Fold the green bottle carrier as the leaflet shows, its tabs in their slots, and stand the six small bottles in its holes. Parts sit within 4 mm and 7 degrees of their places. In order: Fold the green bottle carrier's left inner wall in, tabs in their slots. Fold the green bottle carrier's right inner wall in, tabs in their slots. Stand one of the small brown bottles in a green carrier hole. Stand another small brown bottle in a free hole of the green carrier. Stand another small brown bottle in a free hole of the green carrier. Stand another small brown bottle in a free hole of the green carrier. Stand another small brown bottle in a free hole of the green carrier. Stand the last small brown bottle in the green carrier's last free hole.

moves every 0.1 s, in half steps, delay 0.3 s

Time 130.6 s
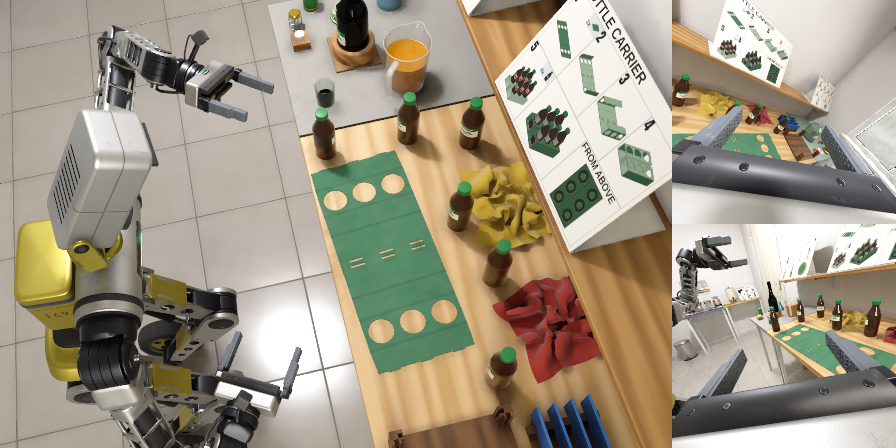C561 R454830368529507595596494471110e397885322 L452783471592507462468459415110e363817540

hold
R500506500 L500506500e500506500
R500520500e500520500 L500520500e500520500
R500534500e500534500 L500534500e500534500
R500542500e500540500 L500542500e498540500
R500540500e502540500 L500540500e500542500
R500528500e503532497 L500528500e504534501
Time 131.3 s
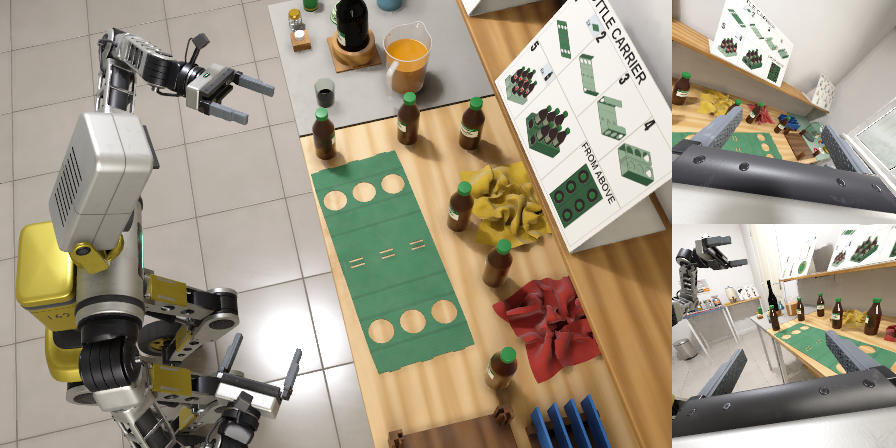C561 R454834368529507595596494471110e397887322 L452786471592507462468459415110e362819540

R500512500 L500512500e504518501
L500502500
hold
hold
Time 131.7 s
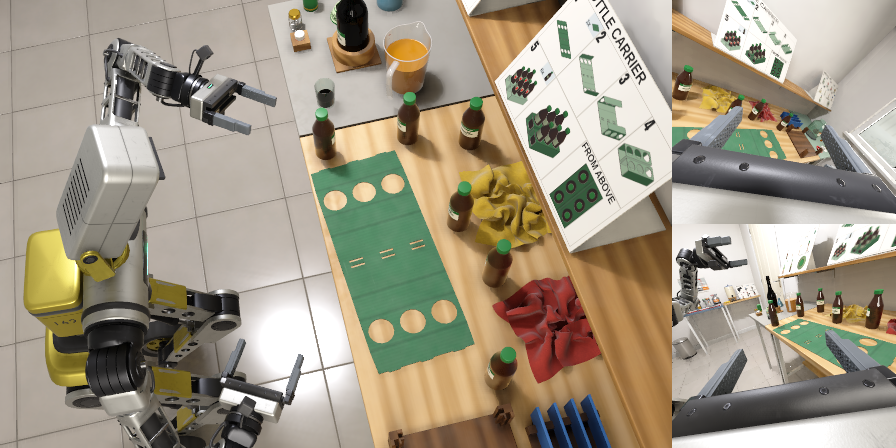C561 R454841368529507595596495471110e397896322 L452793471592507462468459415110e363828540

hold
B496500500
B483500500
B468500500
R496498499 B458500500
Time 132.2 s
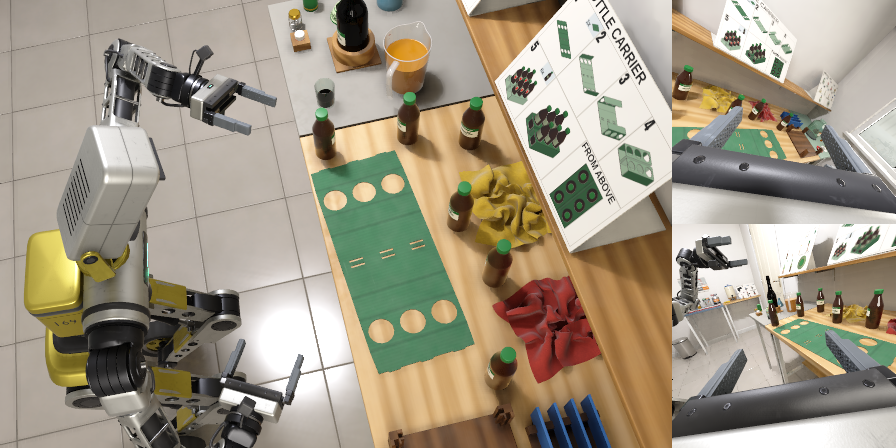C561 R454841368529507595596494471110e397896322 L452793471592507462468459415110e363828540

B459500500
B469500500
B486500500
hold
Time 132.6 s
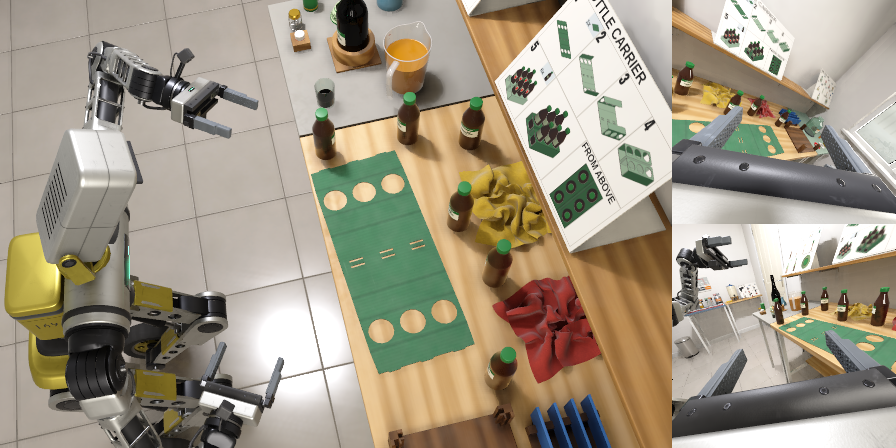C561 R442841367529507596596494472110e385896320 L440793469592507462467459415110e351828538

hold
hold
hold
hold
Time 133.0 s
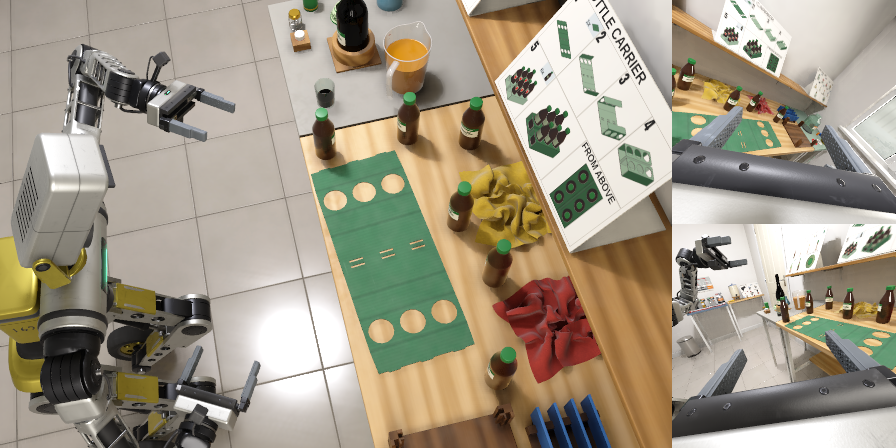C561 R434841365529507595596494471110e377896319 L431793468592507462468459415110e342828537

R520510514495502503490 L511506504489500513460
R542520531489504507500 L524512505477502526460
R565532549484508510500 L535526500466504541460
R582540559480510511500 L537538491457508553460
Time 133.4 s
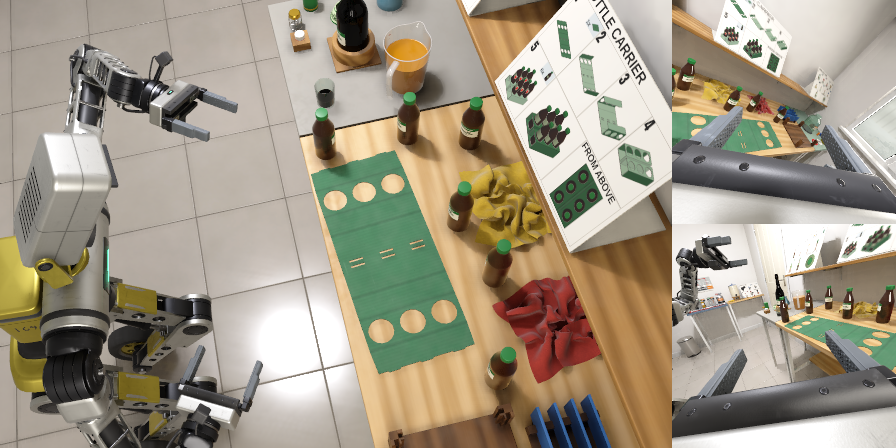C561 R434841366529507595596494471110e377896319 L432794468592507462468459415110e343828537

R589544563478512511500e563480504 L533544484452510557471
R589544563477512514500e569478515 L528546479450510557500
R589544563477512514500e571474522 L524546478447512554500
R589544563476512512500e571474531 L520542479446512550500
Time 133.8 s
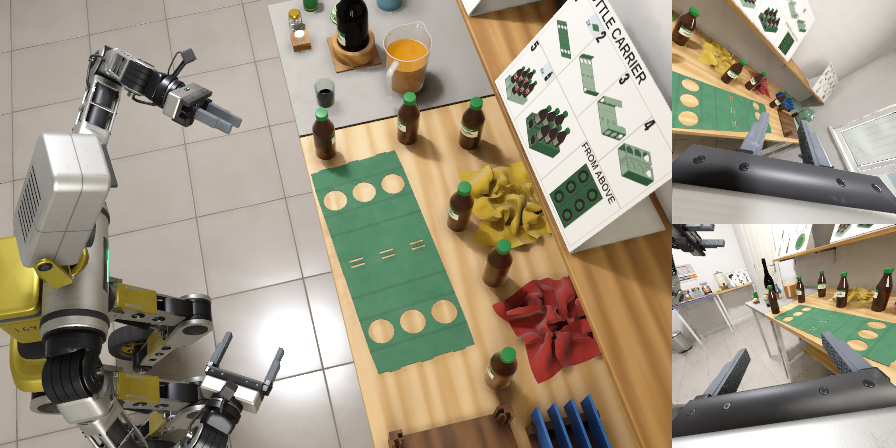C561 R448848376533520592594497467100e385893317 L438799468586523455481432430030e355831537

R589544563478512511500e573474540 L516540482443512548500
R589544563478512513500e571470549 L515538484441512545500
R589544563477512514500e569464556 L514534489440512543500
R586544562477512514500e566460563 L513530495438510541500
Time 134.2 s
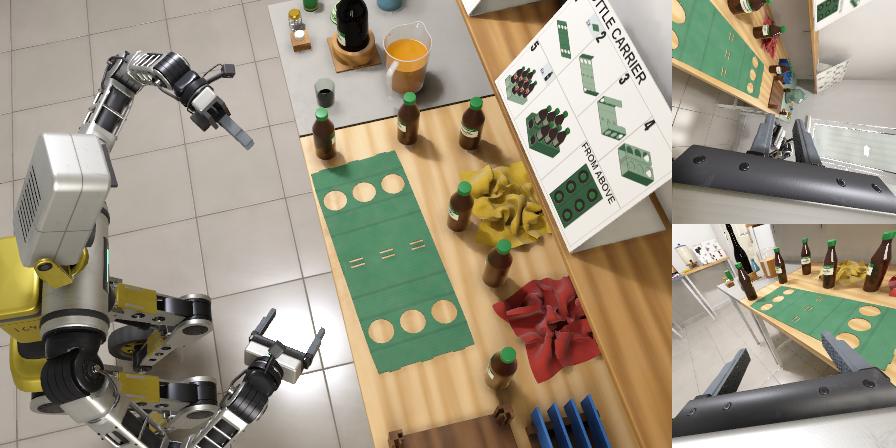C561 R467857390537539584592500460100e401887322 L444809463569533435511407464026e363835535

R586544562476512512500e561456568 L514528499437508539500
R587542564476512512500e559450575 L513528503437508537500
R587542564478510513500e556440581 L510528508434508536500
R584540560478510513500e549430585 L509530512432506534500
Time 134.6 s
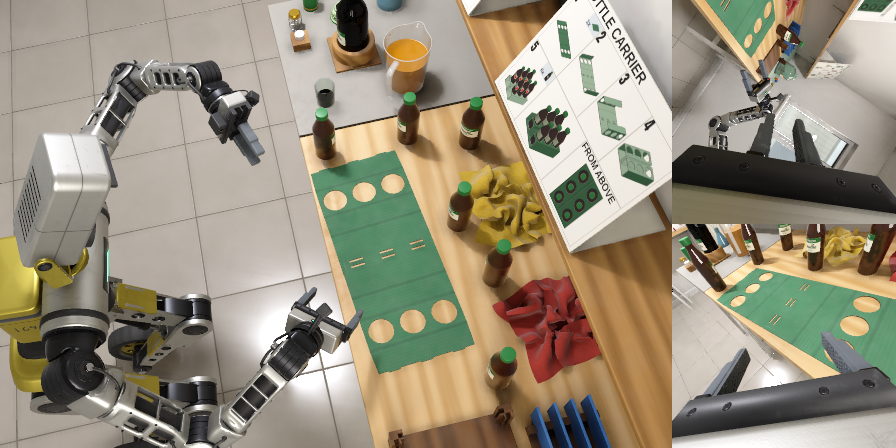C561 R487867404538557573588502452100e416880334 L447816461553519417542409506026e362842535

R567532550481510508500 L508532515432502532500
R547522536487508505500 L506532517437500529500
R525512519 L503522512461498517500
R508504506498502500500
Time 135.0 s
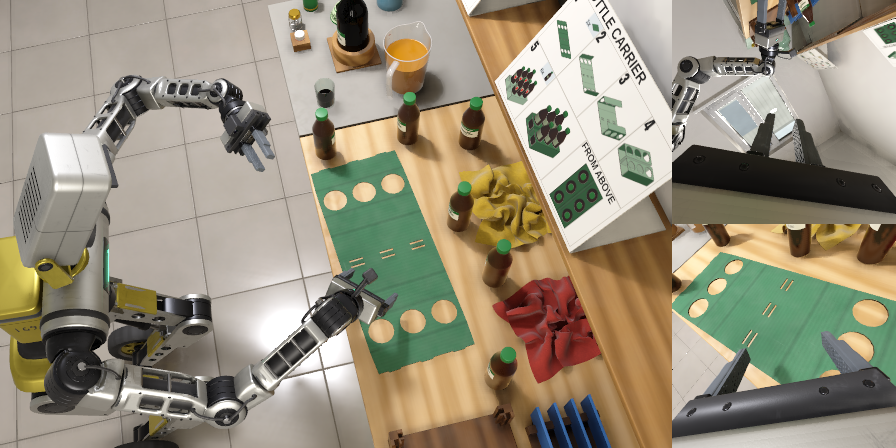C561 R506877417537572559584501446100e429866352 L450823462547489412565438543026e360854532

hold
hold
R498526500 L501524512473496515500
R500548498 L502548528443488530500
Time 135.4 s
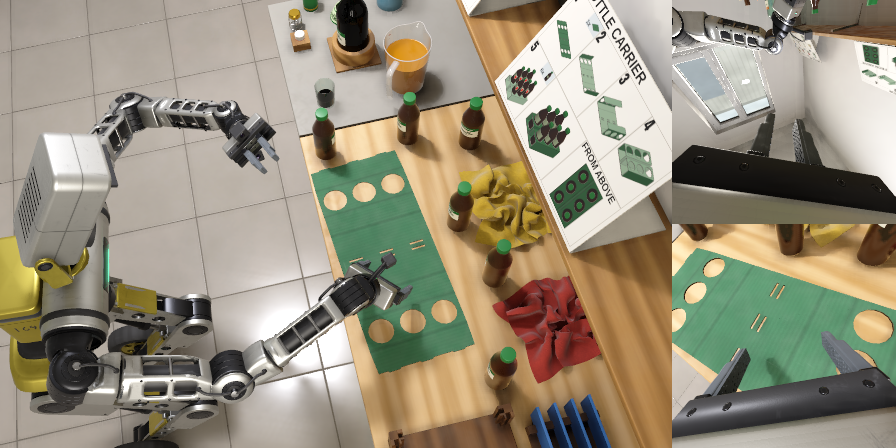C561 R513880422537576553582500443100e432859360 L450828465550469419572463559026e356864529

R500546498 L503570538437480537500
R498530499 L501584541442474540500
R491516498 L504600542447474547500
R481516496499502502500 L506606542450478549500
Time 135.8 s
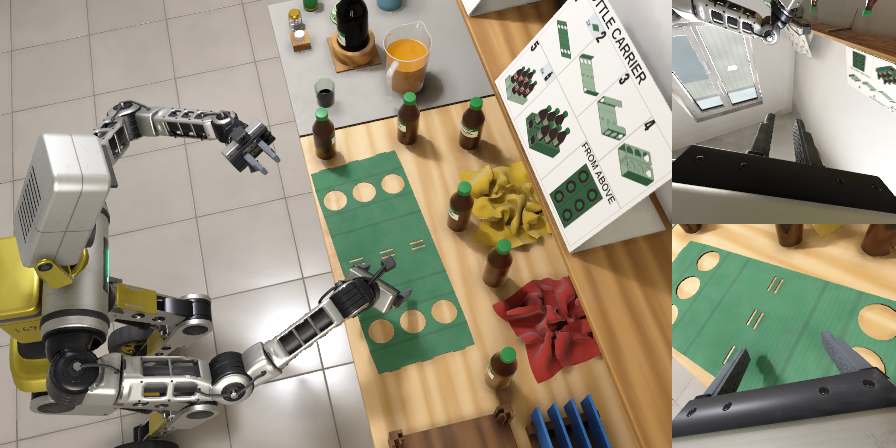C561 R513885422537577553582500442100e431861360 L451833468558459429572485568026e351872525

R468516493497504503500 L504580534441484536500
R459516491497506503500 L500548527431486520500
R455516490497506503500 L502536524427488513500
R455516490497506503500e475540481 L502536524427488511500
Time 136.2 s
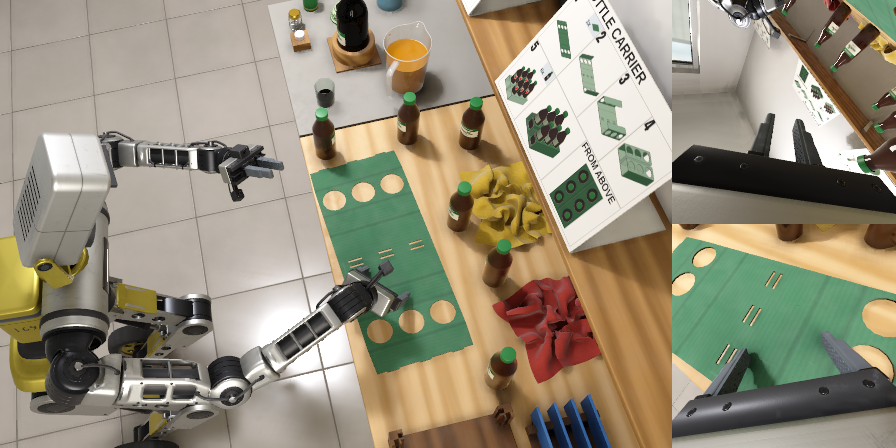C561 R511887422538575553581500442100e429864358 L451854477583460460554538575026e336885512

R455516490497506503500 L505542519427486513500
R455516492497506503500 L506550515430486516500
R463516492497504503500 L508574517439486529500
R474516494497502503500 L509596521450486542500
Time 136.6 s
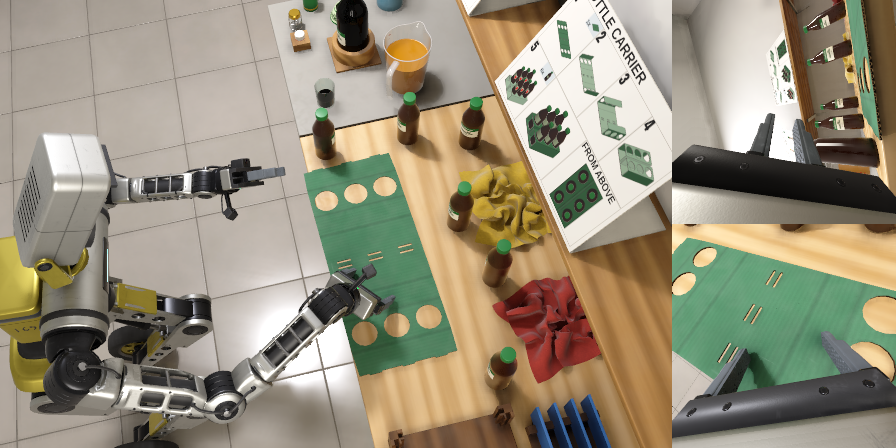C561 R503887420541575551578500438099e425872353 L451863483590458492541579546026e331899489

R483516496 L507592519469488544500e506502431
L503572514484492537500e509500459
L502540510493496522500
L501512504
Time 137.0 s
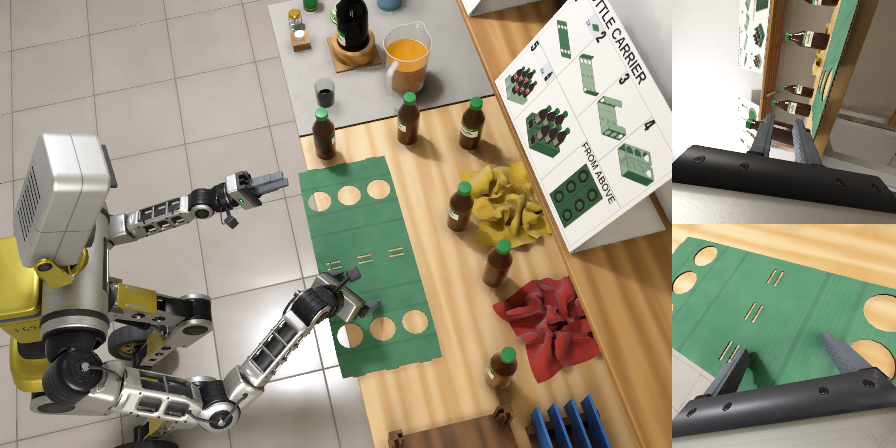C561 R496887419543575550576500434100e422877349 L453879487597481518518598507026e330904463

hold
hold
L502500500
hold
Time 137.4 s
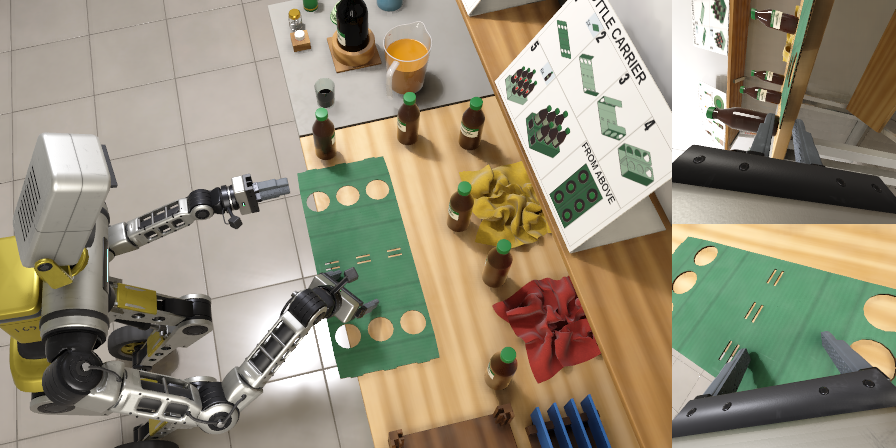C561 R495887418543575550575500434100e421877349 L453889489598500522500600500026e332904458

L513500503
L531500511500504500500
L540500513
L539502509
L530500505
hold
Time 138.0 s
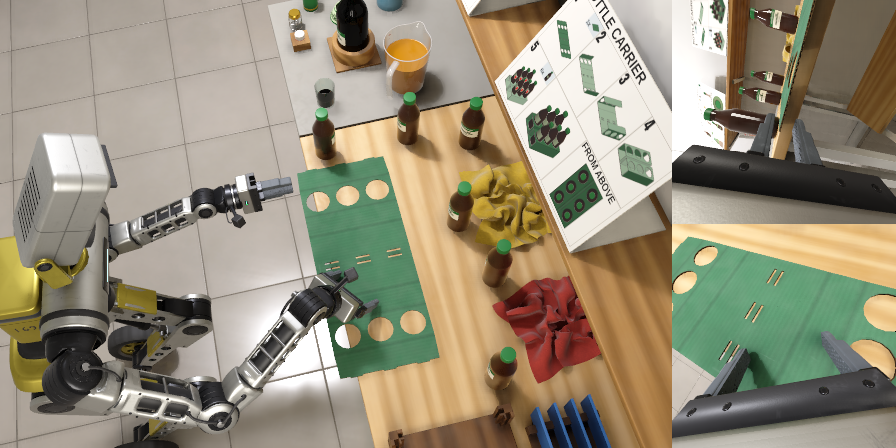C561 R495887418543575550575500434100e421877349 L455889490598500522500600500026e335905460

hold
L500502500
hold
L500502500500500500474
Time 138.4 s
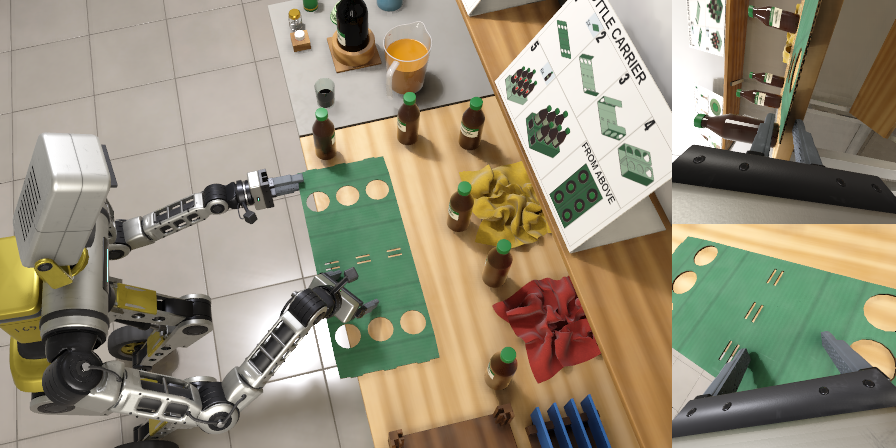C561 R495887418543575550575500434100e421877349 L462889492598500520500600500026e341906462

hold
hold
hold
L502498500515500505500
L501492498541500509500
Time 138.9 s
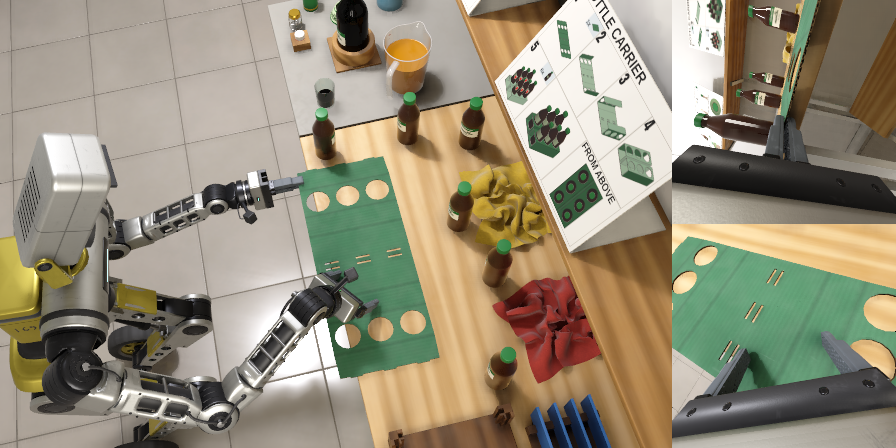C561 R495887418543575550575500434100e421877349 L462889492598500520500600500002e341905462

L501484496565502514500
L503476493580502516500
L504470489588502518500
L504466483591502520500
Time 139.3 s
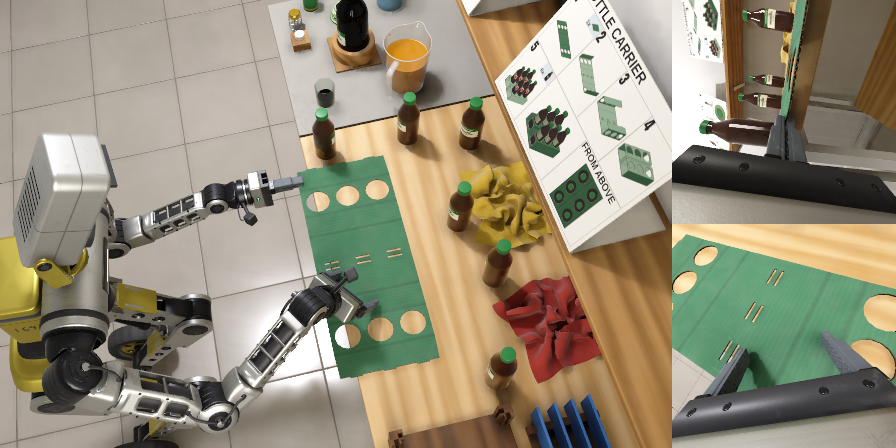C561 R495887418543575550575500434100e421877349 L462888492598500521497599514002e341905464

L505464478591502520500
L506466474590502518500e512490559
L507472470590502518500e515488562
L509474467590502518500
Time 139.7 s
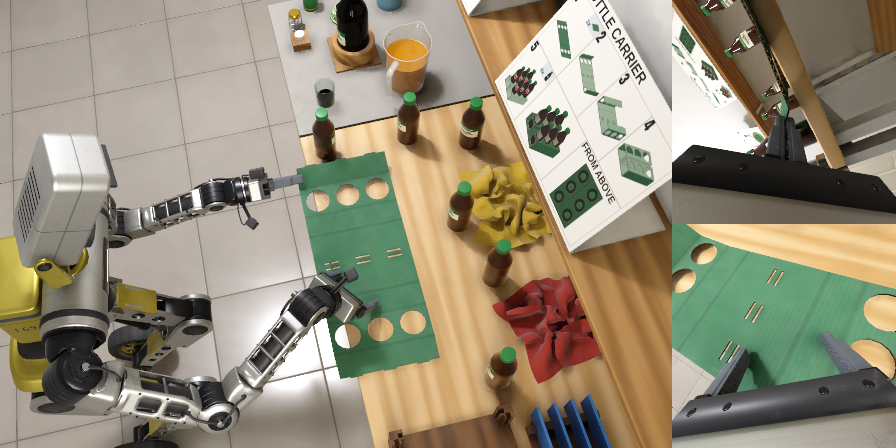C561 R495887418543575550576500434100e421877349 L463881490598500521485569571002e341905471

L510478465588502518500
L510484463588502518500
L511488460588502518500
L511490458587502519500
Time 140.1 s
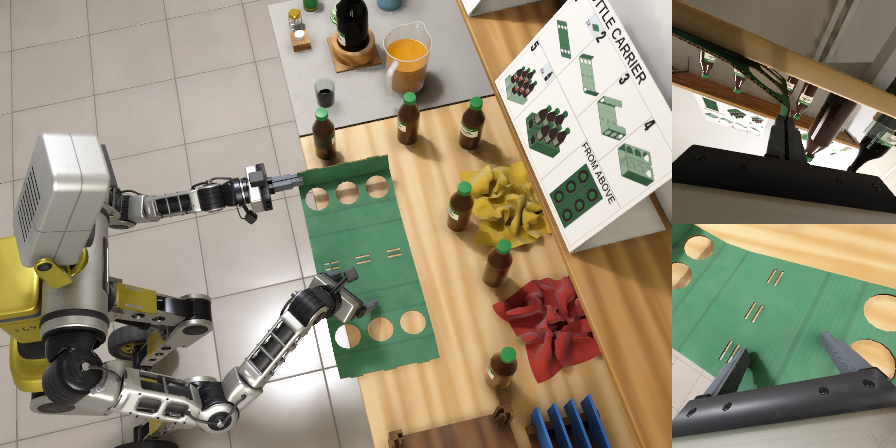C561 R495887418543575550576500434100e421877349 L464874484598500521479505598002e345903483

L512486454582504518500
L514478445578504519500e560474535
L515476441576502517500e567476521
L515480441575502515500
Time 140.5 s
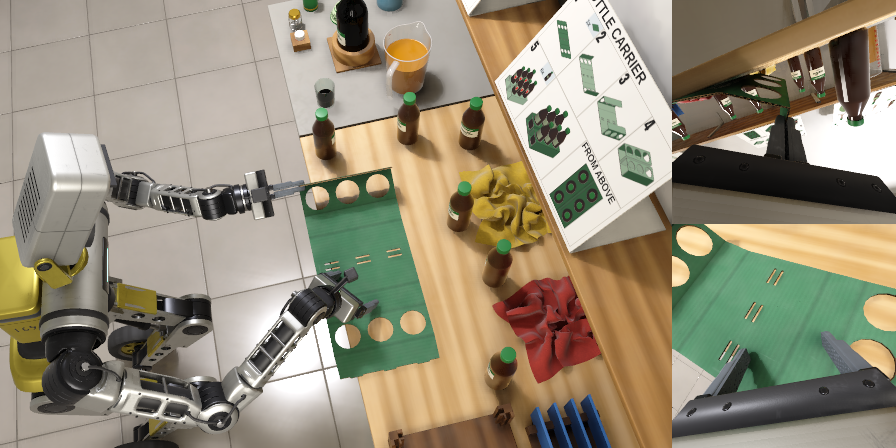C561 R495887418543575549575500434099e421877349 L465870477598499522482439577002e352898494

L515488439575504515500
L515494439575504515500
L515502441576504517500
L514510445578504517500
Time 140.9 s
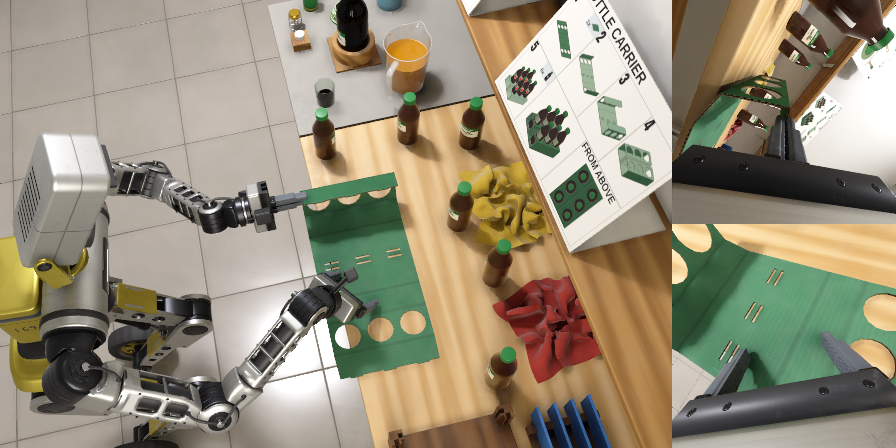C561 R495887418543575549575500434099e421877349 L467866467598500522492407536002e365894498

L513516450578504517500
L511522452576504517500
L510528456576504517500
L510532463574504518500e534478498
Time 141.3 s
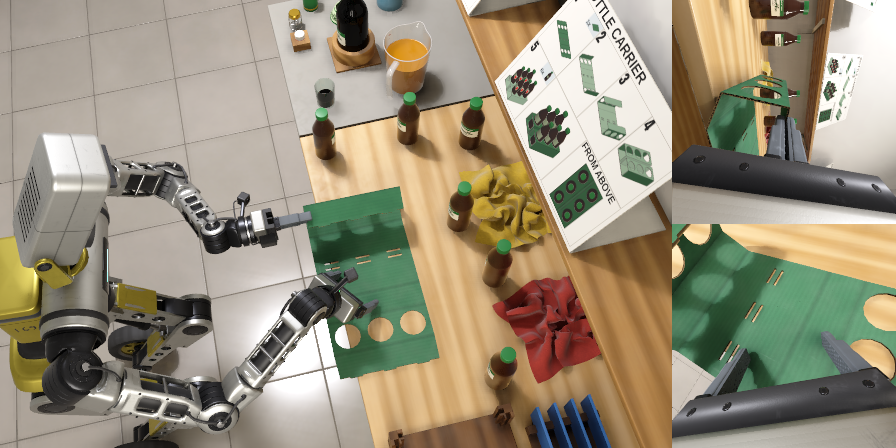C561 R495887418543575549575500434099e421877349 L470866452598500522506404472002e377891496

L509532467572502516500
L509532469570502517500
L508530473563502516500
L507528478553502514500
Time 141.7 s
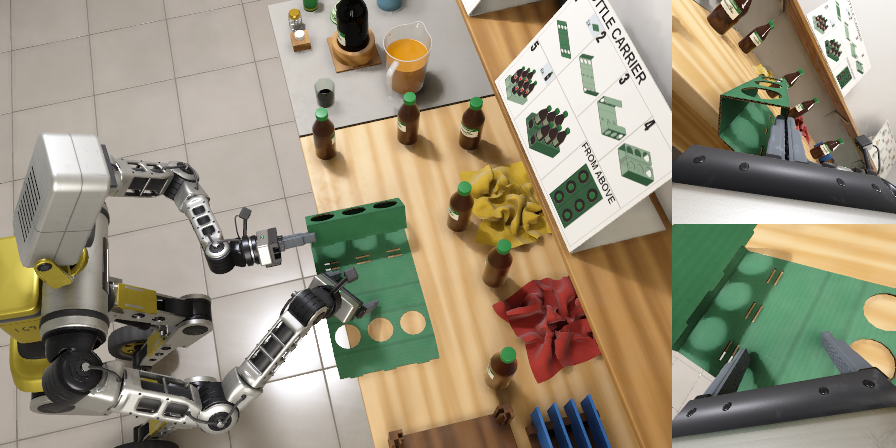C561 R495887418543575549575500434099e421877349 L472871443598499521516437424002e385887493

L505526485544502512500
L504522491535500510500
L503520495525500509500
L503516497
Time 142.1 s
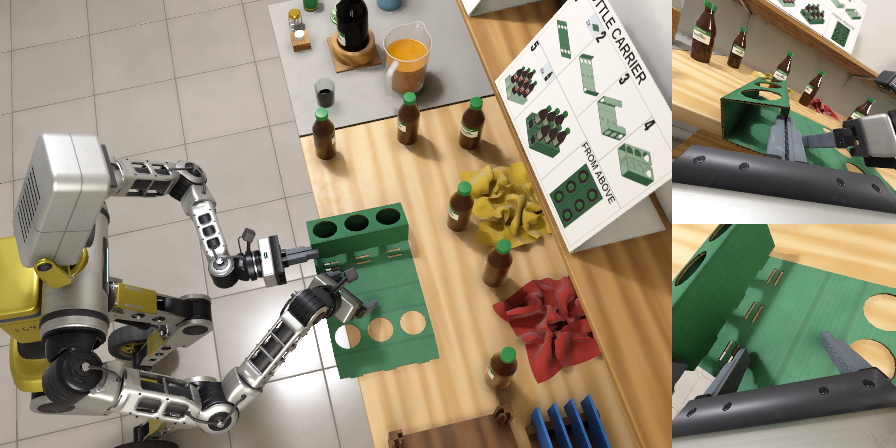C561 R495887418543575549575500434099e421877349 L473877438598499521520476405002e390885491

L501514498
L503510497
L503506495
L504506493
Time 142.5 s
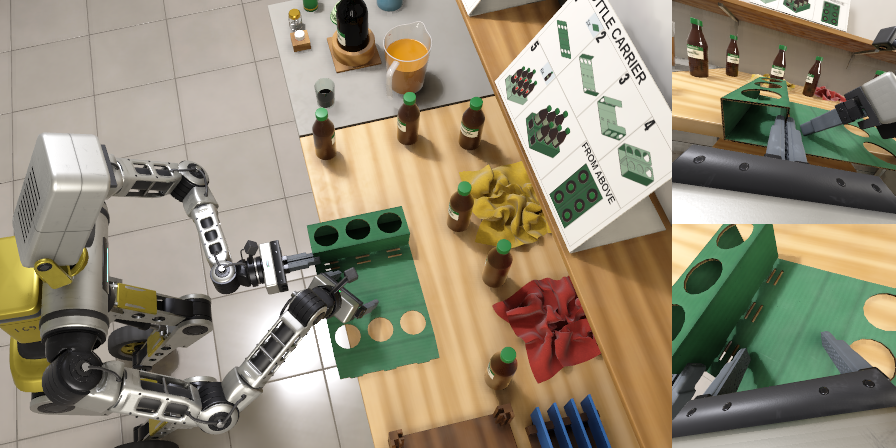C561 R495887418543575549575500434099e421877349 L474881435598499520520500402002e391884490

L504506491
L504506491
L504504491
L504504489
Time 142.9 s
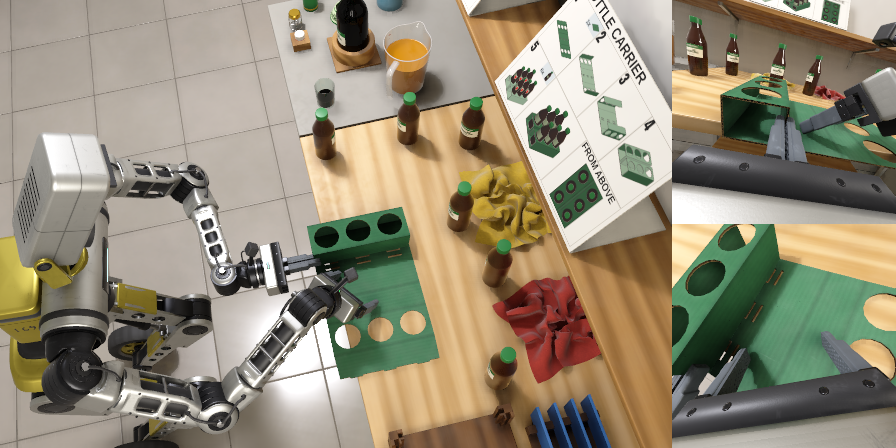C561 R495887418543575549575500434099e421877349 L474882435598499521521500402002e391884490

L504504491
L504506493
L503508497
L503508503
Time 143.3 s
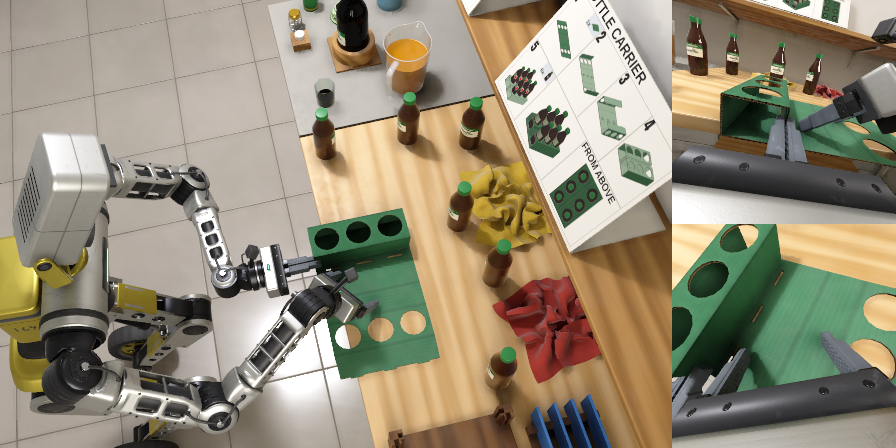C561 R495887418543575549576500434099e421877349 L474882434598499521521501402002e392885488

L501508506
hold
hold
L503508503498500500516
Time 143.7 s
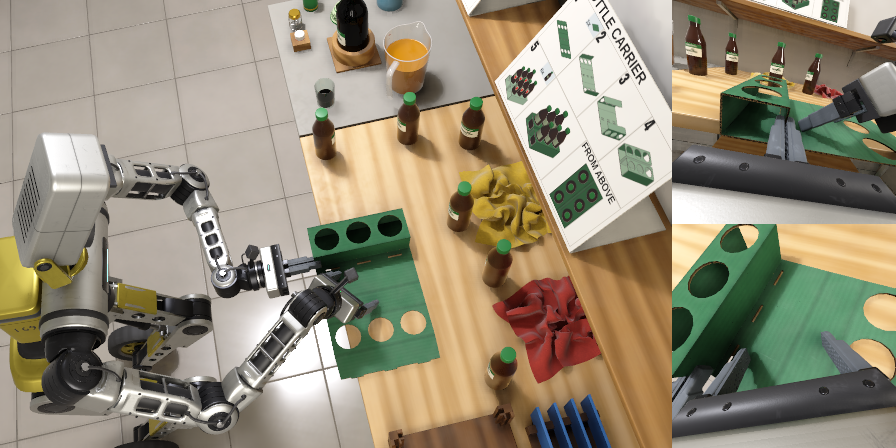C561 R495887418543575550576500435099e421877349 L474882434598499520521501402002e391885489

L502510501
L500504498498500500500
L498504499
L496502499
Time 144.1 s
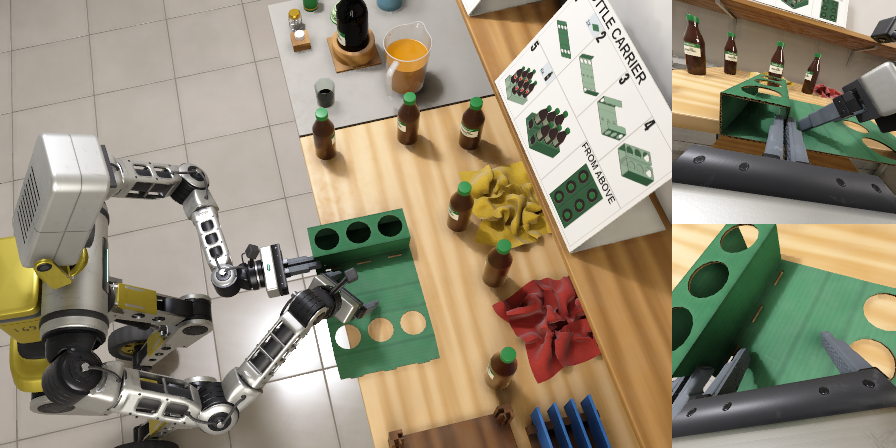C561 R495887418543575549575500434099e421877349 L474883434598500520520501402018e391885489

L491502498
L481500496
L468500495
L461500493
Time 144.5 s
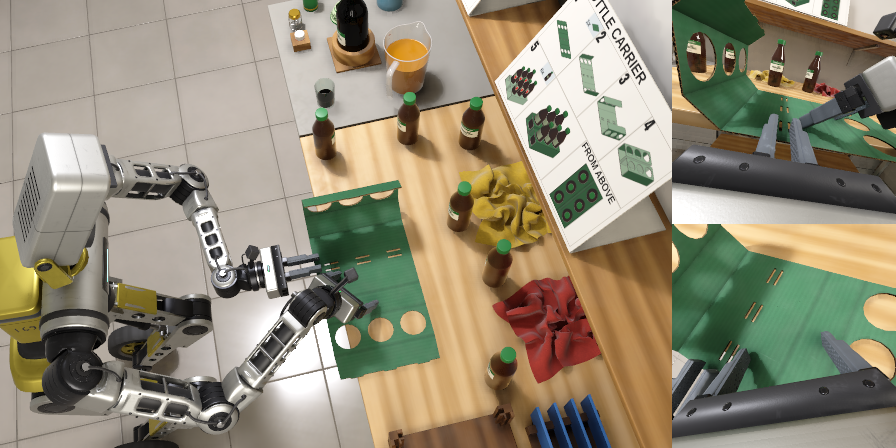C561 R495887418543575549575500434099e421877349 L473884434598500520520500402018e391885489

L463498492e492504502
L476500495
hold
hold
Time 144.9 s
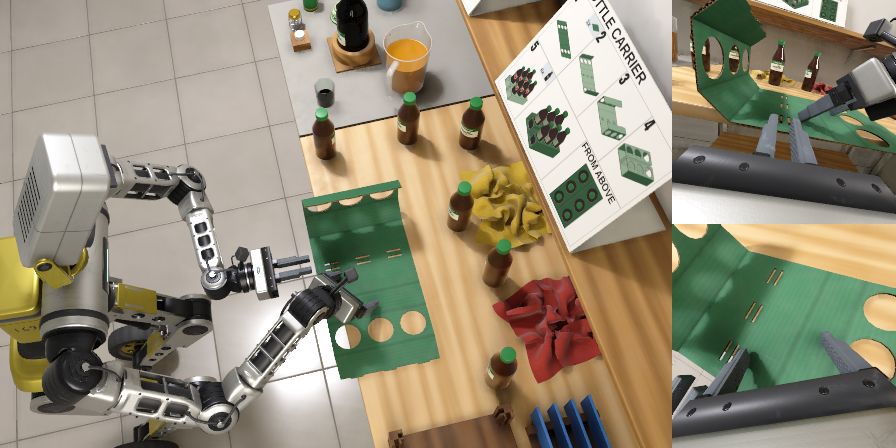C561 R495887418543575549575500434099e421877349 L467884433598500520520500402018e388887489

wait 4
L504502499
hold
hold
hold
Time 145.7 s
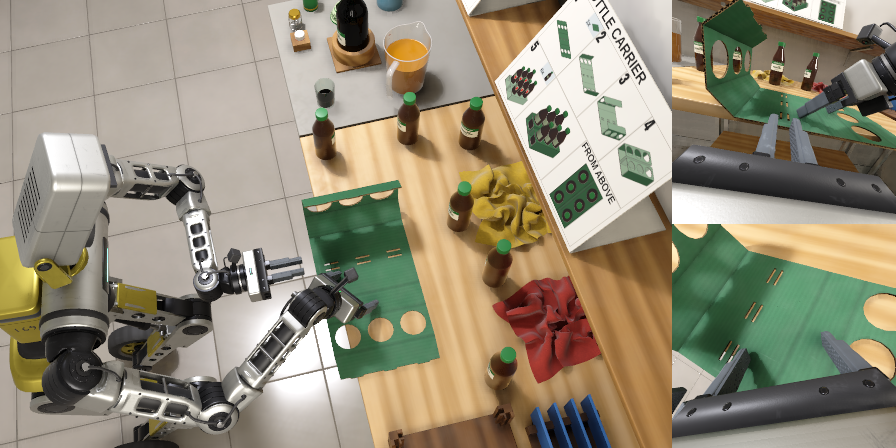C561 R495887418543575549575500434099e421877349 L464884432598500520520500402018e388887490

L499496504489500498518
L498492509478500495500
L499486515466500494500
L498482517457500492500
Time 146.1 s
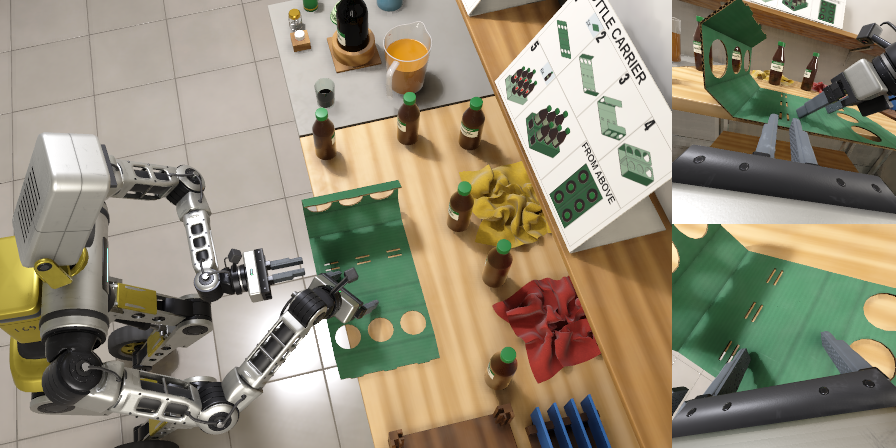C561 R495887418543575549575500434099e421877349 L464883432598500520520499402018e388887489

L498482519453500491500
L498482519453500491500
L498482517453500491500
L498480517453500491500
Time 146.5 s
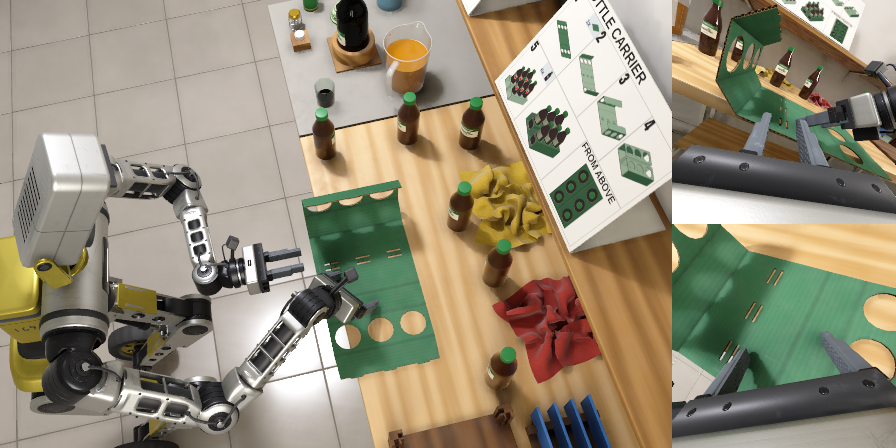C561 R495887418543575549575500434099e421877349 L463880435598500520519470406036e385888491

L498480519453500491500e488504509
L498482519453500491500e487504507
L498482517453500491500e484506504
L498482517453500491500e484508502
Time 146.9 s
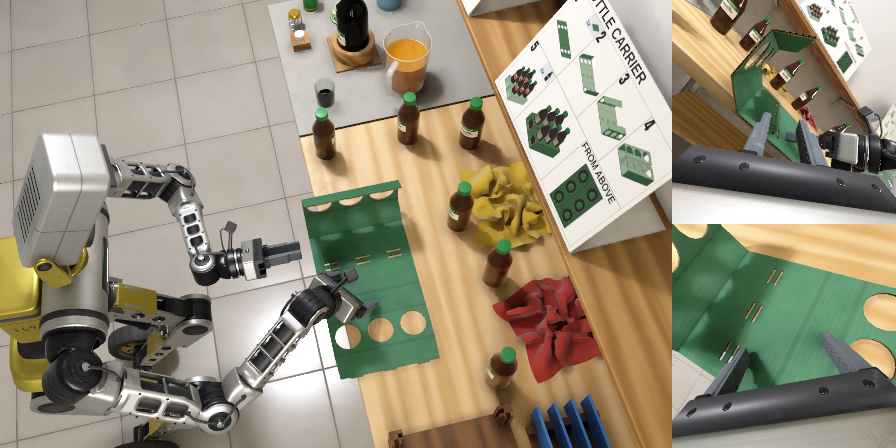C561 R495887418543575549575500434099e421877349 L463875439598500520516437424036e381890493

L498482519453498491500e484508502
L496482519453498491500
L498480517453500491500
L498482517453500491500
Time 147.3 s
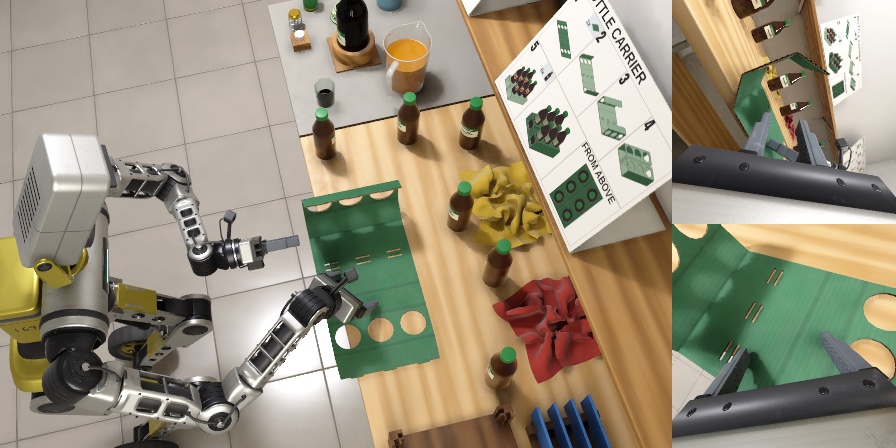C561 R495887418543575549575500434099e421877349 L462871443598500520510413452036e378891494

L498482519453500491500
L498480517452500489500
L498482517455500490500
L498482517455500490500e489506496
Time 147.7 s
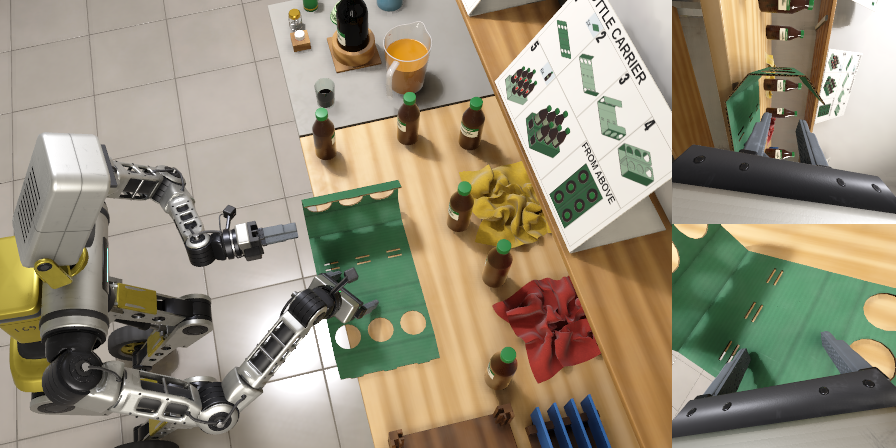C561 R495887418543575549575500434099e421877349 L461867447598501520503401487036e374893494

L498482519453500491500e489506496
L498480519453500491500e488508491
L498480517453500491500e487510487
L500482516453500491500e489510486
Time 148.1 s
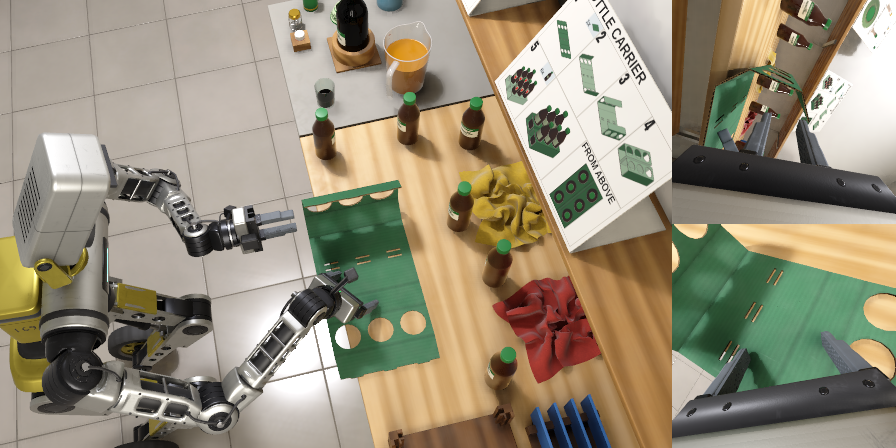C561 R495887418543575549575500434099e421877349 L461862451598500520495403523036e371895493

L510486518461500493500e497506488
L522488515472500494500e508502490
L532494513485498495500e515496494
L535500510
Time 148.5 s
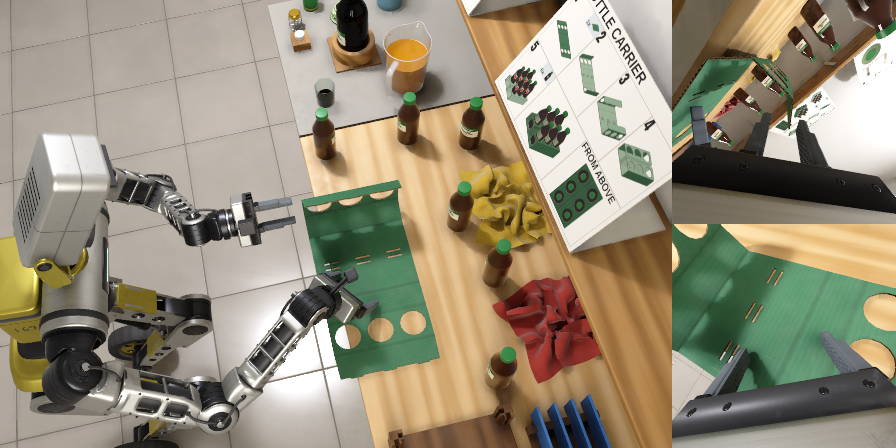C561 R495887418543575549575500434099e421877349 L461858455598500520489418556036e368897491

L529500508500500500500
L521500503
L513502501
hold
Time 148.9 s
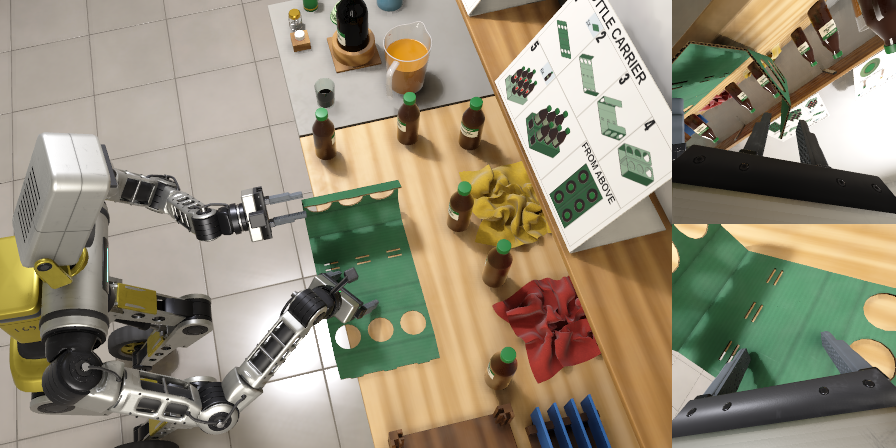C561 R495887418543575549575500434099e421877349 L467857457598500521486425564036e371896489

hold
L500502500500500500464
hold
hold
hold
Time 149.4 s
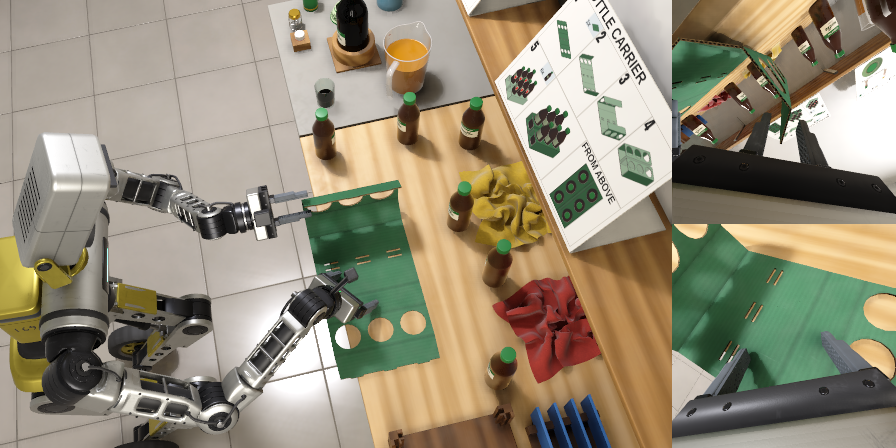C561 R495887418543575549575500434099e421877349 L469857458598500521486425564036e372896489

L502502500505500503500
L501506498524500507500
L503512493548500511500
L504518483567500515500
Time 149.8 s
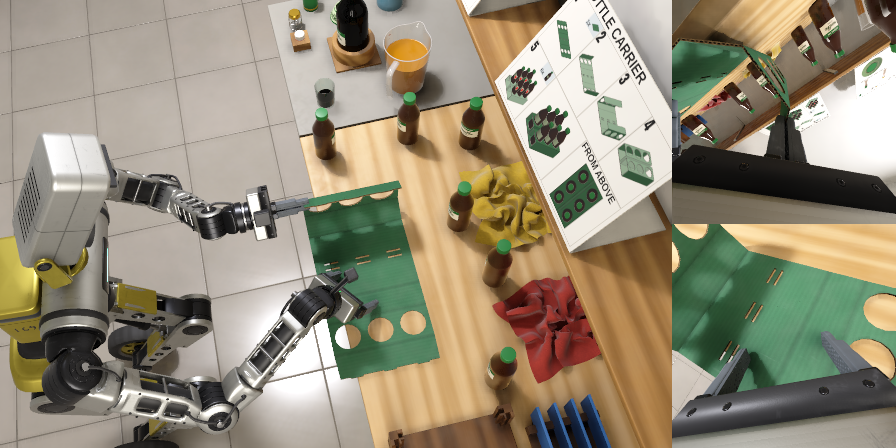C561 R495887418543575549575500434099e421877349 L469857458598499521486425564002e372896489

L507522476580500516500
L507526476584500517500
L507526478582500518500
L508526473580500516500e532476513
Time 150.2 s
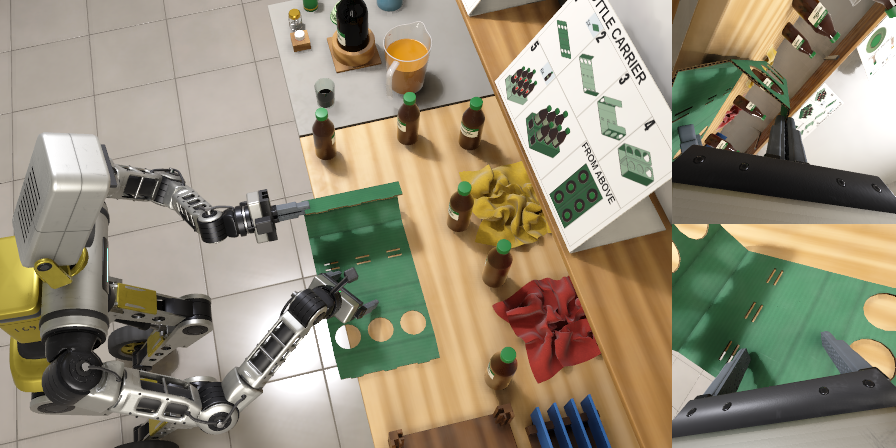C561 R495887418543575549576500434099e421877349 L469858456598500520491410543002e375893493

L509524469576500517500e534478504
L510526465573500516500e533482492
L509528461572500516500e532484486
L510532465569500515500e530486487
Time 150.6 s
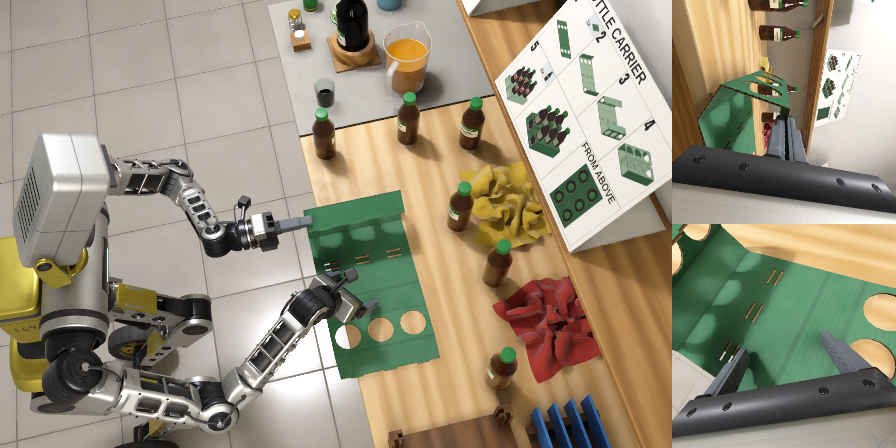C561 R495887418543575550576500435099e421877349 L471864449598500521505404473002e381888496

L509534469569500515500
L509536475569500515500
L506534480565500516500
L505528485557502513500
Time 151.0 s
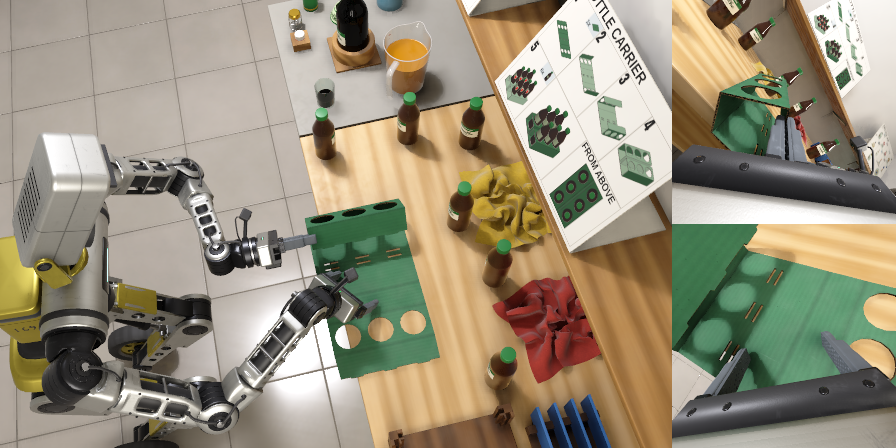C561 R495887418543575550576500435099e421877349 L472870441598500521515433427002e388884494

L505524486547502509500
L504520491537500508500
L503516493528500506500
L503516497517500504500
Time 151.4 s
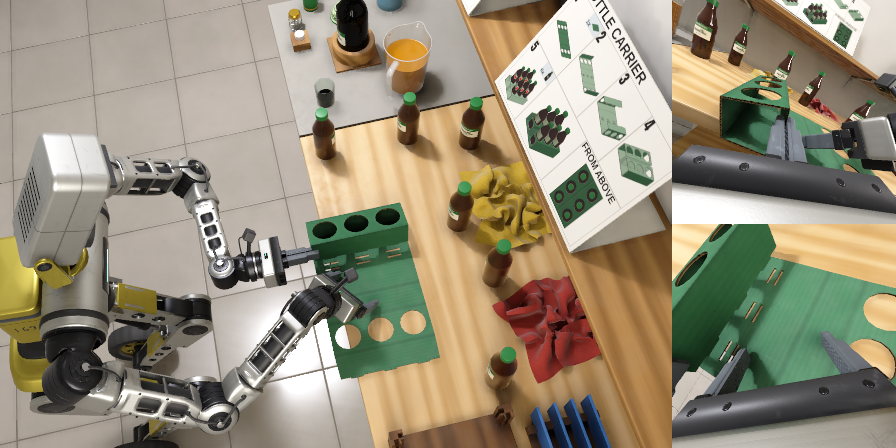C561 R495887418543575550576500435099e421877349 L473877437598500521520478405002e393882492

L501514498
L501510498
L503506495
L504508493
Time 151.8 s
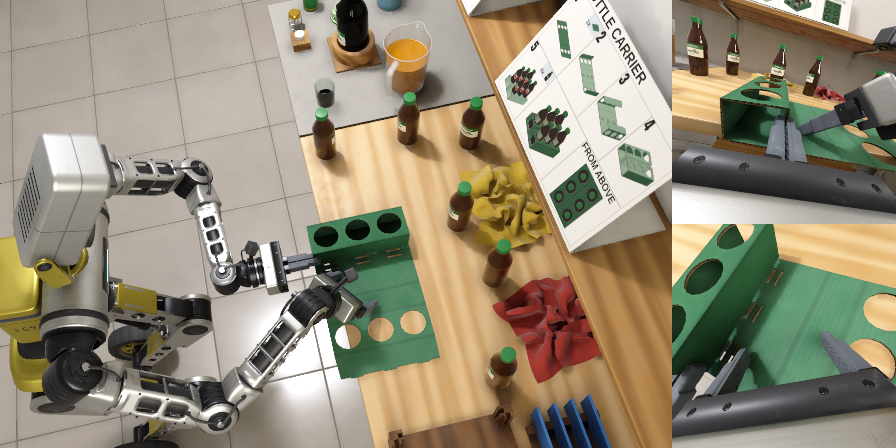C561 R495887418543575550576500435099e421877349 L474881435598500521521499402002e394881491

L504508491
L504508491
L504504491498502500500
L504504489
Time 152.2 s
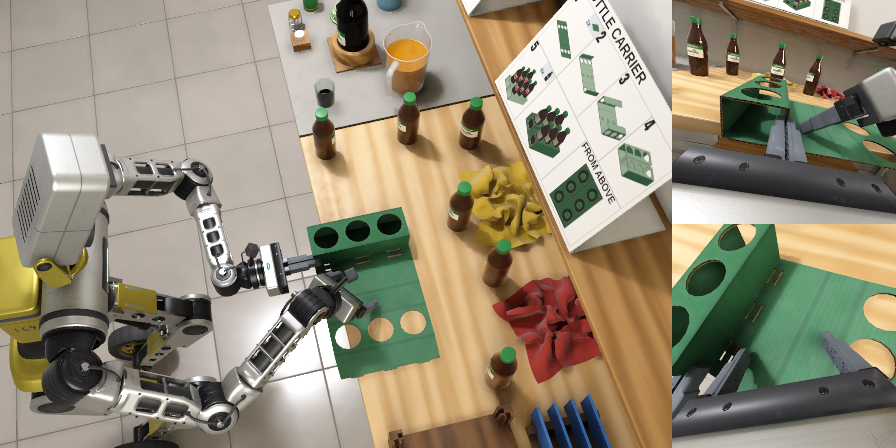C561 R495887418543575549576500435099e421877349 L474882434598500521521500402002e394882490

L505504486
L504506489
L503510493
L501510498
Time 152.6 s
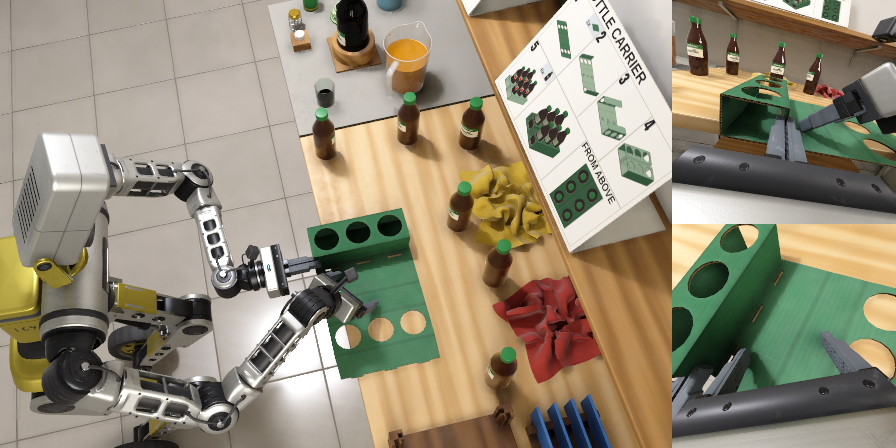C561 R495887418543575550576500435099e421877349 L474882434598500522522501402002e394882489

L500510502
L501510504
hold
hold
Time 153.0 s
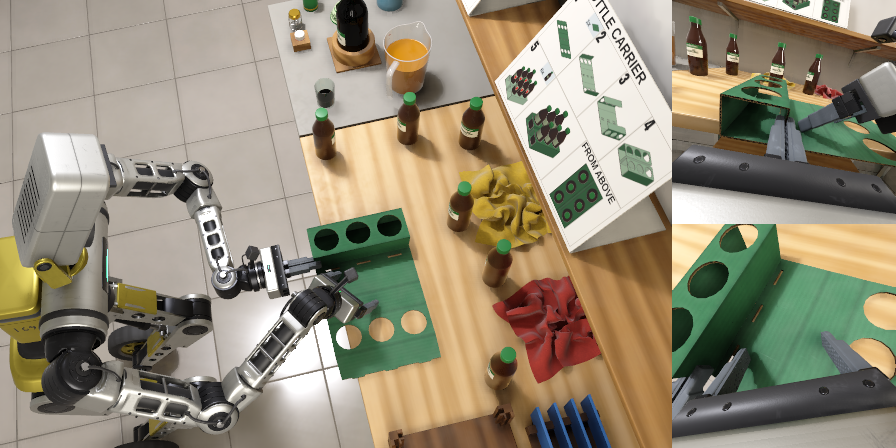C561 R495887418543575549576500435099e421877349 L474882434598499521521501402002e394882489

L500506502
L500502502
L500502500
hold
hold
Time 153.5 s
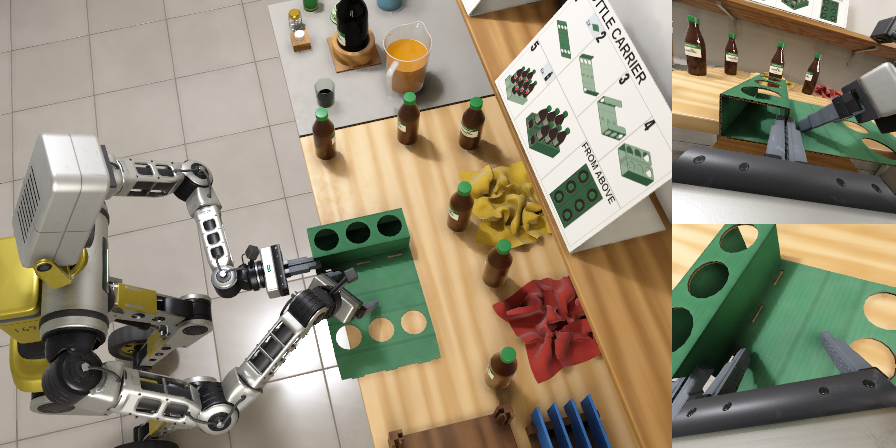C561 R495887418543575549576500435099e421877349 L474882434598499521521501402002e394882490

L500504500498500500516
L500506500
hold
L498502500
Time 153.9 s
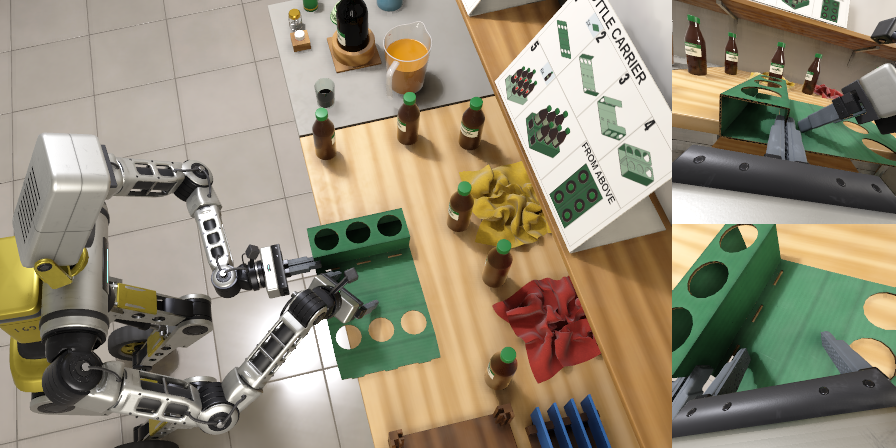C561 R495887418543575549576500435099e421877349 L474882434598500521521500402004e394882490

L496502499
L491502498
L481502496e499500504
L468500495
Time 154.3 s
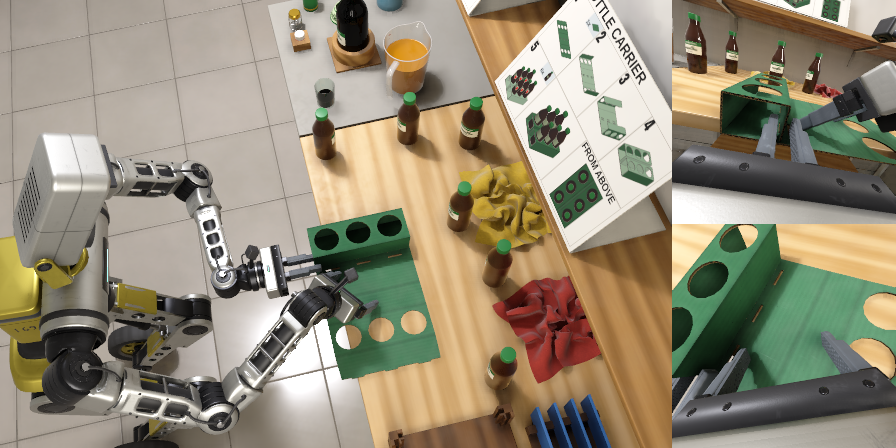C561 R495887418543575549576500435099e421877349 L474883434598500521521500402018e394882490

L461498493
L463500490
L478500495
hold
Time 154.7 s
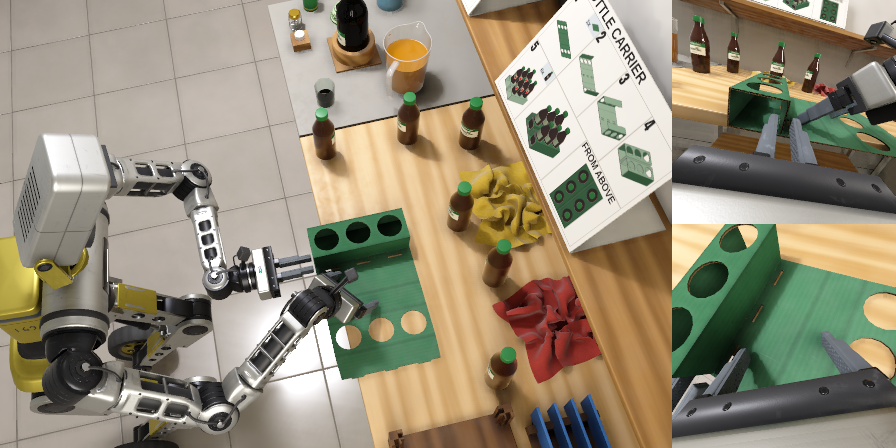C561 R495887418543575549576500435099e421877349 L468883433598500521521500402018e393883490

hold
L500502500
R499512502 L500500498500504500528
R499500502 L500496490497516503500
R498484500500500500500 L497488480491532506500
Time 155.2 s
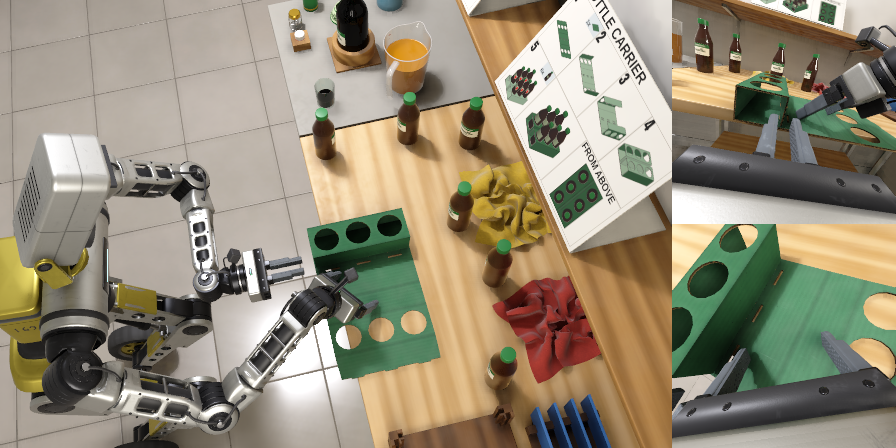C561 R495887418543575549576500435099e421877349 L464883432598500521521500402018e392884490

R495462497517504492500 L493478469484550510500
R489448490535510484500 L484466459477564514500
R481452480554516483500e437560468 L475456456466564520500
R473456471565518489500e417572472 L471452462456558523500
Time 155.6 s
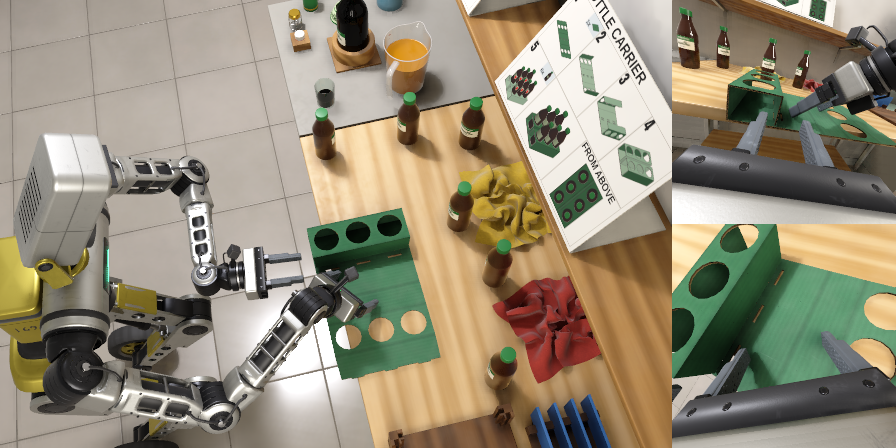C561 R494887418542576549576500435100e422877349 L464882430599502512512498401046e391882495

R470462468572516500500 L475452479451554518500
R470468468575512511500 L478456501449550510500
R470472468572506520500 L481462517453544503500
R470474470571500524500 L487472522464542496500
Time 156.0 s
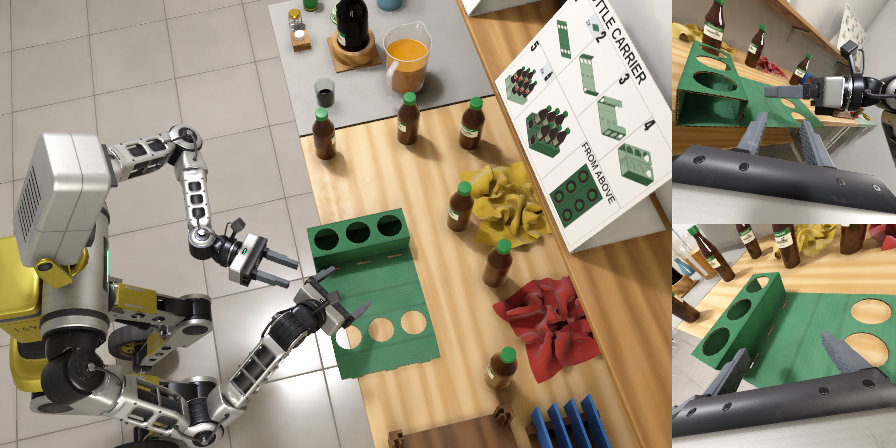C561 R491877415554553565570514430100e410888343 L460874421594511466470475408046e387871511

R473478471572496528500 L492480527475540491500
R475482471571492531500e452524524 L497486531485536489500
R477486471567488534500e458520530 L503490532501540485500
R477488472565486534500e465514533 L510492533516542482500
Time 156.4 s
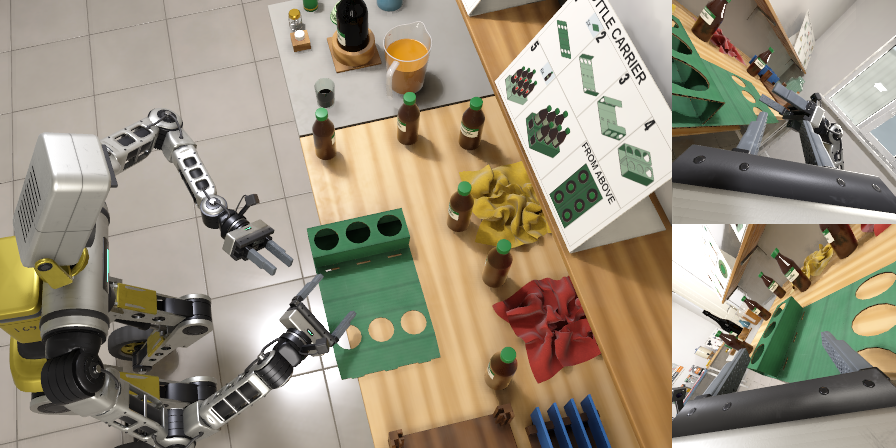C561 R483869407556514582560562449100e394898341 L455864422572495430440444443046e374870520

R479490472564484536500e469512534 L519496528531536484500
R481490472564482538500 L525502521547526489500
R481492474562480539500 L530506514554516495500
R481494474561480539500 L533510511555506499500
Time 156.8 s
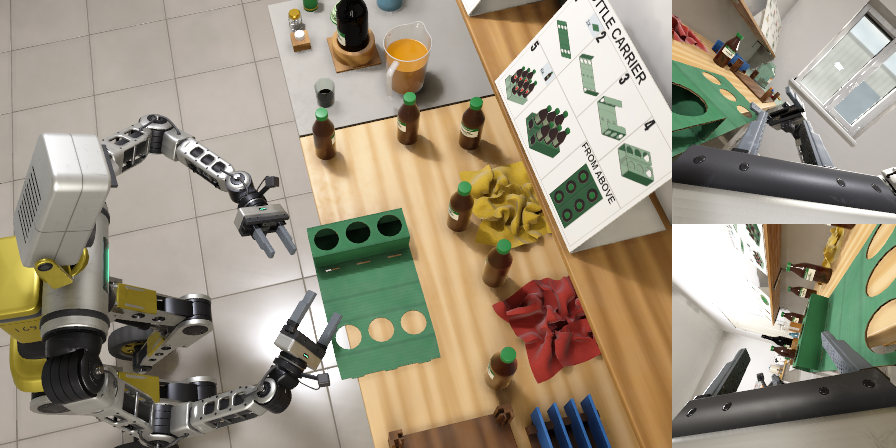C561 R478865400549483585541591495100e384902347 L455861430547489412421451464046e371872520

R485498471559480542500 L537510510558496501500
R487500470559480542500 L542510511558488503500e544418496
R487500472559480542500e468504512 L546510514555478506500e542418488
R489502472558478544500e465504500 L552510519553468506500e543418480
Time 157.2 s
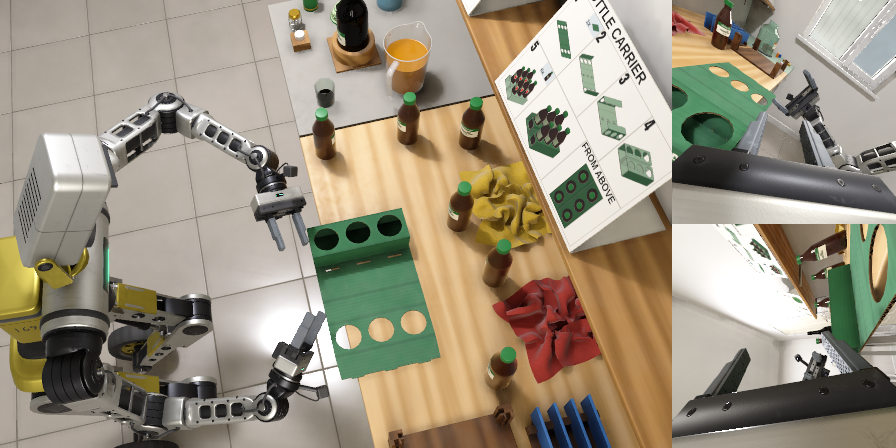C561 R474864394547457577510589544100e378904354 L462862433534522409414469460046e383855523

R491506471556478545500e464504502 L554506522545458508500e541426474
R492508473556480546500e461504491 L555506526537450510500
R494510475556480546500e458502485 L556508530527442510500
R496514472556480546500e459500493 L554506530518438508500
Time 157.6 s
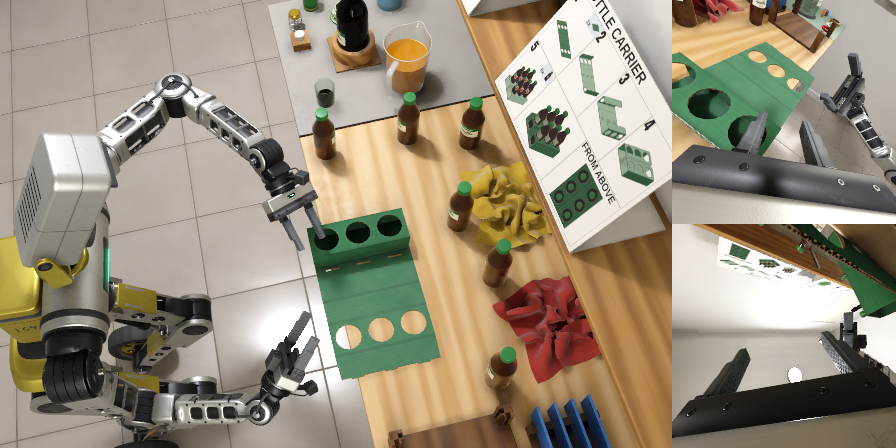C561 R471864387553442562474558577100e370905356 L472865436545558432423487438046e393836521

R498516474555482549500e459498499 L546504528510444508500
R498520476555484549500e458498497 L532502521503456505500
R501522477557486548500 L515502511500476502500
R506526480557488548500
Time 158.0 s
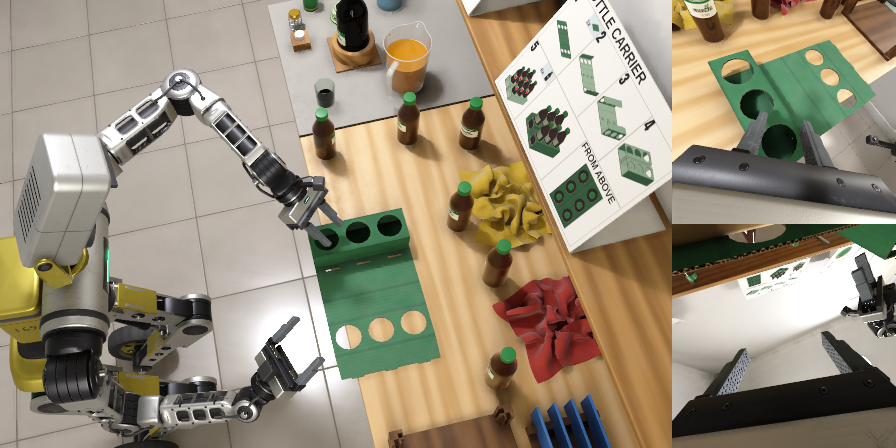C561 R470866381566440545448507585100e361906354 L484866443561573469456499410046e402825512

R510530479555490549500
R512536481555490551500
R515540484557490550500
R517544486557492548500
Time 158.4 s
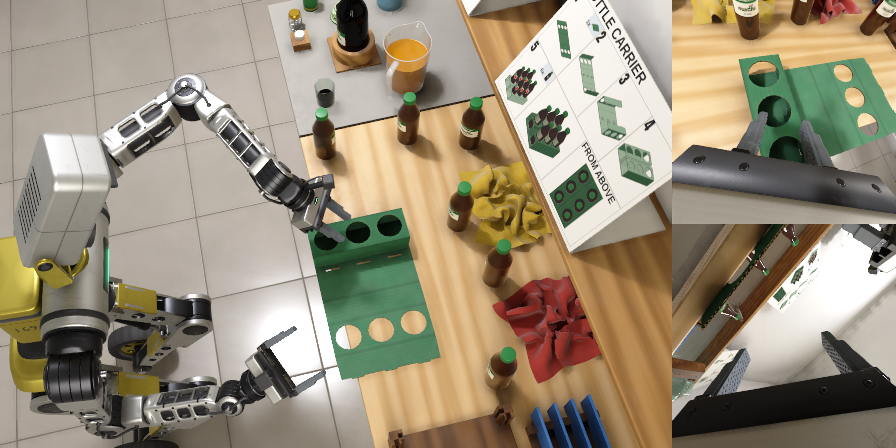C561 R470870377581451532446458573100e353905353 L489867446564575483475500403046e405824508

R522548487557492548500
R522548491554492547500
R519540493544494539500
R514530497531496528500
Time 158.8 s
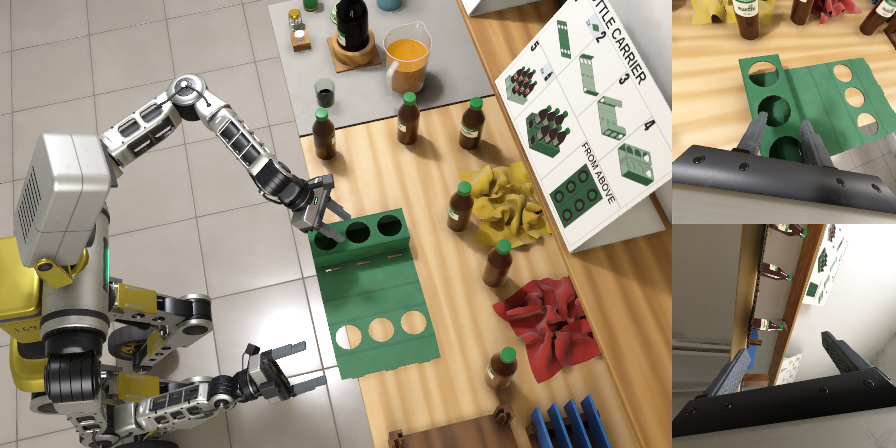C561 R473880372595477521471411536100e351905346 L489867446564575483475500403046e405824508

R508516498516498515500
hold
hold
R519498504500500498460 L500508500
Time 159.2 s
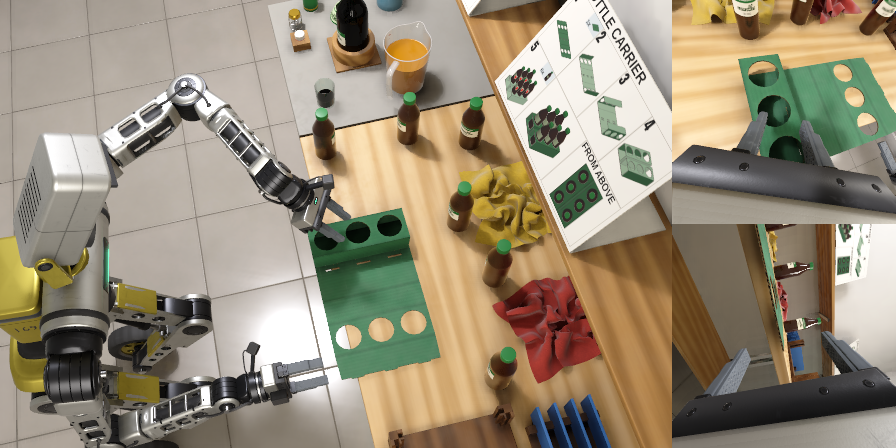C561 R477889371598499521498400502100e356904341 L489867446564575483475500403046e405824508

R539498509500500498460 L500518500
R544500510500500500460 L500522500
R535500508500500500460 L500520500
R519500504500500500468 L500520500
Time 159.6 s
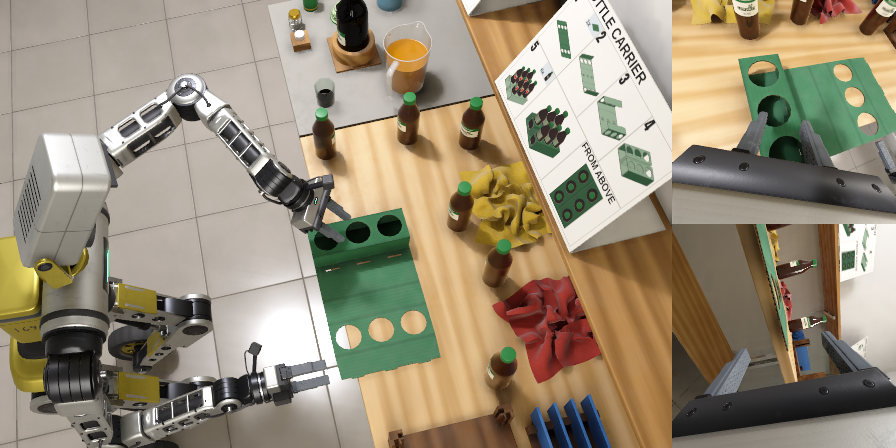C561 R479889371598500521500400500098e358905340 L489867446564575483475500403046e405824508

R506500501 L500520500
L500520500
L500520500
hold
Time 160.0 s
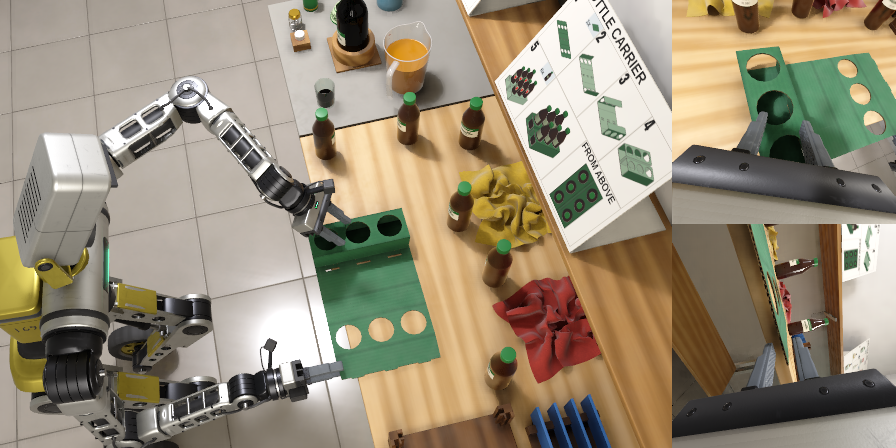C561 R487889373598500521500400500026e365905342 L489872446564575483475500403046e405826508

hold
hold
hold
hold
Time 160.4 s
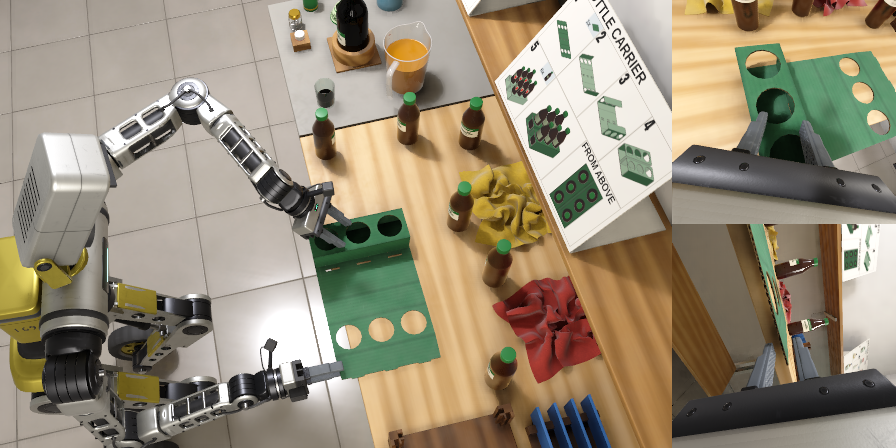C561 R487889373598500521500400500026e365905342 L489874446565574483475500403046e405828508

R502502501
hold
hold
hold
R502500500500500500474
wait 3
R500498500485500497500
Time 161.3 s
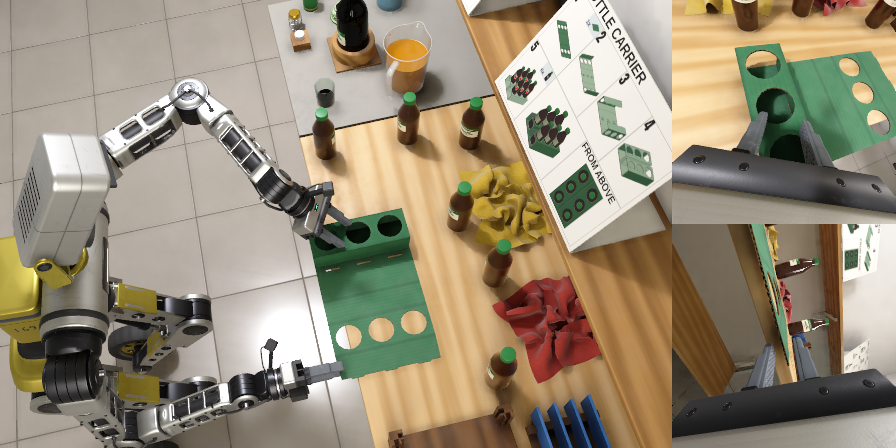C561 R487889373598500521500400500021e365905343 L489874446565574483475500403046e405828509

R500492502459500491500e508496473
R501484504437500486500
R499476506420500484500
R499470513412500482500
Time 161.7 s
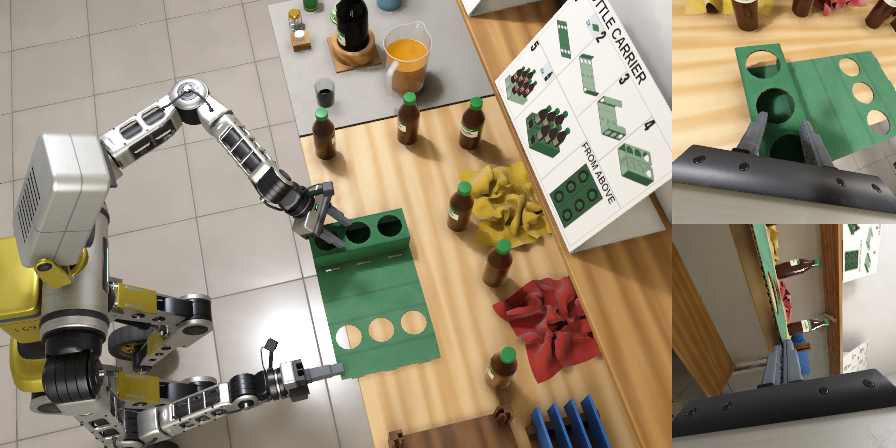C561 R487889373598500521499400504002e366905342 L489874446565574483475500403046e405828509

R498468517409500480500
R497466521409500480500e544474442
R496466526409500480500e550468441 L498516500
R497470530409498480500e552468451
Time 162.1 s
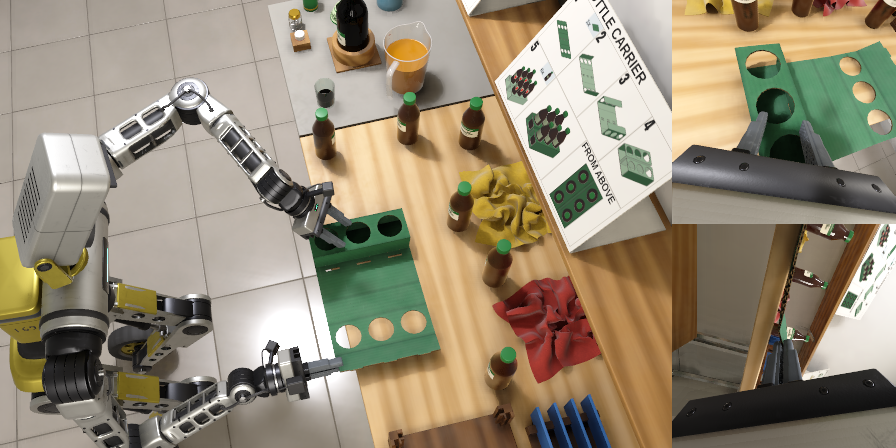C561 R487883374598500521487419557002e370903333 L489874446565574483474500403046e405828509

R495474532412498482500e553468461
R494478534412498482500e554466469
R495484538412498482500e554466475
R495488538412498482500e552468484
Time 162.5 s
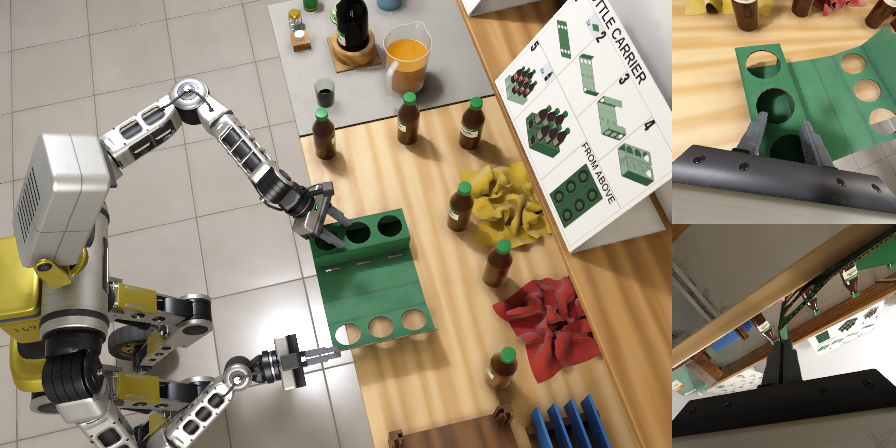C561 R485876379598500521480478595002e380897322 L489874446565574483474500403046e405828509

R495488540413498481500e552470492
R492484545418498482500
R491476551420498484500
R491474558423498485500
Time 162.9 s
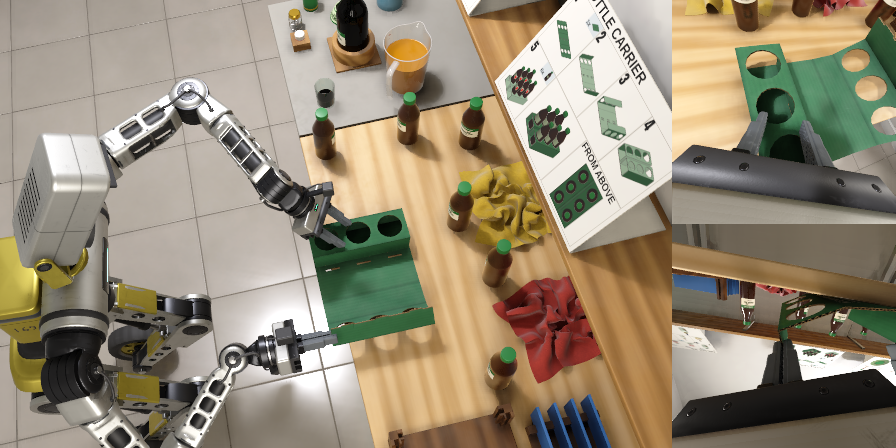C561 R484871386598500520482546587002e392889316 L489874446565574483475500403046e405828509

R489478560425498485500
R489486560424498483500
R489492560424498483500e549476536
R489500558422498483500e545474535
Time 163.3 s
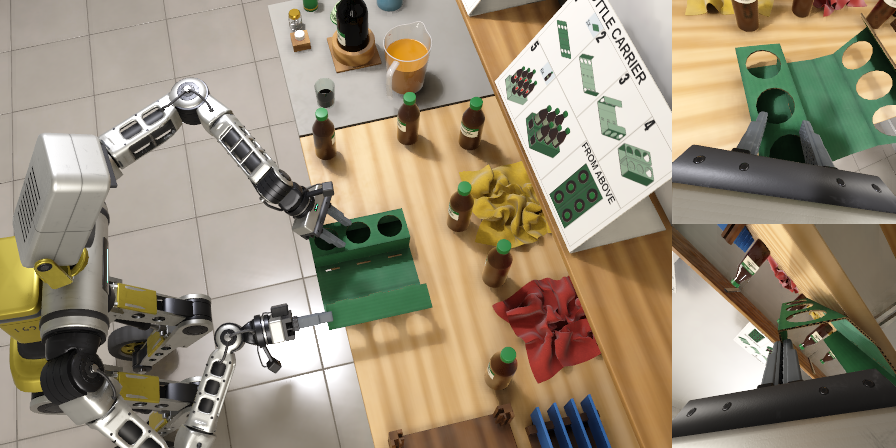C561 R482867396598500521491590543002e403884320 L489874446565574483475500403046e405828509

R490506556422498483500e539476536
R491514551424496483500
R491522547423496485500
R492528545423498485500
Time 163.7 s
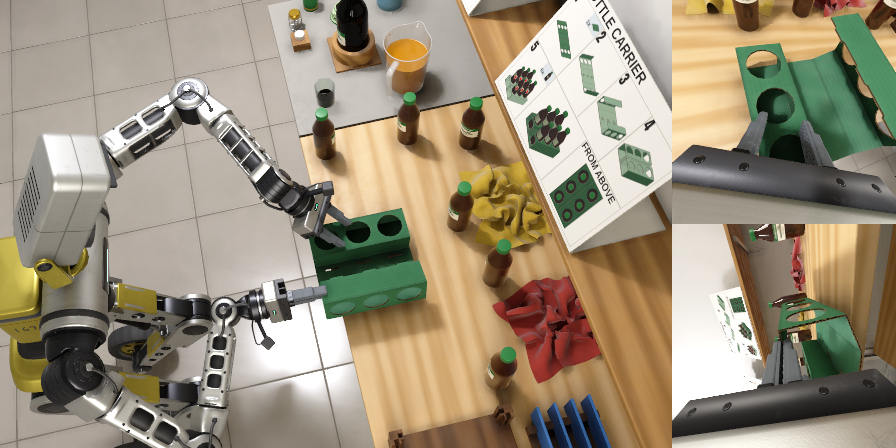C561 R479865409598500520503599486002e414880329 L489873446565574483475500403046e405828509

R493530541425498485500
R494530534427498486500
R495530532431498487500e520478526
R494530528436498488500e520478524
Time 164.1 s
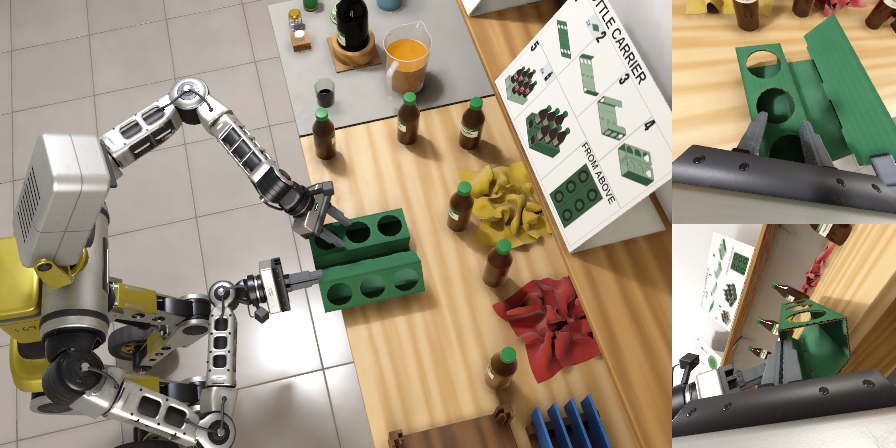C561 R477869420598499520514574434002e420876337 L489873446565574483475500403046e405828509

R497530523444498490500
R498526517455498492500
R498522511464498494500
R500520508474498496500
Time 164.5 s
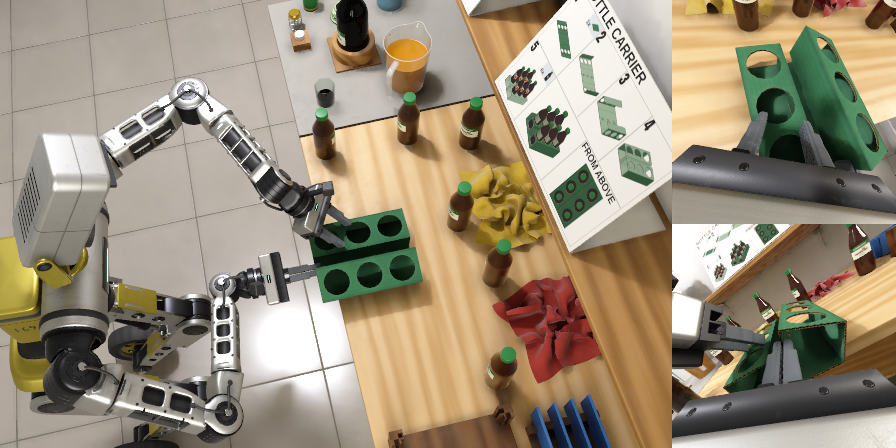C561 R475876426598499521520529406002e424872343 L489874446565574483475500403046e405828509

R501518506
R501514504496500501500
R501510504
R499506506
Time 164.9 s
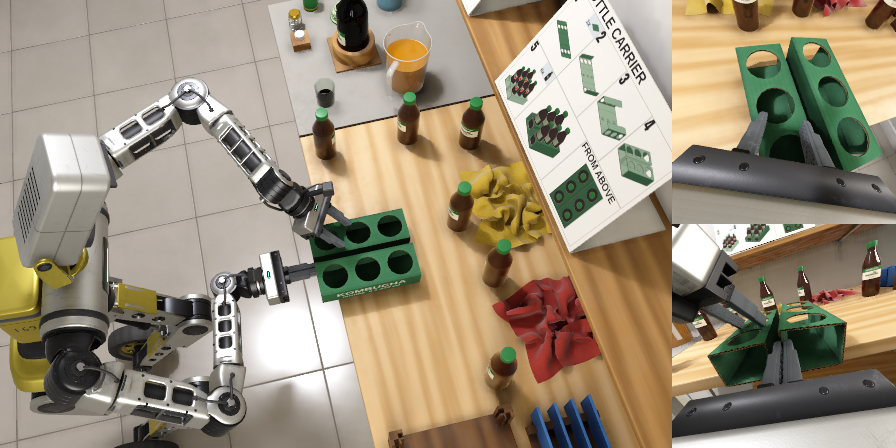C561 R475881429598499521521502402002e425871346 L489874446565574483475500403046e405828509

R500506508
R500506510
R500506510
R500504508
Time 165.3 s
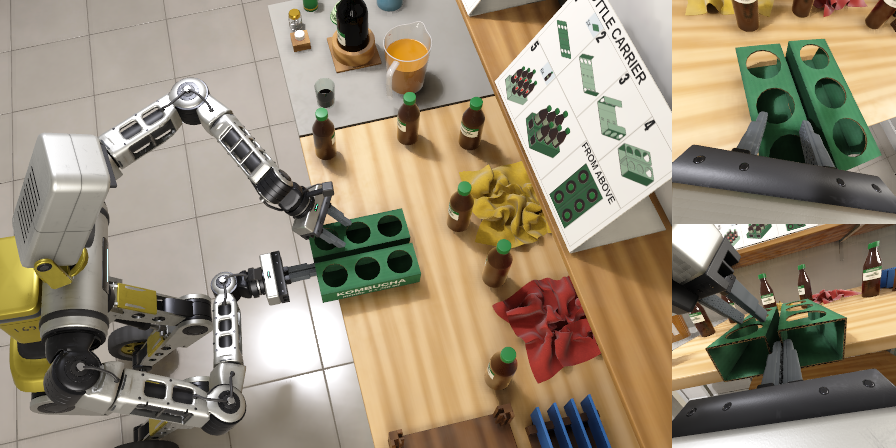C561 R474882429598499521521500402002e425872347 L489874446565574483475500403046e405828509

R498504511
R498506511
R499508506
R500508502
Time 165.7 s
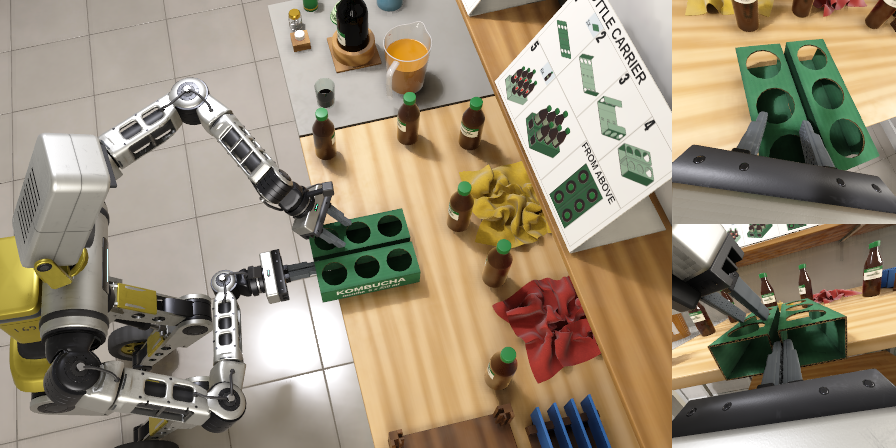C561 R474882430598499520520500402002e425872348 L489874446565574483475501403046e405828509

R503508495
R503508493
hold
hold
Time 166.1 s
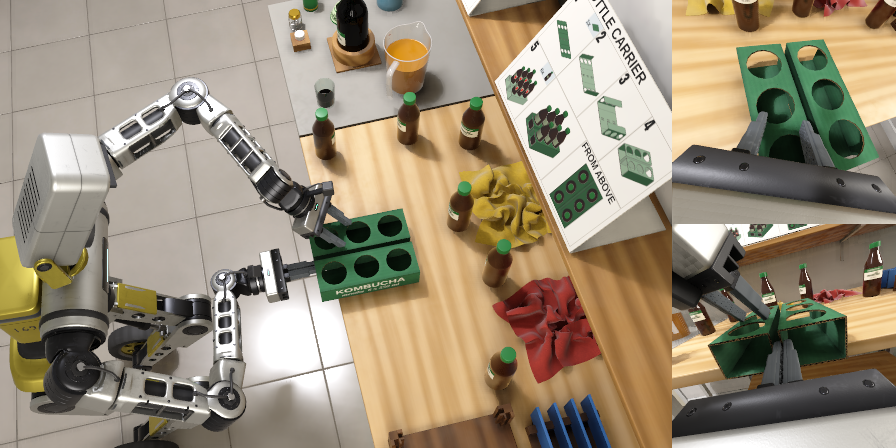C561 R474883431598499520520499402002e425872349 L489874446565574483475501403046e405828509

R501508498
R502508500 L502516500
R511508504 L511516502
R524508505 L523514503
R539508507 L536512506
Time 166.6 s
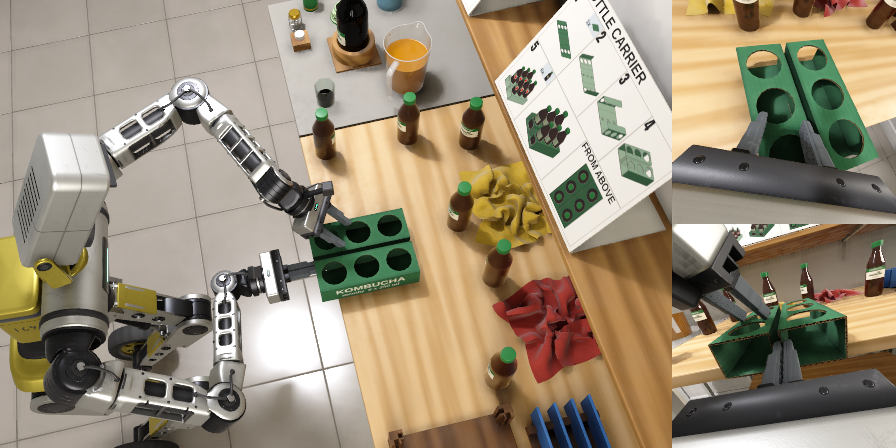C561 R474883431598499522522499402002e425872348 L489874446565574484475500403046e405828509

R549508509 L547510508
R556506510 L551510509
R551506509 L549508509
R543504508 L541506507
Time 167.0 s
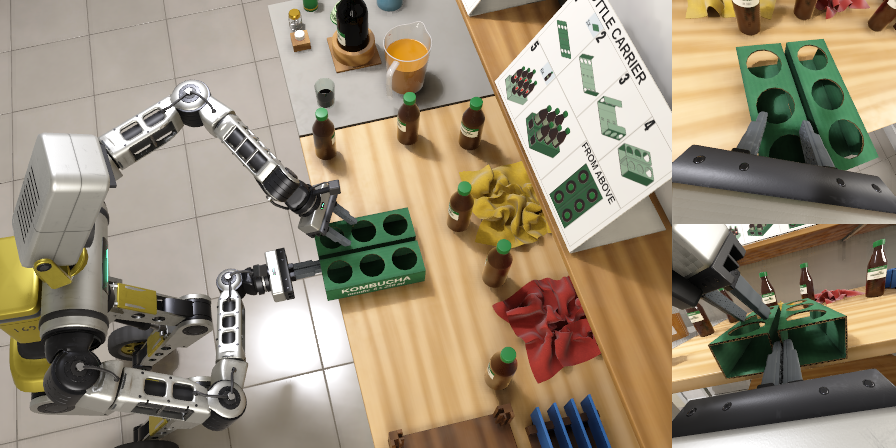C561 R478883432598499521521499402002e425871349 L493874447564575483475500403046e407828507

R532502505 L530506503
R517502502e505490503 L515504501
hold
hold
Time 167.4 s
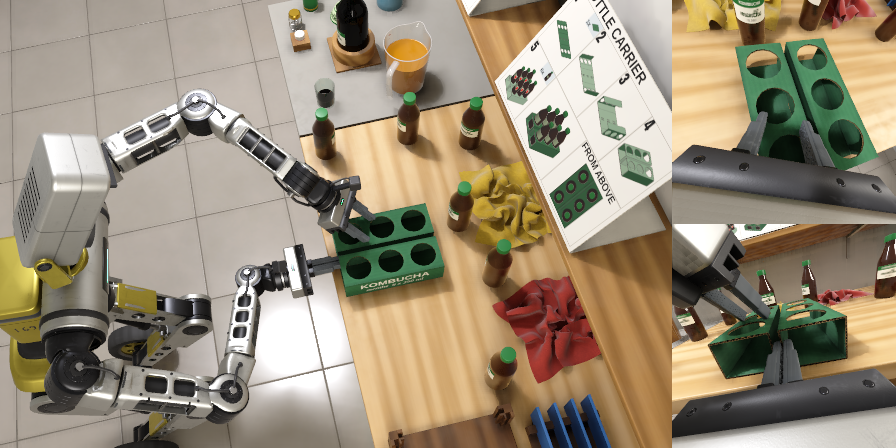C561 R489883434598499521521499402002e427869352 L503874449564575484475500403046e410829501

hold
R500504500502498501515
R500504500500498502506
R500506500500500500500
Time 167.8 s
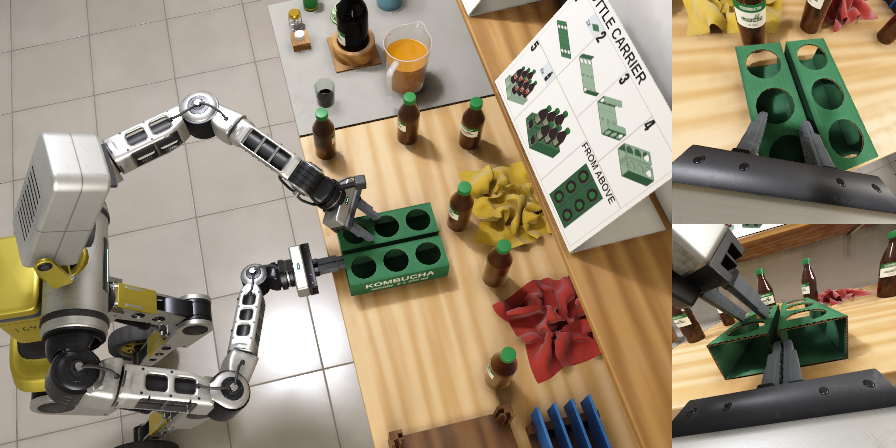C561 R491883434598500521521499402002e428868353 L505874449564575483475500403046e411829500

R500506500 L500506498
R500506498 L502514500
R497506497 L502522500
R489506496 L500524500
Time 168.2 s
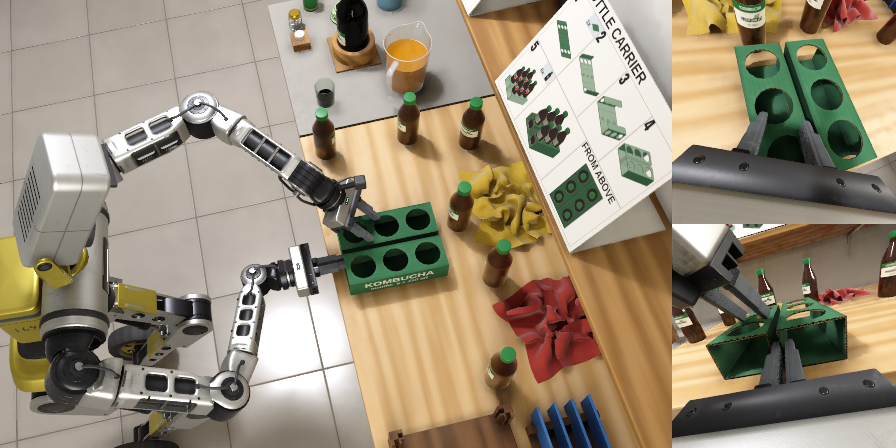C561 R491883434598499521521500402006e427868353 L505874449564575483475500403046e411829500

R478506493 L500524502501500504500
R455506490
R437506486
R456504488
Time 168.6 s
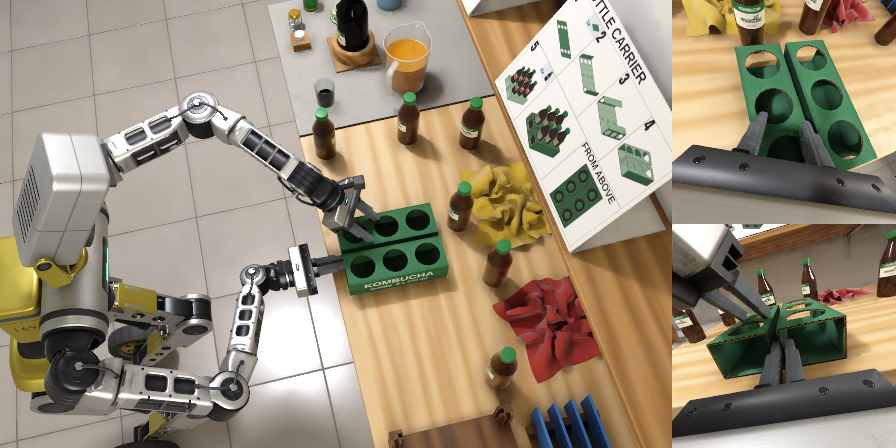C561 R490883434598499521521500402006e427868353 L505874449565574482474500403046e411830500

hold
hold
hold
hold
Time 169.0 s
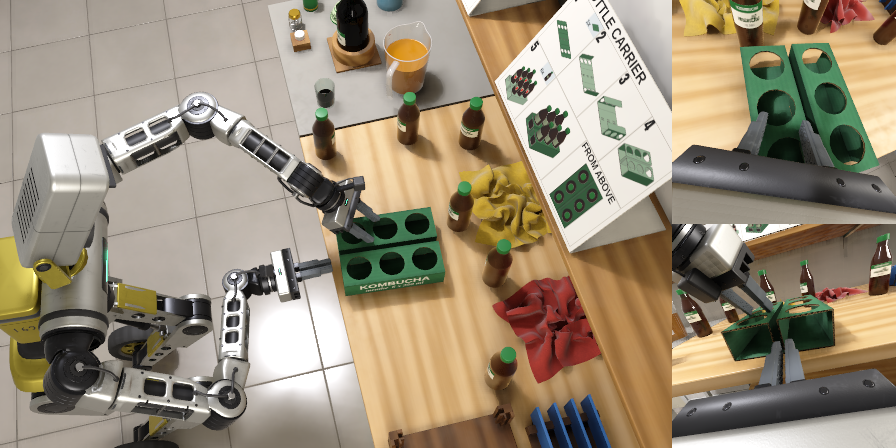C561 R480883432598500522522500402006e426871349 L505874448565574482474500403045e411830500

hold
R502502501
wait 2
R493498506507488511540 L504496507
R484494510516476523540 L502472501501500504500
R472484513528466532535 L503468462500508500500
R459478518538456538500 L503486432500514500500
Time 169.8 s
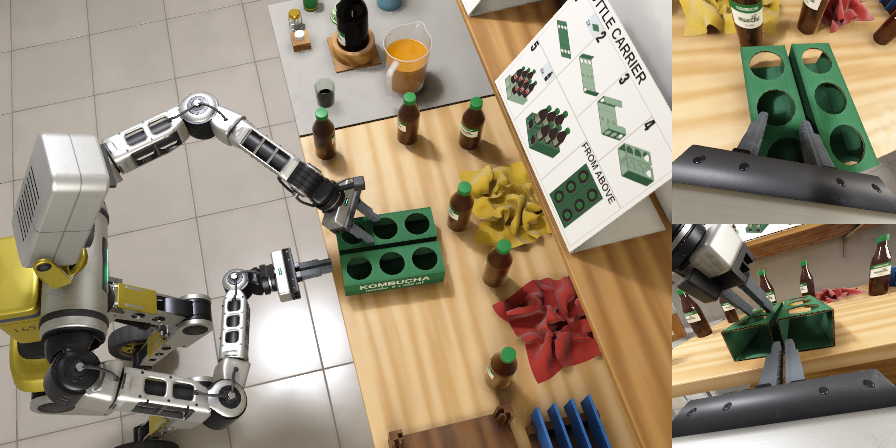C561 R480883432597501523523501403008e426871349 L505874448564575483474500403045e411830500

R455472519544450537500 L502506440500510500500
R453466517549448532500 L502516465500504500500
R450458516551448523500 L501526485
R452452515551448515500 L499534494
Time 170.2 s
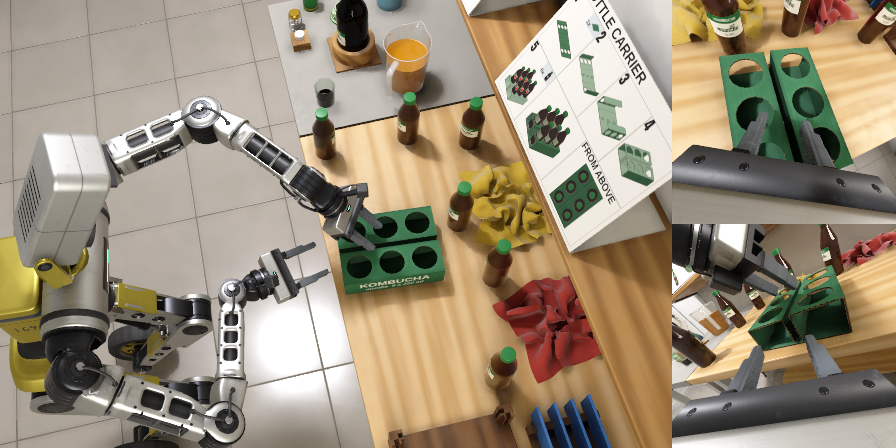C561 R473880435584515551545531417058e426868337 L506870440562575479468500405046e413828496

R458452514546450506500 L500524500
R463456511540454495500 L500516500
R471466509530458487500 L500494500
R478474511520462481500 L499468504e497476503
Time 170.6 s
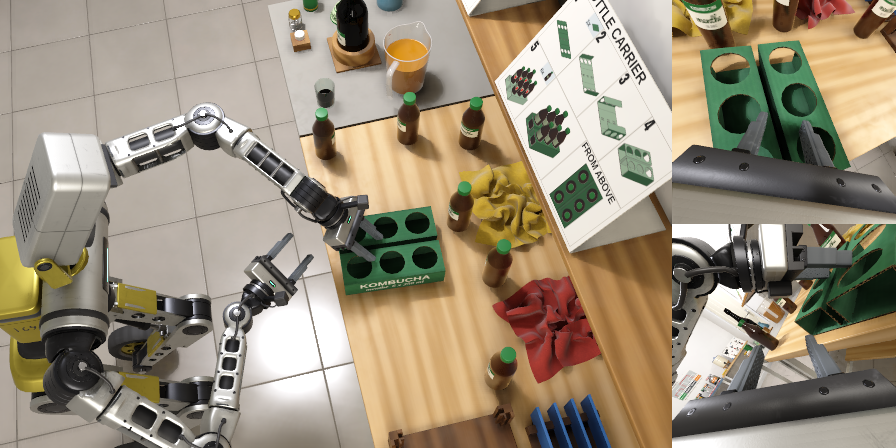C561 R463869439555500583564564457058e420868323 L506874436563575478467500405045e415830493

R481478517509460467500 L499456523500498498500
R485480524500458455500 L499464548497496495500
R501494533480460451500 L499466576496494493500
R515508538461468449500 L500454597495494489500
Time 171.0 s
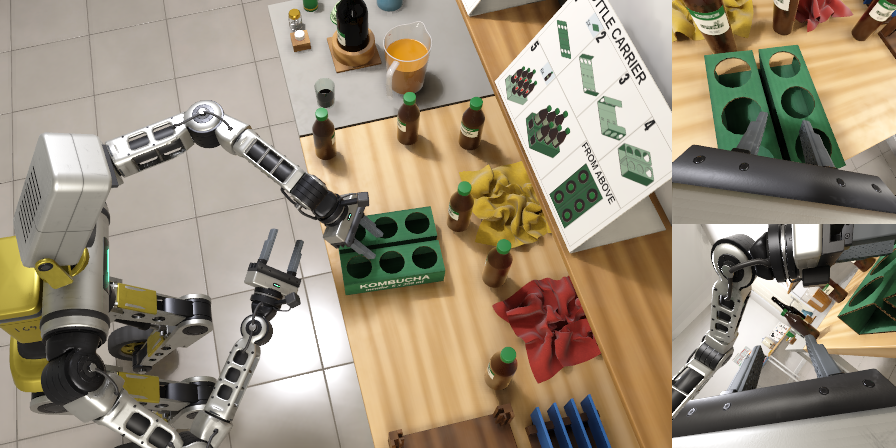C561 R456862441525478594579561493058e408884326 L506869437562575478467500405046e415828493

R533518537448480455500 L498450605497492486500
R551524533440494463500 L498452607497488488500
R569522525437510469500 L498450607499486488500
R584518517437524478500 L498450607501484485500
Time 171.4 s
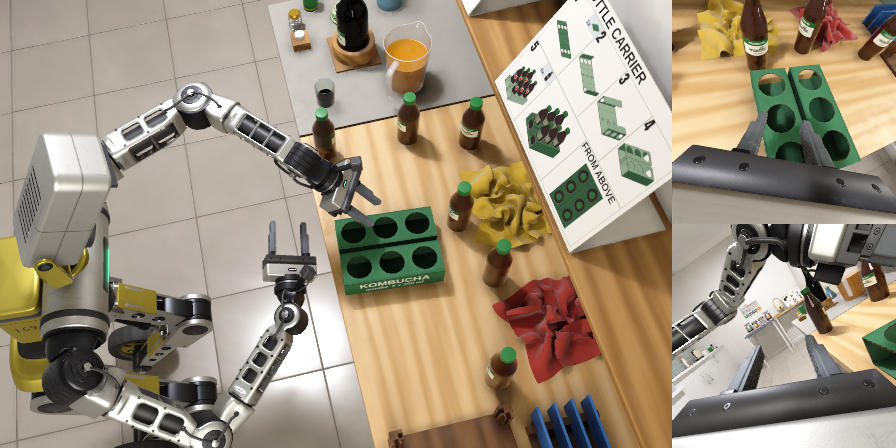C561 R458861449492495600595529509058e418878336 L506860455569570479472499404046e409826504

R594510509443538487500 L499452609501484487500e460488538
R600502499454550494500e526390541 L499452609499482488500e462486531
R601494493463558500500 L497452610497480488500
R596488490472560502500 L498454605498480490500
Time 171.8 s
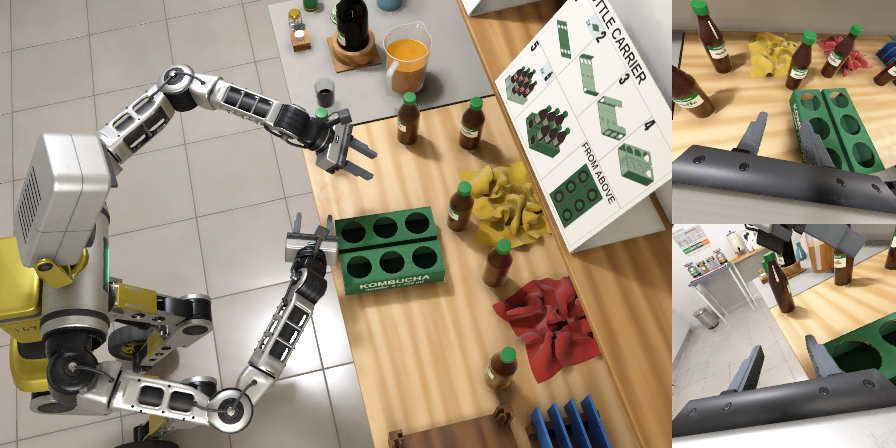C561 R474866454505542591599509490058e433852341 L505849479577562487483501401046e399824515

R578486490480554503500 L497462585498484492500
R555490491488542503500 L498474560499488496500
R530496495497524503500 L499486531500492498500
hold
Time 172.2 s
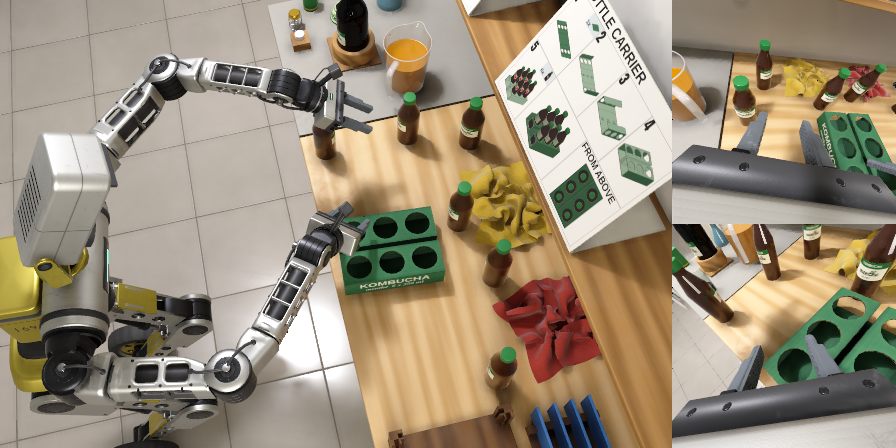C561 R496864452539563567586501449058e437831352 L505839503583556498497501400046e391822522

R500502500
hold
hold
hold
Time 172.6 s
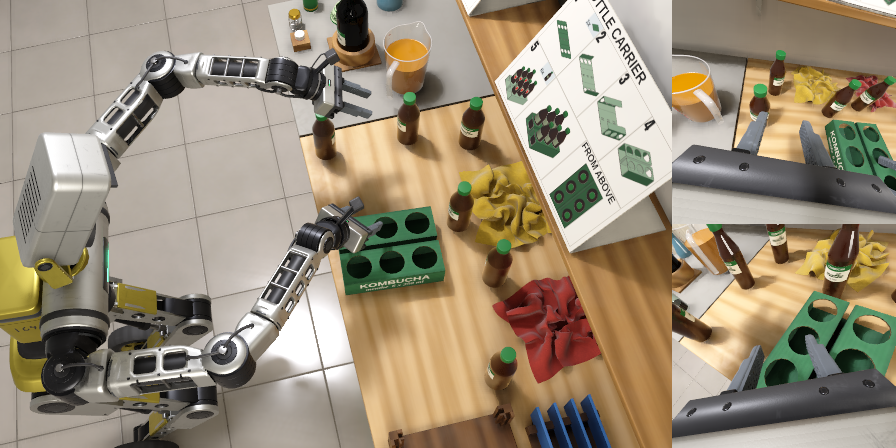C561 R502863451548565559577500436058e437826358 L504836509584555502502500400046e389821523

R498502500
R496502501
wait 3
R500496500 L500496502
R500486500e500484500 L500486502e500482500
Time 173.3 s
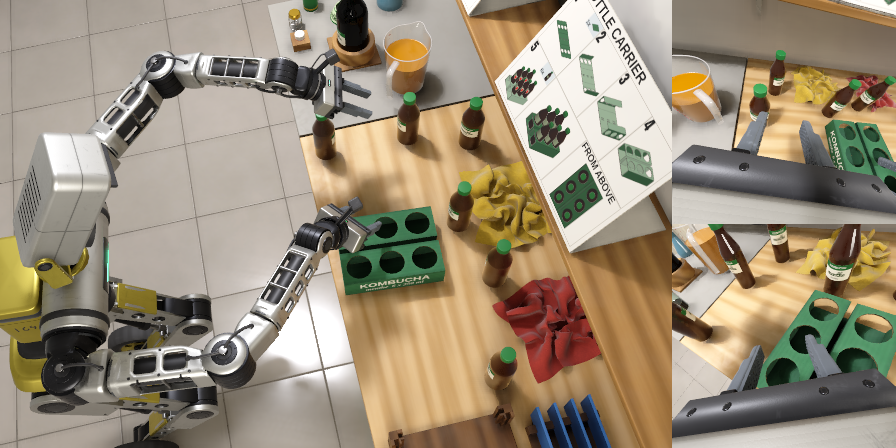C561 R501863451548565559577500436058e437826358 L504836508584555502502500400046e389821523

R500470500e500468500 L500470500e500466500
R500456500e500458500 L500458498e500458500
R500450500e500454500 L500450500e500454500
R500446500e500450500 L500446500e501452498
R500452500e500456500 L500452500e500456500
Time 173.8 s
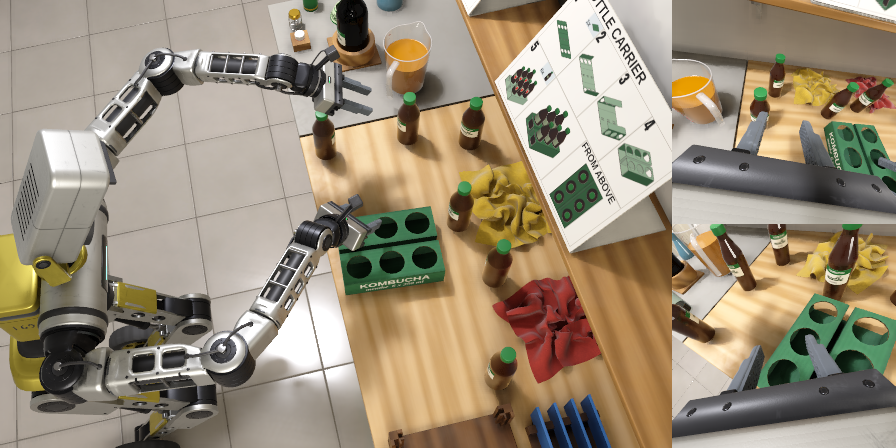C561 R501859451548565559577500437058e437822358 L504833509584554502502500400046e389818523

R500458500e500460502 L500460500e500458500
R500462500e500460500 L500460500e500460500
R500462500e500460500 L500462500e500462500
R500462500e500462500 L500464500e500462500
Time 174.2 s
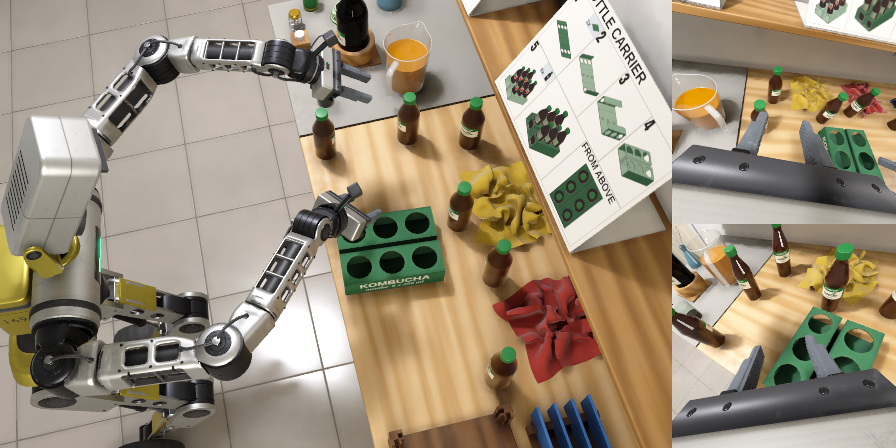C561 R501848451548565559577500437058e437812358 L504821508584554502502500400046e389807523

R500464500e500462500 L500464500e500462500
R500472500e500466500 L500470500e499466502
R500484500e500478500 L500486500e499476502
hold
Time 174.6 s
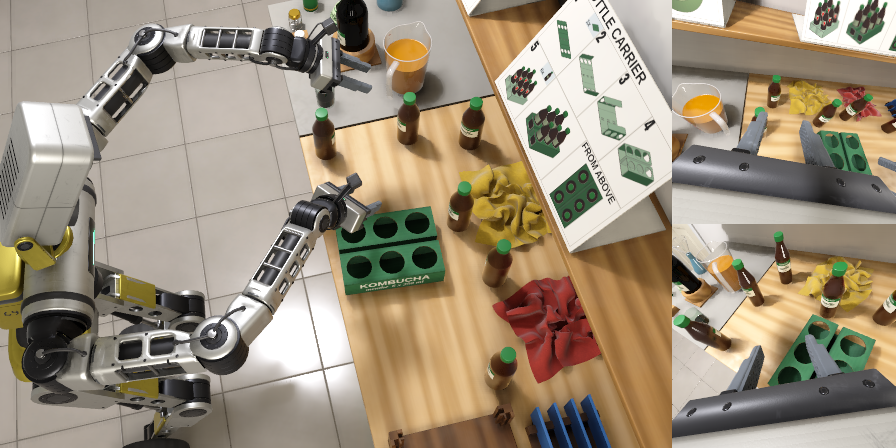C561 R501839451548565559577500437058e437803358 L504813508584555502502500400046e389799523

R500502500
hold
hold
L500498500
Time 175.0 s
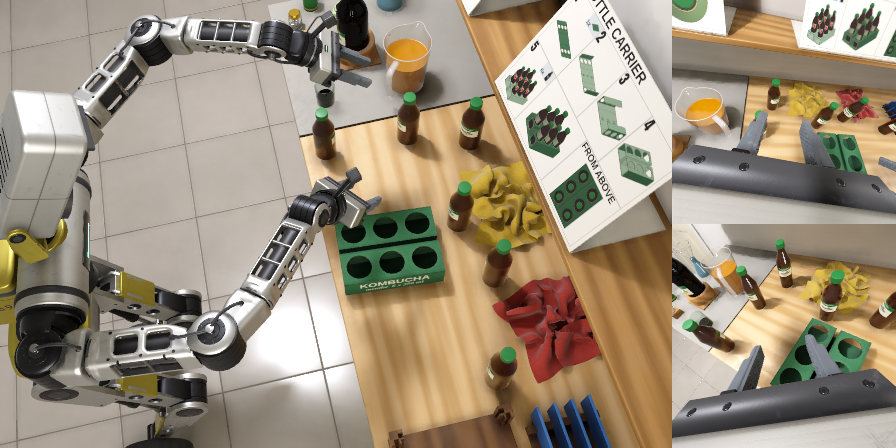C561 R501835451548565559577500437058e437798358 L504809508584555502502500400046e389793523

B505500500
B516500500
B531500500
R504504501498500500500 B543500500
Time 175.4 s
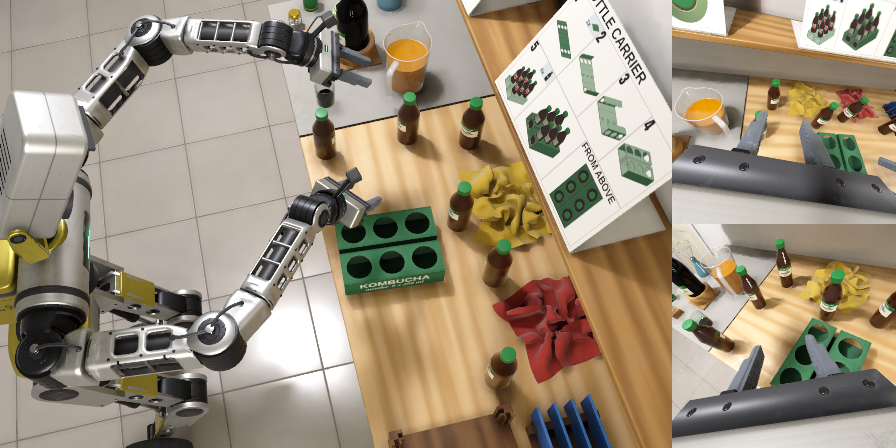C561 R501835451548565559577500437058e437798358 L504809509584555502502500400046e389793523

B552500500
B557500500
B559500500
B557500500
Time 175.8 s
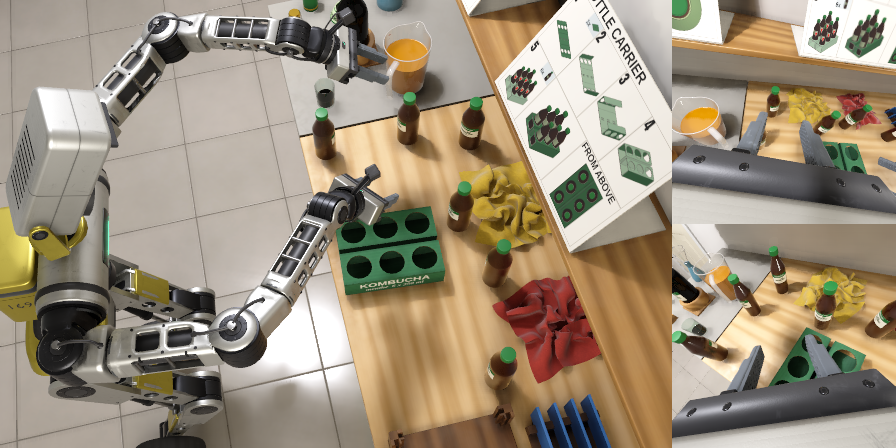C561 R513835453548565558577500436058e449798360 L516809510584554502502500400046e401793525

B552500500
B543500501
B530500501
B516500500
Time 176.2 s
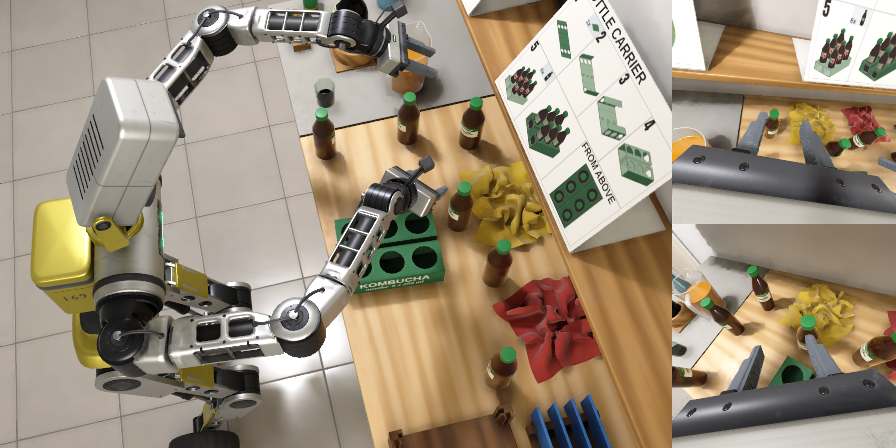C561 R539836457548566558577500437058e475798363 L542809514584555502502500400046e427793528

hold
hold
hold
hold
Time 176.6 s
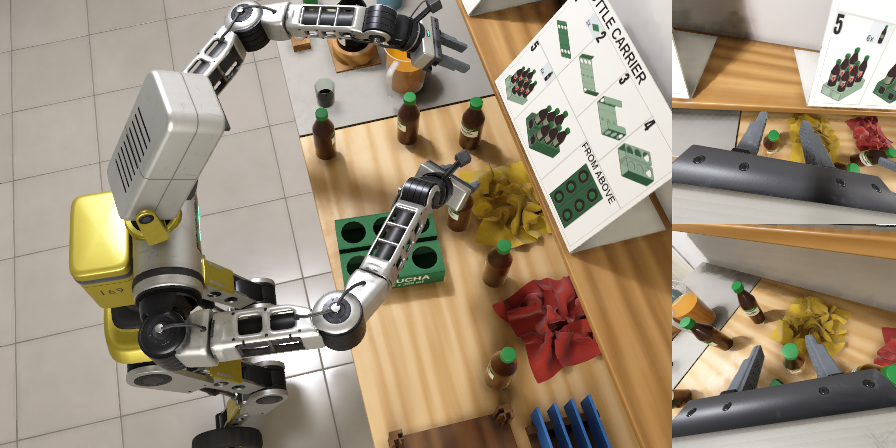C561 R553836459548566558577500437058e489798366 L557809516584555502502500400046e441793531

hold
hold
R504530501
R511558502
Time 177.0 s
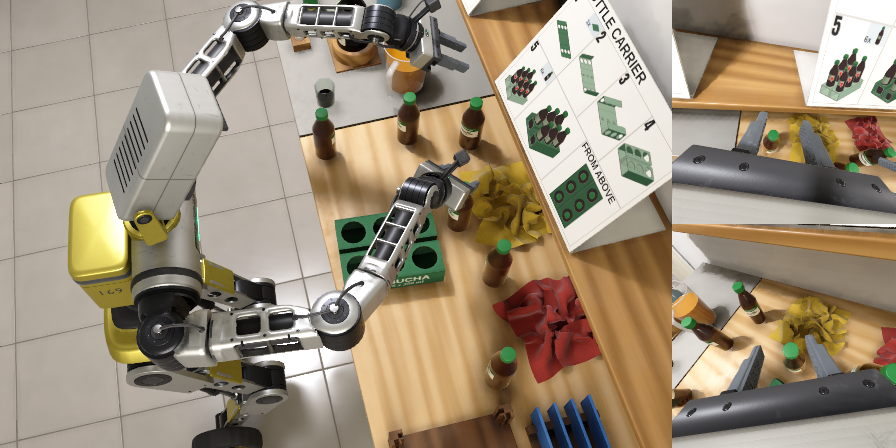C561 R552835459548566558577500437058e489798366 L556809516584555502502500400046e441793531

R512562507
R511550512
R509540514
R509532512
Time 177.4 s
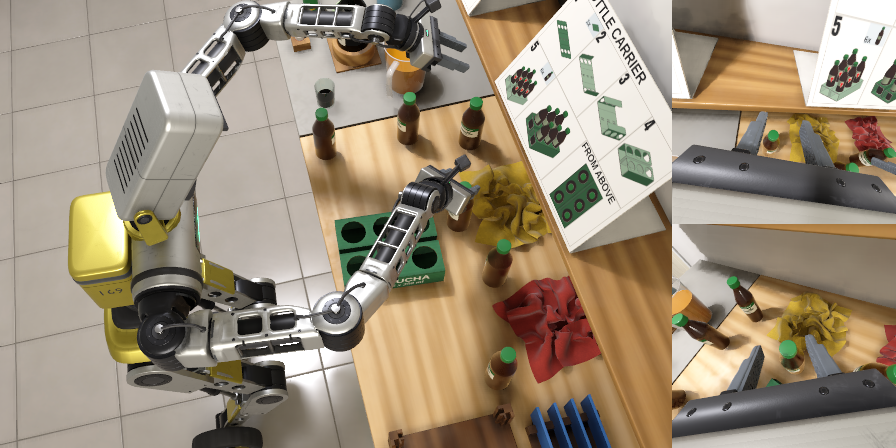C561 R553840459548566558577500437058e489802367 L556809516584554502502500400046e441793531

R506518509
hold
hold
hold
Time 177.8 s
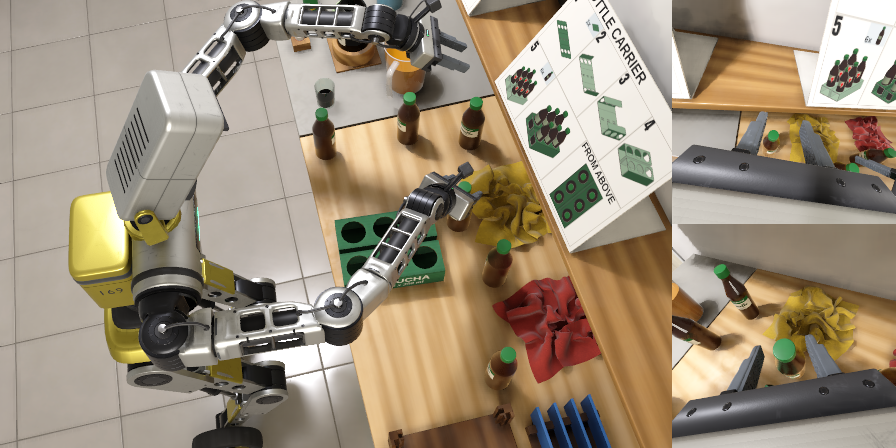C561 R556851462548566558577500437058e488807372 L556809516584555502502500400046e441793531

hold
hold
R500498498
hold
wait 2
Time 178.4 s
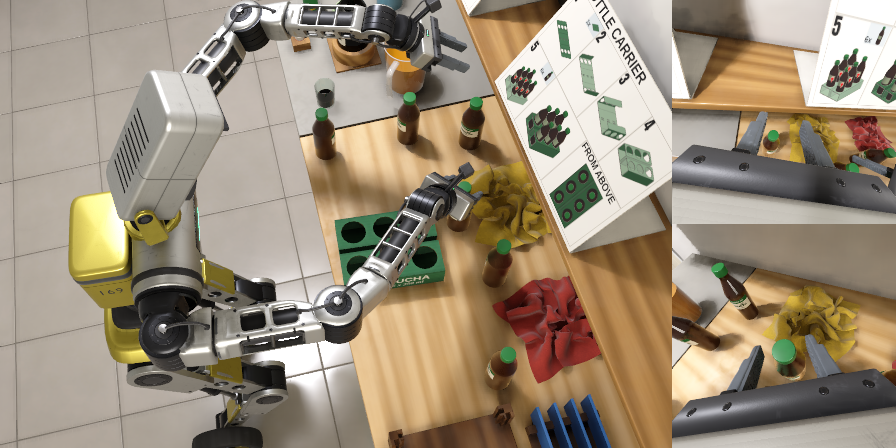C561 R556852463548566558577500437058e488808372 L556809516584555502502500400046e441793531

R500500500500500500460 L500500500500500500512
R500500500500500500460
R500500500500500500460
R500500500500500500490
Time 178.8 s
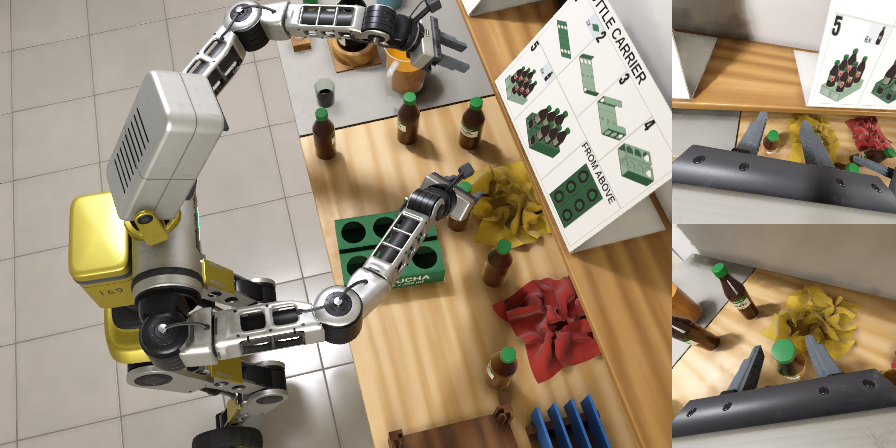C561 R556852462548566558577500437057e488808372 L556809516584555502502500400046e441793531

R500496500500500500490 L502512501
R500490500500500500490 L507534503504502501500
R500472500 L513562503506504501500
R498448500502500500500 L519584504506506499500
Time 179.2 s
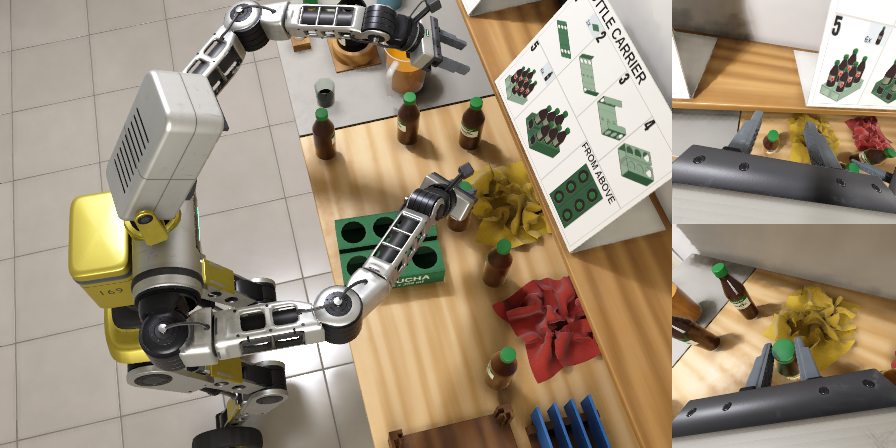C561 R556852462548566558577500437029e488808372 L556809516584554502502500400058e441793531

R495432495 L522598505
R488426484 L524604505500498498500
R484436477502502500500 L519592504496496499500
R481460474 L515570503494496499500
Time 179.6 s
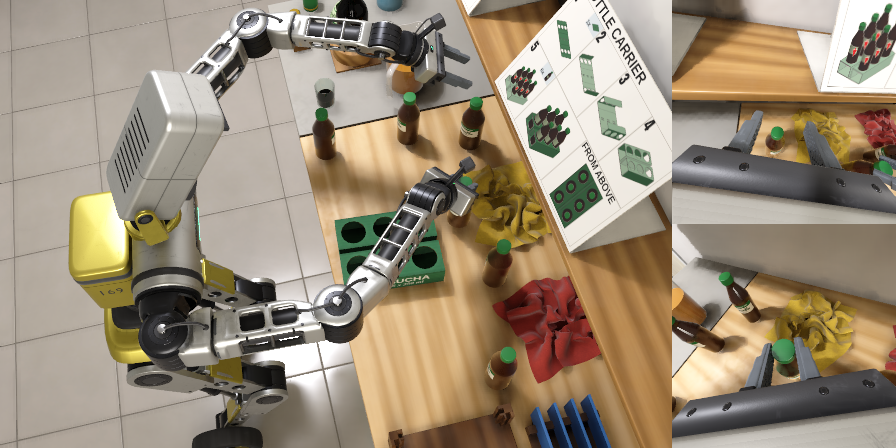C561 R556844462548566558577500437029e488805372 L559824517584555501499504400058e442798530

R477482471500502500500 L509542502496496499500
R476494467500504498500 L502516501498498500500
R467498456500504500500
R456500443500504500500
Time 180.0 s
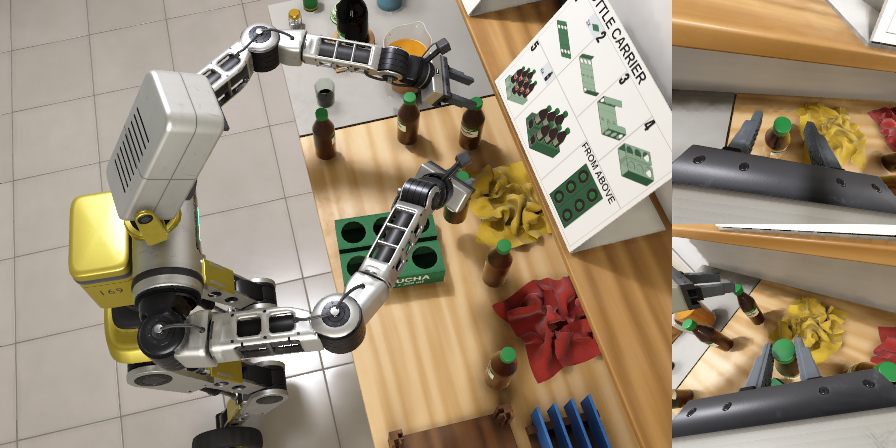C561 R552833457548566558577500436029e489798364 L564843518584554501501501400058e446807527

R449500432500504500500
R446502428500506500500e483490420
R452502437e482492432 L500500500
R464500453500504500500e484496450
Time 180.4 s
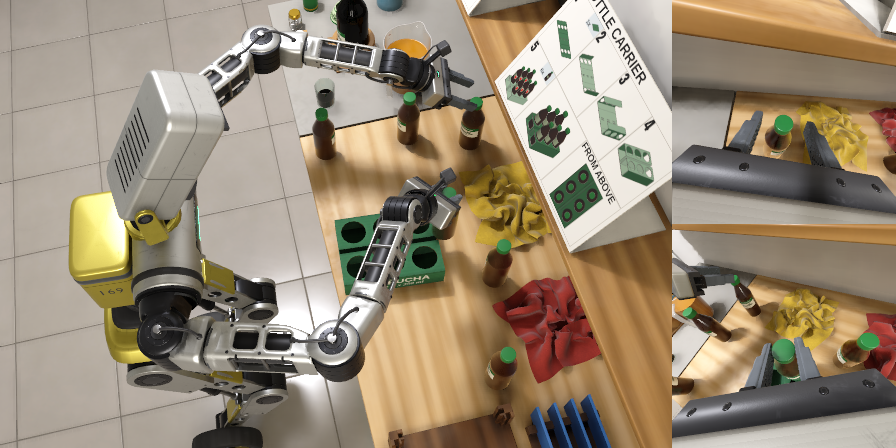C561 R544834446551566556574500433029e488795351 L564844518584554502502500400058e446808527

R479500470e489496470
hold
R498498499
hold
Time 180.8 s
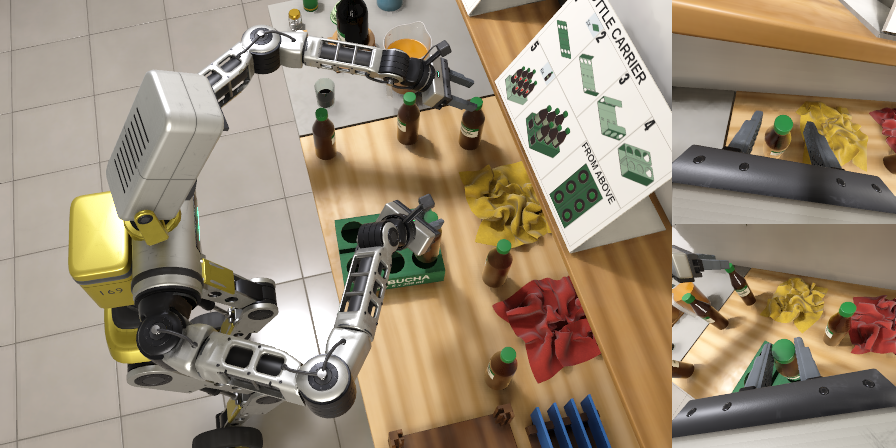C561 R535834434553566554572500430029e484793336 L564844518584554502502500400058e446808527

hold
hold
L498500500
R500498500502500500500 L496498501
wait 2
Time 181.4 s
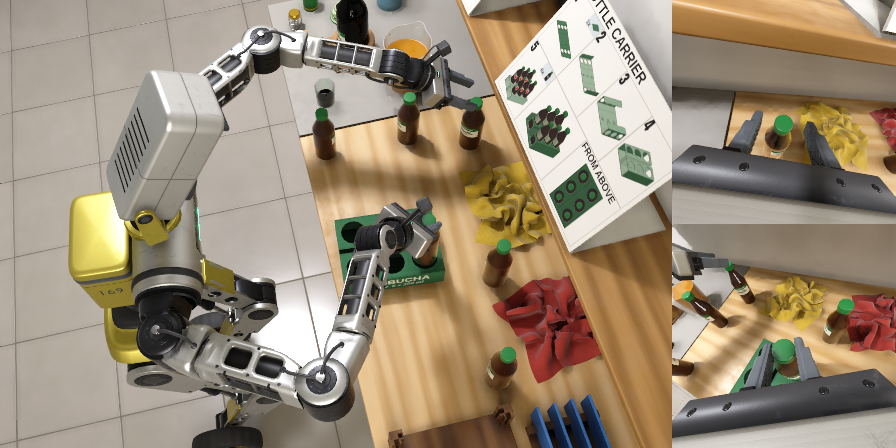C561 R534834433552566554572500430029e484793335 L564844518584554502502500400058e446808527

hold
R500508498 L510518498
R500522498 L522536497
R500536500 L524538498
R500542500 L519528502
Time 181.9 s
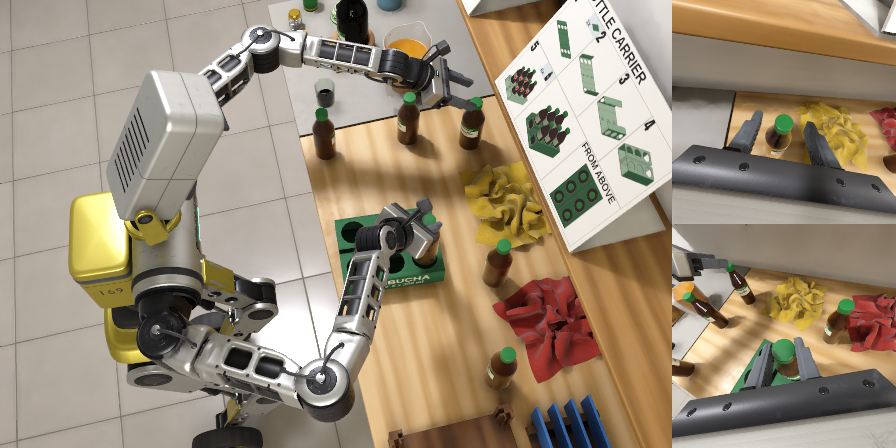C561 R534834433553565554572500430029e484793334 L563843518584554502502500400058e446808527

R498550500 L509516502
R500552500e503524503
R500542498 Le500492500
R498524499
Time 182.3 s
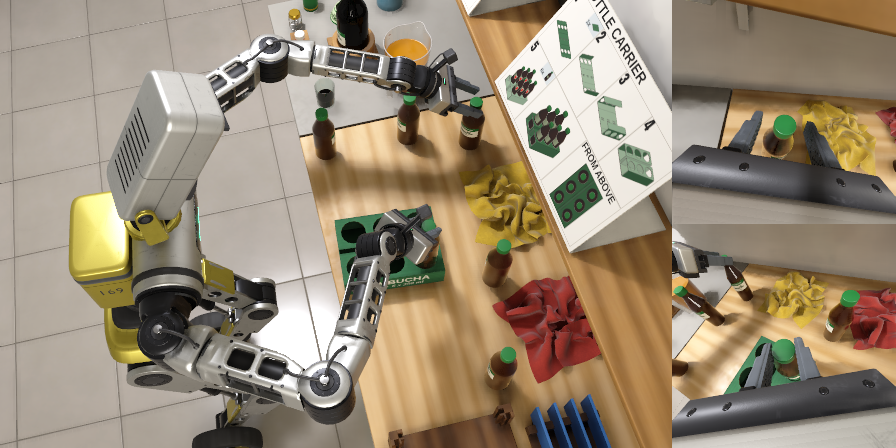C561 R535842433553565554572500430029e484798335 L568851518584554501502500400058e451811523

R498510499
hold
hold
hold
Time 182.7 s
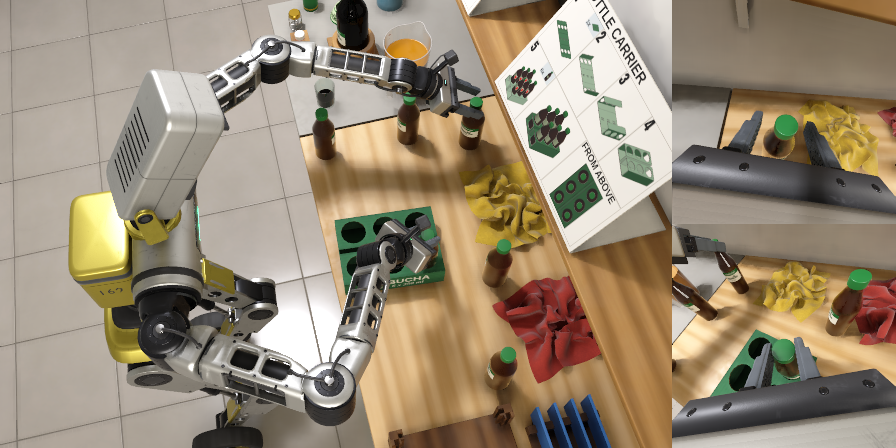C561 R535851433553565555572500430029e485802335 L568851518584554502502500400058e451811522

R500498500500500500500
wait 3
R500500500500500500529 L500498500500500500460
L500500500500500500460
L500500500500500500460
L500502500500500500490
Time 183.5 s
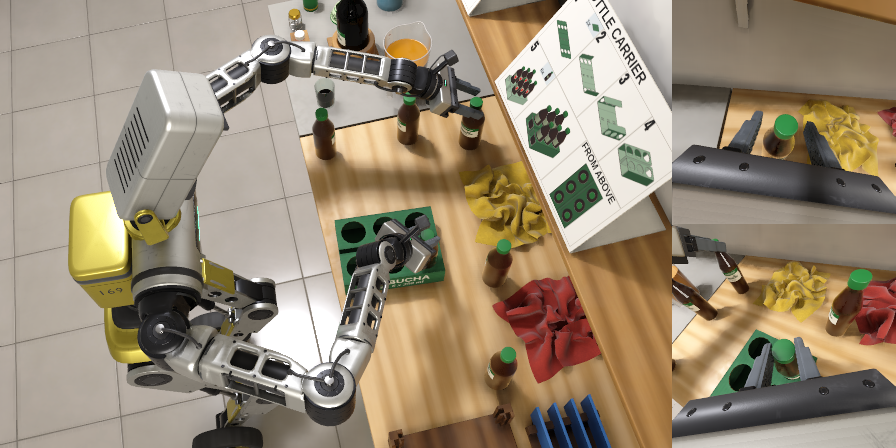C561 R535851433553565555572500430029e485802335 L568851518584554502502500400058e451811522

L500500500500500500490
R495492495 L500492500500500500490
R491480490 L498482499
R502460483498502500500 L492450485500504500500
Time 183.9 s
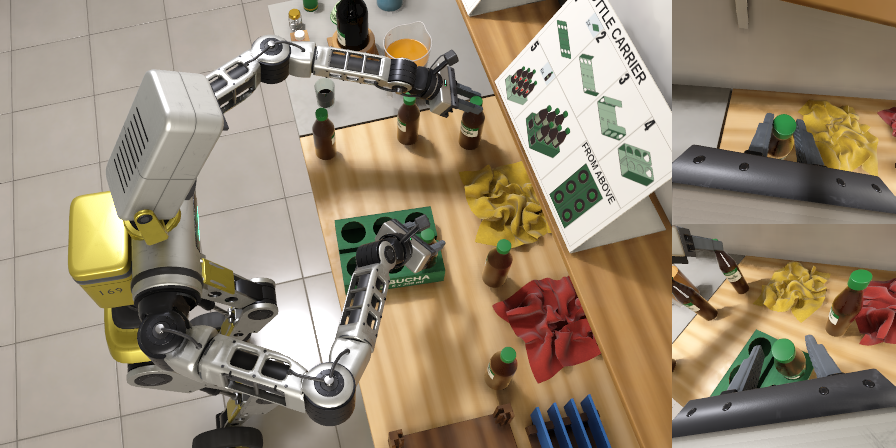C561 R535851433553565555572500431058e485802335 L568851518584554502502500400029e451811522

R521448477499504502500 L484422469500508498500
R560460476500508502500 L468422444500516498500
R599486477500512500500e507488523 L455442420500524498500
R619500480498514500500 L449462405500528498500
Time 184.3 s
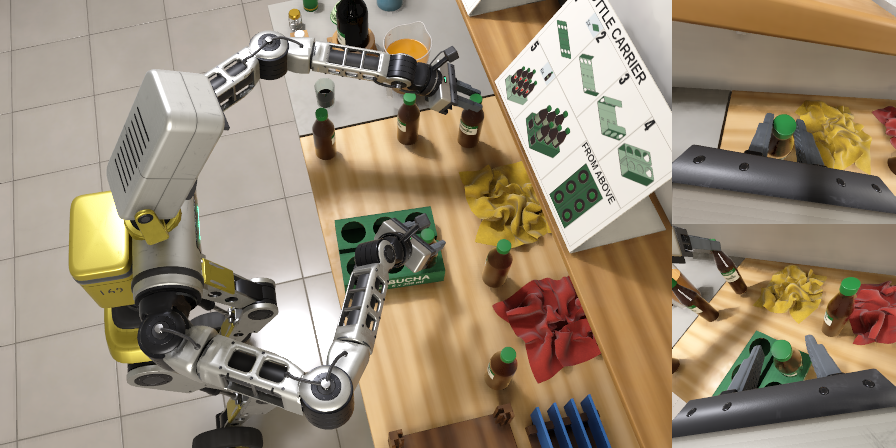C561 R535845430553566554571500430058e484800333 L567845516583555500500500400029e450809523

R621498480498514500500 L446478400500530498500
R601500483500512500500 L445486396500530498500e481492515
R575500487500508500500 L443492396500530500500e488492511
R541500492500504500500 L442496394500532500500e492500508
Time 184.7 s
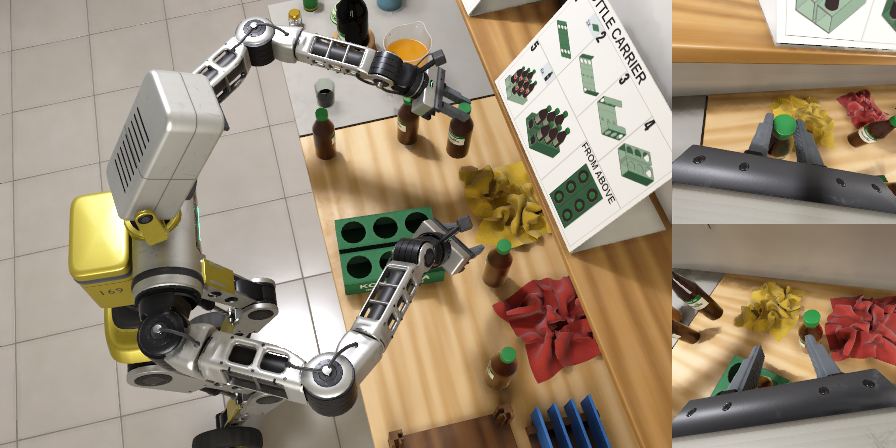C561 R557841426557567548565500424058e485797338 L557834498582555485482500402029e444804529

L442502394500532498500e497504503
L442500394498530499500e502502500
L441500397498530500500e507500496
L451500415500526500500e509500494
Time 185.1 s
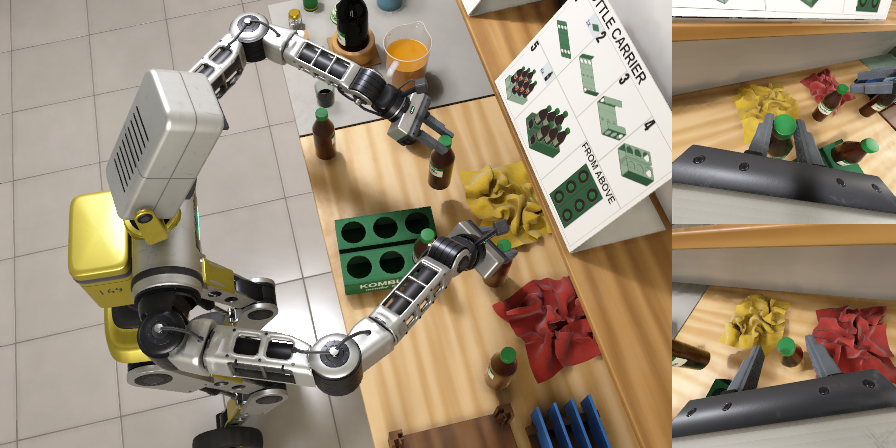C561 R570841423559567545561501421058e488799347 L546833478577555469463500407029e441803531

L465500438500520500500e509500496
R500500500 L480500466e505500497
L493498487500504498500e502500500
Le500500500
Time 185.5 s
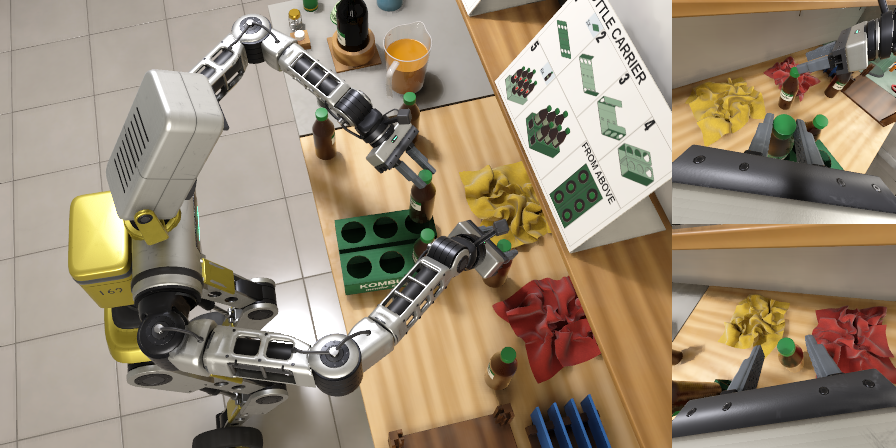C561 R570841423559567545561500421058e488799347 L534834456569555453444500417029e442803531

hold
hold
L498498500
R502510501 L498502500
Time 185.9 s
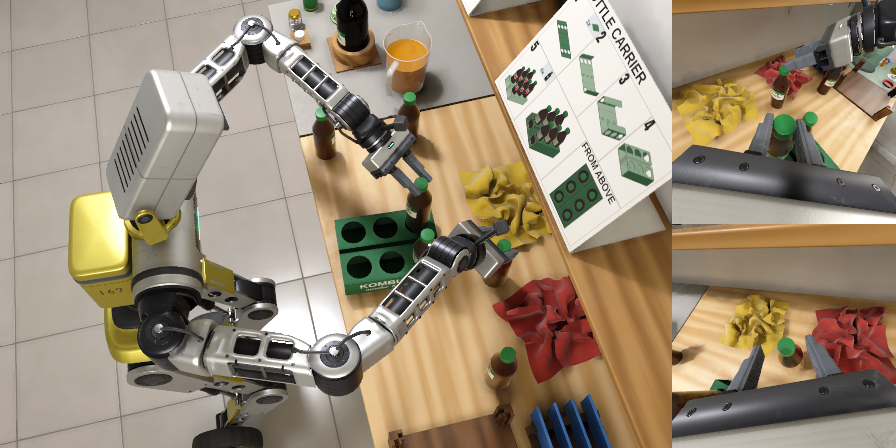C561 R571841423559567545561500421058e488799347 L532834452567554449439500420029e443803530

R510532508 L500512500
R515548513 L500526500
R515544513 L500538500
R512530509 L498546500
R505514505 L498552500
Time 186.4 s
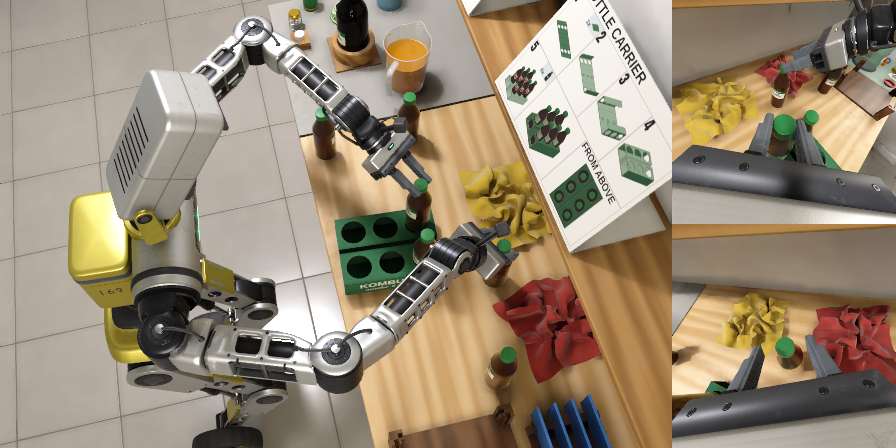C561 R572846424559567545561500421058e488801348 L532836452567554449440500420029e443804530

L500550500
L500536500e505510495
R500500500 L498518500
L498506500
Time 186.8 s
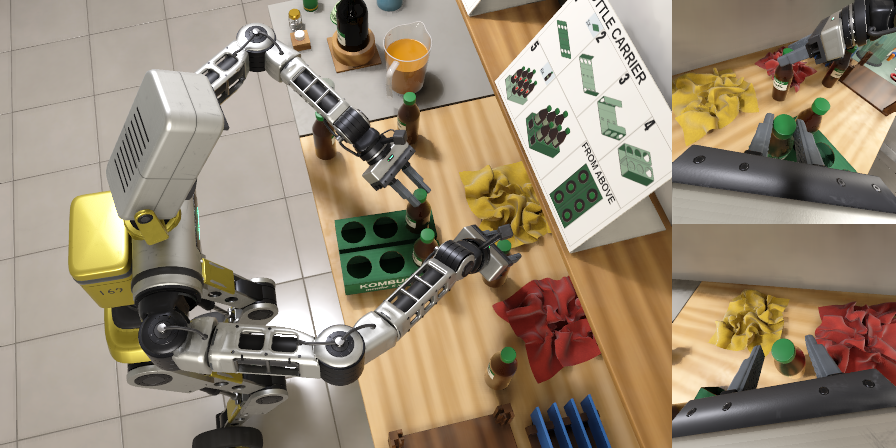C561 R574852426559567545561500421058e489806353 L532847452567554449439500420029e443809530

hold
hold
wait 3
R500500502
hold
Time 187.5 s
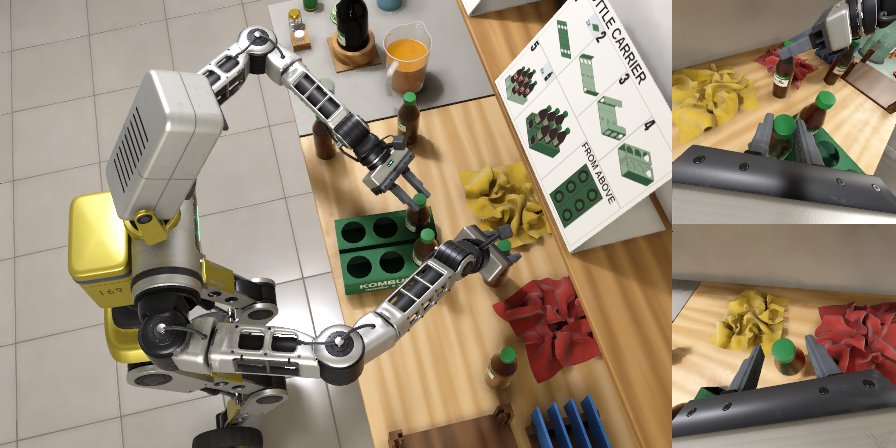C561 R574852426559567545561500421058e489806353 L532850452567554449439501421029e443811529

hold
hold
L500498500500500500500
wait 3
R500500500500502500460 L500500500500500500529
R500500500500502500460
R500500500500500500460
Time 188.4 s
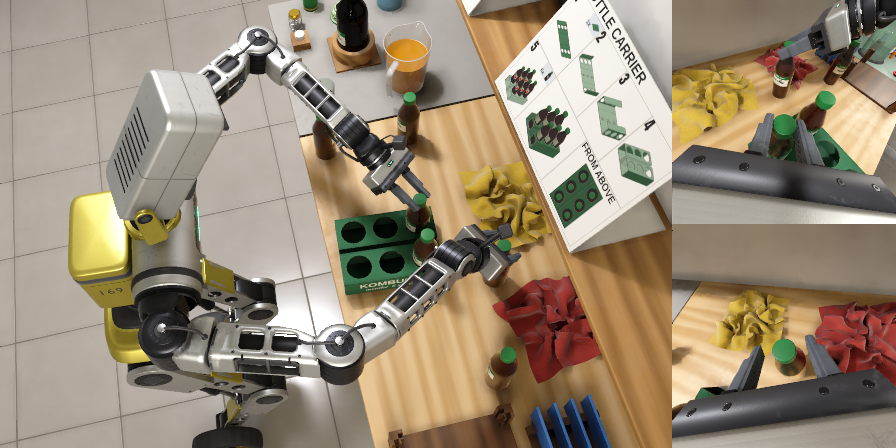C561 R574852426559567545561500421058e489806353 L532850452567554449439501421029e443811529

R500500500500498500472
R500498500 L499500502
R500490500 L491492506500500502500
R498474500 L484478518500498502500
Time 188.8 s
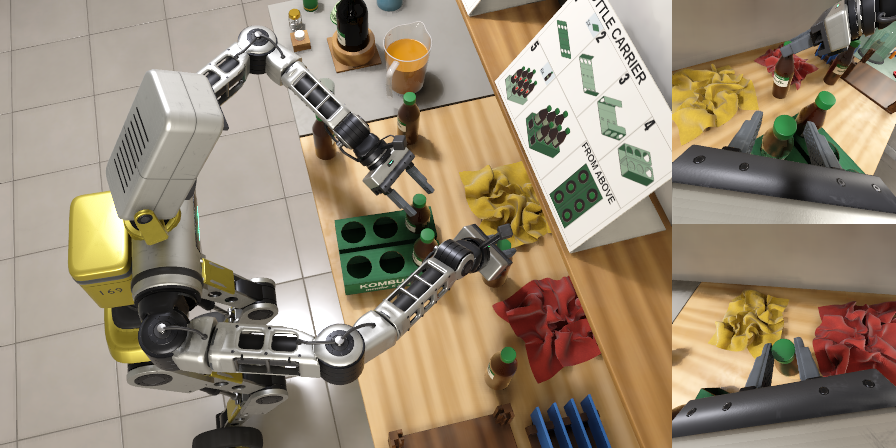C561 R574852426559567545560500420028e489805353 L532850452567554449439501421058e443811529

R489438505 L480466546505490503500
R473416506500498498500 L481464576510482506500
R445422501500494498500 L488474606512474507500
R420444490502492500500 L496490624515466511500e455474527
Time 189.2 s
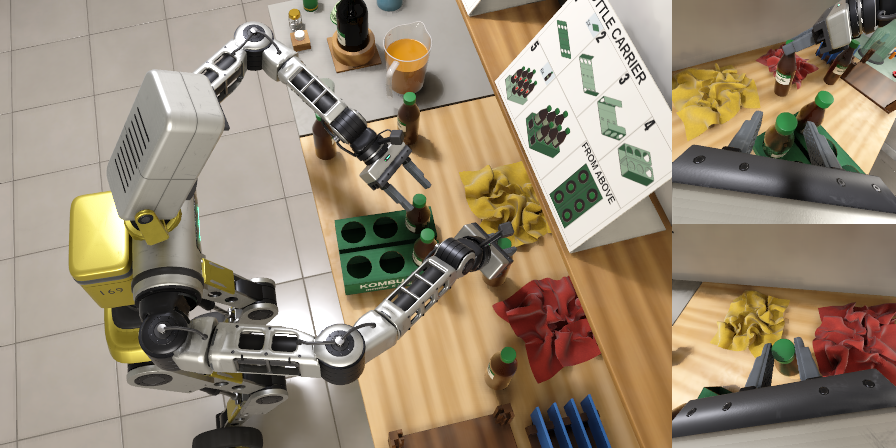C561 R574848426559567545561500420029e489805353 L529847455567555451441501420058e441809531

R406470475502492500500 L500494631518460514500
R403488461500490500500 L498494632516458515500
R401498455500490500500e463488412 L496496630510456518500
R399500462500490500500e461492421 L495494627505456519500
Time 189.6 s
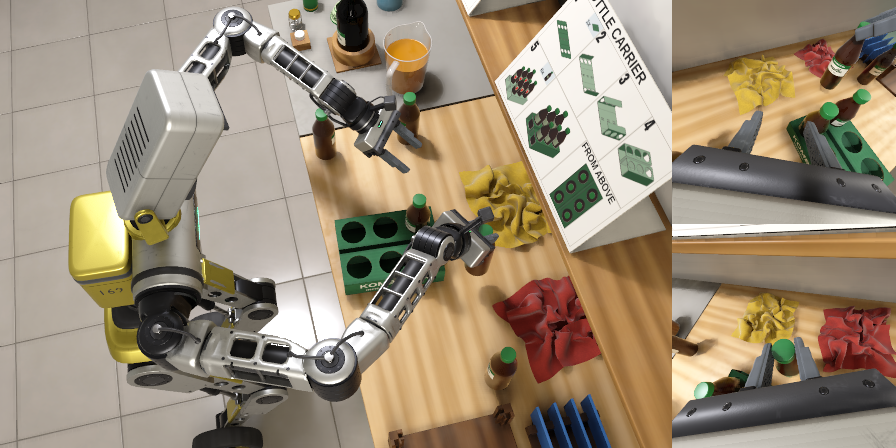C561 R560834425557567548564500423029e487795343 L527843480572564473460506409058e431804537

R397502481500490500500e467498440 L494494616496456519500
R398504503500490500500e480502466 L493496602490458517500
R406502536502488500500e498498499 L495498575489468513500
R422500561502490500500e515492527 L497498548490478511500
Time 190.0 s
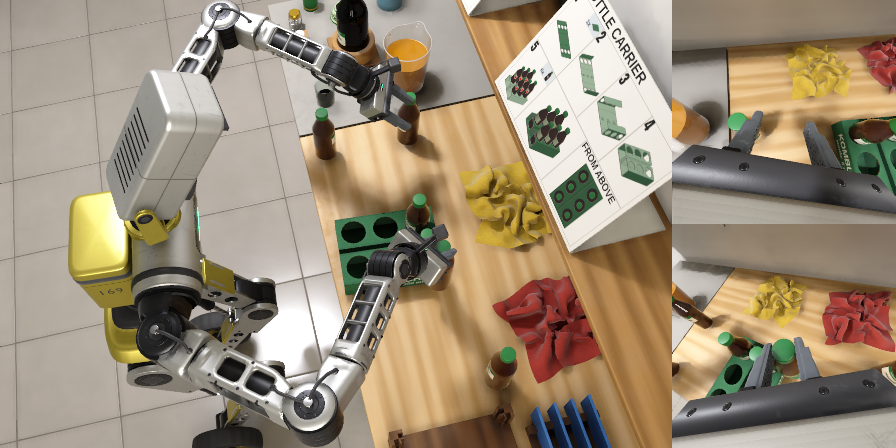C561 R541833417554567551569500427029e479792325 L527842505568573497487509401058e425801540

R445500562500492500500 L499500523
R466500549500494500500
R483500524
hold
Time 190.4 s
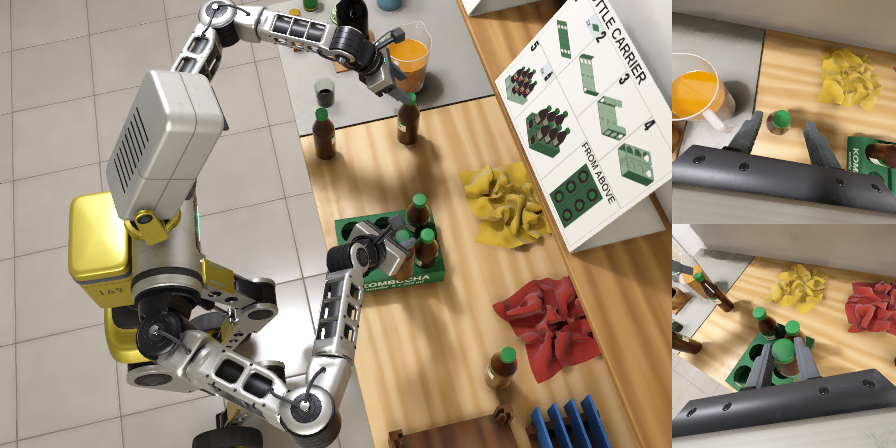C561 R519834426550567555574500433029e478792323 L526841523558581507512500401058e424800540

R500496500
hold
hold
R498500500 L500504500
R498510499 L508526500
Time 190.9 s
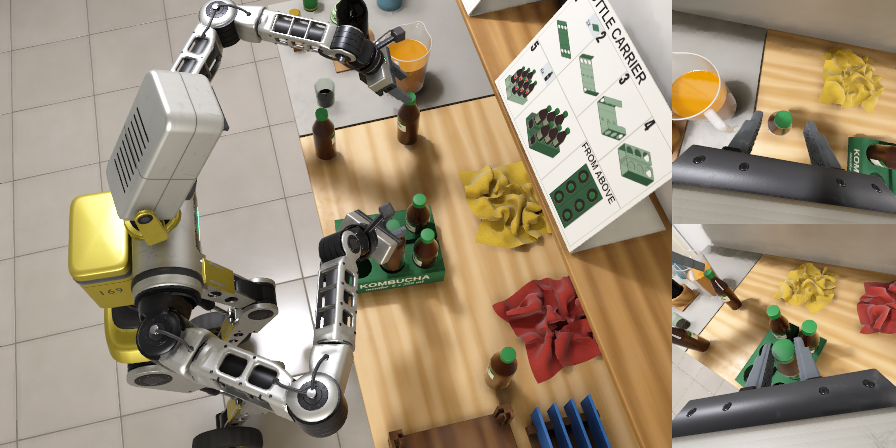C561 R516834430549567556576500435029e481792328 L526841523558581507512500401058e424800540

R500522498 L515548503500498500500
R502534500 L517552502
R500542500 L515540501
R498552499 L508522500
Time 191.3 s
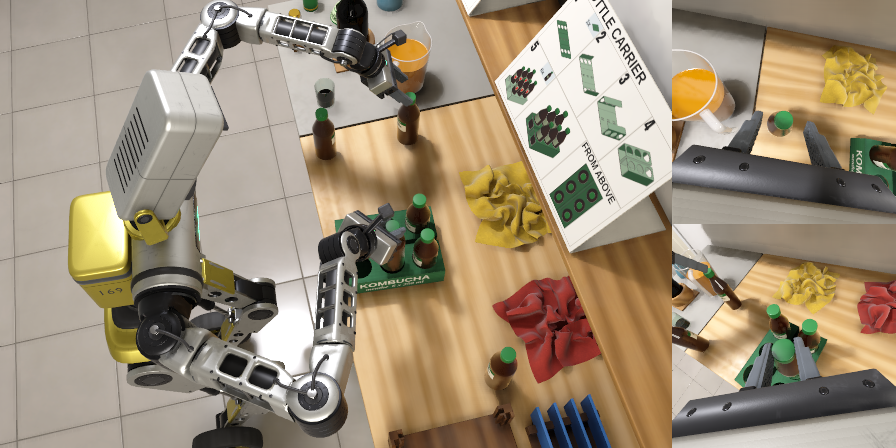C561 R516836430549567556576500435029e481792328 L527845523558581507512500401058e425801540

R498554500e503526505
R500540500 Le498494500
R500522498
R498508499
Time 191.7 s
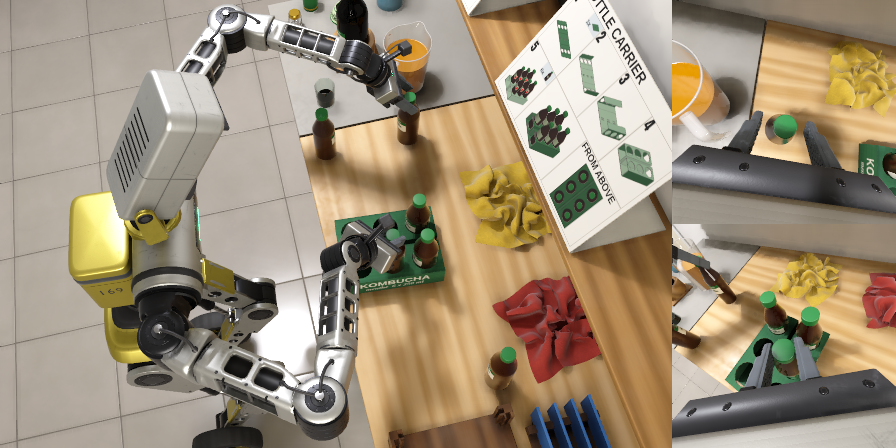C561 R516847431549567556576500435029e482798328 L529852523558581508513500401058e428804539

hold
hold
hold
hold
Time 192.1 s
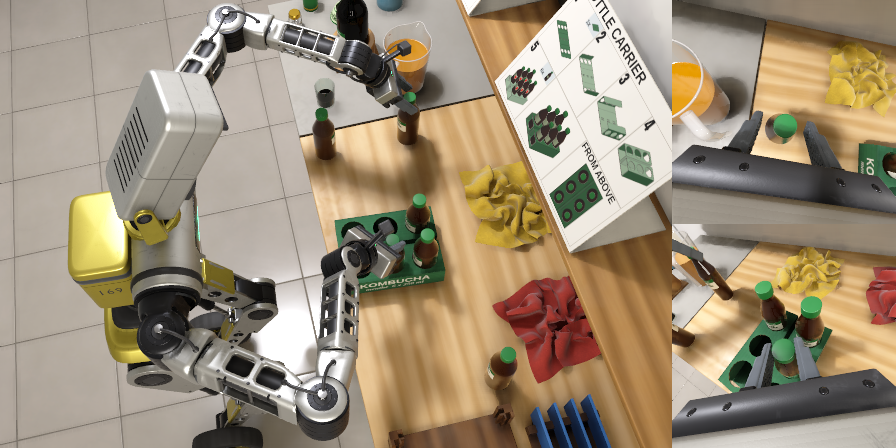C561 R516851431549566557576500435029e482801329 L529852523558581508513500401058e428803539

hold
hold
L502500501
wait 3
R500498500500500500500
hold
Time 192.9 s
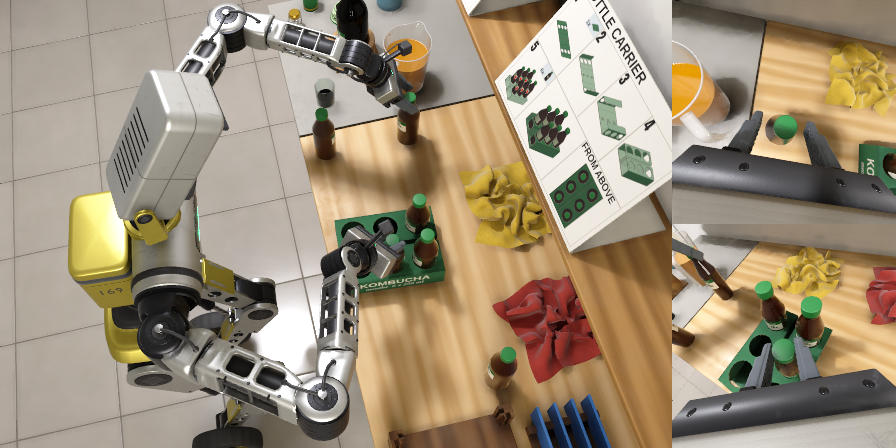C561 R516851431549566556576500435029e482801329 L530852523558581508513500401058e428803539

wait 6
R500500500500500500529 L500500500500500500460
L500500500500500500460
L500500500500500500460
hold
R498498499 L498498500
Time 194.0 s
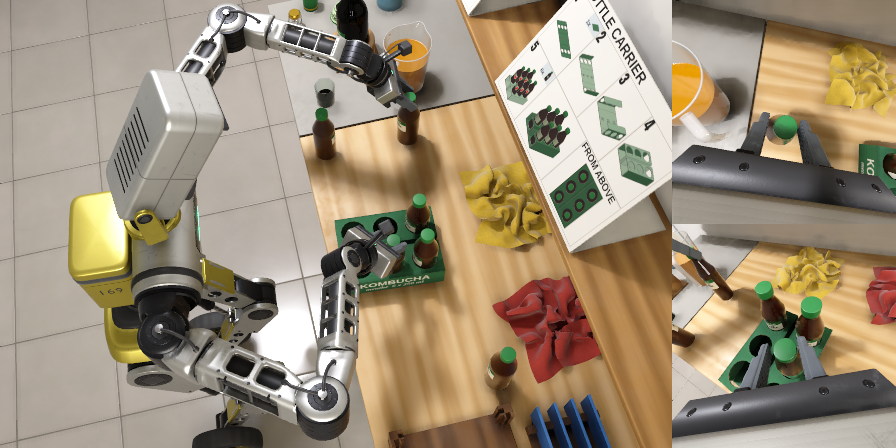C561 R516851431549566556576500435052e482801329 L530852523558581508513500401029e428803539

R494488493 L498488500
R495474487 L500470498
R499458471498502500500 L498434484500504498500
R513450452498508499500 L494414464500508498500
R543466428495516495500e474478459 L485422434500514498500
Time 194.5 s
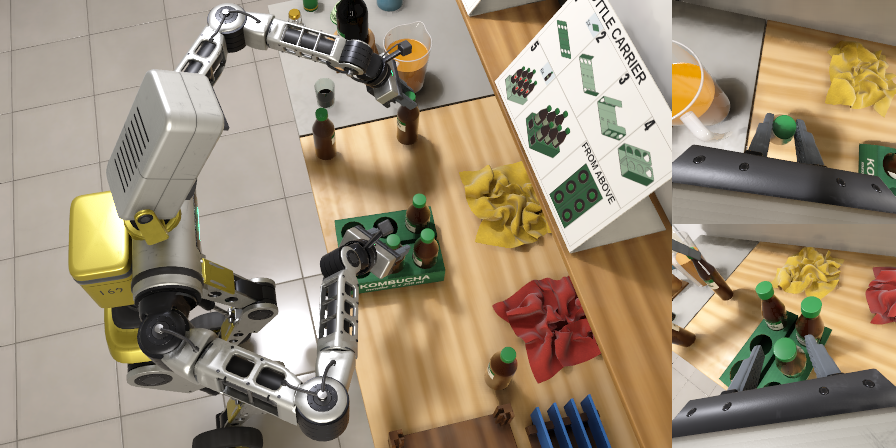C561 R516850430549566556576500435058e482800328 L529852523558581508513500401029e428803539

R574490411490522494500e474486461 L480446404500520498500
R586500404491524496500e476494467 L476474390500524500500
R584500402489524498500e480496474 L475492385500526500500
R584498402489524498500e483494479 L475500385500526500500
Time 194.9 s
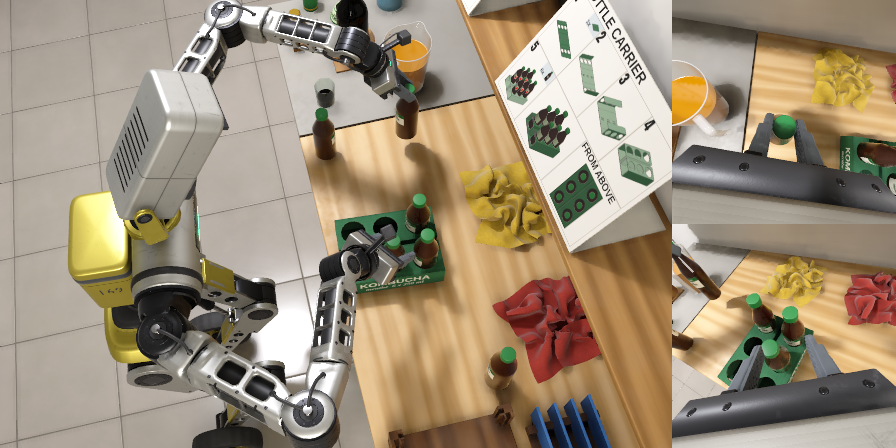C561 R520841420554567551571497430058e477795321 L527837515559581504507500400029e428798538

R582498405490524500500 L475498385500526498500
R582500403493526506500 L473500385500526500500
R580500403496526509500 L473500383500526500500e541492474
R581500405501528512500 L473500383500526500500e544488469
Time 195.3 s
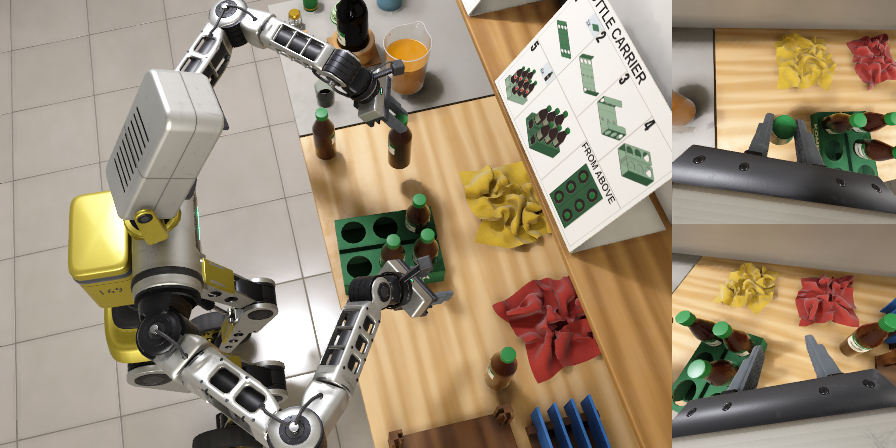C561 R539841398563569535557489419058e473794314 L522834490558581493488500401029e432797536

R576500410506526515500 L475500391500524500500e544488467
R557500429510522516500 L480500414500518500500
R540500452511516512500 L486498440500514500500
R519498477508508506500 L491498471
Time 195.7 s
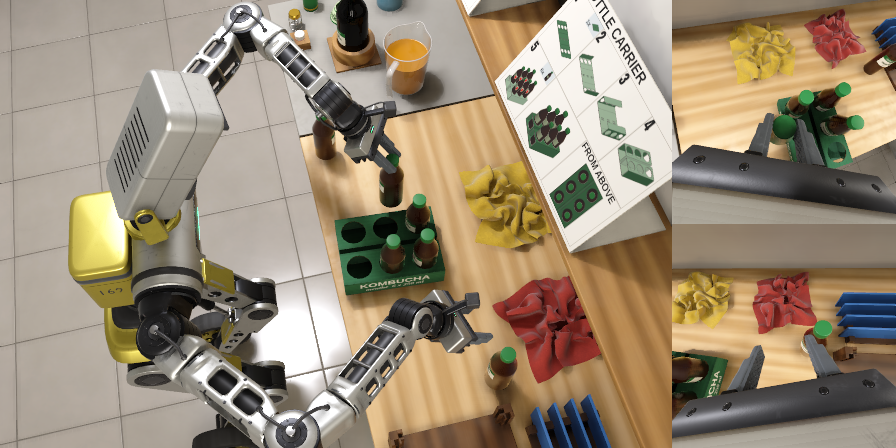C561 R557841377564574521540491409058e472794314 L516834464556581482468500405029e441795531

R505500495 L496498493
hold
hold
R507526503 L500510500
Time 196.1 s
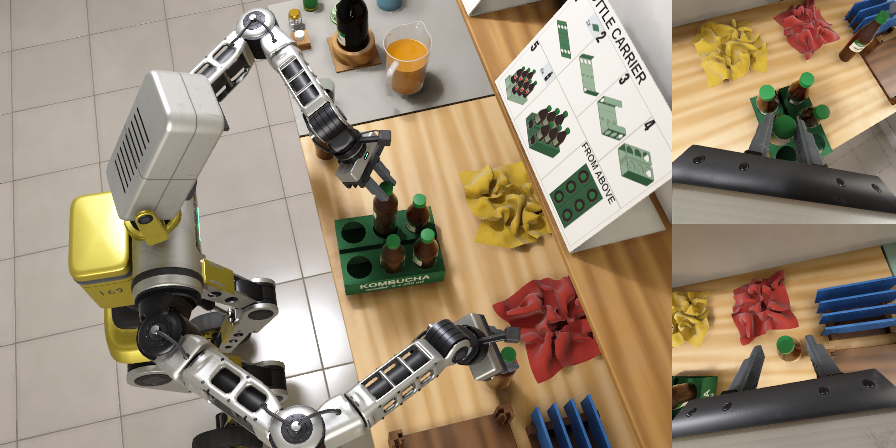C561 R567841365559579519530501405058e474795316 L513835450553581476459500409029e447794526

R514550507 L500522500
R516554507 L500536500
R514540505e512508516 L500542500
R507522503e509504510 L498550500
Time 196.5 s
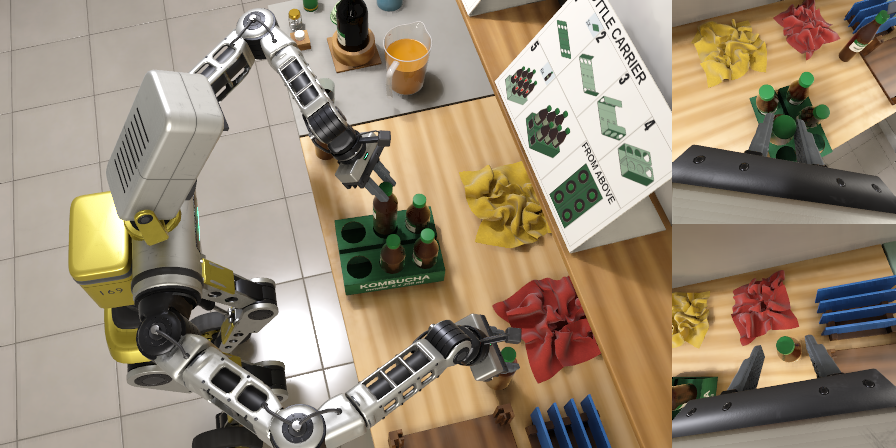C561 R567843365559579519530501404058e474796316 L513836450553581476459501409029e447795526

Re503498503 L499552502
L498540500
R500498500 L498524500
L500508500
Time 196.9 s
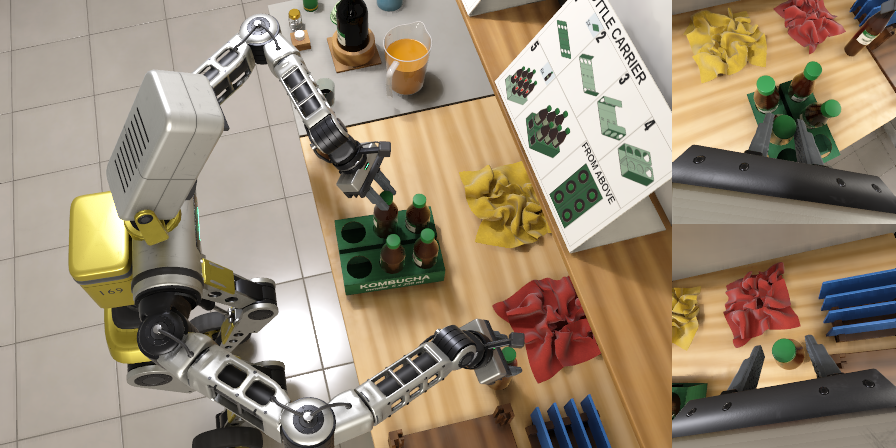C561 R570852367559579519530501404058e477799320 L513846450553581476459500409029e448799526

hold
hold
L500498500
hold
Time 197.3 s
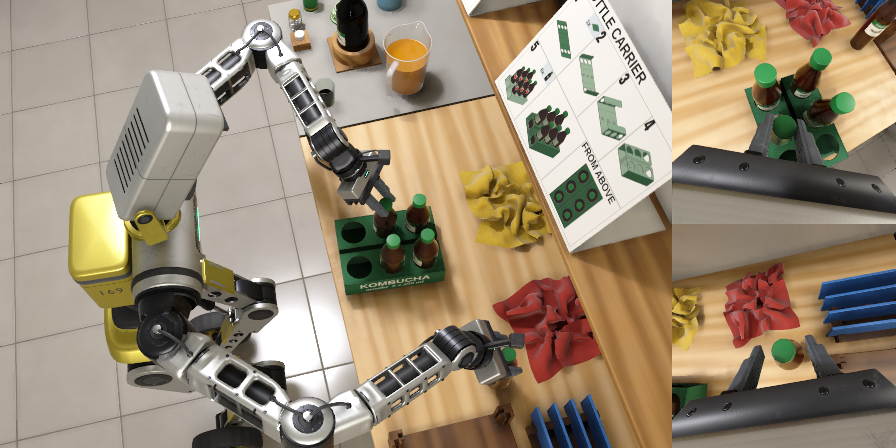C561 R570852367559579519530501404058e477798320 L513851450554581476459500409029e448802526

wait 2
R500498500500500500460 L500500500500500500529
R500500500500500500460
R500500500500500500463
hold
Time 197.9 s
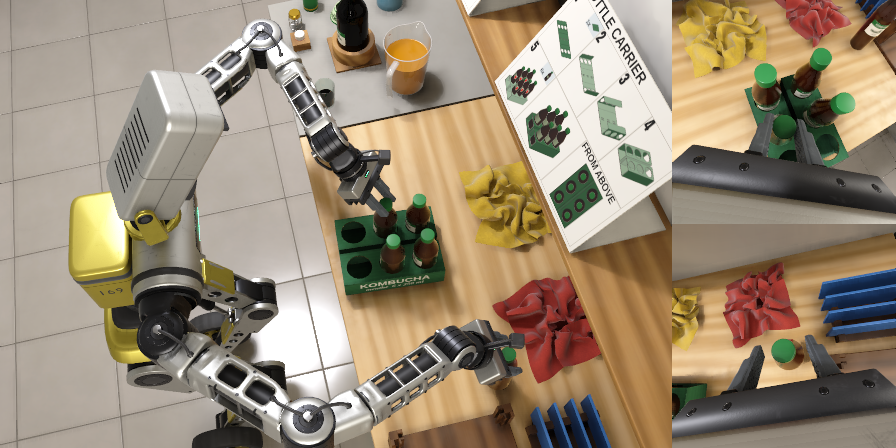C561 R570852367559579519530501404052e477798320 L513851450553581476459500409029e448802526

R500500500
R500492500 L496492501
R500480500 L493480504
R494448508500498498500 L486458509
R484418518500496498500 L475442518
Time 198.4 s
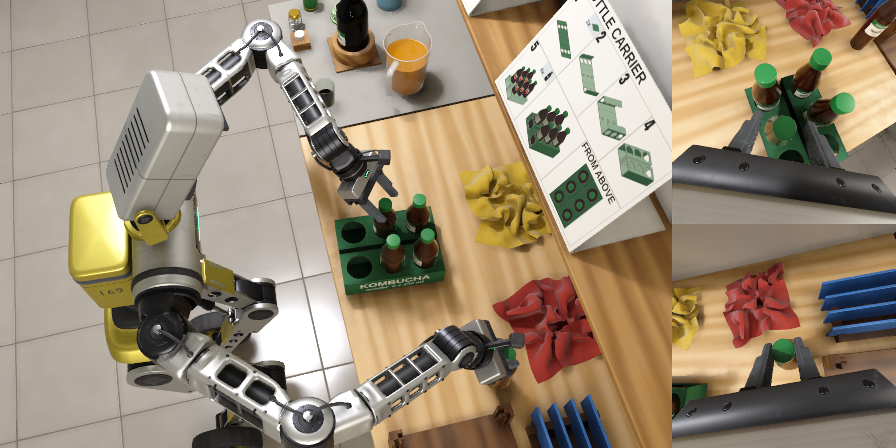C561 R570852367559579519530501404029e477798320 L513851450553581476459500409058e448802526

R461414536500490498500 L462456548499500504500
R438436551500484498500 L449484582500498508500
R420464564502482500500 L443496598504498509500
R411484566502480500500 L439500600509498510500e406496545
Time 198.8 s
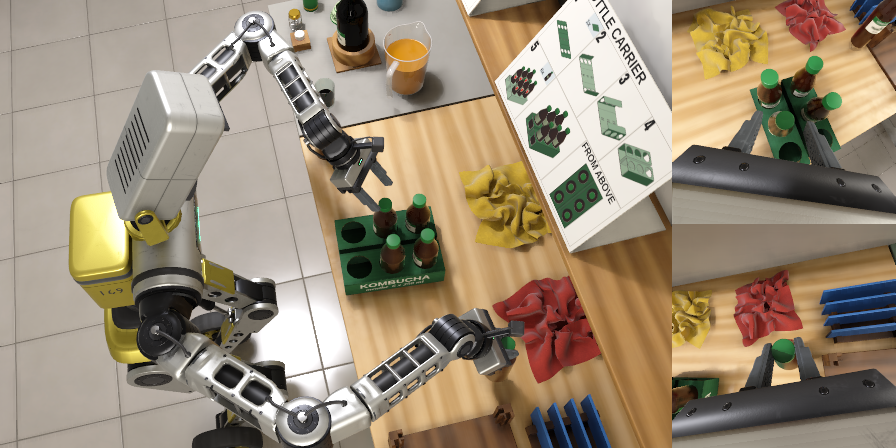C561 R567840369558579520532500405029e476794319 L509842454553581476458500409058e445799528

R405496561500478500500e481490480 L441502600509498510500
R403500560500478500500e481490480 L441502600506500509500
R401500560500478500500e487494487 L442502602506500507500
R401500560500478500500e492494494 L443502600503500505500
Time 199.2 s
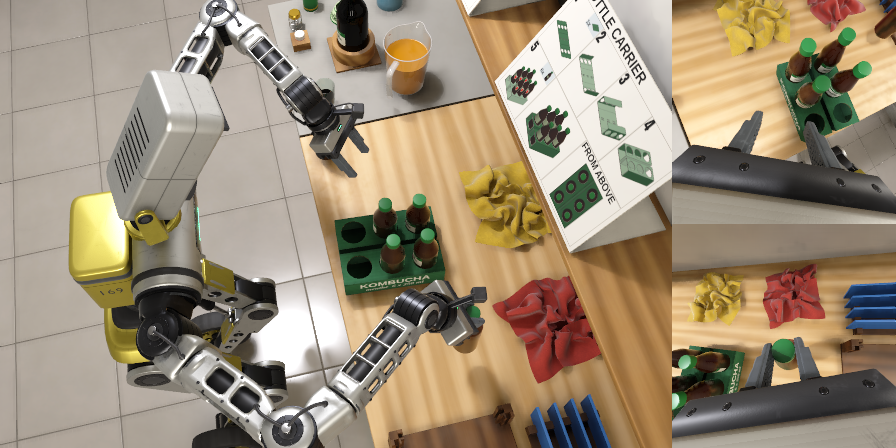C561 R550834383555579528545500411029e472790314 L496841475548585480460501408058e425798539

R403500562500476500500e498494499 L443502600499494504500
R404500565502476500500e504492507 L445500599496484499500
R410500570500478500500e512488518 L456498582497482497500
R415500575500478500500e522486534 L467498559499484496500
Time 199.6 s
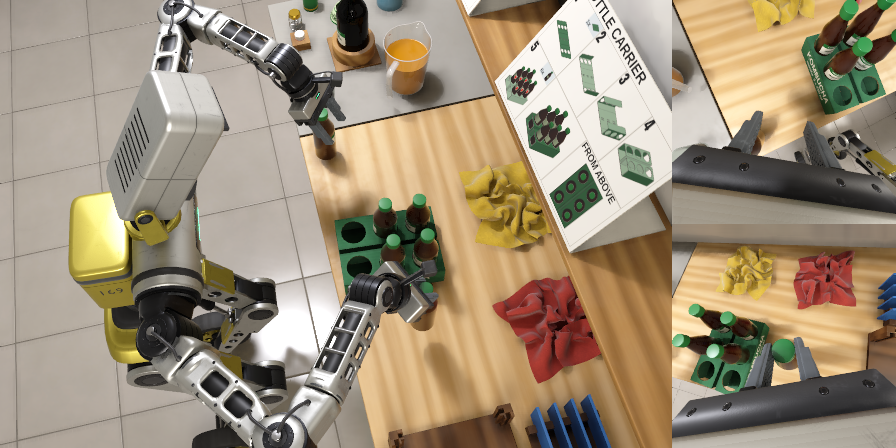C561 R528834396550579536560500420029e469788311 L483841497544588482460501408058e401801545

R423502582500478500500e531486546 L482500535500490498500
R430500586500478500500e536486557 L494500512500496500500
R444500577500482502500e532486558
R462500558502486501500e523492544
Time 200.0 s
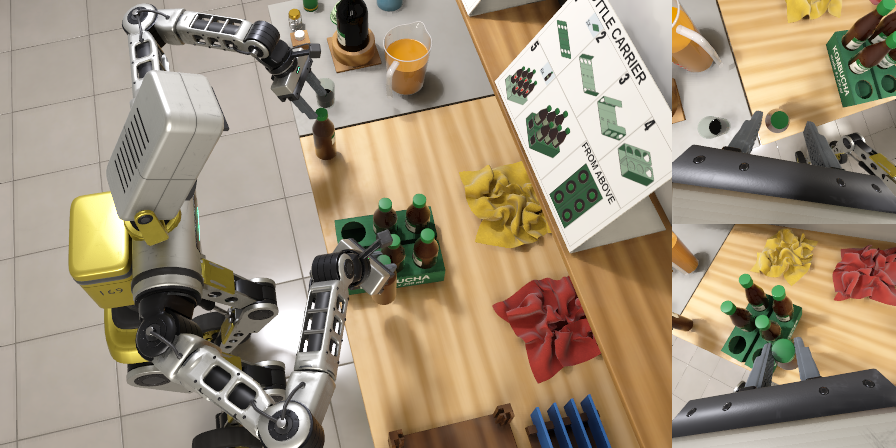C561 R508834412543579544573500431029e472786316 L474841513548586486472500404058e381805543

R481496531502492500500
R494496510
hold
hold
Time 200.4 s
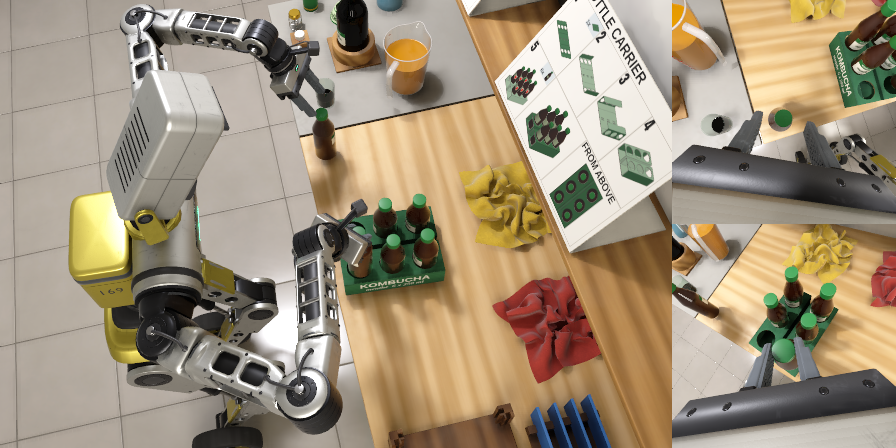C561 R498835427536579550581501441029e478783327 L474841514548587486473500404058e380805542

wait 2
R500510498 L506528499
R500522498 L514554497
R500536500 L514554497
R500544500 L512540497
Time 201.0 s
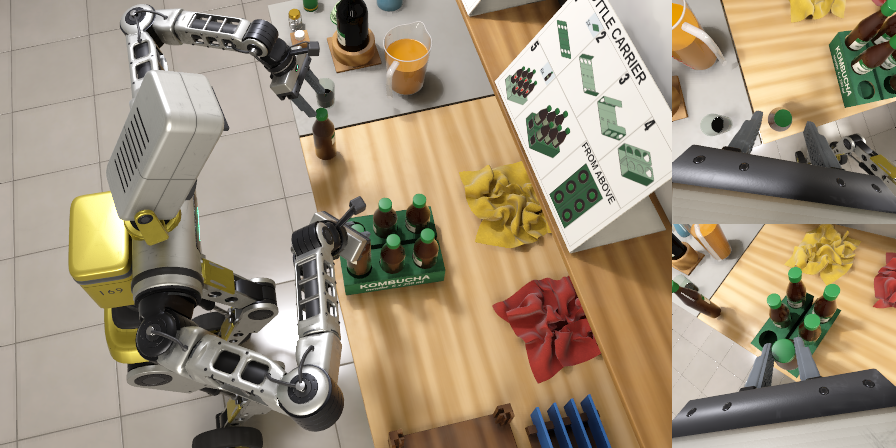C561 R497835428536579550581500441029e479783329 L474841514548587486473500404058e380805542

R498552499 L506522499
R498552500e508526508 L501508498
R498540500e506518507
R500522498e502514501
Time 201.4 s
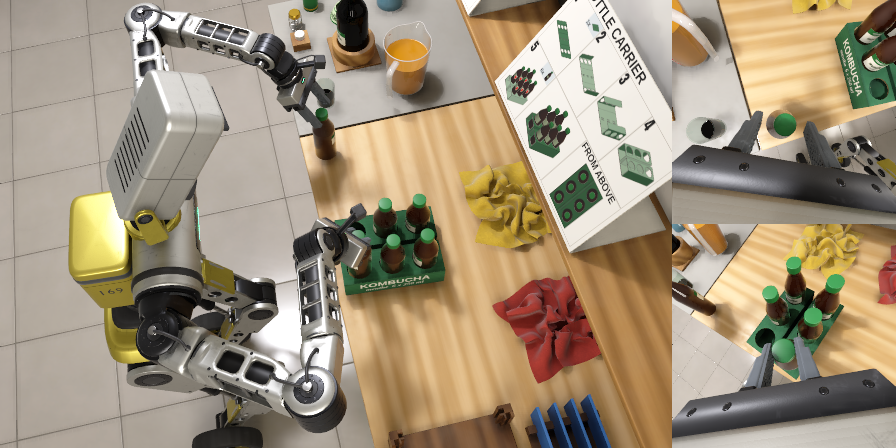C561 R498842428536579550581500441029e480788329 L477851513548587486473500404058e382804543

R500508498e500506502
Re500502500
hold
hold
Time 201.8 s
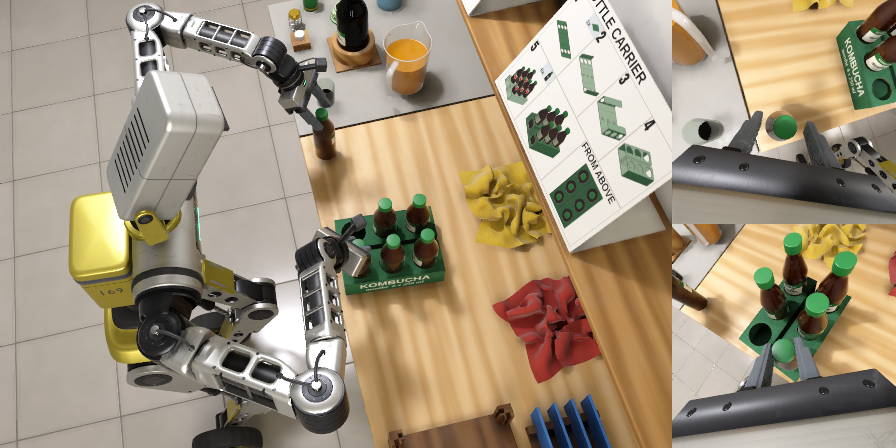C561 R497851428536579550581500441029e482793330 L477853513548587486473500404058e382805543

R500498500500500500500
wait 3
R500500500500500500529 L500500500500500500460
L500500500500500500460
L500500500500500500460
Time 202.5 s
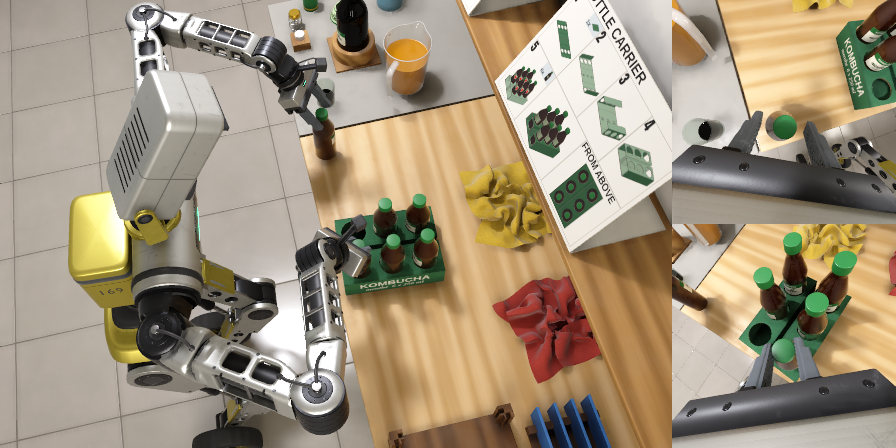C561 R497851428536579550581501441029e482793330 L477853513548587486473500404058e382804543

L500500500500500500490
L500500500500500500490
R497492497 L500492500500500500490
R494480493 L500480500
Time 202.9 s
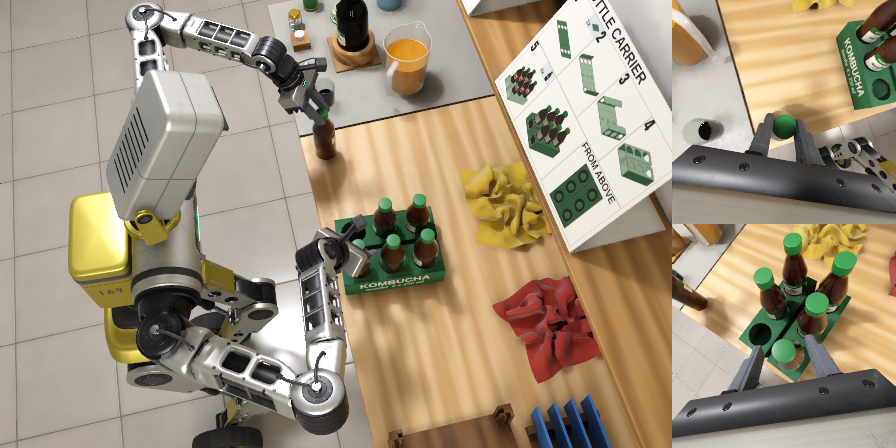C561 R498851428536579550581501441058e482793330 L477852513548587486473500404029e382804543

R492462483498500500500 L503450493500502498500
R493446471 L504420481500506498500
R506450445495502503500 L511420452501516498500
R522464419491504506500e454480435 L521438423501524498500
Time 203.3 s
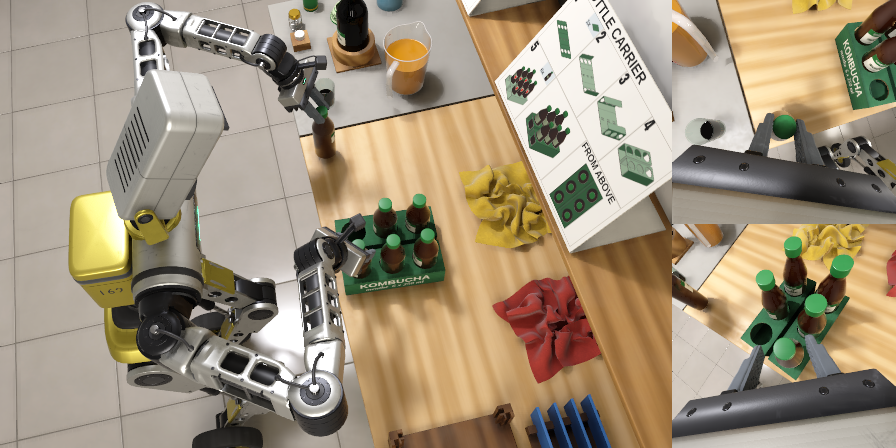C561 R497848427536579550581501441058e481792329 L477850513548587486473500404029e382804543

R531474404490506509500e446490428 L527462403500530500500
R534478400490506509500e446502437 L527484395500532500500
R529484415491504506500e453502449 L527496395500534498500
R520488438493504506500e468502468 L526498393498534499500
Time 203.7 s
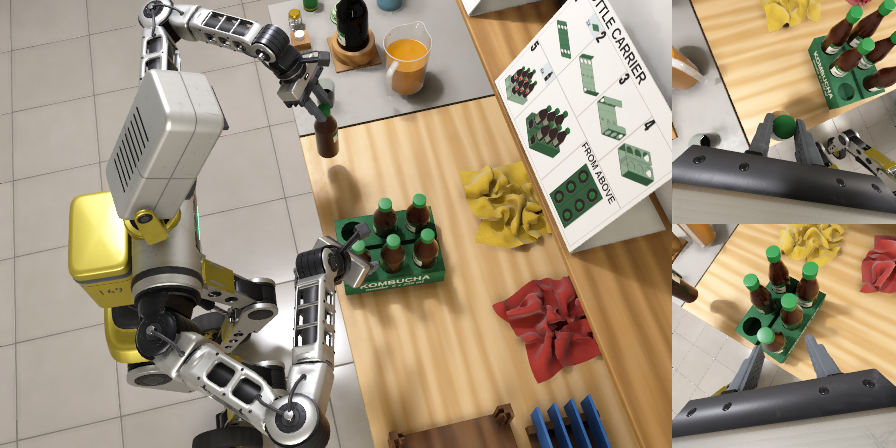C561 R499838413535582545579500439058e474786318 L481835500546587480459501409029e391802544

R512494464 L527500395498534500500
L527500395500534500500e596478473
R501500498498500500500 L525498396500534498500
L523498396500534498500
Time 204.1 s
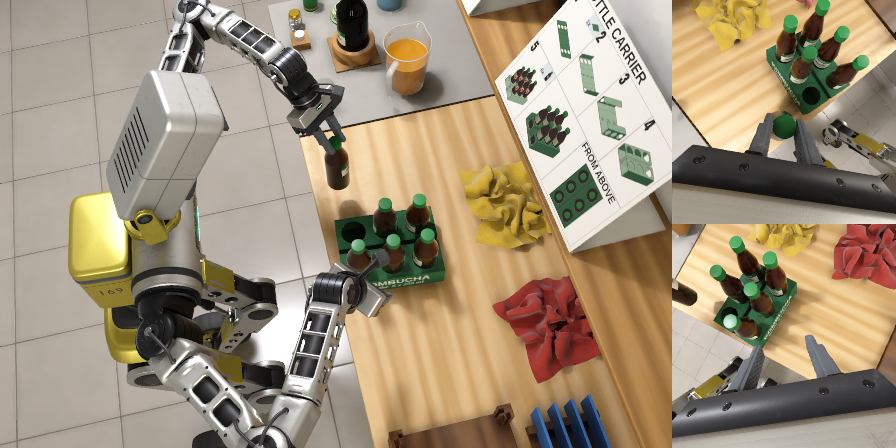C561 R505835396532586540577501436058e464787307 L487834477539587468437500422029e411799544

L521500413500528500500
L516498437500520500500
L509498467500510500500
L502498489
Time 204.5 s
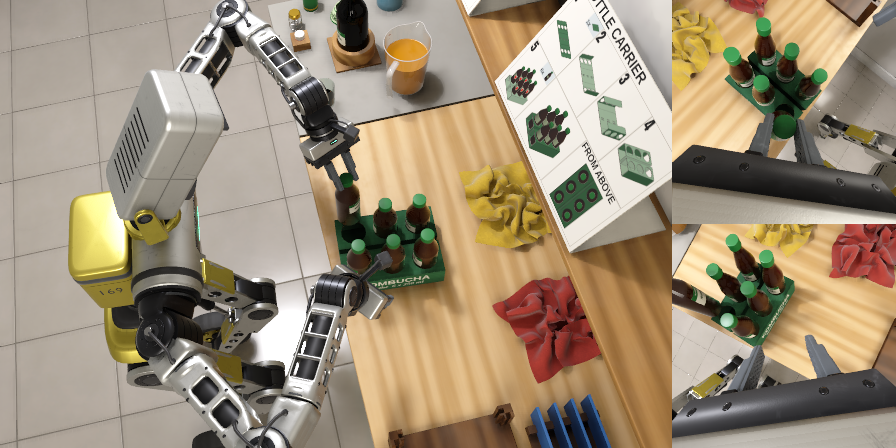C561 R505835395531587539577500437058e463787306 L492835453529587460419500441029e433795536

hold
hold
L500508502
L500520502
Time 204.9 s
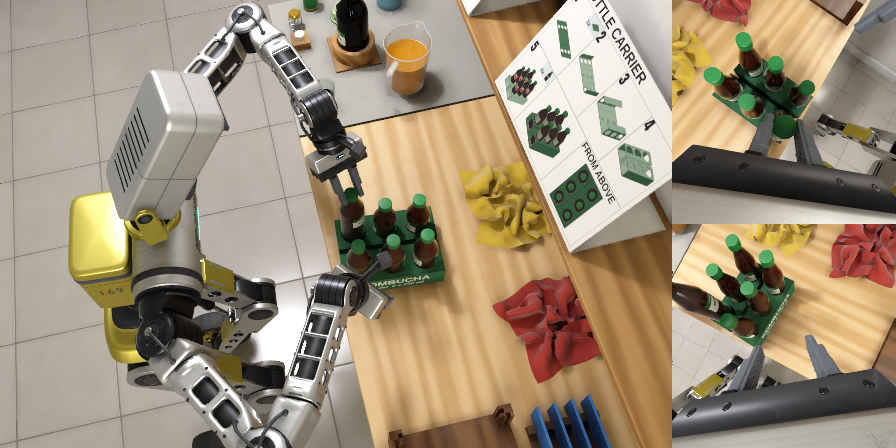C561 R505835395532587539577500437058e463787306 L494835447526587458415500447029e441795531

L500534502
L500544502
L498552500500502500500
L498552500
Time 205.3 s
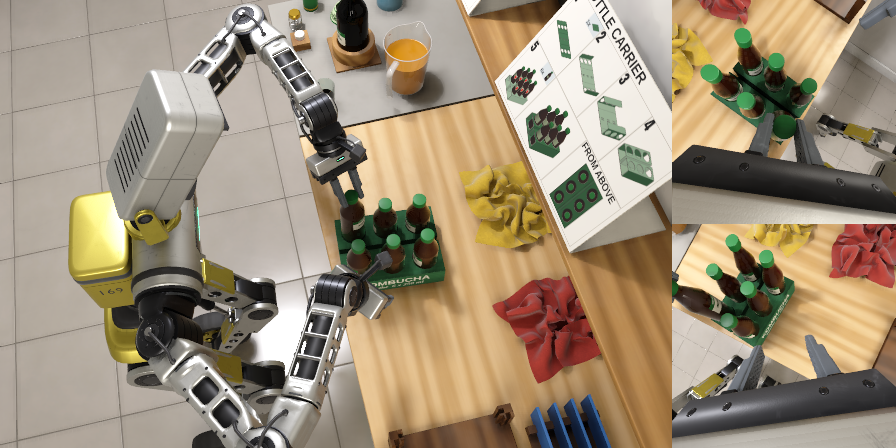C561 R505835395532587539577500437058e463787306 L494838447527587458416500446029e441796531

L498540500
L500522500
L498508500e501498498
Le500496500
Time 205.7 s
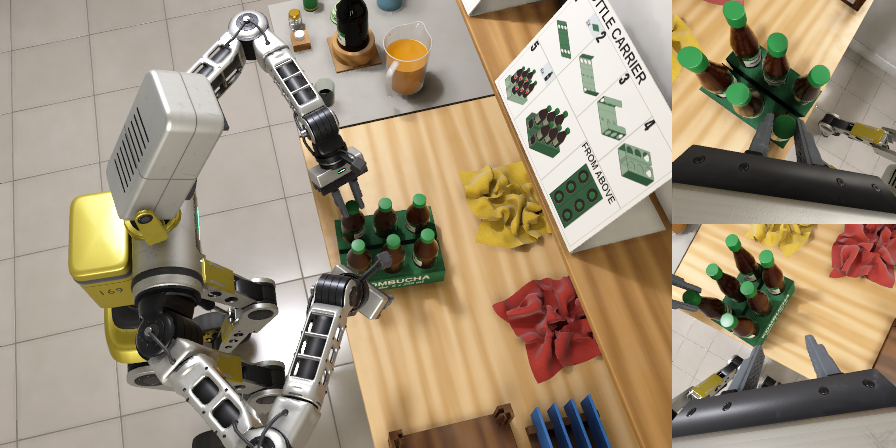C561 R505835395532587539577500437058e463787306 L494850447526587458415500447029e441801531

hold
L500502500
L500498500500500500500
hold
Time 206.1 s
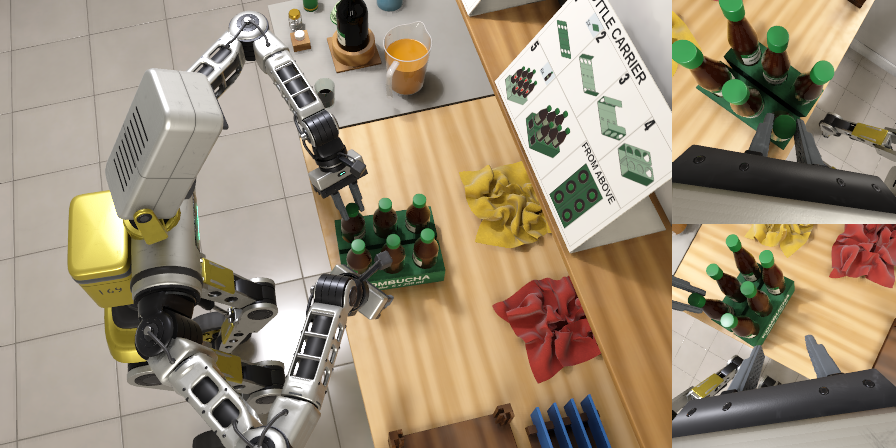C561 R505835395532587539577500437058e463786306 L494852447527586458415500447029e441802532

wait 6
L500498500500500500529
L500500500
hold
hold
hold
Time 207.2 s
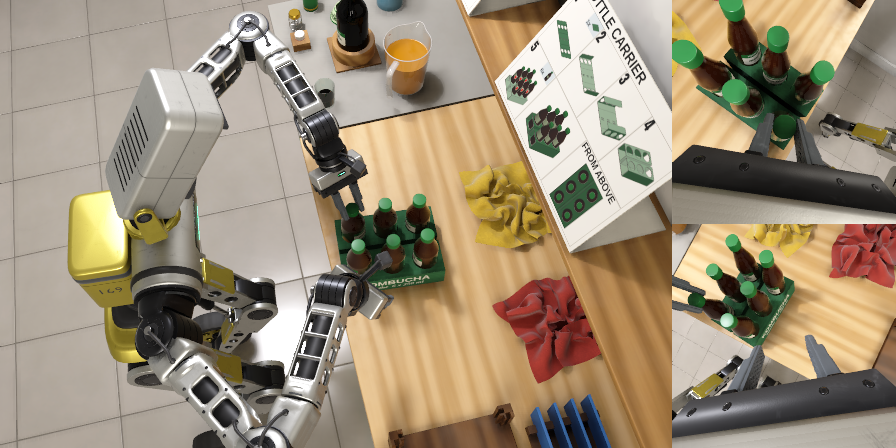C561 R505835395532587539577500437058e463786306 L494852447527586457415500447040e441802532

L499494502
L497484505
L494466512500498500500
L494450518500496500500
L496448534500486500500
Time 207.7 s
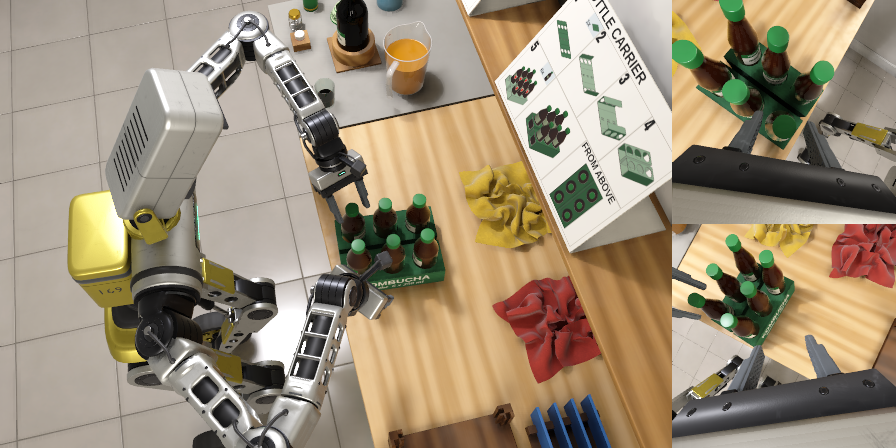C561 R505835395532587539577500437058e463786306 L494851447527587458415500447058e440802532

L501460555500470500500
L504474569500462500500
L507482572500460500500
L509486572500458500500
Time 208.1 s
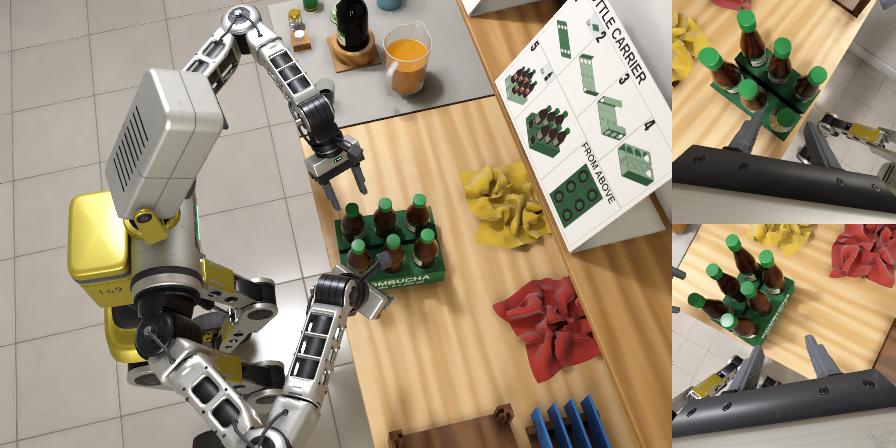C561 R505835395532587539577500437058e463786306 L493842452529586459418500443058e436798534

L506486570500458500500
L504488561500464502500
L505492546500472502500
R500500500 L504494528502484500500
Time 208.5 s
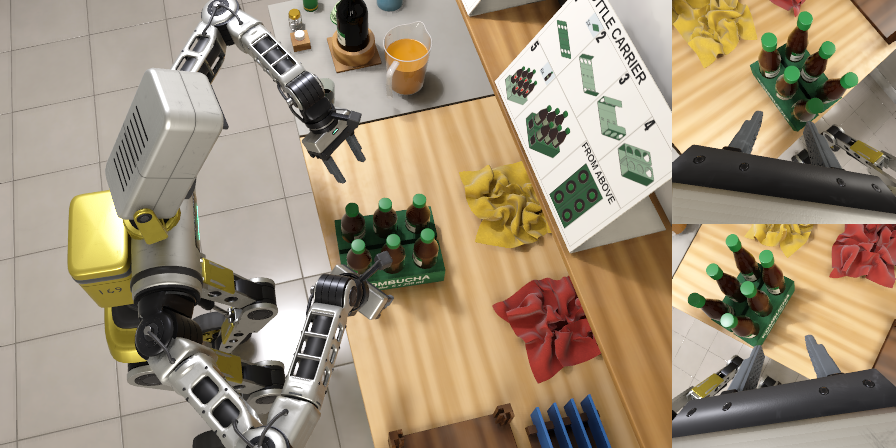C561 R505835395532587539577500437058e463786306 L494837468540586469439500420058e426797539

L500498510500494500500
L499500502500498500500
hold
hold
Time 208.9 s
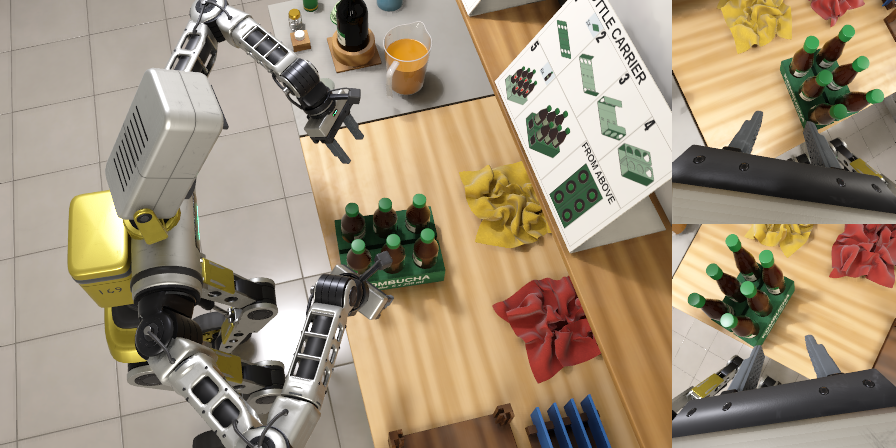C561 R505835395532587539577500436058e463786306 L495835478545587479458500409058e420797541

hold
hold
hold
hold
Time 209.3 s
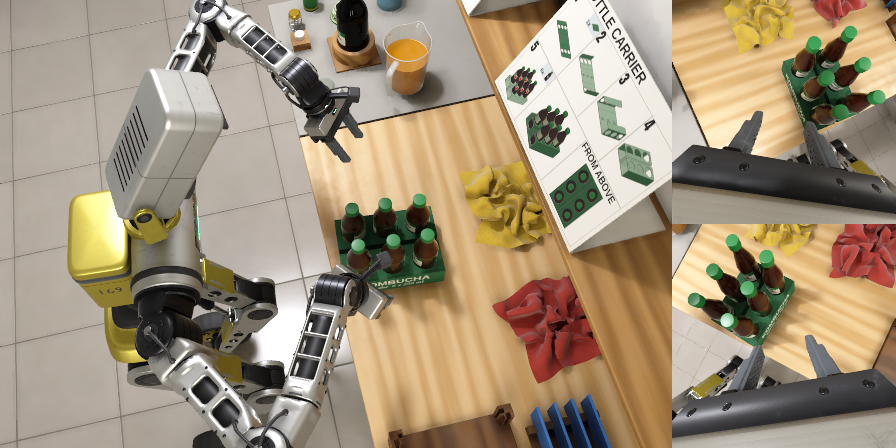C561 R505835395532587539577500437058e463786306 L495835478546587479459500409058e420797541

hold
hold
hold
hold
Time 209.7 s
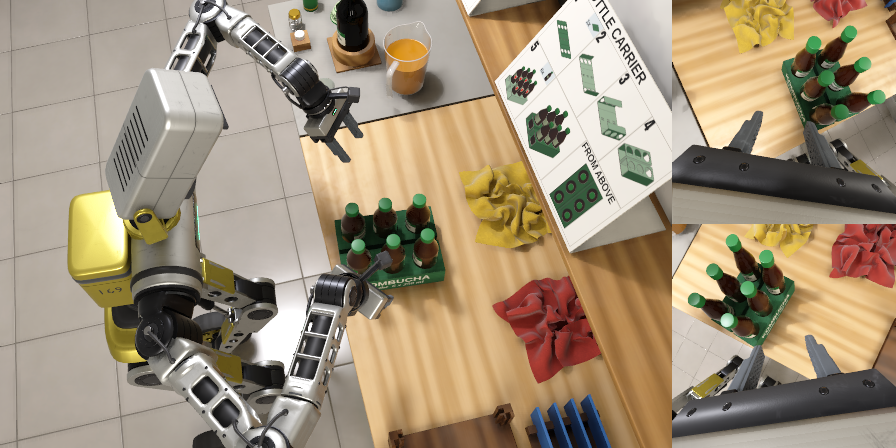C561 R505835395532587539577500437058e463786306 L495835478546587479458500409058e420797541

done
